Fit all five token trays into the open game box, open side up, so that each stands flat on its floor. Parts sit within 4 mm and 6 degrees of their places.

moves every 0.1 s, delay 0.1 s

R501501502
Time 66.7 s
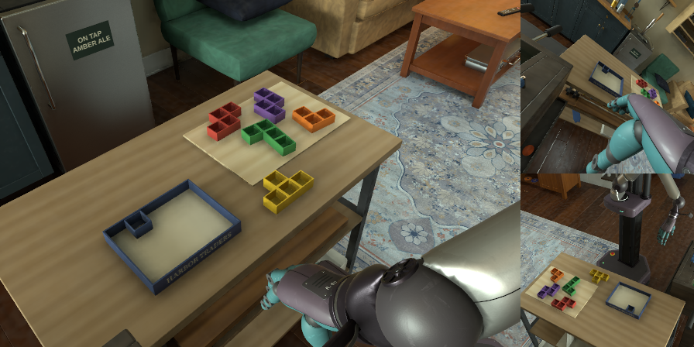C543 R509625315500600500441500580096t515488623i521606624m504606625r487607622l472604602e599521316

Rm500498500
Ri498500500m500481499r500489501l500498501
Ri496500500m500456485r500458494l502476507
Ri495500500m502445462r502437467l506446496
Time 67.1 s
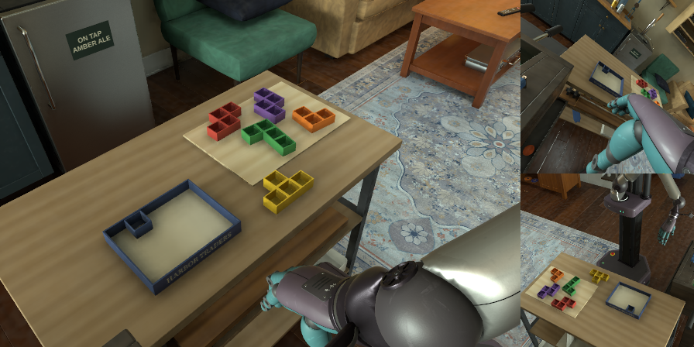C543 R509625315500600500441500580096t515488623i520606624m504593625r487599622l472602603e598521316

R500500502m502460457r503450448l507439468
Ri498500500m502483470l505462455
Rm501496487l501489465
Rm500499494l500500486
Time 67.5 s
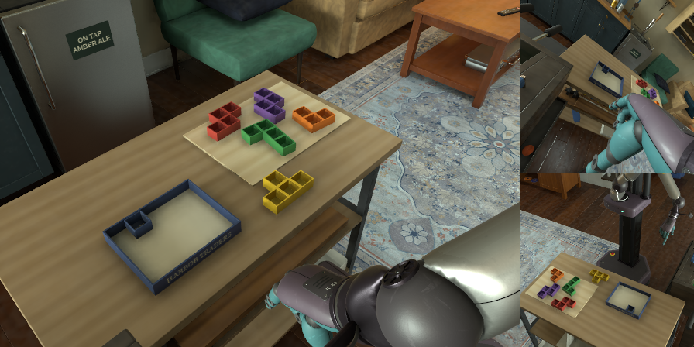C543 R509625315500600500441500580071t515488623i516605624m506544580r490540572l479537570e599521316

Rm500500495r500501495l501500495
Rl501501497e495504498
Rr500500498l501500498e492503503
Rr500500499l500501499e489501508
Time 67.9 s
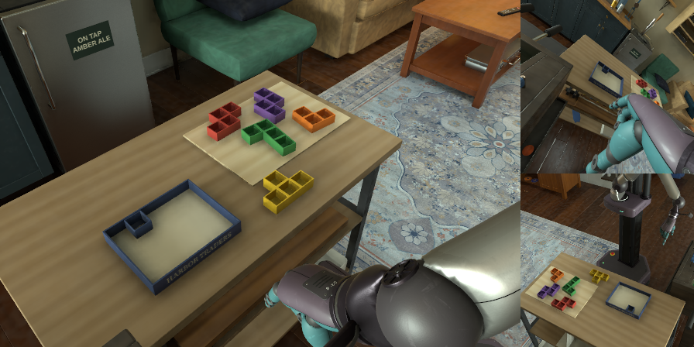C543 R509625315500600500441500580072t515488623i515605624m506544574r490540567l479538561e599521316

hold
hold
hold
hold
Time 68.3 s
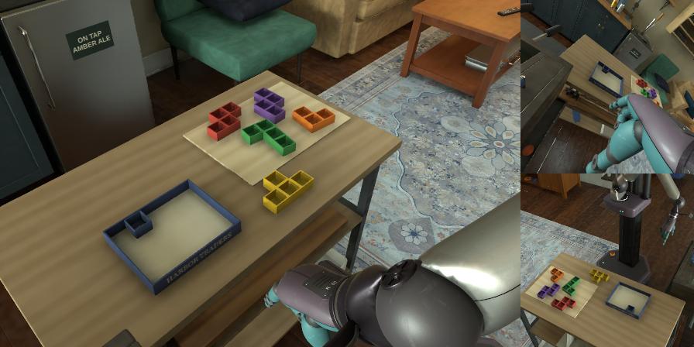C543 R509625315500600500441500580072t515488623i515606624m506544574r490540566l479539560e597520320

hold
B506501500
B518502500
B532504500
B545506501
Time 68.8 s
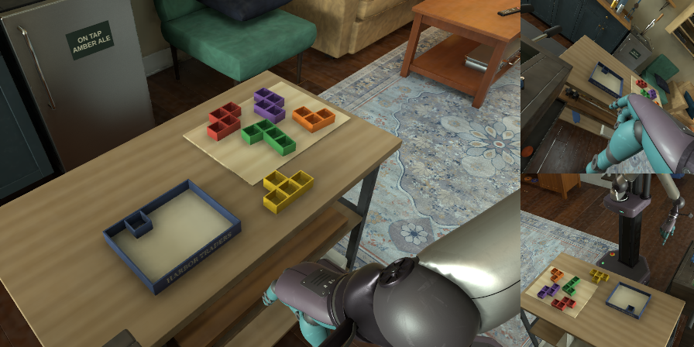C543 R508624317500600500441500580072t515488623i515606624m506544574r490540566l479539560e595520322

B555508501
B561508501
B561508500
B558507500
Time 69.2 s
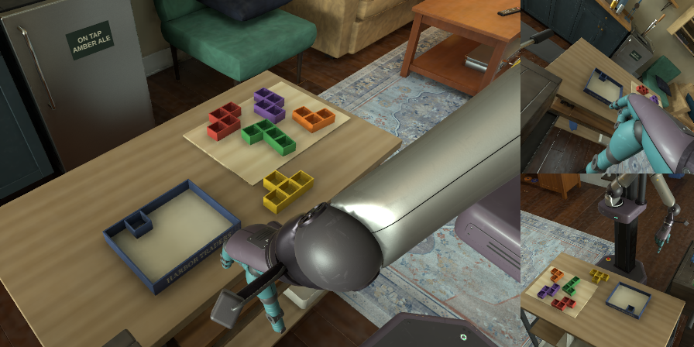C543 R492625333500600500440500580072t515488623i515606624m506544574r490540566l479539560e579520337

B551506500
B541505500
B528503500
B514501500
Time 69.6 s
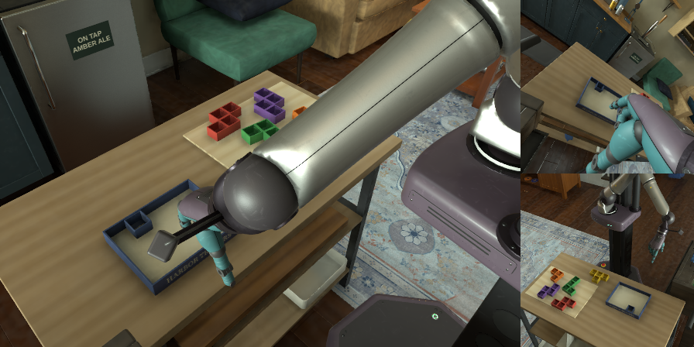C543 R477625349500600500440500580072t515488623i515606624m506544574r490540566l479539560e564520353

hold
hold
hold
hold
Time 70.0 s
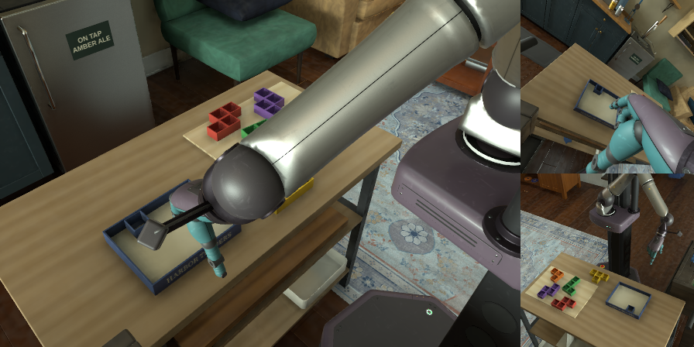C543 R475625351500600500440500580072t515488623i515606624m506544574r490540566l479539560e562519356

hold
hold
hold
R503507508t500503501i500497501e493505499
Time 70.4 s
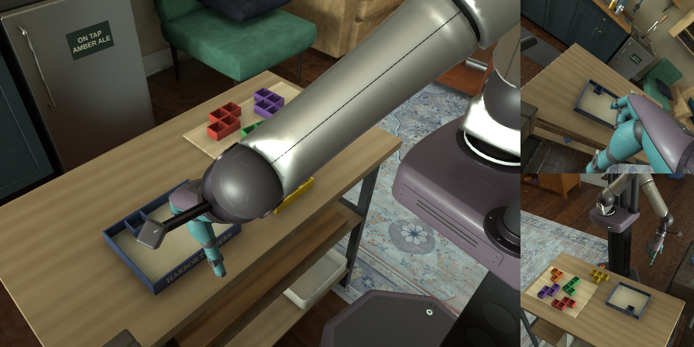C543 R475625351500600500440500580072t515488623i515606624m506544574r490540566l479539560e562520356

R504513517t500512501i500489501e490504503
R507518531i500489501e491502506
R510518541t500512500i500487500
R513518553t500504500i500494500
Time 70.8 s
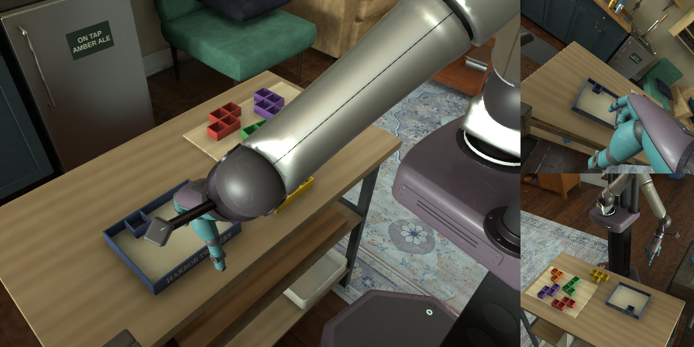C543 R476628356500600500440500580057t515498625i515595625m506544574r490540566l479539560e560519358

R515518561500501500500t500503500i500498500
R517517567t500509500i500492500m500500499r500500499l500500499
R518516568t500503500i500498500m500500501r500500499
R518516568t500507500i500493500m500500499
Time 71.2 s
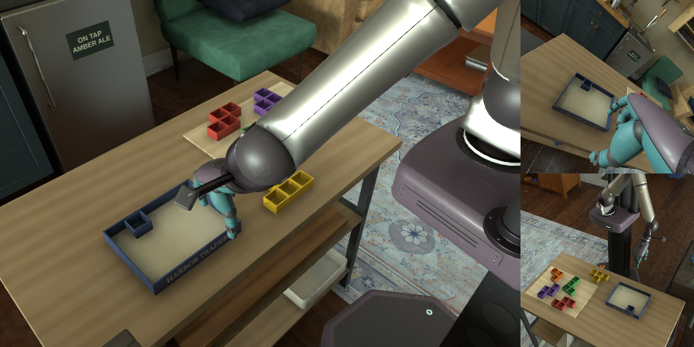C543 R481634375500600500441500581046t515505624i515588625m506544574r490540566l479539560e560517362

R517516567t500498500i500503500m500500501r500500501
R517517568l500500501
R518516569500501500500
R518516570
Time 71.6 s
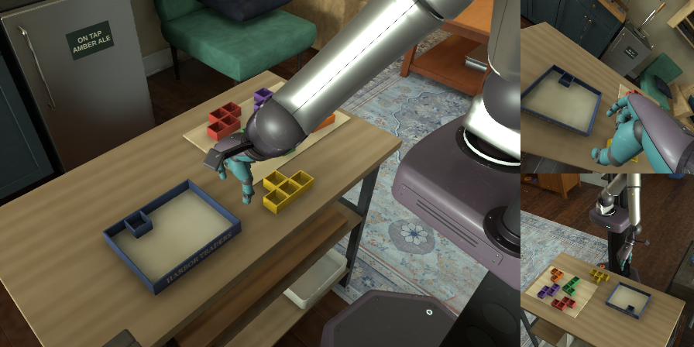C543 R487640398500600500441500581043t515507624i515586625m506544574r490540566l479539559e557517366

R517516570
R517516569
R517516568
R517516566500501500500
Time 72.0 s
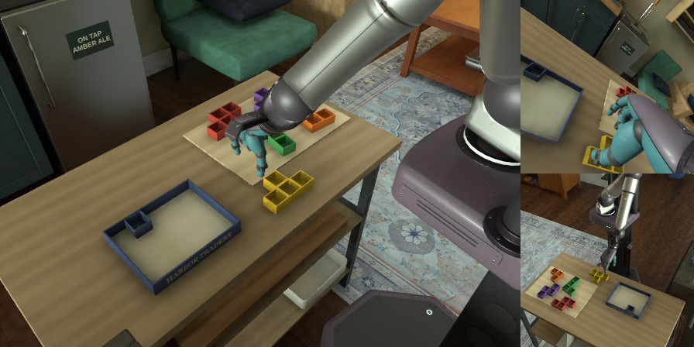C543 R493645422500600500442500581045t515506624i515588625m506544575r490540567l479539560e549522368

R517516566
R515518566
R513519567e462537517
R513520567
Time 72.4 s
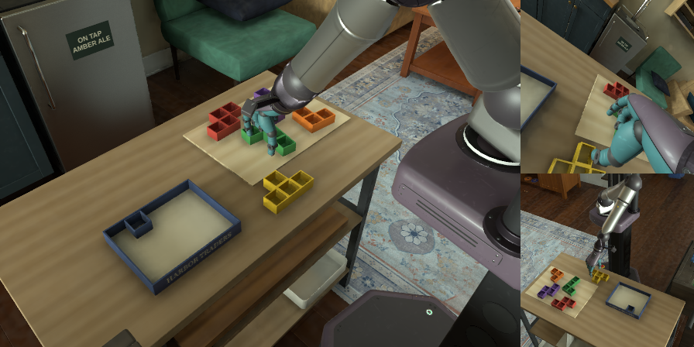C543 R499650444501600500442501582045t515506624i515588625m506544575r490540567l479539560e537532372

R514520566
R514520559500501501500
R513520552e478532527
R510520541
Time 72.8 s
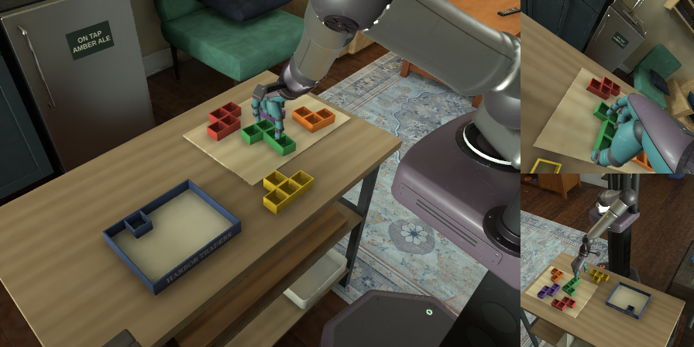C543 R504657466501600500442501582045t515506624i515588625m506544575r490540567l479539560e524545385

R507519532
R504516522
R503513513
R502509507
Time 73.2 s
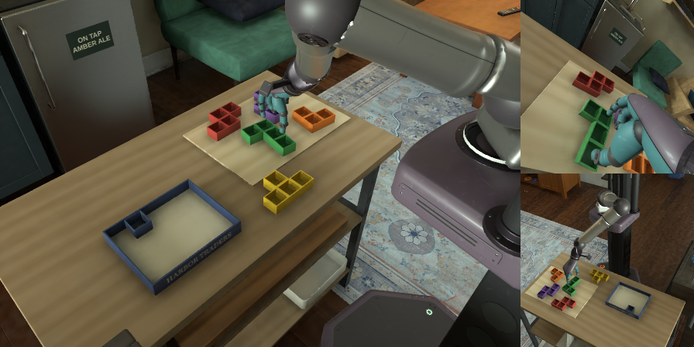C543 R507663478500600500443500582045t515506624i515588625m506544575r490540567l479539560e519554395

hold
hold
hold
hold
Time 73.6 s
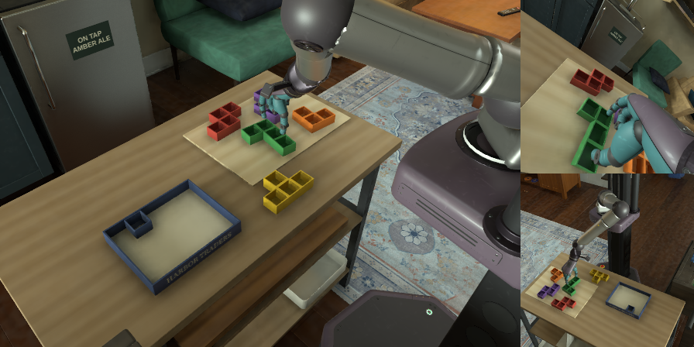C543 R507665480500600500443500582045t515506624i515588625m506544575r490540567l479539560e518556396

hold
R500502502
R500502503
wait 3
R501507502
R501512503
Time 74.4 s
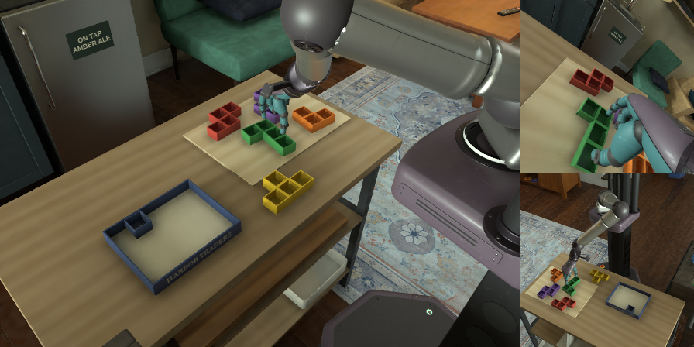C543 R507665480500600500443500582045t515506624i515588625m506544575r490540567l479539560e518556396

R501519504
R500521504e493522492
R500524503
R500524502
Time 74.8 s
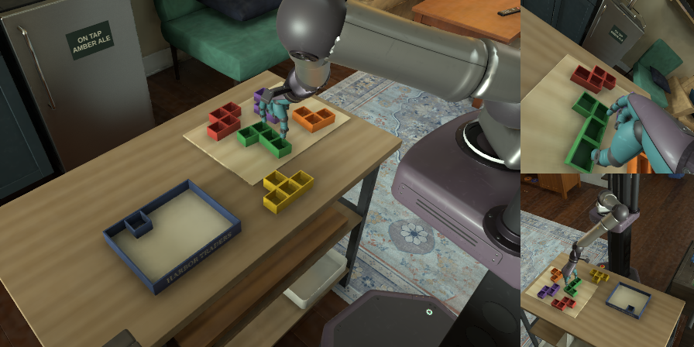C543 R507670481500600500443500582045t515506624i515588625m506544575r490540567l479539560e516562397

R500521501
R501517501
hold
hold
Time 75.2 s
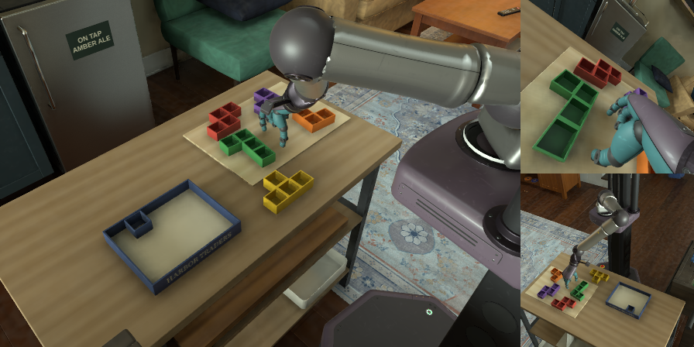C543 R508677481500600500443500582045t515506624i515588625m506544575r490540567l479539560e514569397

hold
hold
R500496502
R500490502
R500484502
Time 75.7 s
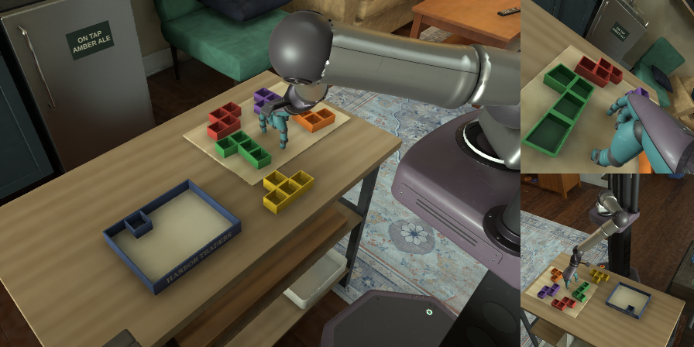C543 R508678481500600500443500582045t515506624i515588625m506544575r490540567l479539560e514570397

R500482501e505480489
R500484501
R500487501
hold
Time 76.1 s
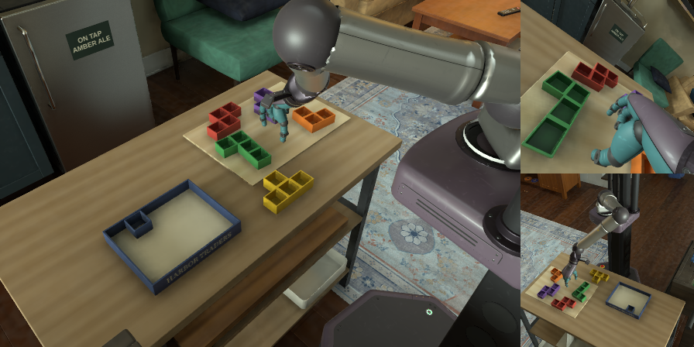C543 R508673481500600500443500582045t515506624i515588625m506544575r490540567l479539560e516564397

hold
hold
hold
R495498498
R489494494
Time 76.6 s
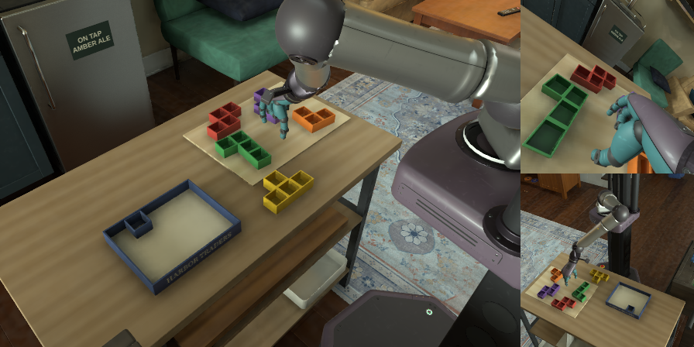C543 R508670481500600500443500582045t515506624i515588625m506544575r490540567l479539560e516561397

R480492486
R474492481500499500500e507483476
R469495478
R469498479500498500500
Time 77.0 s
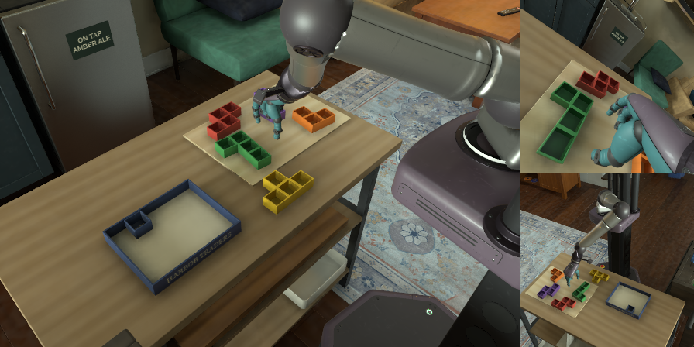C543 R502667477500600500443500582045t515506624i515588625m506544575r490540567l479539560e518557394

R473502481
R479504485
R486507489
R492509494
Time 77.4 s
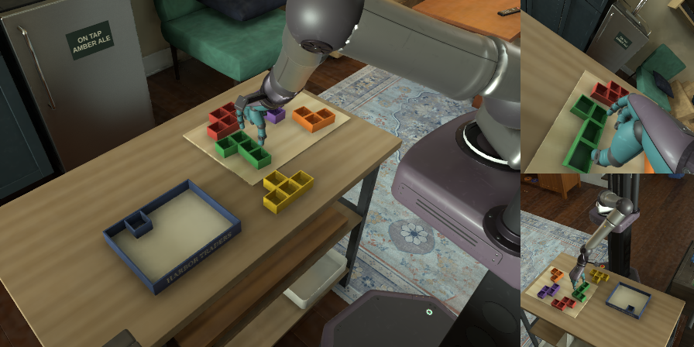C543 R492667470500600500441500581045t515506624i515588625m506544575r490540567l479539560e520554390

hold
R499505501
hold
hold
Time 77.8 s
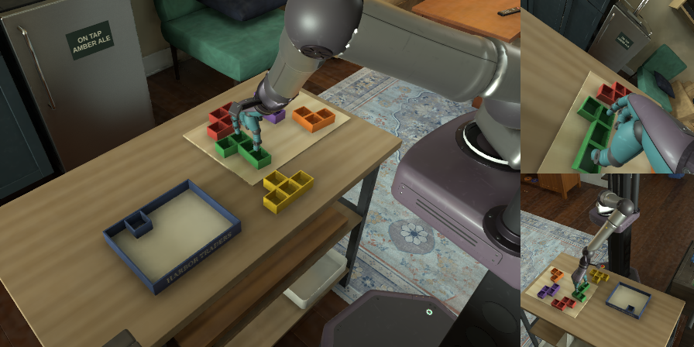C543 R490669468500600500441500581045t515506624i515588625m506544575r490540567l479539560e519555389

hold
R501507501e498509489
R501514501500499500500
R501520501
R500521501
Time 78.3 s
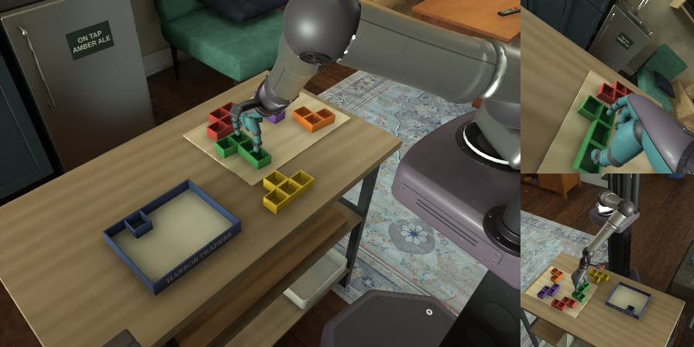C543 R490671468500600500441500581045t515506624i515588625m506544575r490540567l479539560e518558388

R500519501
R499515501
R499509500
R500505501
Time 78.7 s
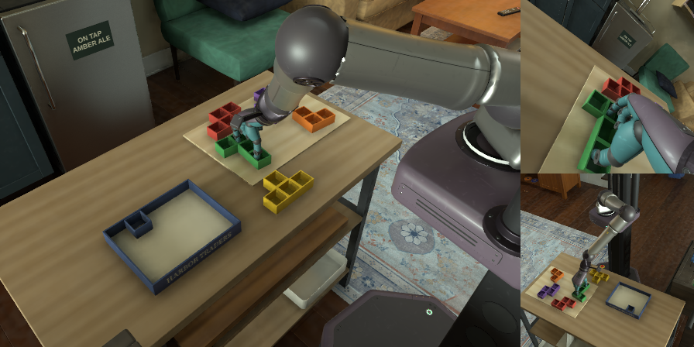C543 R490677468500600500441500581045t515506624i515588625m506544575r490540567l479539560e516564387

hold
hold
hold
Rt500512500i500487500
hold
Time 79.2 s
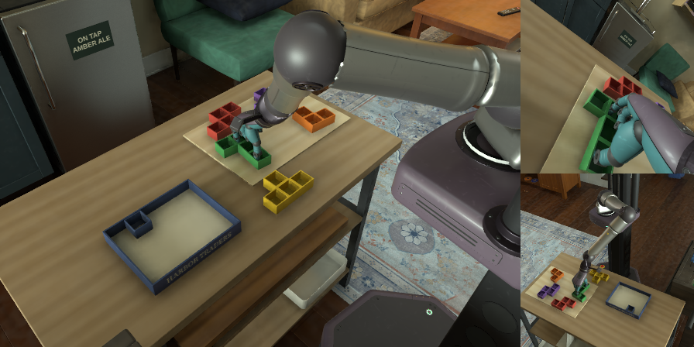C543 R490678468500600500441500581045t515506624i515588625m506544575r490540567l479539560e516565387

Rt500511500i500489500
Rt500498500i500499500r500500499
Rt501510498i501488498m500500498r500500498l500500498
Rt502524495i503475494m500500497r500500497l501500497
Rt503533491i504468490m500500497r500500497
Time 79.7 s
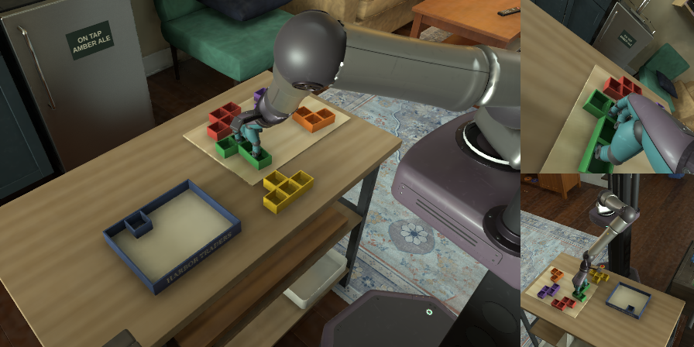C543 R490678468500600500441500581030t515515624i515576625m506544574r490540565l478539559e516565387

Rt502532492m500500497r500500497l501501497
R500496501t502535491i503466489m500500497r500500497
R500486501m500500497r500500497l500500498e506483493
R499473496500503500500t503533491i503468490m500500497r500500497l500500498e512466493
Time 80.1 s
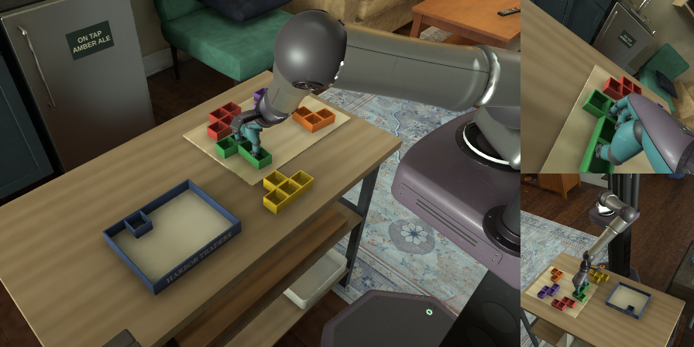C543 R490677468500600500441500581029t515516624i515575625m506544570r490540561l479540555e516565387

R497462488500508500500t503529493i505472492m500500497l500500498e521447493
R492461472500517500500t502525494i504475494m500500497r500501497l500501498
R485467454500528501500t502522495i504478495m500500497l500501498
R479476439500536501500t502521496i503479496m500500497
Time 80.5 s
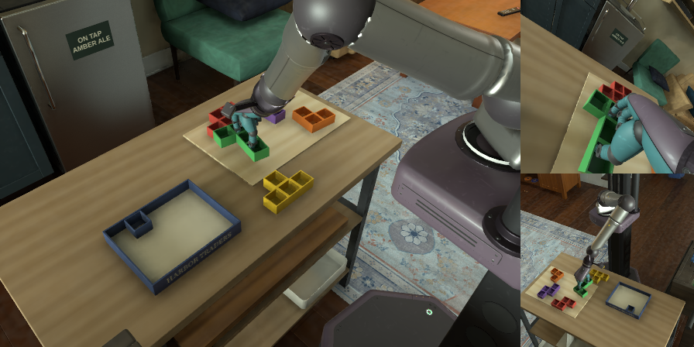C543 R488665462499600500451499587029t515516624i515575625m506544566r490541558l479540553e521550386

R476484431500541500500t501520497i502480496m500501498r499501498l500501499
R477491428500542500500t502521496i502478495m500501498l500501499
R479496427499543500500t502522496r499501499
R480500426499543500500
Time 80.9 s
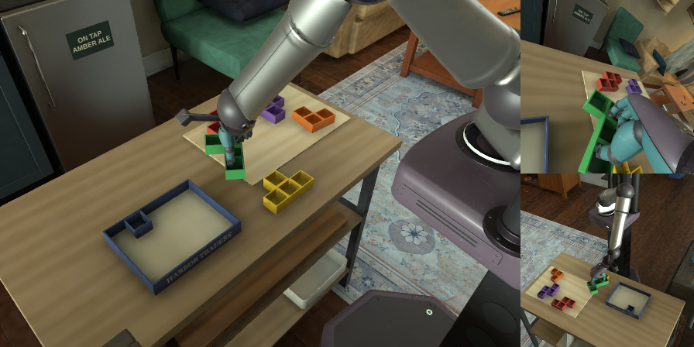C543 R480659439498600502497498600030t515515624i515575625m506545563r490542556l478542551e530536386

R481505426499543500500t502525495i502476494r500502499
R482509429499541500500t502526494i502474493
R483512435499537500500
R485514446498532500500i503475494
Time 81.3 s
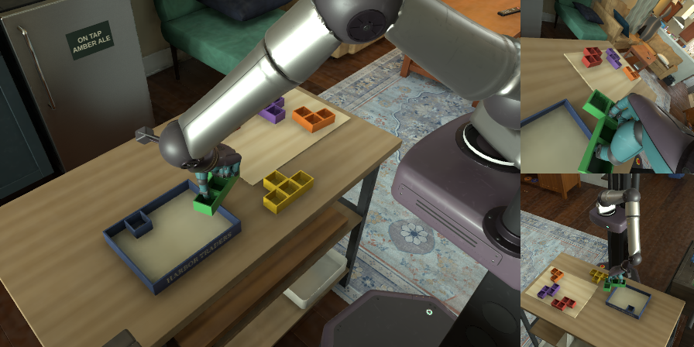C543 R473660414498600503546498589030t515516624i514575625m506545562r490543556l478542551e526544378

R489517457498526500500
R493518470499518500500t502524495i504476494
R497517482499511500500
R499513491t501523496i503477495
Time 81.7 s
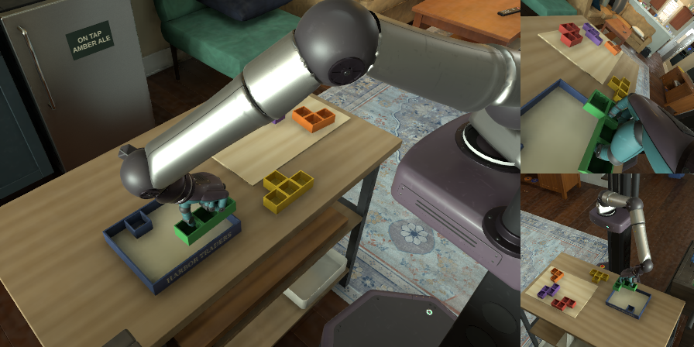C543 R469664400498600503568499573029t515516624i515576625m506545562r490543555l478542551e521556374

hold
hold
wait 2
R500501503500501500500
R500502505499501499500
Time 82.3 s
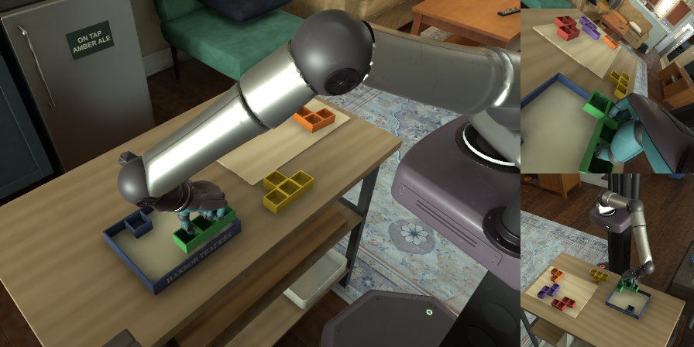C543 R469667398498600502571500570030t514516624i515575625m506545562r490543555l478542551e520559374

R500503506
R501505505499501499500
R501507503
R501508502
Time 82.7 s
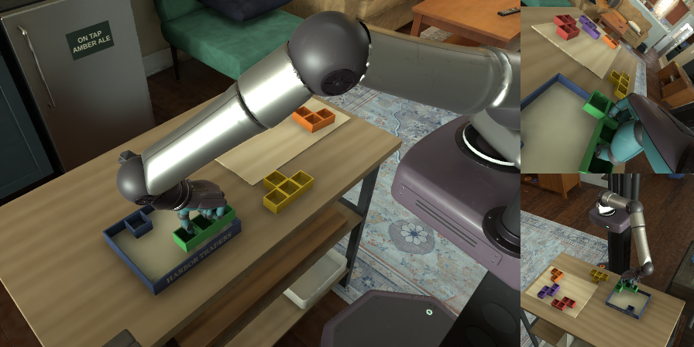C543 R468668399499600501572500569030t514516624i515575625m506545562r490543555l478542551e519560375

R501508502
R501508502
R501508502
R501508501t502522496i502478495
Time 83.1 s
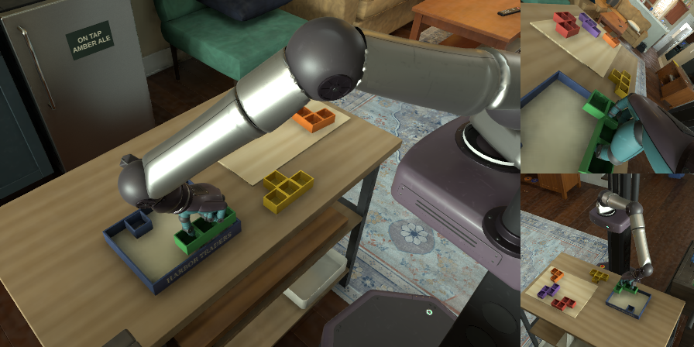C543 R469671399500600501573499569030t514516624i515575625m506545562r490543555l478542551e519562375

R502507501
R502507501
R503507501
R503507501
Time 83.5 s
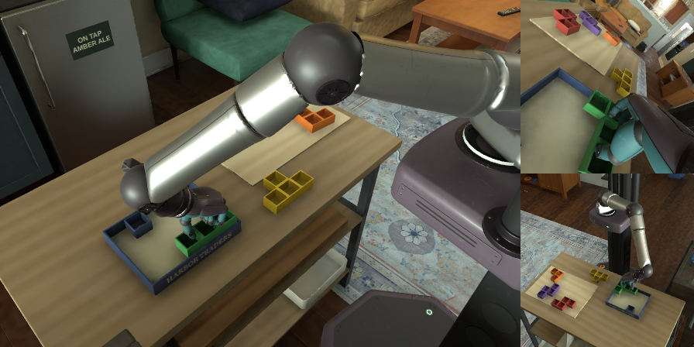C543 R469673399499600501573499569030t515515624i515575625m506545562r490543555l478542551e518564375

R503507501
R502507501
R502508501
R501508501
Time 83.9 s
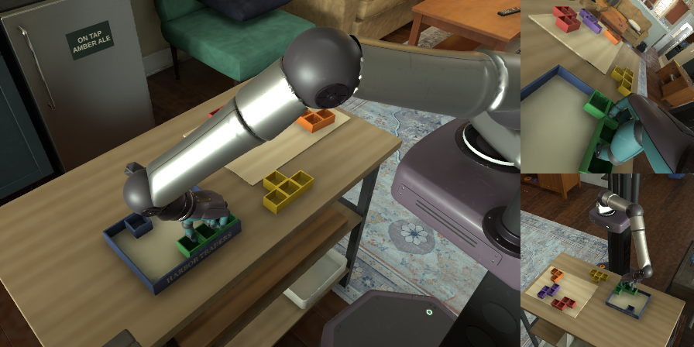C543 R470675399500600501572499569030t515515624i515575625m506545562r490543555l478542551e518565375

R501508501
R500507501
hold
R501500501
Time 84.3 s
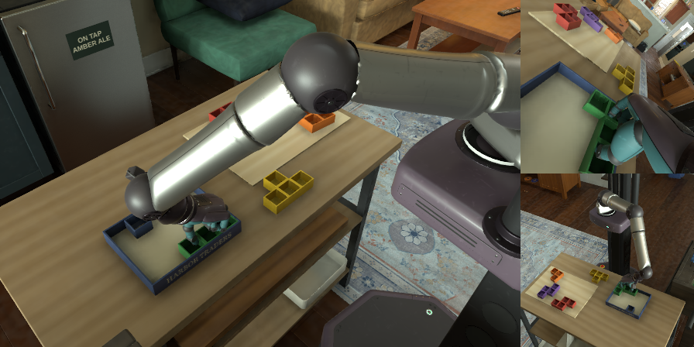C543 R470677399499600501572499569030t514516624i515576625m506545562r490543555l478542551e518567375

hold
hold
hold
hold
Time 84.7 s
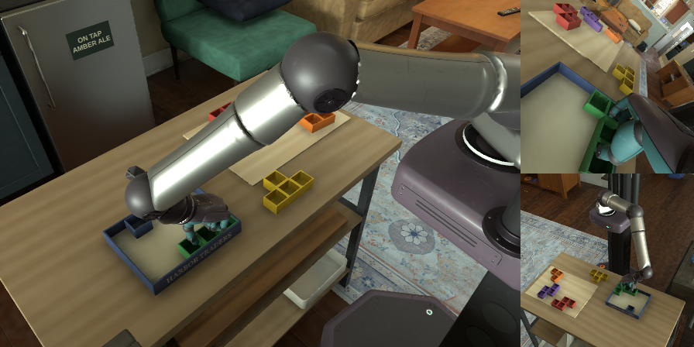C543 R470677399499600501572499569030t514516624i515575625m506545562r490543555l478542551e518566375

hold
Rt501512498i501489498
R501500502t500501500i500499500
Rt500498500i500502500
Rt500496500i500504500
Rt500491500i500511500m500499503r500499502l500499501
Rt500489500i500512500m500499507r500496504l501497503
Rt501493500m500499508r500499505l501498505
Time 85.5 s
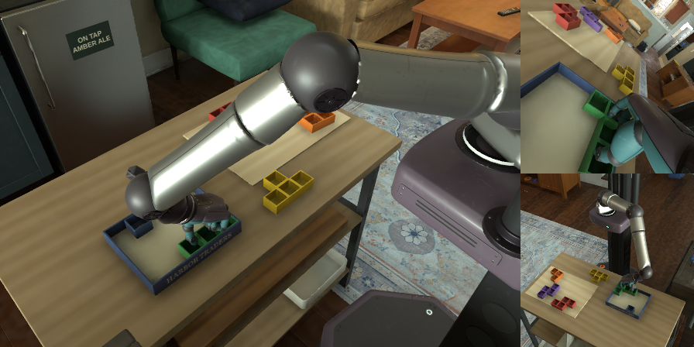C543 R470677399500600501573499569038t514510624i515581625m506544563r490543556l478541551e518566375

Rt501498500i501503500m500500506r500499503l500499503
R501494502m500500505r500501505l500500502
R501483502l500500502
R503473510500497500500
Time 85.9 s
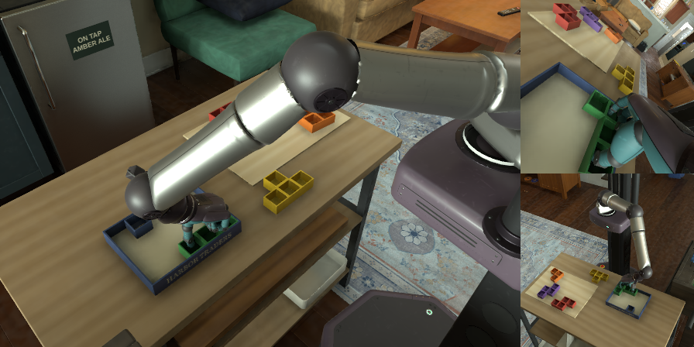C543 R470677399500600501573499569048t515504625i515590626m506543572r490541561l478539555e518566375

R508468524500493500500m500500501r500500502l501500502
R513471543500487500500l501500502
R518477561500482500500r500499501
R521485573500479499500r500499501l500500501
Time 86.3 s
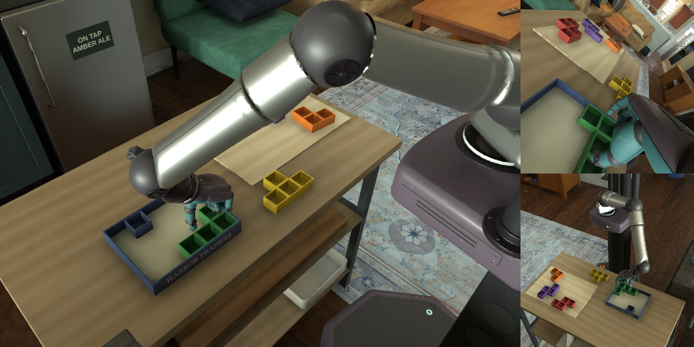C543 R472667405499600501567500574048t515504625i516590626m506543574r490541565l479539558e521555376

R522490579500477499500l500500501
R522493580500476500500
R523494581500476500500
R523495581500476500500
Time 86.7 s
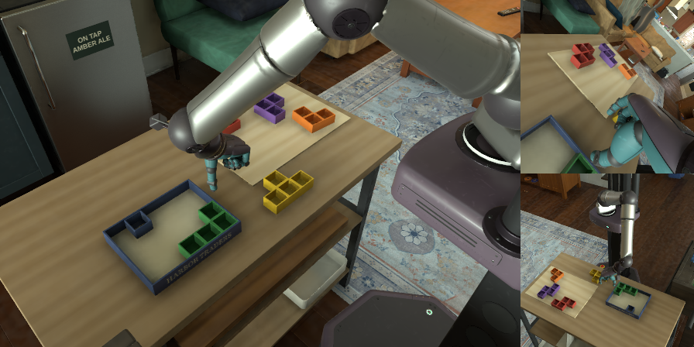C543 R479662431499600501546500589048t515504625i516590626m506543574r490540566l479539559e525545384

R523498580501476500500e505488531
R523500580501476500500e504492533
R523501580500476500500
R523501580500476500500
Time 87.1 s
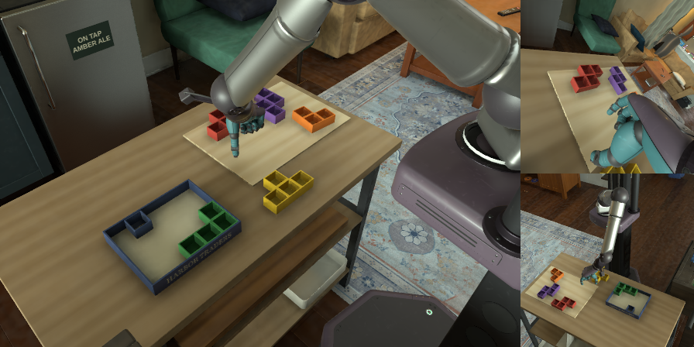C543 R488661458499600501518499598048t515504625i516590626m506543574r490540566l479539560e527540397

R523503580500476500500
R522505579500476500500
R523507580500476500500
R522509577500477500500
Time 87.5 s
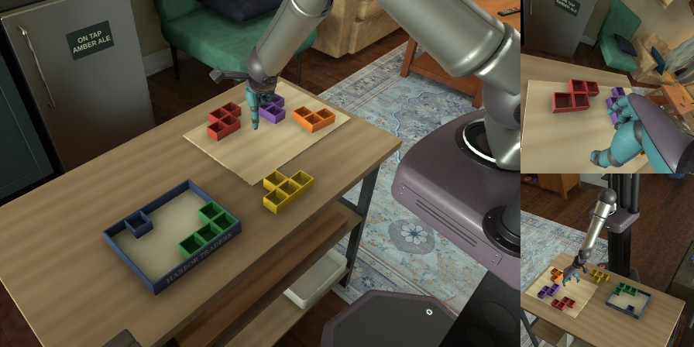C543 R496661485500600500489500599048t515504625i516590626m506543574r490540566l479539560e529540414

R520510571500479501500
R516511560500483501500
R513513549500486501500
R509514537500490500500
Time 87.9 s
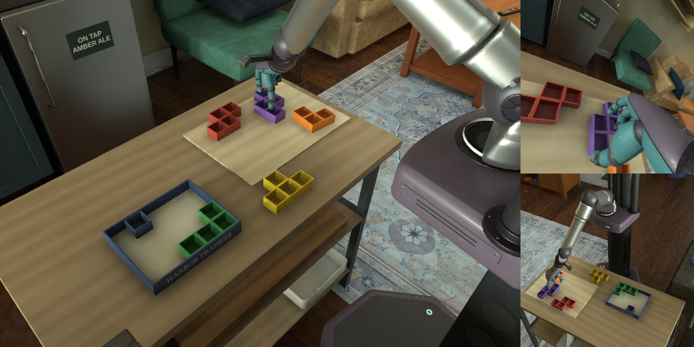C543 R503664509500600500464500593048t515504625i516590626m506543574r490540566l479539560e538543438

R506514525500494500500
R503511515500497500500
hold
hold
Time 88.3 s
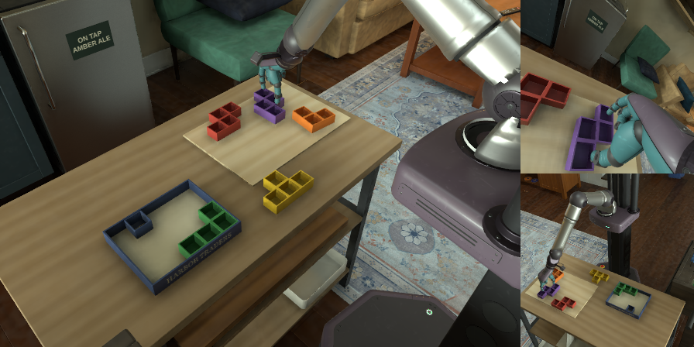C543 R506668519500600500455500590048t515504625i516590626m506543574r490540566l479539560e545547450

hold
hold
R498508503t500497500i500503500
R497515503499499501500
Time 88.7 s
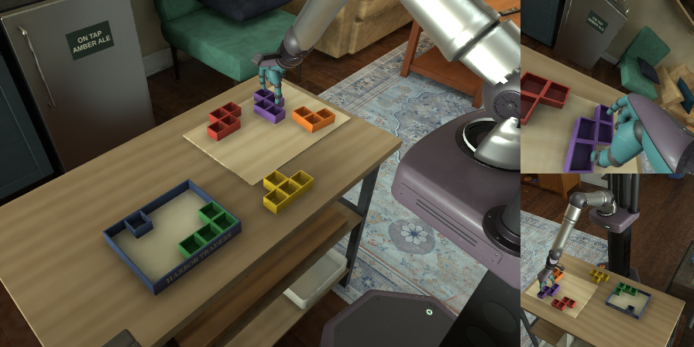C543 R506669520500600500455500589048t515504625i516590626m506543574r490540566l479539560e545547451

R497521502
R498522503
R499520502e476518484
R500516502e478515484
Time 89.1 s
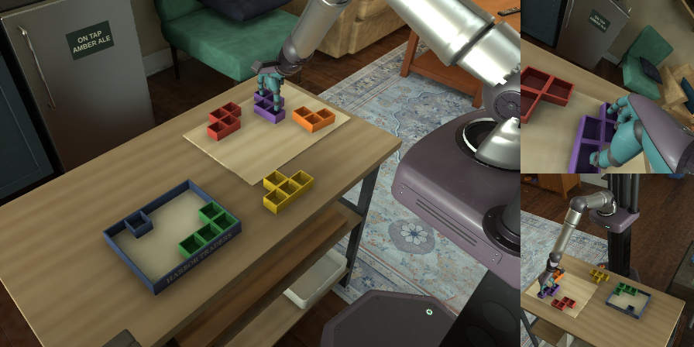C543 R505675520499600499454500589052t515501625i516592626m506543574r490540566l479539560e542552451

R500510502e483509486
R500505502e490503490
Re493500491
hold
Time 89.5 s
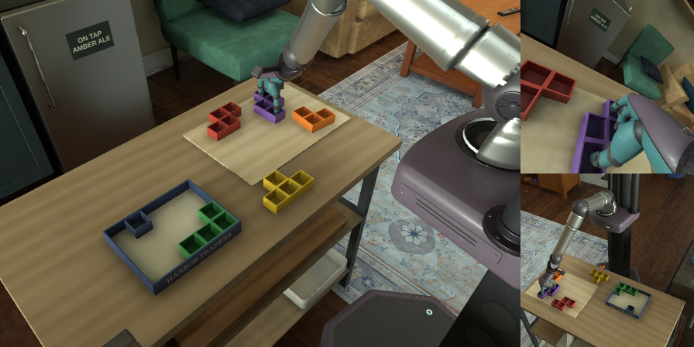C543 R506678520499600500454500589052t515501625i516592626m506543574r490540566l479539560e538556449

hold
Rt500505500i500495500
Rt500511500i500489500
Rt500511500i499489500
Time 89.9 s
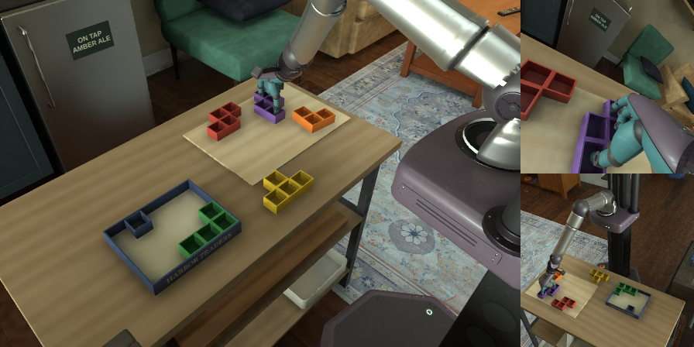C543 R506678520499600500454500589048t515504625i516590626m506543574r490540566l479539560e538556449

Rt500510500i500489500
Rt500502500i500497500
Rt500513498i501486498m500500498r500500498l500500498
Rt502526495i503475494m500500497r500500497l501500497
Rt503533492i504467491m500500497
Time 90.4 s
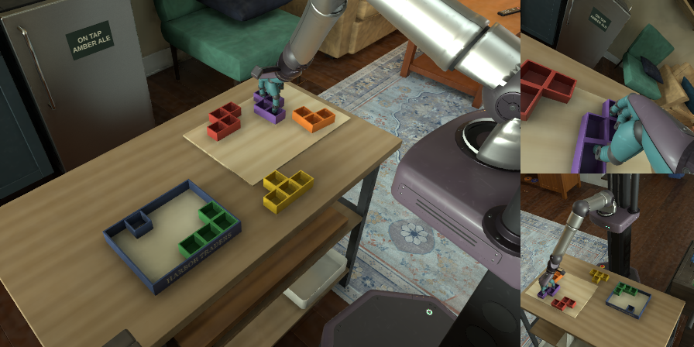C543 R506678520499600500454500589032t515514624i515579625m506543573r490540565l478539558e538556449

R500500502m500500497r500500497l501501497
R499492502t503535491i503466490m500500497r500500497
R499483501t503532492i503468491m500500497l500500498
R496472495t502529493i502471493m500500497r500500497l500500498
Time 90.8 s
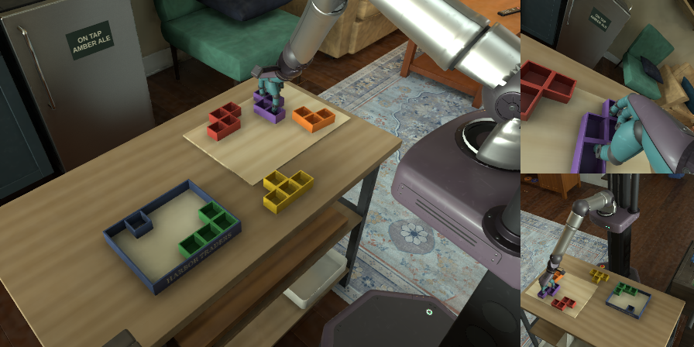C543 R506677520499600500454500589030t515515624i515578625m506544569r490540561l479540555e538556449

R493466485t502525495i502475495m500500497l500500498
R485468468t502522496i501478496m500500497r500501497l500501498
R478475453t502519497i502480497m500500497l500501498
R474484443t502517497i502482497r500501498
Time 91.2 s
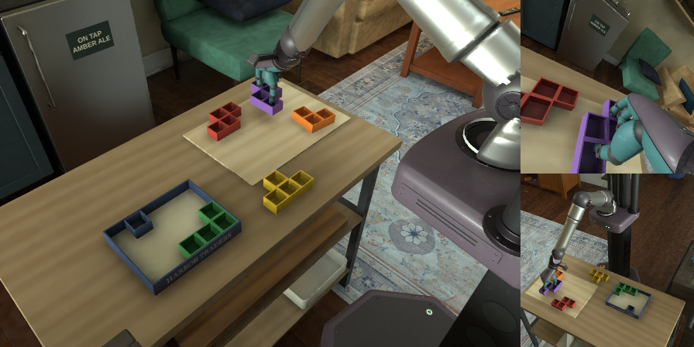C543 R502666512499600500454500589031t515515624i515578625m506544565r490541558l479540552e542545446

R473489439t501515498i501484498m500501498l500501499
R473492439r499501499
R472493439t501517497i502482497m500501499
R471495439500501500500t501519497i502481497r500501499
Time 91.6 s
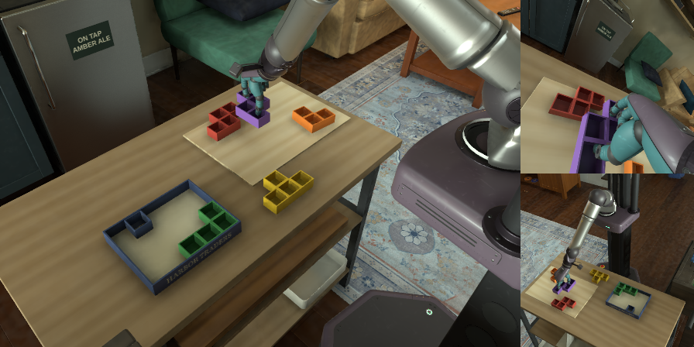C543 R493661491499600500454500589032t515514624i514578626m506545563r490542557l478541551e533540425

R471498439t501518497i502482497r500501499
R472499438t501520497i502480496
R473500439
R473500438r500501500e499498452
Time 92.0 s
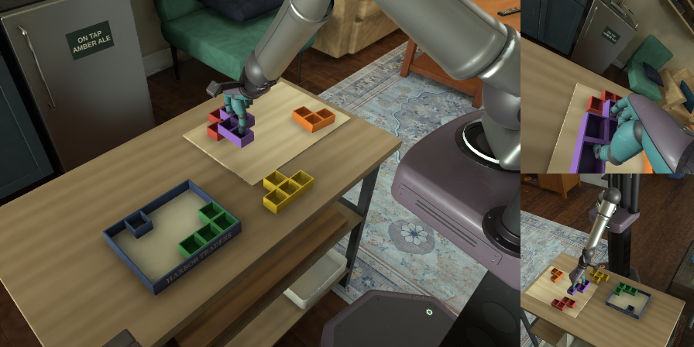C543 R482660469499600500455499589032t515515624i514578625m506545563r490543556l478542551e528539405

R472501437e501499456
R471502437e501501459
R472504437e501505460
R473506438
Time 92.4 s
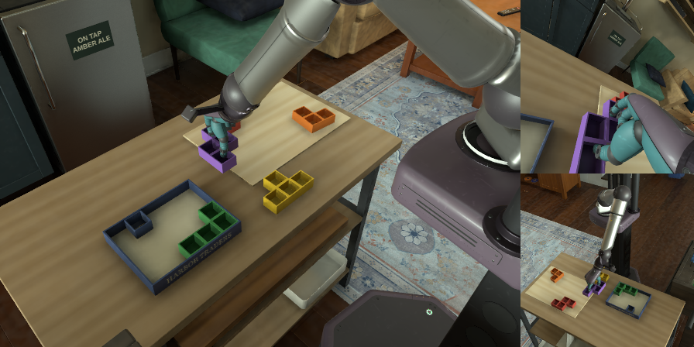C543 R472660447499600500455499589032t515514624i514578625m506545563r490543556l478542551e528538391

R474508440499501500500
R476510445
R479512453
R483513462
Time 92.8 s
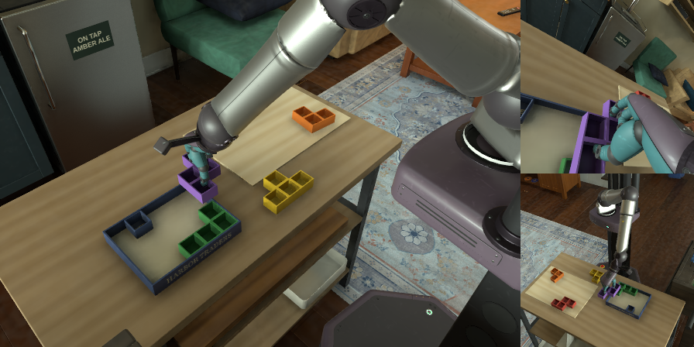C543 R463662426499600500456500590032t515514624i514578625m506545563r490543556l478542551e528541380

R487513470
R491512481
R495511490
R498508497
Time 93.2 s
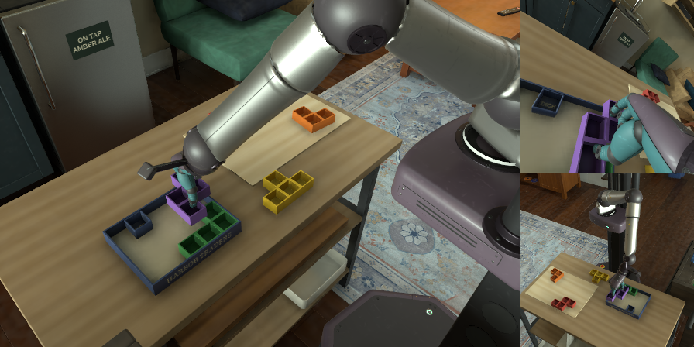C543 R459666416499600500456500590032t515514624i514578625m506545563r490543556l478542551e526546374

hold
Rt500520497
hold
hold
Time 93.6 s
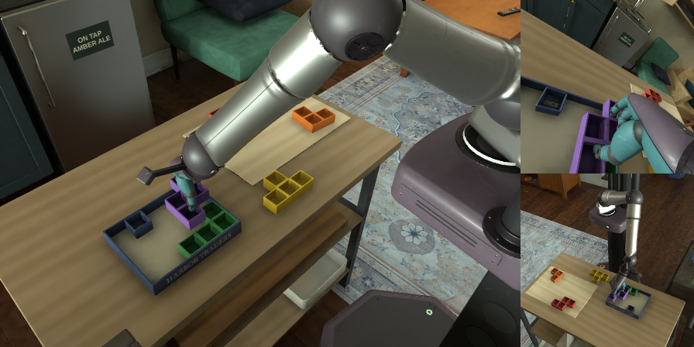C543 R458668415499600499456500590032t515514624i514578625m506545563r490543556l478542551e526547374

Rl502498502
hold
Rl501498502
Rl501498502
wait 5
R500501502
R501502504500500501500
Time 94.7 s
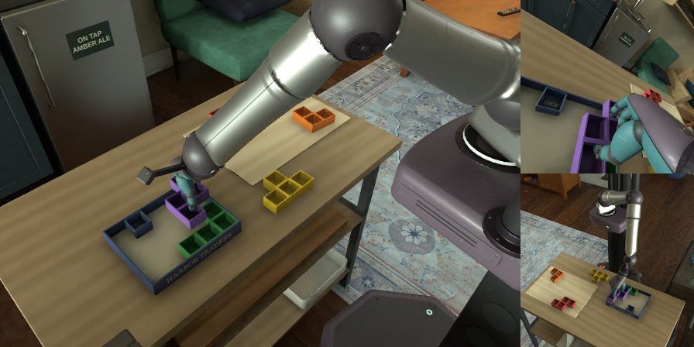C543 R458668416499600499456500590032t515514624i514578625m506545563r490543556l480538554e526547374

R502504504
R503506504499499501500
R502508502
R501507502
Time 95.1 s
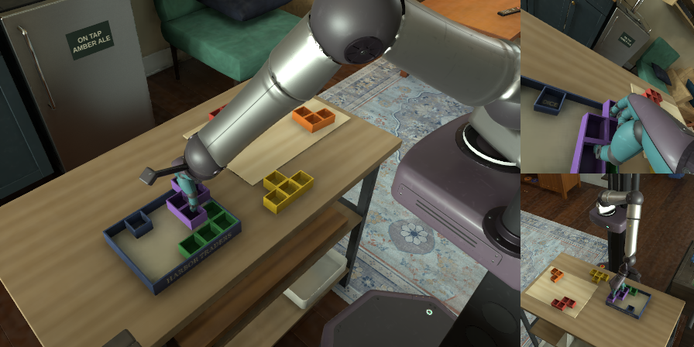C543 R459669416498600499455500590032t515514624i514578625m506545563r490543556l480538554e525548373

R500506502
R500505502
R500505502
R501505502
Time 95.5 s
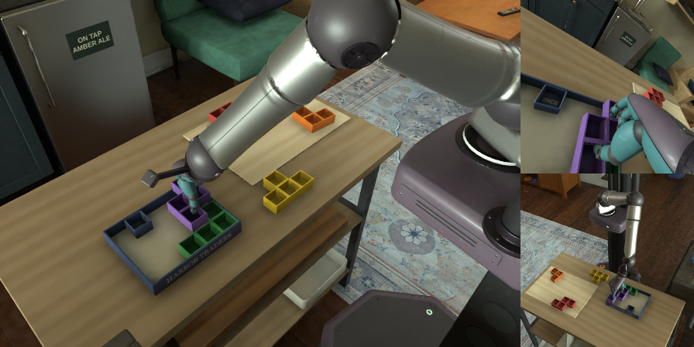C543 R459671416498600499455500589032t515514624i514578625m506545563r490543556l480538554e525549373

R500504501
R501505501
R501506501
R501507502
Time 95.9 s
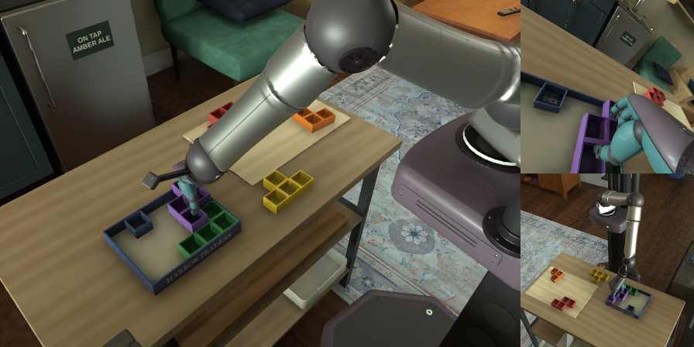C543 R459673416498600499455500589032t515514624i514578625m506545563r490543556l480538554e524551373

R501508502
R502508502
R502508502
R502508502
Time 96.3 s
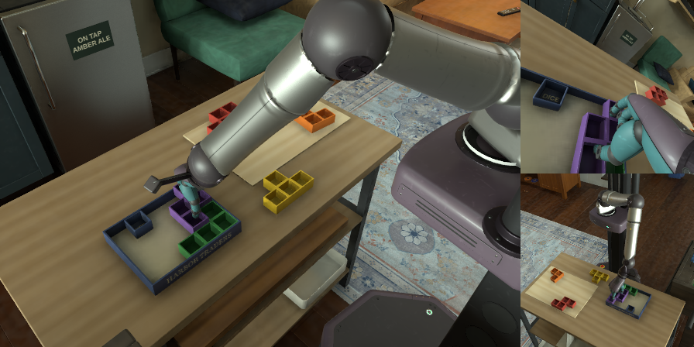C543 R459675417498600499455500589032t515514624i514578625m506545563r490543556l480538554e523553372

R501508502
R501508502
R500508502
R500507502
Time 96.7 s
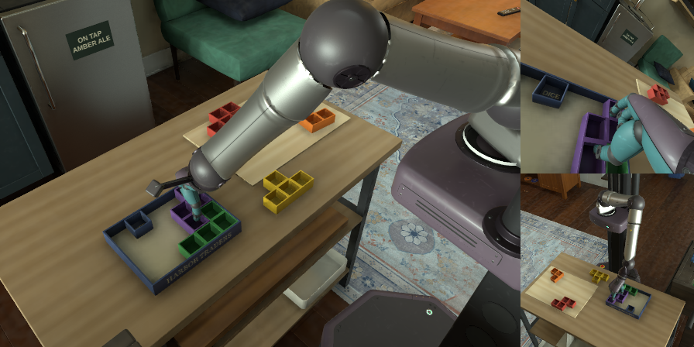C543 R459678417498600499455500589032t515514624i514577625m506545563r490543556l480538554e523555371

R501500501
hold
hold
hold
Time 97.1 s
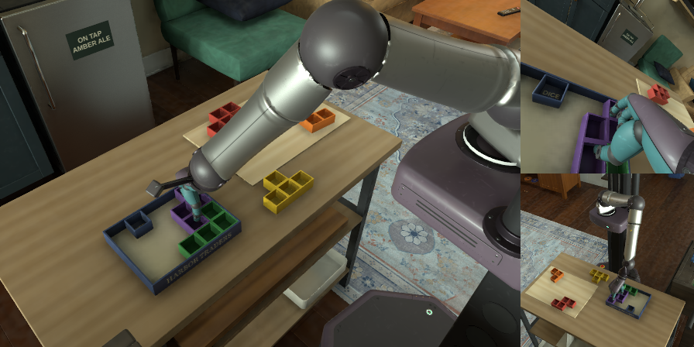C543 R459678417498600499455500589032t514514624i514577625m506545563r490543556l480538554e523555371

hold
R500501502
Rt501514498i502486498l500500501
Rt500504500i500496500l500500501
R500500502t500499500i500501500l501500500
Rt500497500i500503500l500500499
Rt500495500i500506500m500500501r500500501l501500500
Rt500486500i500516500m500499505r500500503l500500502
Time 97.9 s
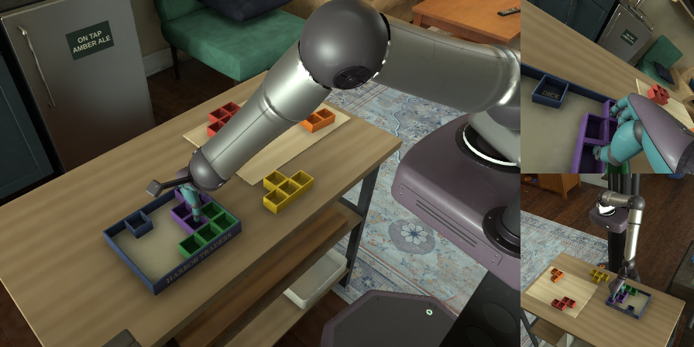C543 R459677417498600499455500589035t515512625i515579625m506545563r490543556l479538554e523555371

Rt500486499i500513500m500498507r500498506l500501504
Rt500493500i500507500m500499507r500496505
R500499501t501500500m500500506r500498505l500501503
R501492501t500503500r500499503
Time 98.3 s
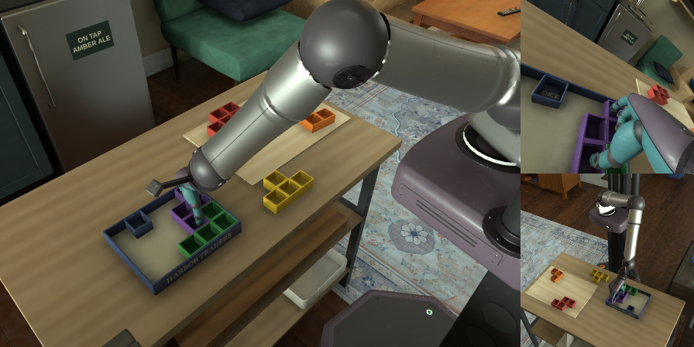C543 R459677417498600499455500589055t515498624i514593626m506543569r490541562l479538557e523555371

R501483503m500500503
R502473511500503500500r500500502l500500501
R503469523500507500500m500500501
R505472539500512500500
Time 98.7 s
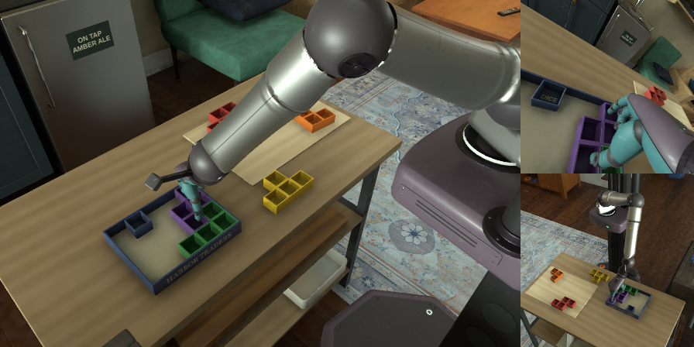C543 R460672418498600499456500590052t515501624i514593626m506543574r490540565l479539559e524550372

R508478552500516499500
R509485561500519499500
R508489564500520499500
R509492565500521500500
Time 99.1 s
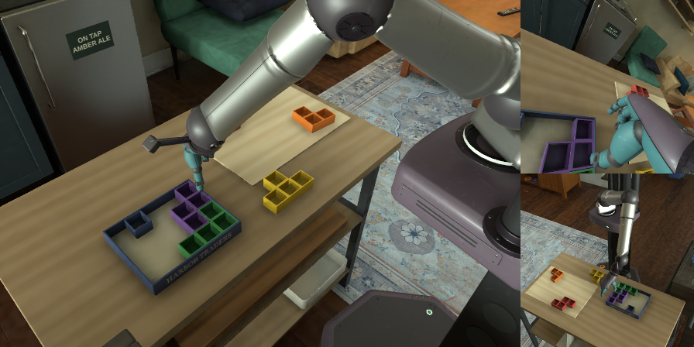C543 R462663433498600499472500596052t515501624i514593626m506543574r490540566l479539560e525545382

R510494565500521500500
R511496565500521499500
R511499565500521499500
R511502565500521499500e493518537
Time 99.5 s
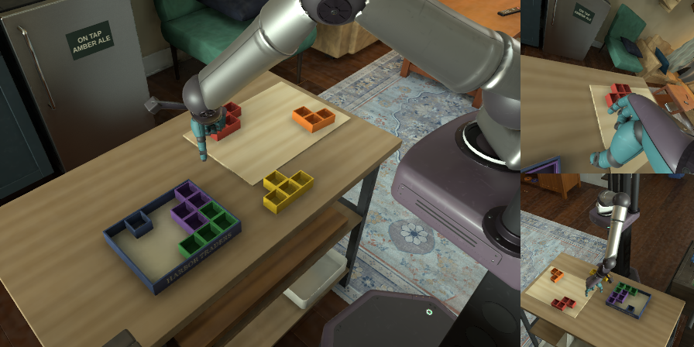C543 R465661455498600500497500600052t515501624i514593626m506543574r490540566l479539560e523546395

R511505566500521500500
R511507566500520500500
R511509565500520500500
R510510560500518499500
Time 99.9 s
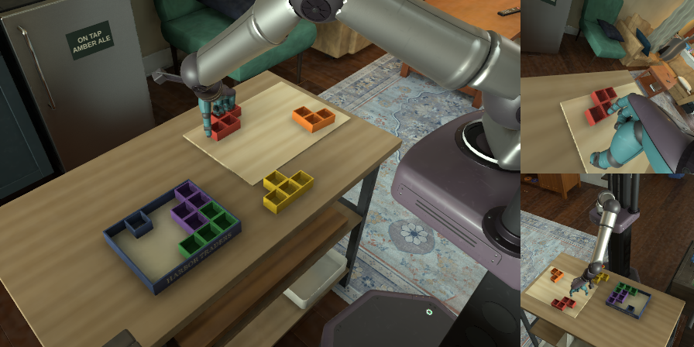C543 R469661478499600500522500598052t515501624i514593626m506543574r490540566l479539560e521553410

R508511552500516499500
R506513541500513499500
R504514530501509500500
R503514519501506500500
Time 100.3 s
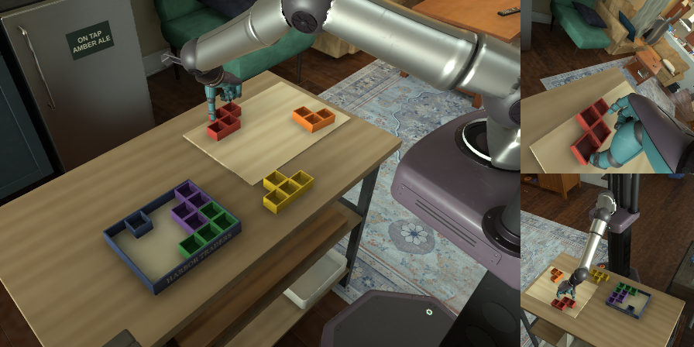C543 R473665496500600500541500591052t515501624i514593626m506543574r490540566l479539560e520565423

R502512510
R501508505
R500505502
hold
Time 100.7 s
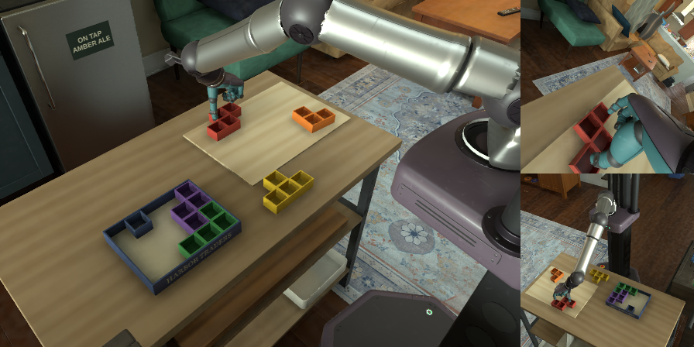C543 R474669501500600501546499589052t515501624i514593626m506543574r490540566l479539560e520570427

hold
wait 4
R499501501
hold
hold
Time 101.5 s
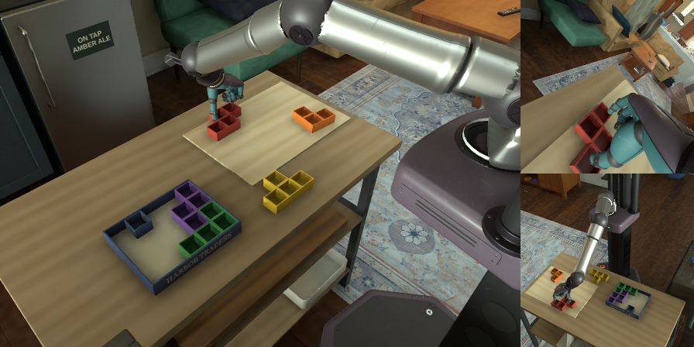C543 R473669501500600501546499589052t515501624i514593626m506543574r490540566l479539560e520571427

hold
R501503501
R501508501499501500500
R501515500
R501520500
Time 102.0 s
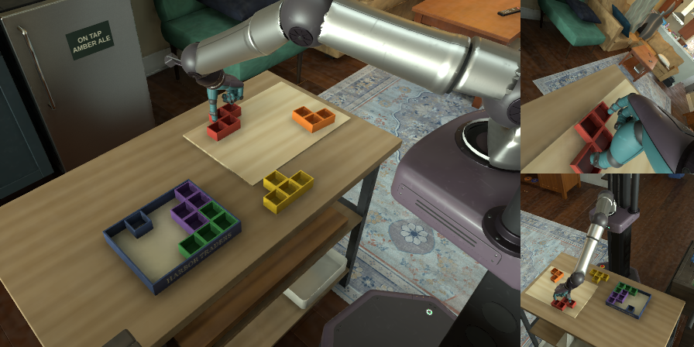C543 R473670501500600500546500589052t515501624i514593626m506543574r490540566l479539560e520571427

R501522500499500501500
R500520501
R500516501
R500510501500500500500
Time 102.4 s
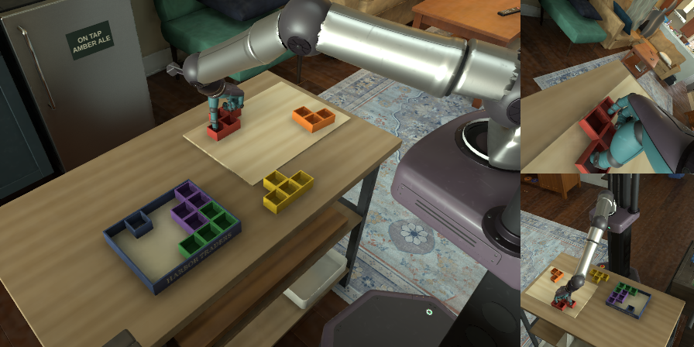C543 R473676500500600500546501589052t515501624i514593626m506543574r490540566l479539560e520576428

R500505501
hold
hold
Rt500512500i500490500
hold
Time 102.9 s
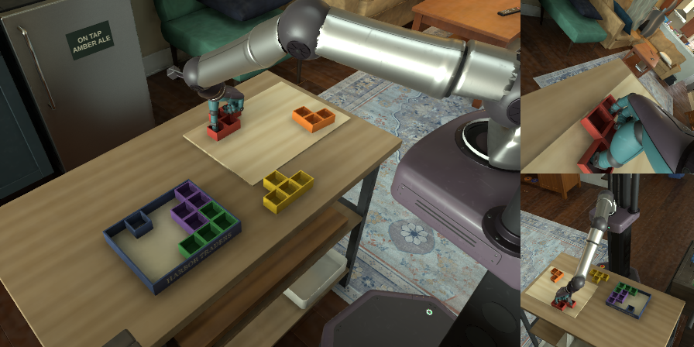C543 R473678500500600500546500589052t515501624i514593626m506543574r490540566l479539560e519578428

Rt500512500i500491500
Rt500499500i500495500
Rt501507499i501493499m500500499r500500499l500500499
Rt501520497i502480497m500500497r500500497l501500498
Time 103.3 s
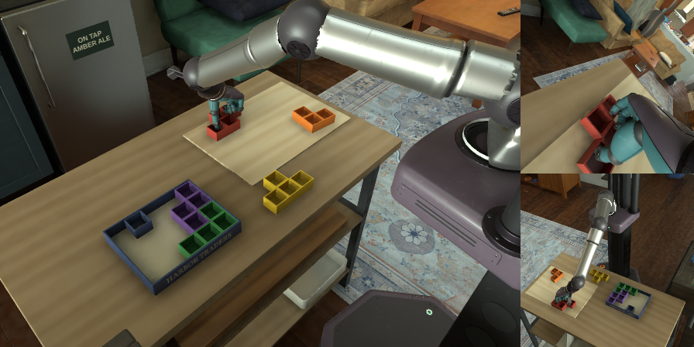C543 R473678500500600500546500589035t515513624i514582626m506543574r490540566l479539560e519578428

Rt503534492i504469492l501500497
Rt503533492i504468492m500500497r500500497
R500495501t503535490i504465490m500500497r500500497l501500497
R500484501t503533491i503466491m500500497r500500497
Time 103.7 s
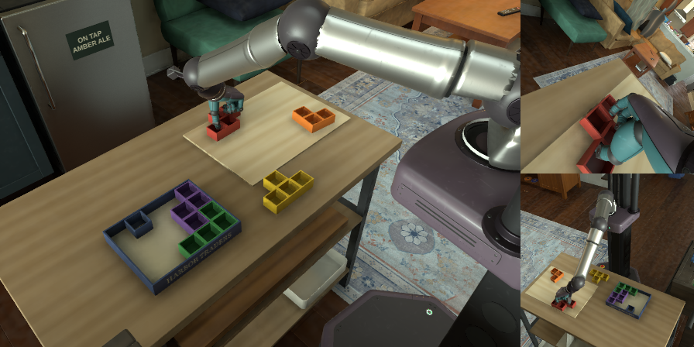C543 R473678500500600500546500589030t515516624i516579625m506543571r490540563l479539557e519578428

R499473496500496500500t503531492i503470492m500500497r500500497l501501498
R498465487500489500500t502527494i502473494m500500497r500500497l500500498
R495467473500479500500t502523496i502478496m500500497l500500498
R493474460500469500500t502519497i501481497m500500497r499501498l500500498
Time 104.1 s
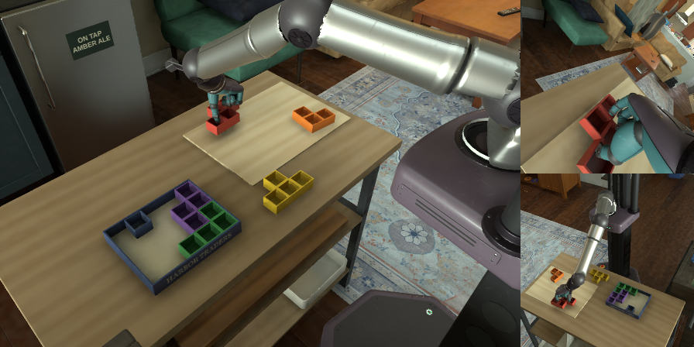C543 R473670499500600500542500591030t515516624i516579625m506543567r491540559l479539554e520570425

R492483450500461500500t502517497i502483497m500500497
R492488446499457499500t501515498i501485498m500501498l500501499
R491491446499456499500t501516498i501484498r500501499
R491494447499456500500t501520497i502480497m500501499l500501499
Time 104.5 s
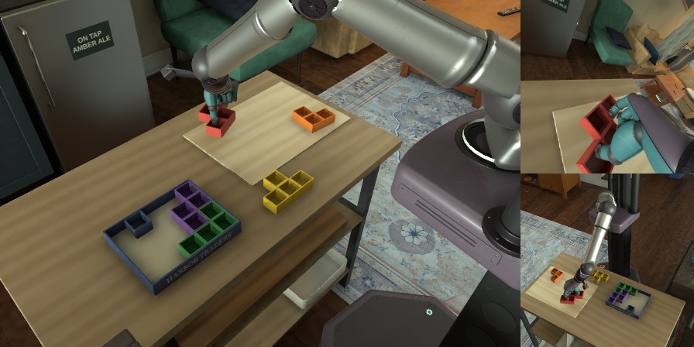C543 R470662483500600500501500600031t515516624i515579625m506544563r490541557l479540552e522552413

R490497446500456500500t502522496i503479496r500501499l500501499
R489499445500456500500t502523496i503477496r500502499
R488499445500456500500t501523495i502478496l500501499
R489500446499456500500l500501500
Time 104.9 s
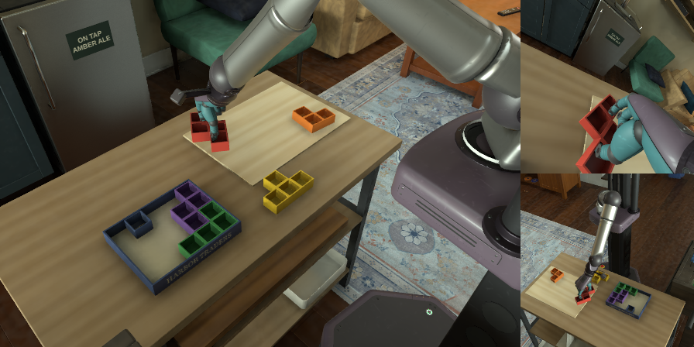C543 R466661463501600500450500587031t515516625i515579625m506545563r490542556l478541551e526542405

R489500446499457500500
R489501446499457500500e507490503
R488501445499456500500t501521496i502479496e506492510
R489503444499456500500e506495520
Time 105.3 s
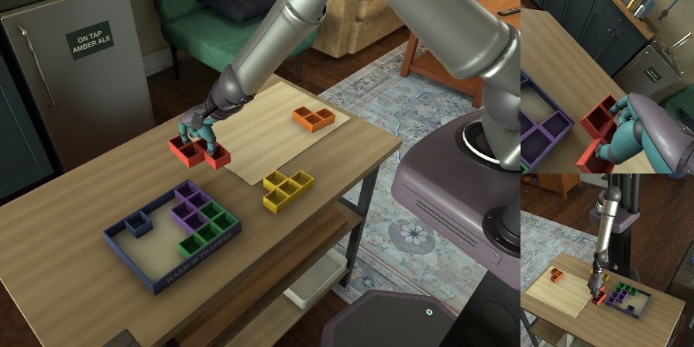C543 R462660444501600501413500550031t515516624i515579625m506545563r490543556l478542551e529537405

R489503445499456500500e506499529
R489502447499456501500t502520496i503480497
R488502447499456501500
R488503446499457500500
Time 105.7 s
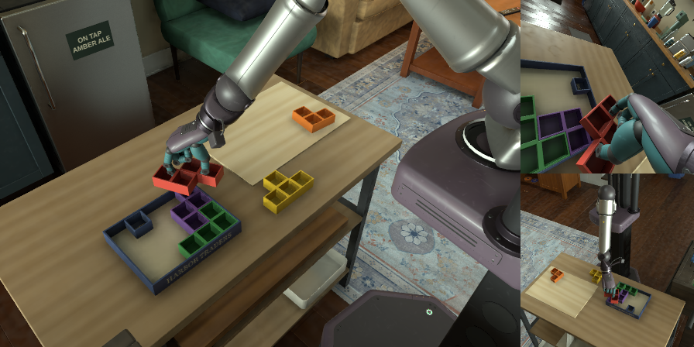C543 R458661424501600501400501498031t515516624i515579625m506545563r490543556l478542551e532536413

R488505445499457500500t501521496i501479496
R490507445499457499500t501523495i501477495
R492507449499458500500
R493508455499462500500i503477496
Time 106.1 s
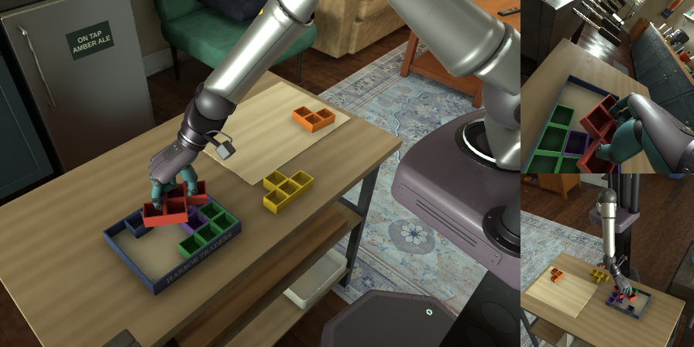C543 R454662404500600501414501448031t515516624i514579625m506545563r490543556l478542551e528540411

R494509462499468500500t501522495i503478496
R495511469500474500500
R497511477500481500500t501521496i502479496
R498511486500487500500
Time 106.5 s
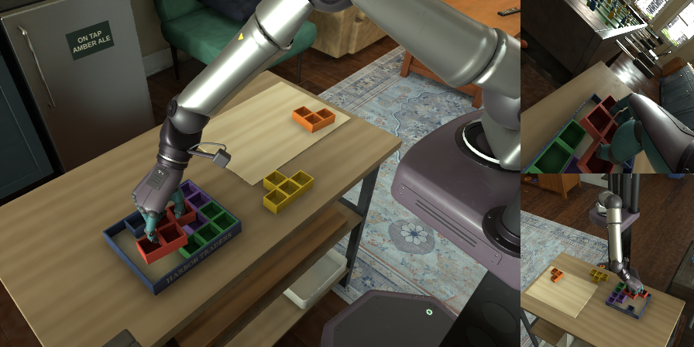C543 R451665390501600501443501418031t515516624i515579625m506545563r490543556l478542551e523548405

R498509493499493500500
hold
Rt502520497i503480497
hold
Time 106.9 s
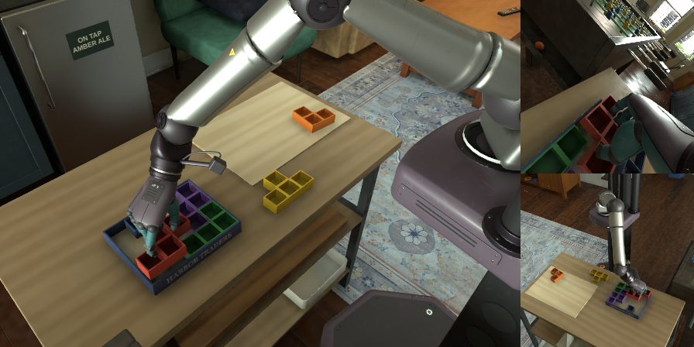C543 R451668385501600501453501412031t515516624i514579625m506545563r490543556l478542551e520552403

hold
Rt501522496i502479496
Rl502498502
hold
Rl501498502
Rt502522496l501498502
hold
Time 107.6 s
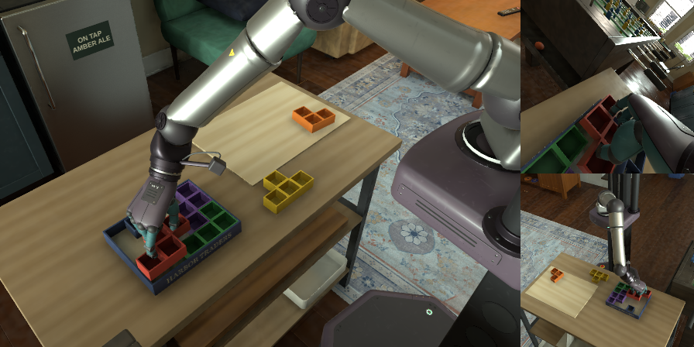C543 R450668385500600500453501412031t515516625i515579625m506545563r490543556l479539553e520552403

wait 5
R501502502
R502503504500501500500
R502504505
R502505505500501499500
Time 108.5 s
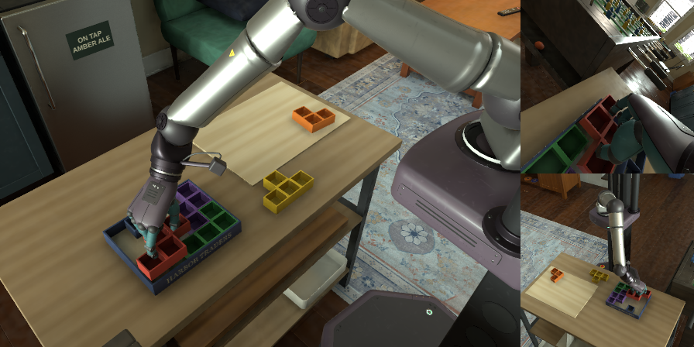C543 R451669386501600500452501412031t515516625i515579625m506545563r490543556l479538554e520553404

R502506503
R501506502
R501505501
R500504501
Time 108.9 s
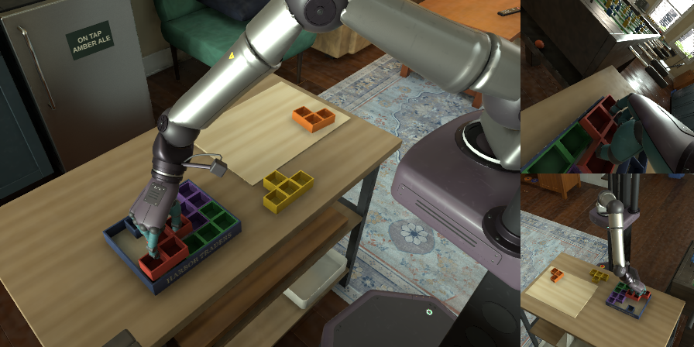C543 R451670386501600501452501412031t515516625i515579625m506545563r490543556l479538554e520554404

R500504501
R501504501
R501505501
R501506501
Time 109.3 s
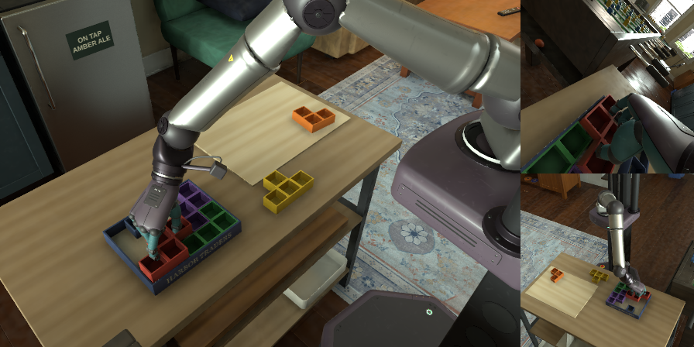C543 R451672386501600501452501412031t515516625i515579625m506545563r490543556l479538554e519555404

R501507501
R501507501
R502508501e497507500
R502508501e497508500
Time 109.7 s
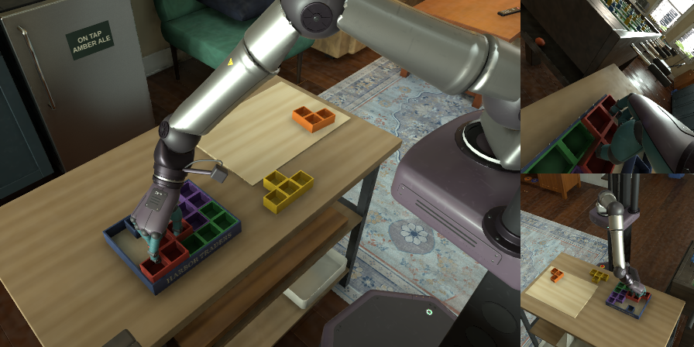C543 R451674386501600501452501412031t515516625i515579625m506545563r490543556l479538554e519556404

R502508501e497508499
R501508501e497508495
R501508501
R501508501
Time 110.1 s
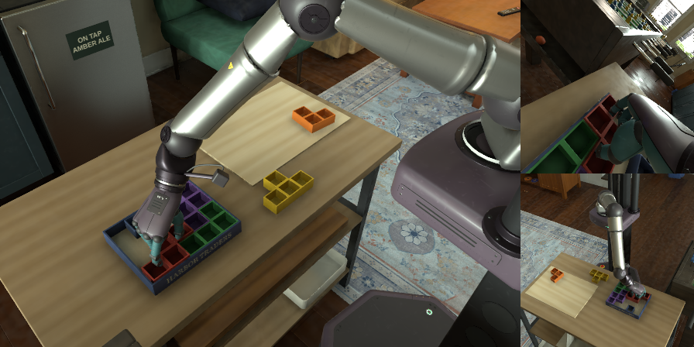C543 R452677386501600501452501412031t515516625i515579625m506545563r490543556l479538554e518558406

R501507501
R501506501
R501500501
hold
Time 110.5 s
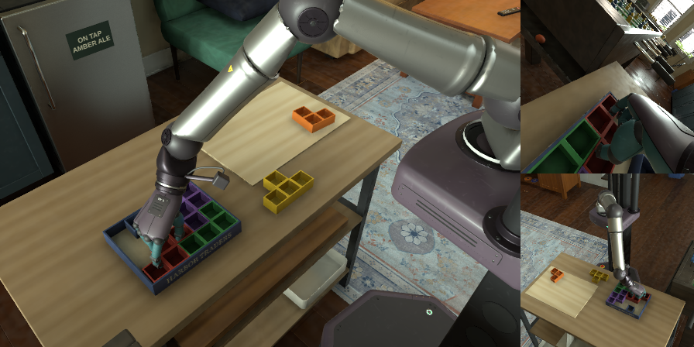C543 R452678386501600500452501412031t515516625i515579625m506545563r490543556l479538554e518559406

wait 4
Rt501513498i501487498l500500501
Rt500502500i500498500l500500501
R501500502t500498500i500502500l501500500
Rt500496500i500503500l500500499
Rt500491500i500507500m500500502r500499501l500500501
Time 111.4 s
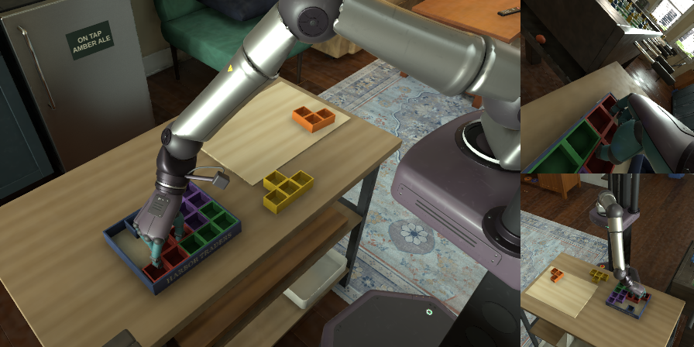C543 R452677386501600501452501412033t514515625i515581625m506545563r490543556l479538554e518558406

Rt501489500i501510500m500499506r500500503l500500503
Rt501493500m500498507r500499504
Ri500502500m500499507r500497505
R500497501i500498500m500500505r500497504l500500502
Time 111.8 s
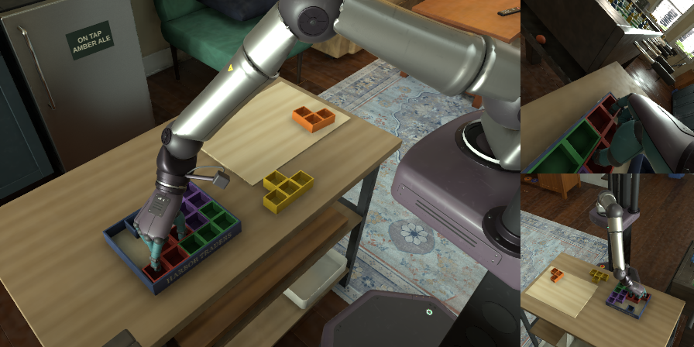C543 R452677386501600501452501412046t515505625i515589625m506544567r490543558l479538556e518558406

R500488501t500501500m500501504r500498504
R503479504500501500500i500499500
R512472510500502501500r500500502l500501501
R524472518500503500500
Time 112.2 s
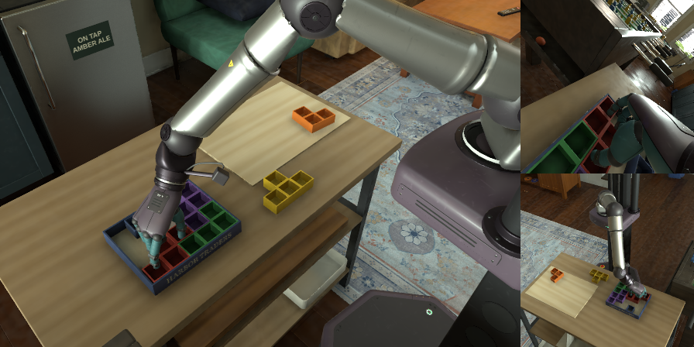C543 R452674386501600501452501412047t515505625i515589625m506544574r490539564l479538558e519556405

R536476529499505500500r500501501l500501501
R545482537499506500500r500501501
R551488542499507500500e524469526
R553492543500507500500e525473527
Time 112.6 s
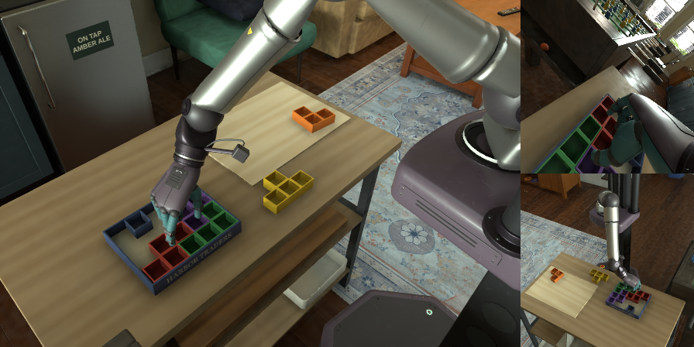C543 R462665394500600500447500415046t515505625i515589625m506544574r490540565l478539559e526543410

R555495543500507500500
R555498543500507500500
R555500543500507500500
R555502543500508499500
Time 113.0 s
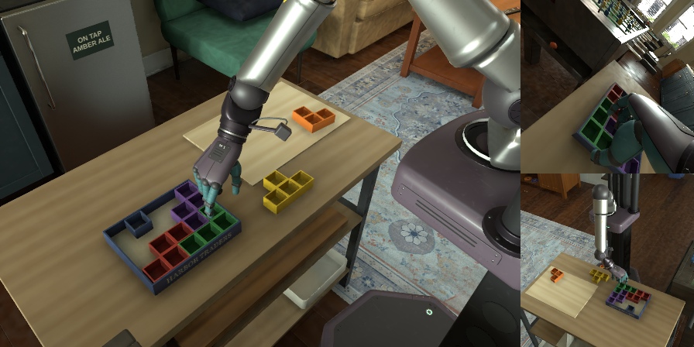C543 R481662408499600500440500420046t515505625i515589625m506544574r490540566l478539560e536534421

R555505543500508499500
R553508542499507500500
R549510538499506500500
R541512532500505500500
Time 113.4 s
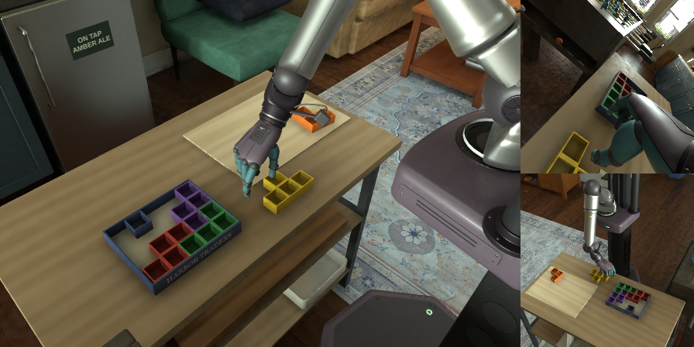C543 R500663423500600500433500426046t515505625i515589625m506544574r490540566l478539560e544530431

R532514524500504500500
R523515517500503500500e505507517
R514514511
R507511506
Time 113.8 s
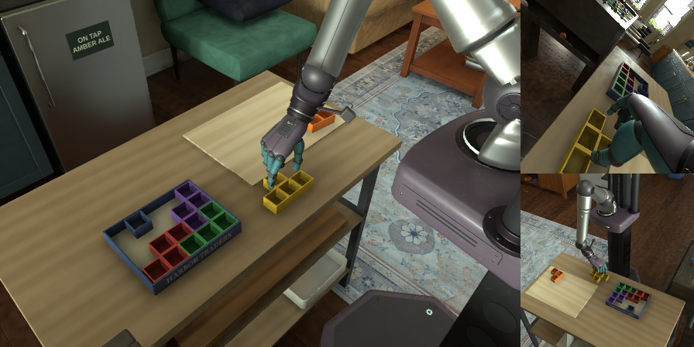C543 R513667432499600500429499430046t515505625i515589625m506544574r490540566l478539560e548532439

R503507503
hold
hold
hold
R499508502500500499500
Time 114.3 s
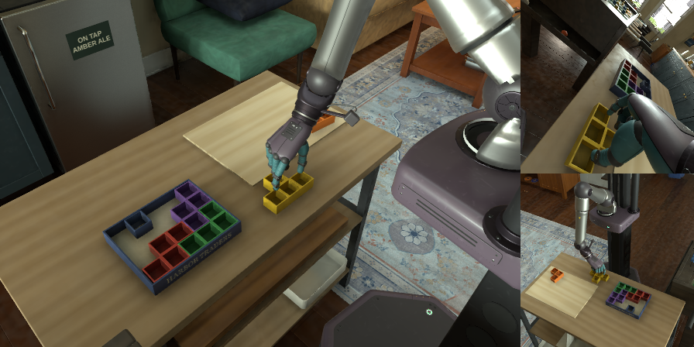C543 R515670433499600500428499430046t515505625i515589625m506544574r490540566l478539560e548534442

R499515502
R499520502
R500521502
R500519501
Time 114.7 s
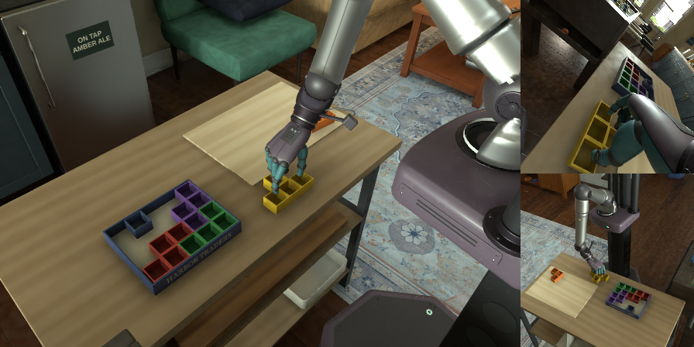C543 R515674433500600500429500430046t515505625i515589625m506544574r490540566l478539560e546537443

R500515501
R499510501
R500505502
hold
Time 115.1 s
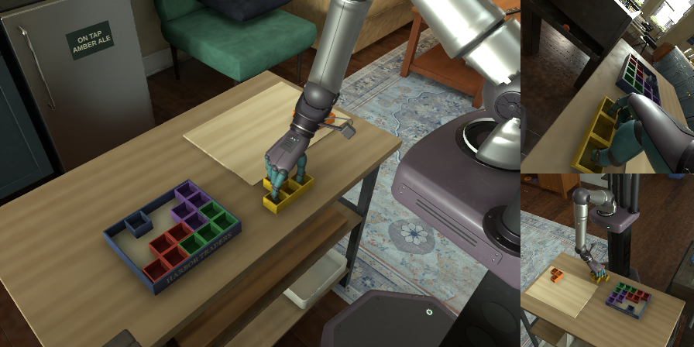C543 R515679433500600500429500430046t515505625i515589625m506544574r490540566l478539560e545542446

hold
hold
Rt500505500i500494500
Rt500511500i500488500
Ri500488500
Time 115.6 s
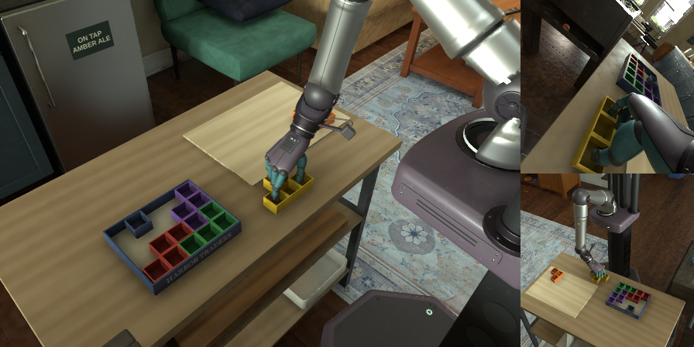C543 R515679433500600500428500430042t515508625i515585625m506544574r490540566l478539560e545542446

Rt500510500i500495500
Rt500500499i500497500
Rt500512498i501485497m500500498r500500499l501500498
Rt502524495i503472493m500500497r500500497
Rt503532492i504468490m500500497l501500497
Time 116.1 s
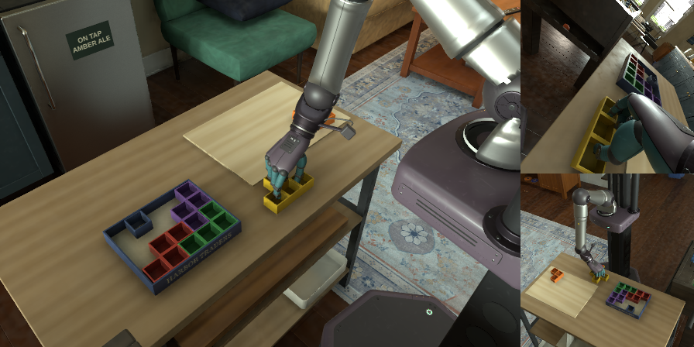C543 R515679433500600500428500430031t515515624i515577625m506544573r490540565l479539559e545542446

R500499501t503532492i504470491m500500497r500500497
R500490501t503536490i504467489m500500497r500500497l500500498
R498478500500501499500m500500497l500500498
R491466497500505499500t503533491i505468490m500500497r500500497l500501498
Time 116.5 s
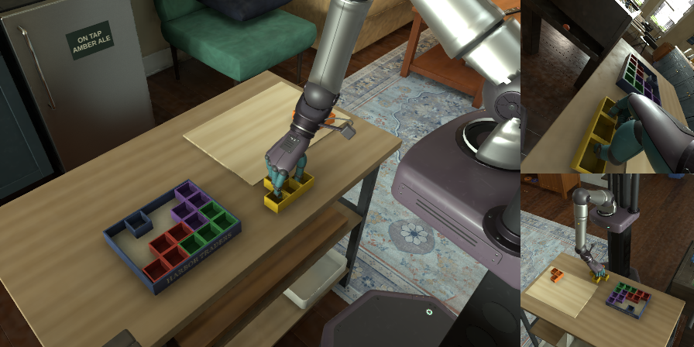C543 R515679433500600500428500430029t515515624i516575625m506544570r491540562l479539556e545541446

R480460491500511500500t502530493i505471492m500500497l501501498
R461464480500521500500t502526494i504474493m500500497r500501497l500501498
R444473471500530500500t502524495i501476494m500500497l500501498
R433482466500536500500t502522496i502478495r499501498
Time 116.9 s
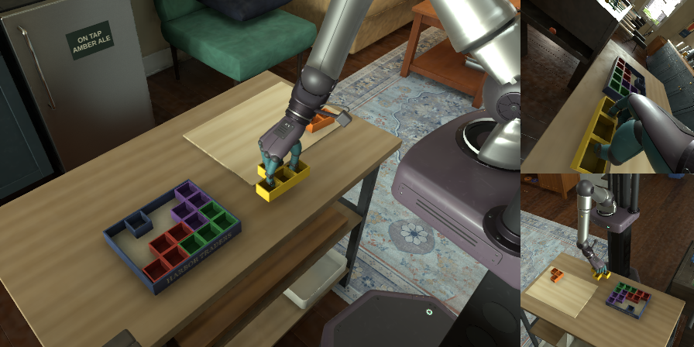C543 R508666430500600500421501439029t515516624i516575625m506544565r491540559l479540553e548531437

R431489465500538500500t502521496i502479496m500501498l500501498
R431493465501538500500t502520497i502480496r499501499
R431495465501538499500t502522496i502478495e464505409
R432497465501537500500t502524495i502477494r500502499
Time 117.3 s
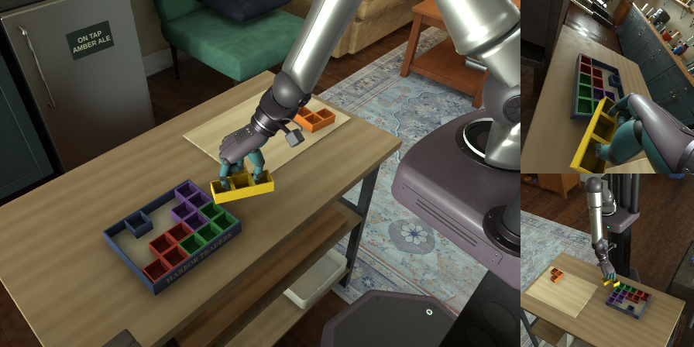C543 R485661418501600500402501479030t515515624i516575625m506545563r490541557l478542551e543528424

R434498465501537500500i502476494
R434500464502537501500t502525495
R431502463502538501500t502526495i502475494
R432505462502536502500
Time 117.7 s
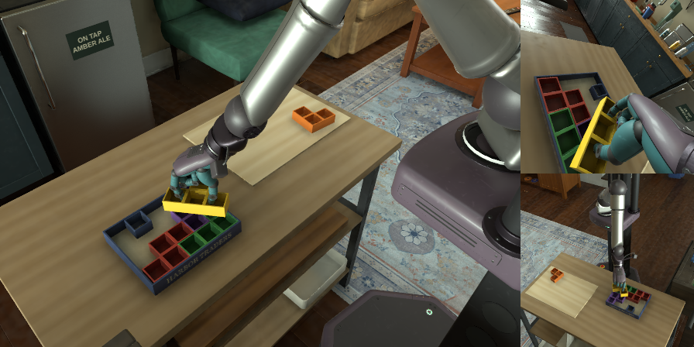C543 R462661406503600500403503523030t515515624i515575625m506545563r490543556l478542551e532533391

R436508464502533502500
R447511470502528501500t502524495i503476494
R459513477502522501500t502523496i504477495
R473514486502516500500t502522496i504478495
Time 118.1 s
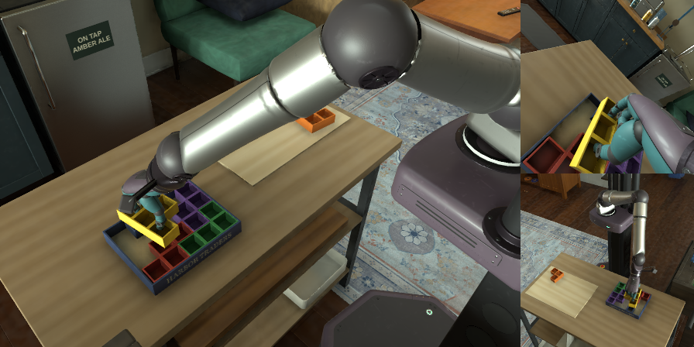C543 R440663394502600500420502560030t515516624i514575625m506545563r490543556l478542551e527553362

R484514493501509501500
R492511498501505501500
hold
Rt501523495i502477494
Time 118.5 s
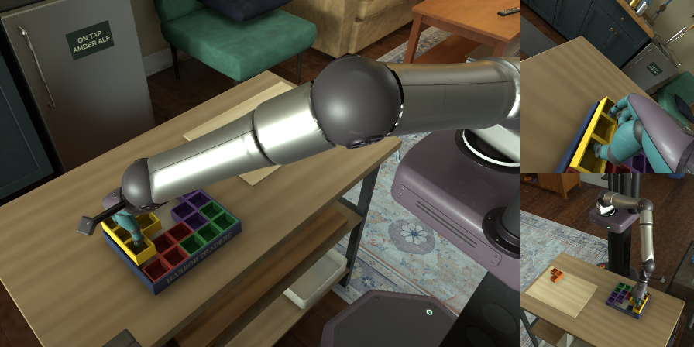C543 R432667390502600501430500571030t516515624i515575625m506545563r490543556l478542551e525565357

hold
hold
hold
hold
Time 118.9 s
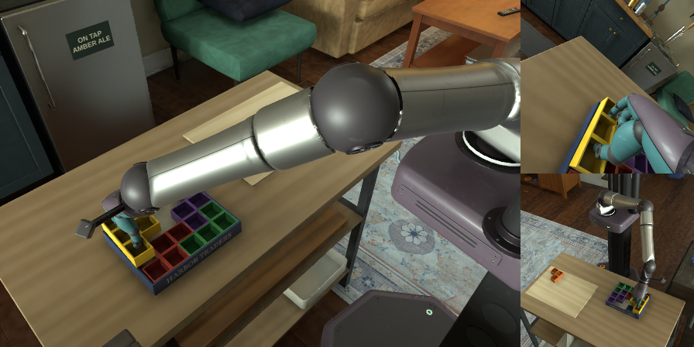C543 R432668390501600502430500572030t516515624i514575625m506545563r490543556l478542551e525566356

R501500503
hold
Rt500522496i504478495
hold
hold
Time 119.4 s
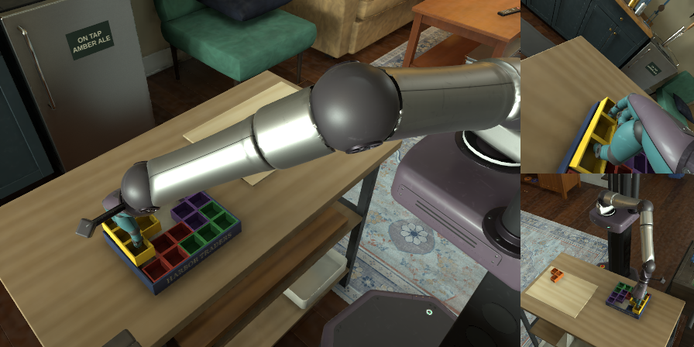C543 R432668390501600502430500572030t515515624i515575625m506545563r490543556l478542551e525566356

Rt501523496l501498503
hold
Rl501498502
Rl501498502
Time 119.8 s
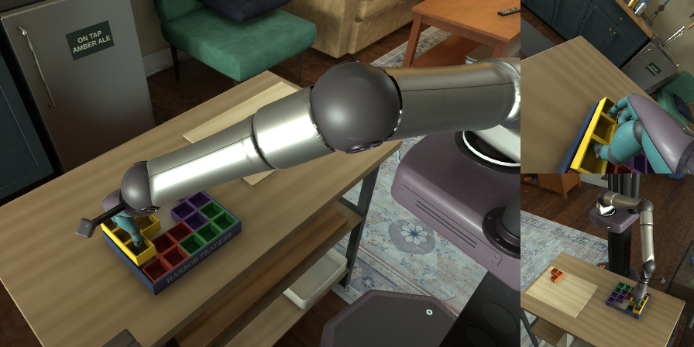C543 R432668390501600502430500572030t514515624i515575625m506545563r490543556l479539553e525566356

hold
Rt502523496l501499501
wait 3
R501501503
R503502504500501499500
R503503505
R502505503
R501507502
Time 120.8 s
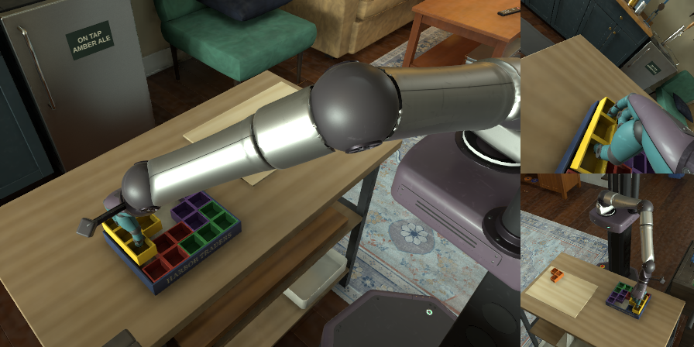C543 R432668391502600502431500572030t515515624i515575625m506545563r490543556l479538554e525566357

R501507501
R501505501
R501504502
R500504502
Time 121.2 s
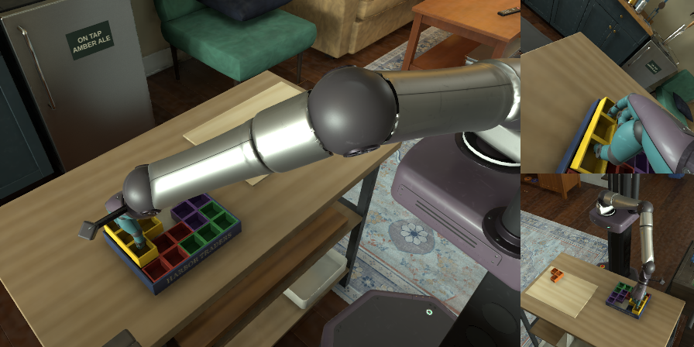C543 R433670391502600502431500572030t515515624i515575625m506545563r490543556l479538554e524568357

R500504502
R500504502
R501505502
R501507502
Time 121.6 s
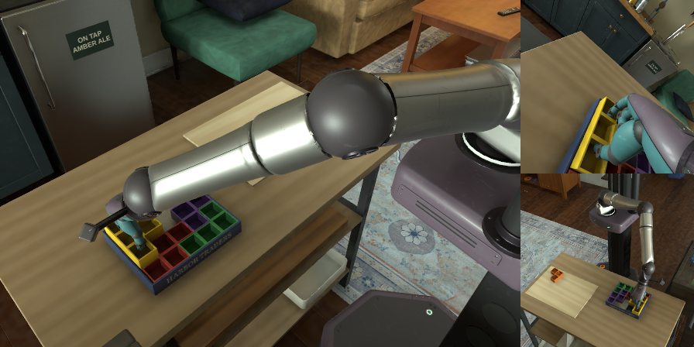C543 R432671391502600502431500572030t515515624i515575625m506545563r490543556l479538554e524569357

R500508502
R499508501500501500500
R499507501
R499507501
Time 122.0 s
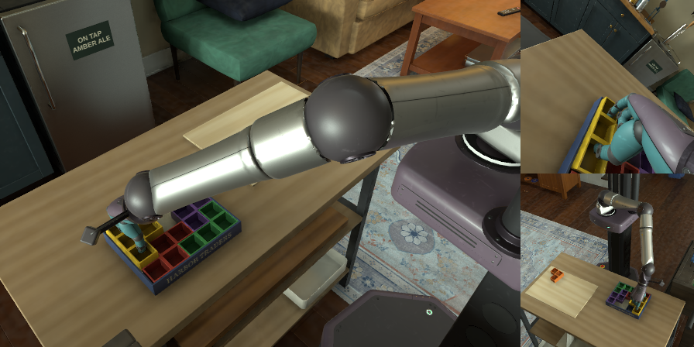C543 R432674391502600502431500572030t515515624i515575625m506545563r490543556l479538554e524571357

R500507501
R501508502
R501508502
R501507502
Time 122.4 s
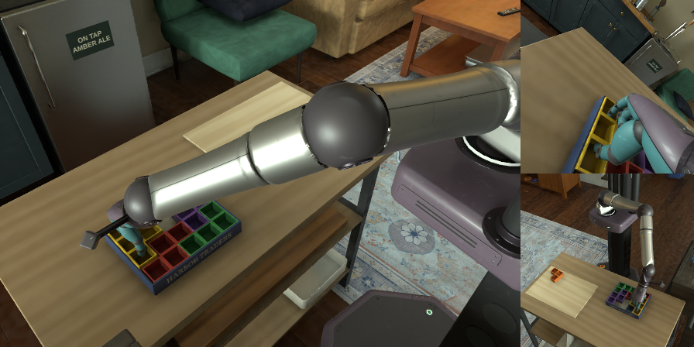C543 R432676391502600502432500573030t515515624i516575625m506545563r490543556l479538554e523573357

R501506502
R501500501
hold
hold
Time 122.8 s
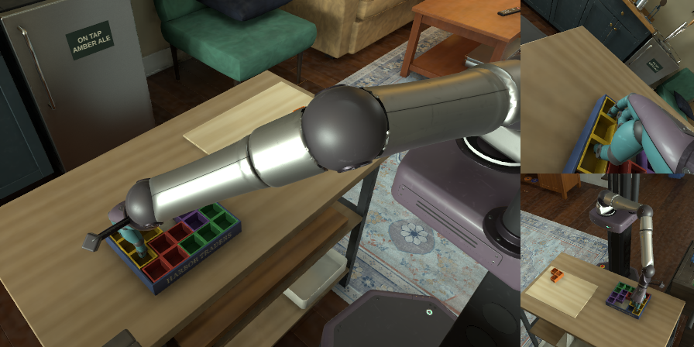C543 R432677391502600502432500573030t515515624i515575625m506545563r490543556l479538554e523574357

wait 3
R500501502t502519497i502482496
Rt501507499i501493499
R500500502t500499500i500501500
Rt500497500i500503500
Rt500496500i500505500
Rt500492500i500510500m500499505r500500503l500500502
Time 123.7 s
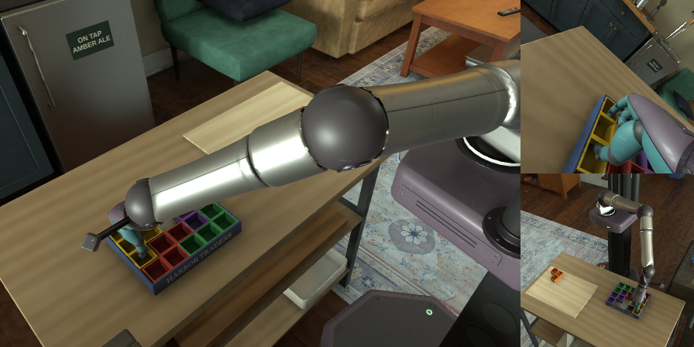C543 R432677391502600502431500573033t515513624i516577625m506545563r490543556l479538554e523574357

Rt500495500i499508500m500499506r500498506
Ri499504500m500500506r500499504l500501504
R501499502m500500506r500498505
R501490502t500501500m500500505l500501503
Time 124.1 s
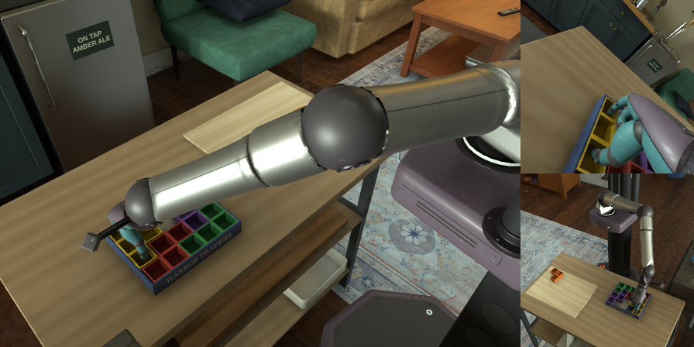C543 R432677391502600502431500573043t515507624i515586625m506544568r490542561l479538557e523574357

R503480503m500499504r500498503
R511471512499498500500r500500502
R522469524499496500500r500500502
R535473540499494500500
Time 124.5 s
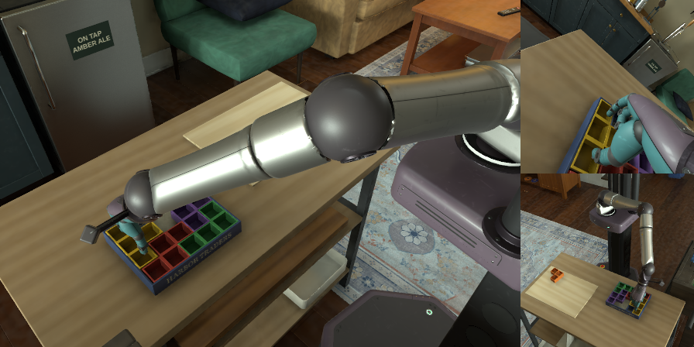C543 R433672392502600502431500572042t515508624i515586625m506543574r490540565l479539559e524568357

R545480551500492500500
R552488559500491499500
R555492563499490499500
R555495564499490500500
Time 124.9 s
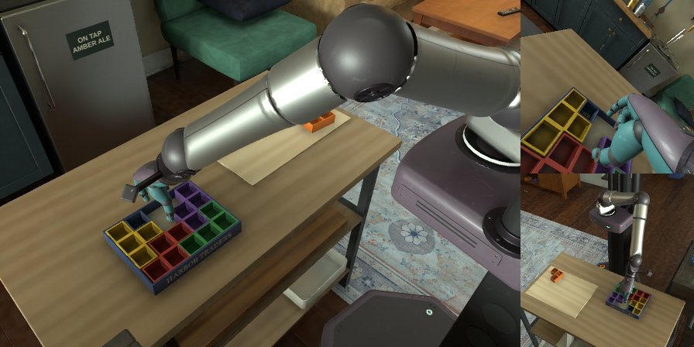C543 R447663407502600502425500566042t515508624i515586625m506543574r490540566l479539560e527551364

R556496564499490500500
R556497562499490500500
R556498562499490500500
R557498563499490500500
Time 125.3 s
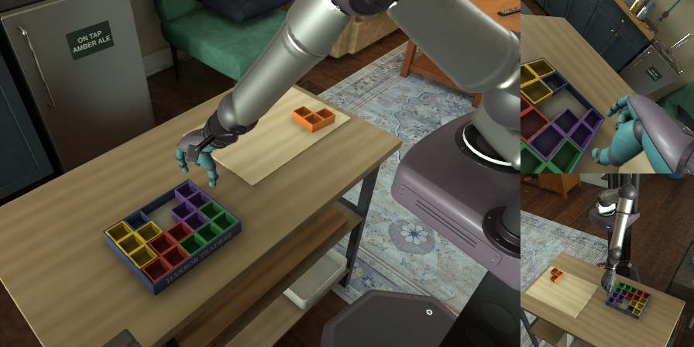C543 R467661428502600502418501557042t515508624i515586625m506543574r490540566l479539560e529537386

R558499563499490500500e522481573
R558500563499490500500e527486572
R557501562499490500500
R557502563499490500500
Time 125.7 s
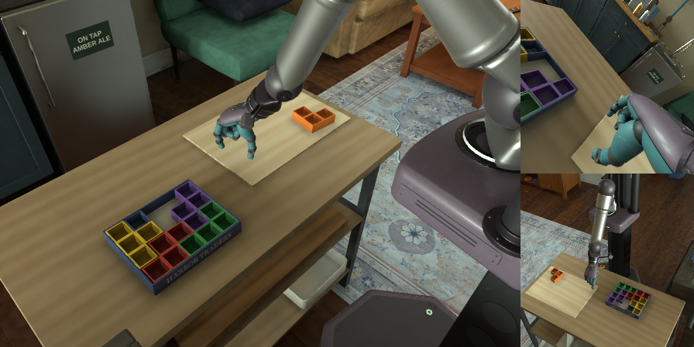C543 R487661449501600501411501546042t515508624i515586625m506543574r490540566l479539560e537529414

R558503563499490500500e544497568
R558504563499490500500e547501562
R557505562499490500500e546504553
R556506562499490500500e541508544
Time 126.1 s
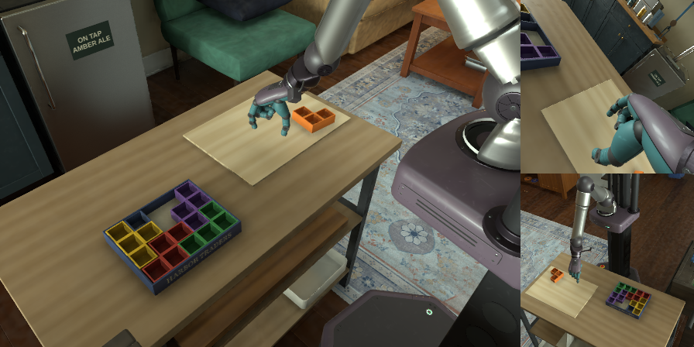C543 R507661470501600501406501535042t515508624i515586625m506543574r490540566l479539560e553528440

R555508562499490500500e532512536
R550510559499490500500
R544511553499491500500
R535512544499493500500
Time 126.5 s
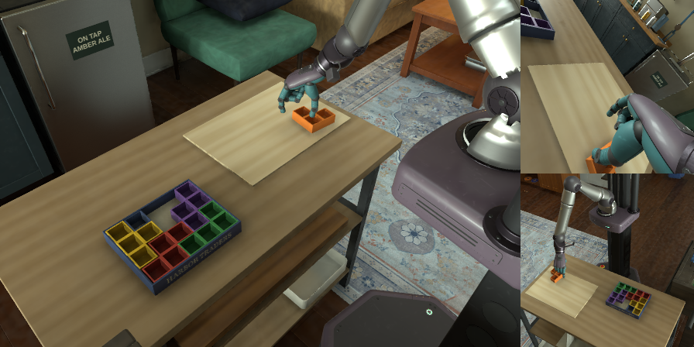C543 R526663491501600500403501524042t515508624i515586625m506543574r490540566l479539560e566533455

R527512535500495500500
R518512524500496500500
R511511515
R506508508
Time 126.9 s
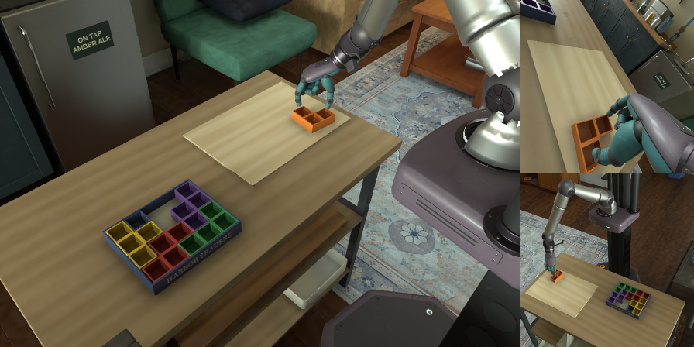C543 R536667504501600500401501516042t515508624i515586625m506543574r490540566l479539560e569540462

hold
hold
hold
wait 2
R499502501
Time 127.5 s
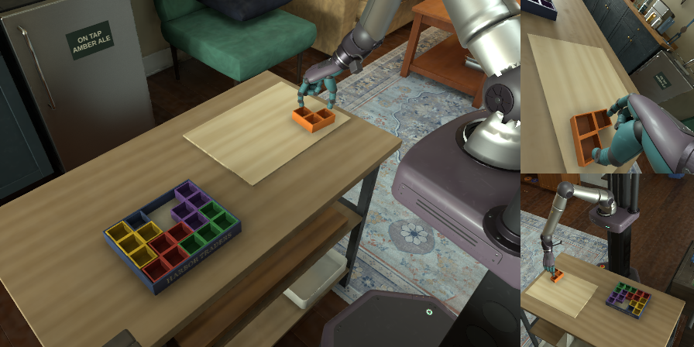C543 R538669505501600500401501515042t515508624i515586625m506543574r490540566l479539560e570542464

R499503501
hold
hold
hold
R500507502t500504500i500496500
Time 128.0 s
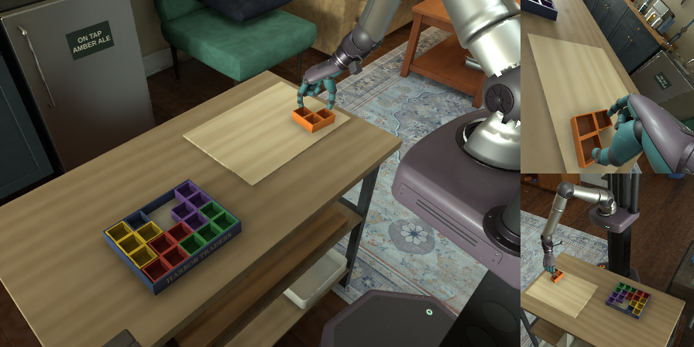C543 R538669505501600500401501515042t515508624i515586625m506543574r490540566l479539560e569542464

R500513502500500501500t500511500i500489500
R500518502i500488500
R500518503t500510500i500495500
R500517503t500502500i500496500
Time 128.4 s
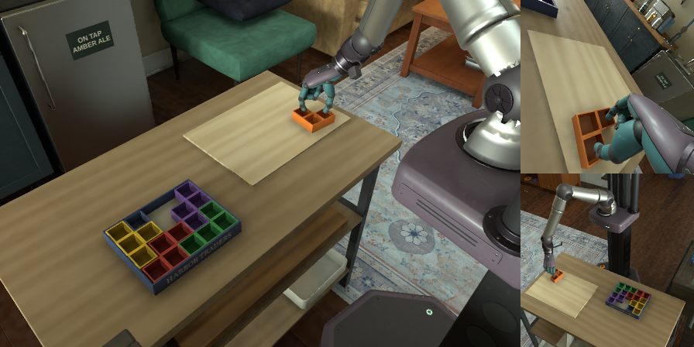C543 R537673505500600500401500515027t515517625i515575626m506543574r490540566l479539560e570544465

R500514502t500502500
R500510501t501501499i501495499
Rt501511498i501487498m500500498r500500498l500500498
Rt500504499i500495499m500501500r499500500l501500500
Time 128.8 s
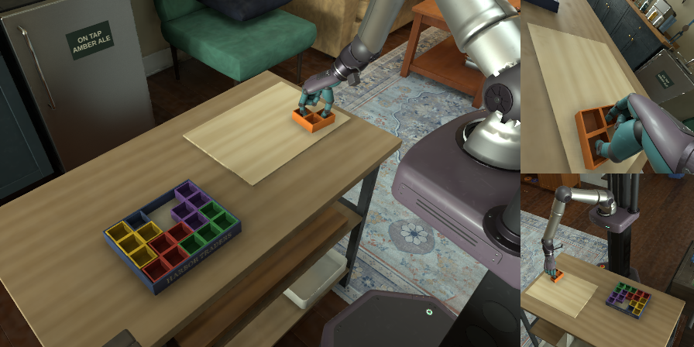C543 R537677505500600500401500515021t515521624i515571625m506543574r490540566l479539560e570548468

Rt501509499i501492499m500500498r500500498l500500498
Rt499495501i499507501m500500502r500500501l500500501
Rt499501501i499499501
Rt499508501i500492501
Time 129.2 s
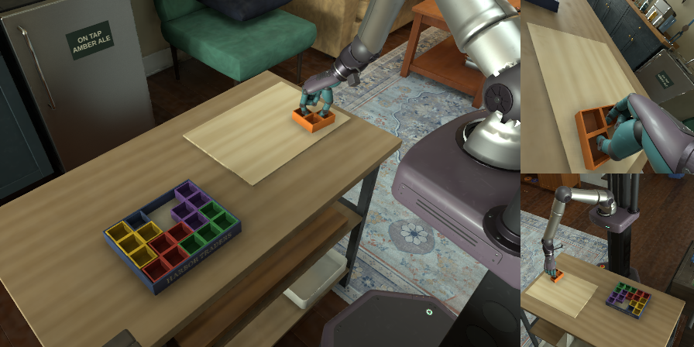C543 R537677505500600500401500515014t515526624i515567625m506543573r490540565l478539559e570548468

hold
Rt501505499i501496499
Rt501514495i502487494m500500498r500500498l501500498
Rt503525490i504476489m500500497r500500497
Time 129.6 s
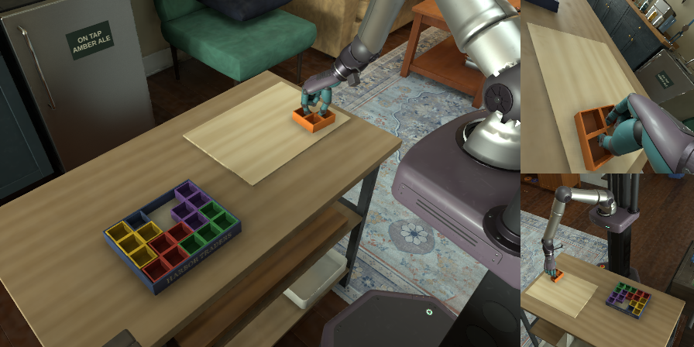C543 R537677505500600500401500515005t515532624i516561625m506543574r490540566l478539559e570548468

R500500502t504531486i506471485m500500497l501500497
R500491502m500500497r500500497
R499481501499501500500i502472486m500500497r500500497l501500498
R494471495499503500500m500500497l500500498
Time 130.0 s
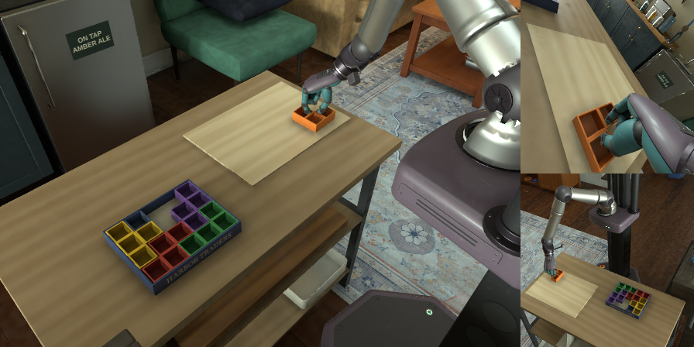C543 R537676505500600500401500515001t513535623i516558624m506543570r490540562l479539556e570548467

R486468487499507500500t507529487m500500497r500500497l500500498
R473470475500512500500m500500497l500500498
R462476463500517501500
R455484454500520501500m500500497r500501498l500501498
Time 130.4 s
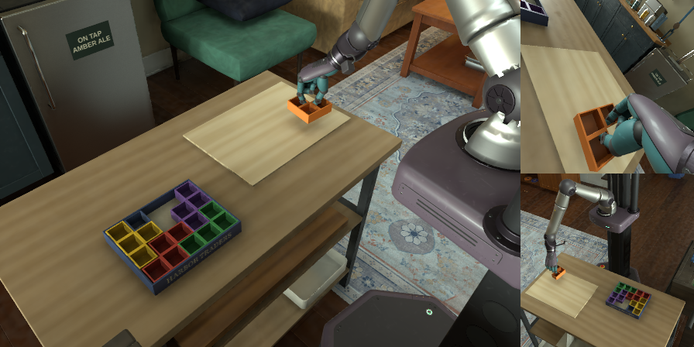C543 R531665500499600500403499525001t514535623i516559625m506544567r490540559l479539554e568538460

R453491450499522500500
R454495449499522500500
R454496449499522500500m500501498r500501499l500501499
R454496450500522500500
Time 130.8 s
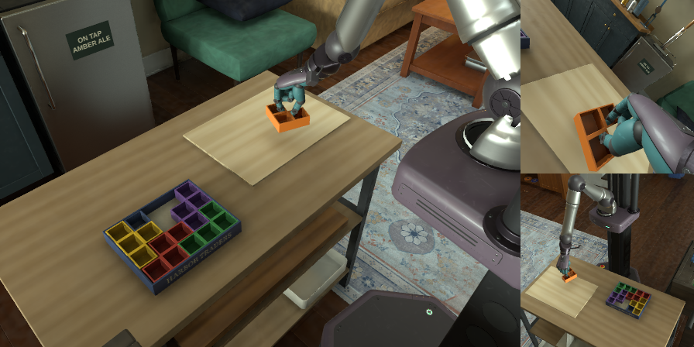C543 R515661482499600500413499549001t514535623i516558624m507544564r490541557l478540552e561529448

R453497451500523500500
R453497452500523501500r499501499l500501499
R453498452500523501500
R453499452500523501500
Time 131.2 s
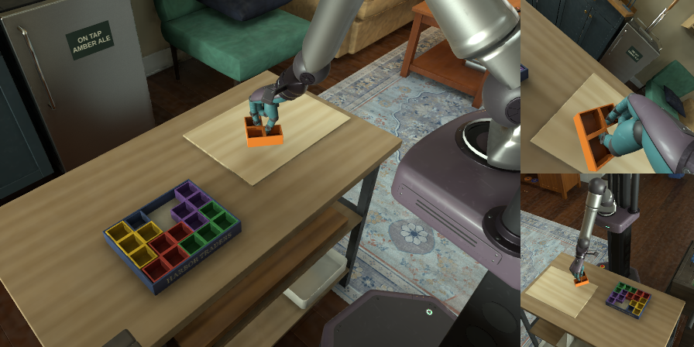C543 R499660464499600499429499570001t514535623i516558624m507545563r490542556l478542551e542528423

R451499452500523501500
R449500451500523501500
R448500451500522501500
R448501450500522501500e495562393
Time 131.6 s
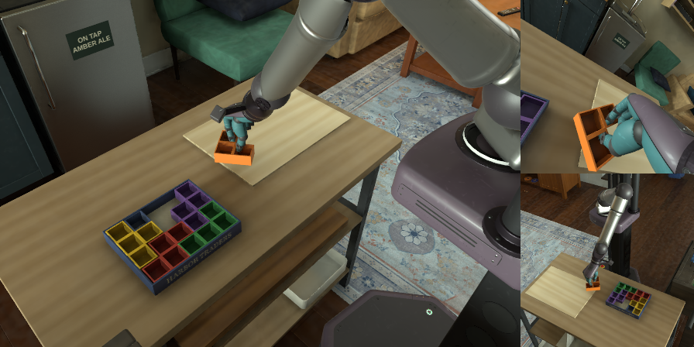C543 R482660447498600499451500587001t514535623i516558624m507545563r490542556l478542551e530536388

R448502450500522501500e501565411
R450506450500522501500e503566430
R453509450500522501500e503563449
R458511455500520501500
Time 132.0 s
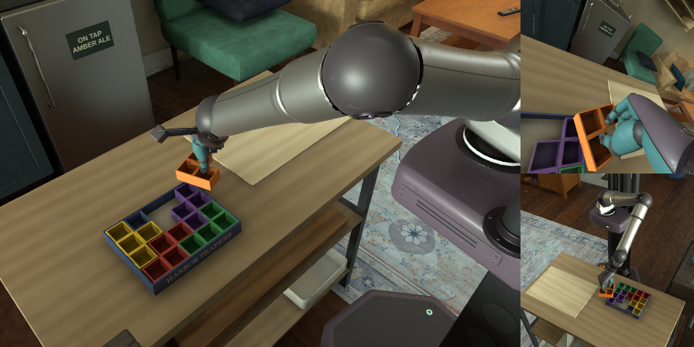C543 R464660430497600499476500597001t515535623i516558624m507545563r490542556l478542551e528556358

R463511461500518501500
R471512470500514500500
R477512476499511500500
R485513485499507500500
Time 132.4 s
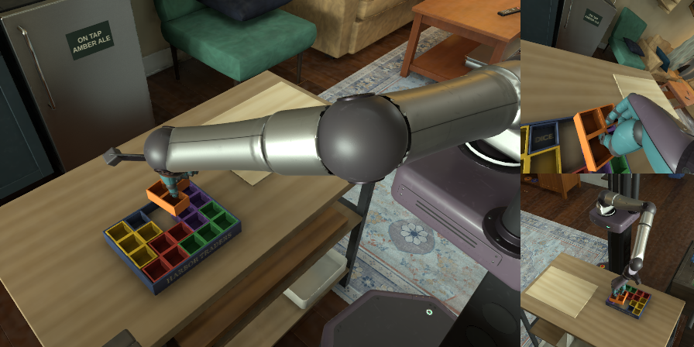C543 R451664416496600501496499600001t515535623i516558624m507545563r490542556l478542551e527572350

R491511492499505500500
R497508498
R499504500
hold
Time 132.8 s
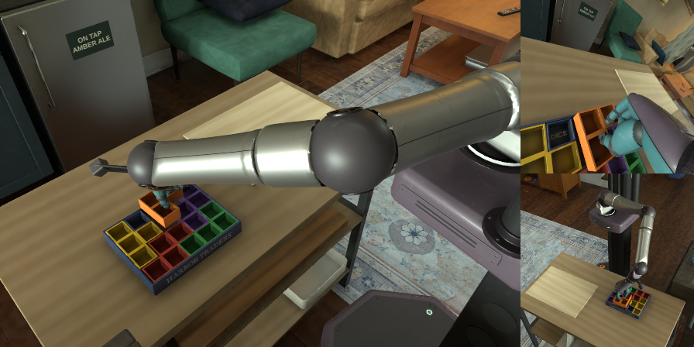C543 R448667413496600500502500600001t515535623i516558624m507545563r490542556l478542551e525578351

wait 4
R501500502
hold
hold
hold
Rt506529486r500501500l502498502
hold
Rl501498502
Rl501498502
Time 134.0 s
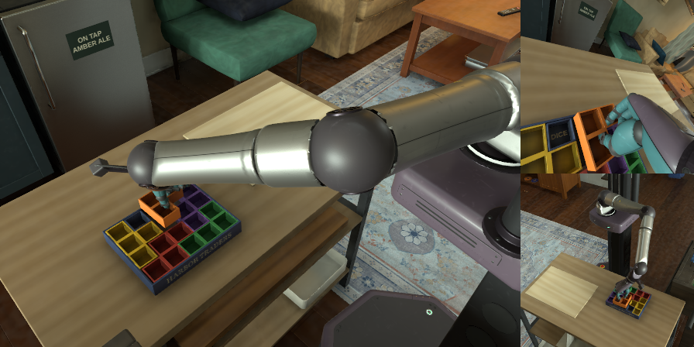C543 R448668413496600500502500600001t515535623i516558624m507545563r490543556l479540552e525578352

hold
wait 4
R500500501501501501500
R500501501502503501500
R500503501502504501500
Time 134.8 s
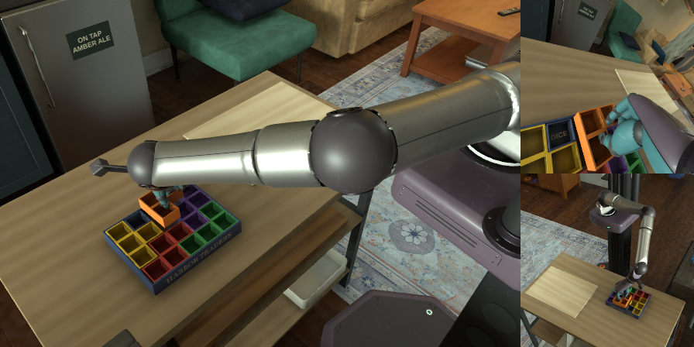C543 R448667413496600501503499600001t515536623i516558625m507545563r490543557l479538553e525578352

R500506501
R500507501
R500507501
R501506501
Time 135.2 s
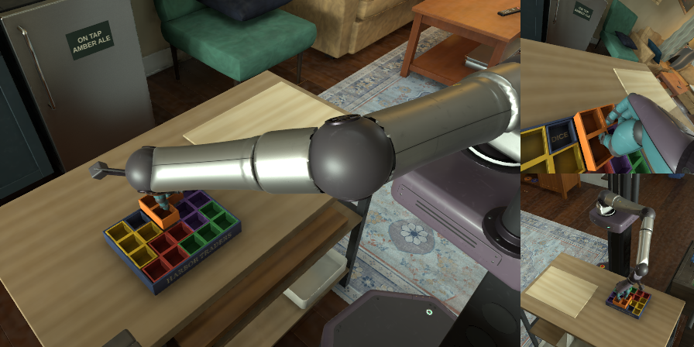C543 R448669413495600502506498600001t515536623i516558625m507545563r490543557l479538553e525581351

R501505501
R501504501
R500504502
R500504502
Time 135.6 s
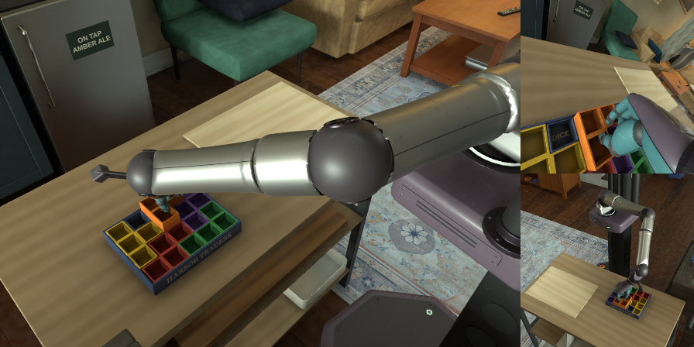C543 R448671412495600502506498600001t515536623i516558625m507545563r490543557l479538553e525582351

R500505502
R501506502
R501507502
R501507502
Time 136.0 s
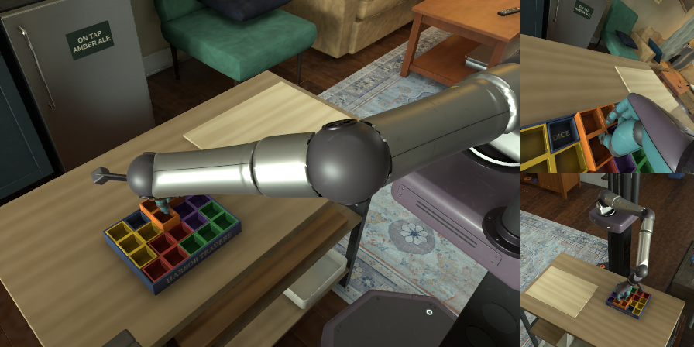C543 R448672413495600502506498600001t515536623i516558625m507545563r490543557l479538553e525583352

R500508501
R500508501
R500508501
R501507501
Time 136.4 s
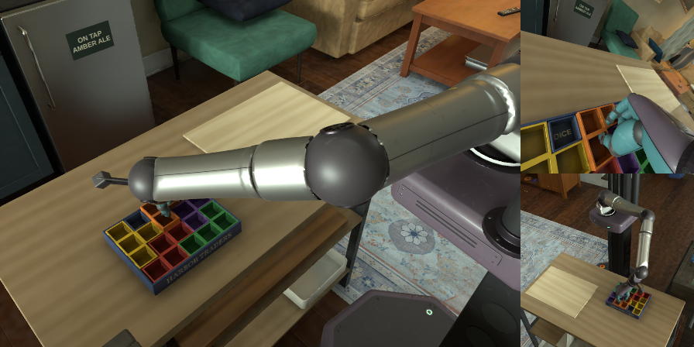C543 R448675413495600502506498600001t515536623i516558625m507545563r490543557l479538553e524584352

R501507501
R501508501
R501507502
hold
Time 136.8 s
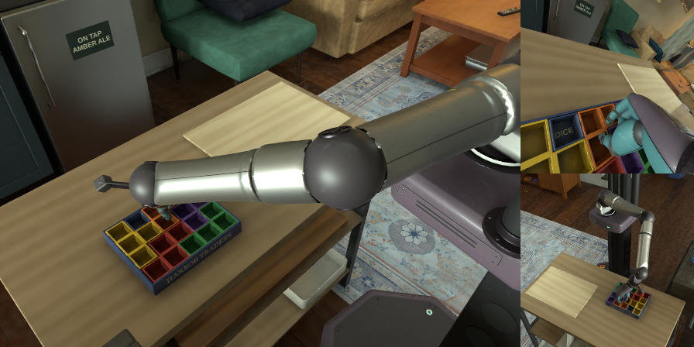C543 R448677412495600502506498600001t515536623i516558624m507545563r490543557l479538553e524586352

R501501501
hold
hold
hold
hold
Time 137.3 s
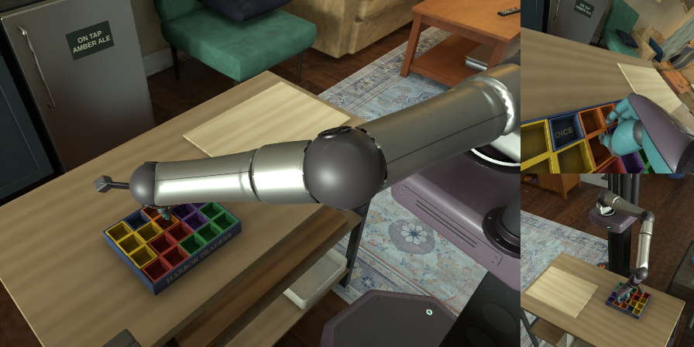C543 R448677412495600502506498600001t515536623i516558625m507545563r490543557l479538554e524586352

R501501502
Rt504519492i504481492l500500501
Rt501505499i501495499l500500501
R500500502t500499500i499501500l501500500
Rt498497500i497503500l501500500
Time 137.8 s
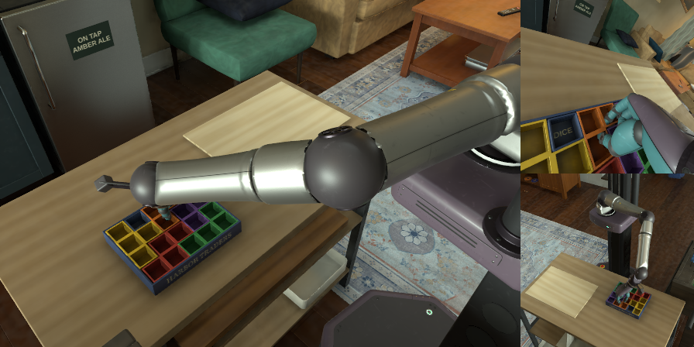C543 R448677413495600502506498600003t516534624i518559625m507545563r490543556l479538554e524586352

Rt499493500i498507500m500500501r500499501
Rt500487500i499513500m500499505r500498503l500500502
Rt500488500i499512500m500499504r500499503
Rt500494500i500506500m500499507r500499506l500501504
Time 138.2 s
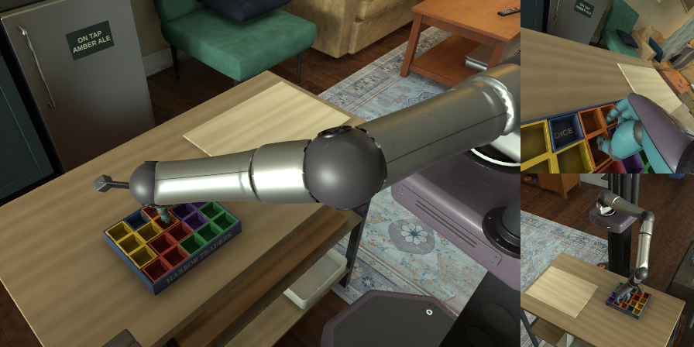C543 R448677413495600502506498600017t515525624i515570625m507544566r490541558l479538555e524586353

Ri500501500m500500506r500499505
Rt500501501i500499500m500500506r500500504l500501503
R501498501r500500502l500500502
R501490501r500500502
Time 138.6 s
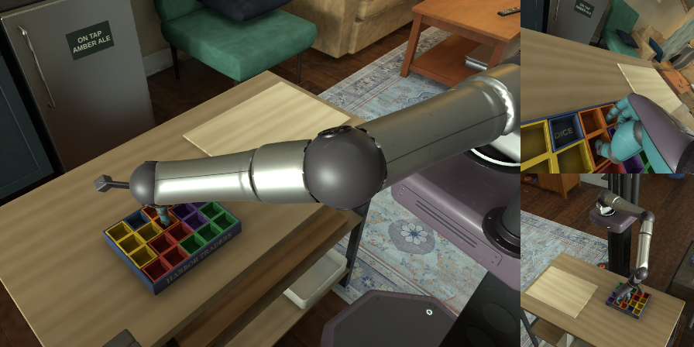C543 R448677413495600502506498600022t515521624i515573625m507543573r490541564l478539559e524586352

R501480501
R502467501
R504458501
R511449501
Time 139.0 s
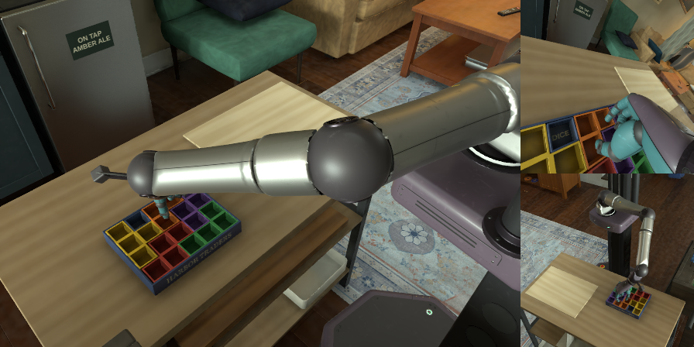C543 R448669412495600502506498600021t515522625i515573625m507543574r490541565l478539560e525581351

R519448500
R528455500
R532466499
R533478499
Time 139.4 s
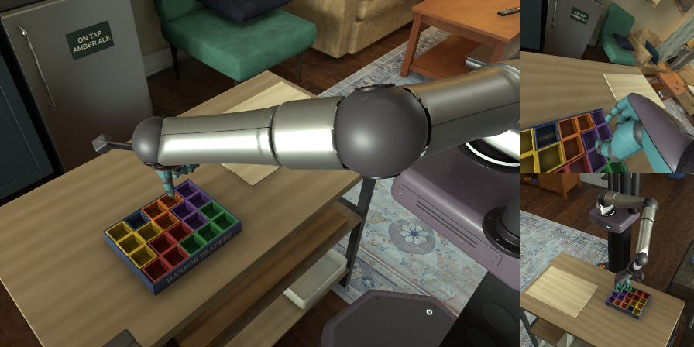C543 R455652412495600502506498600021t515522625i515573625m507543574r490541565l478539560e530567347

R529487499e520489481
R522494500e515497484
R514498500e510501488
R507499501e505502493
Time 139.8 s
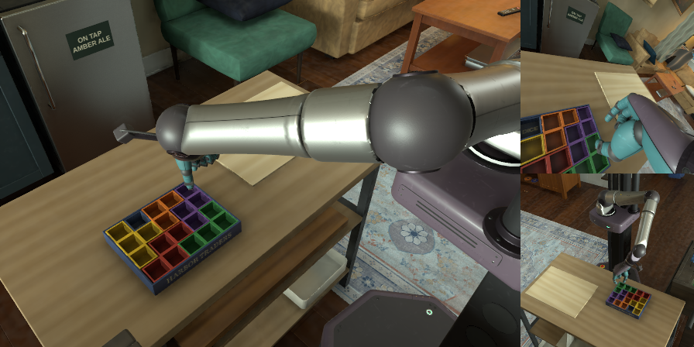C543 R464647411495600502506498600021t515522625i515573625m507543574r490541565l478539560e537560342

Re503503495
hold
hold
hold
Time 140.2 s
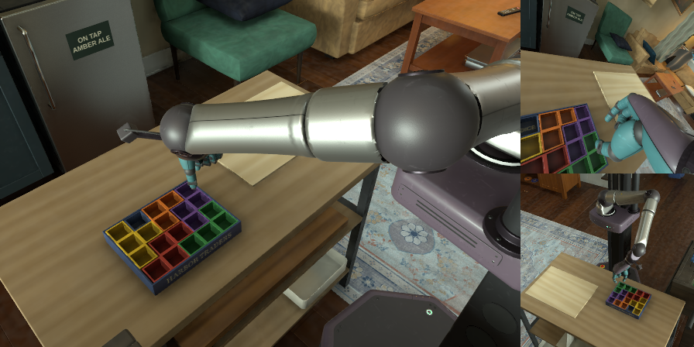C543 R465647411495600502506498600021t515522625i515573625m507543574r490541565l478539560e538559341

hold
hold
hold
hold
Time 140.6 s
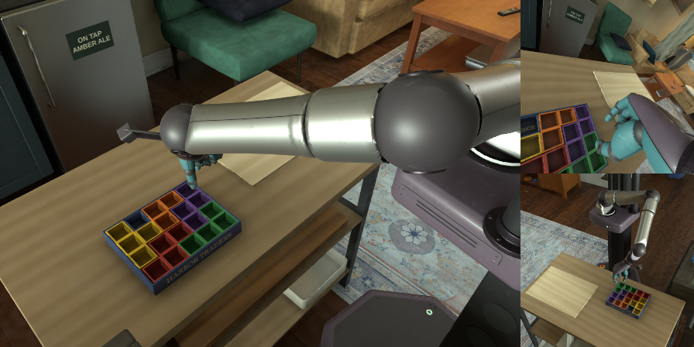C543 R465647411495600502506498600021t515522625i515573625m507543574r490541565l478539560e538559341

hold
hold
hold
hold
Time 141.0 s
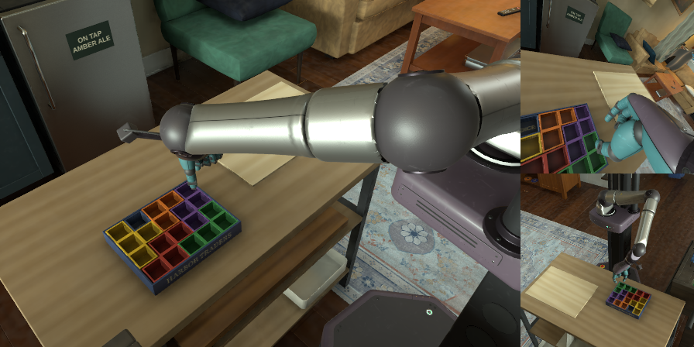C543 R465647411495600502506498600021t515522625i515573625m507543574r490541565l478539560e538559341

done
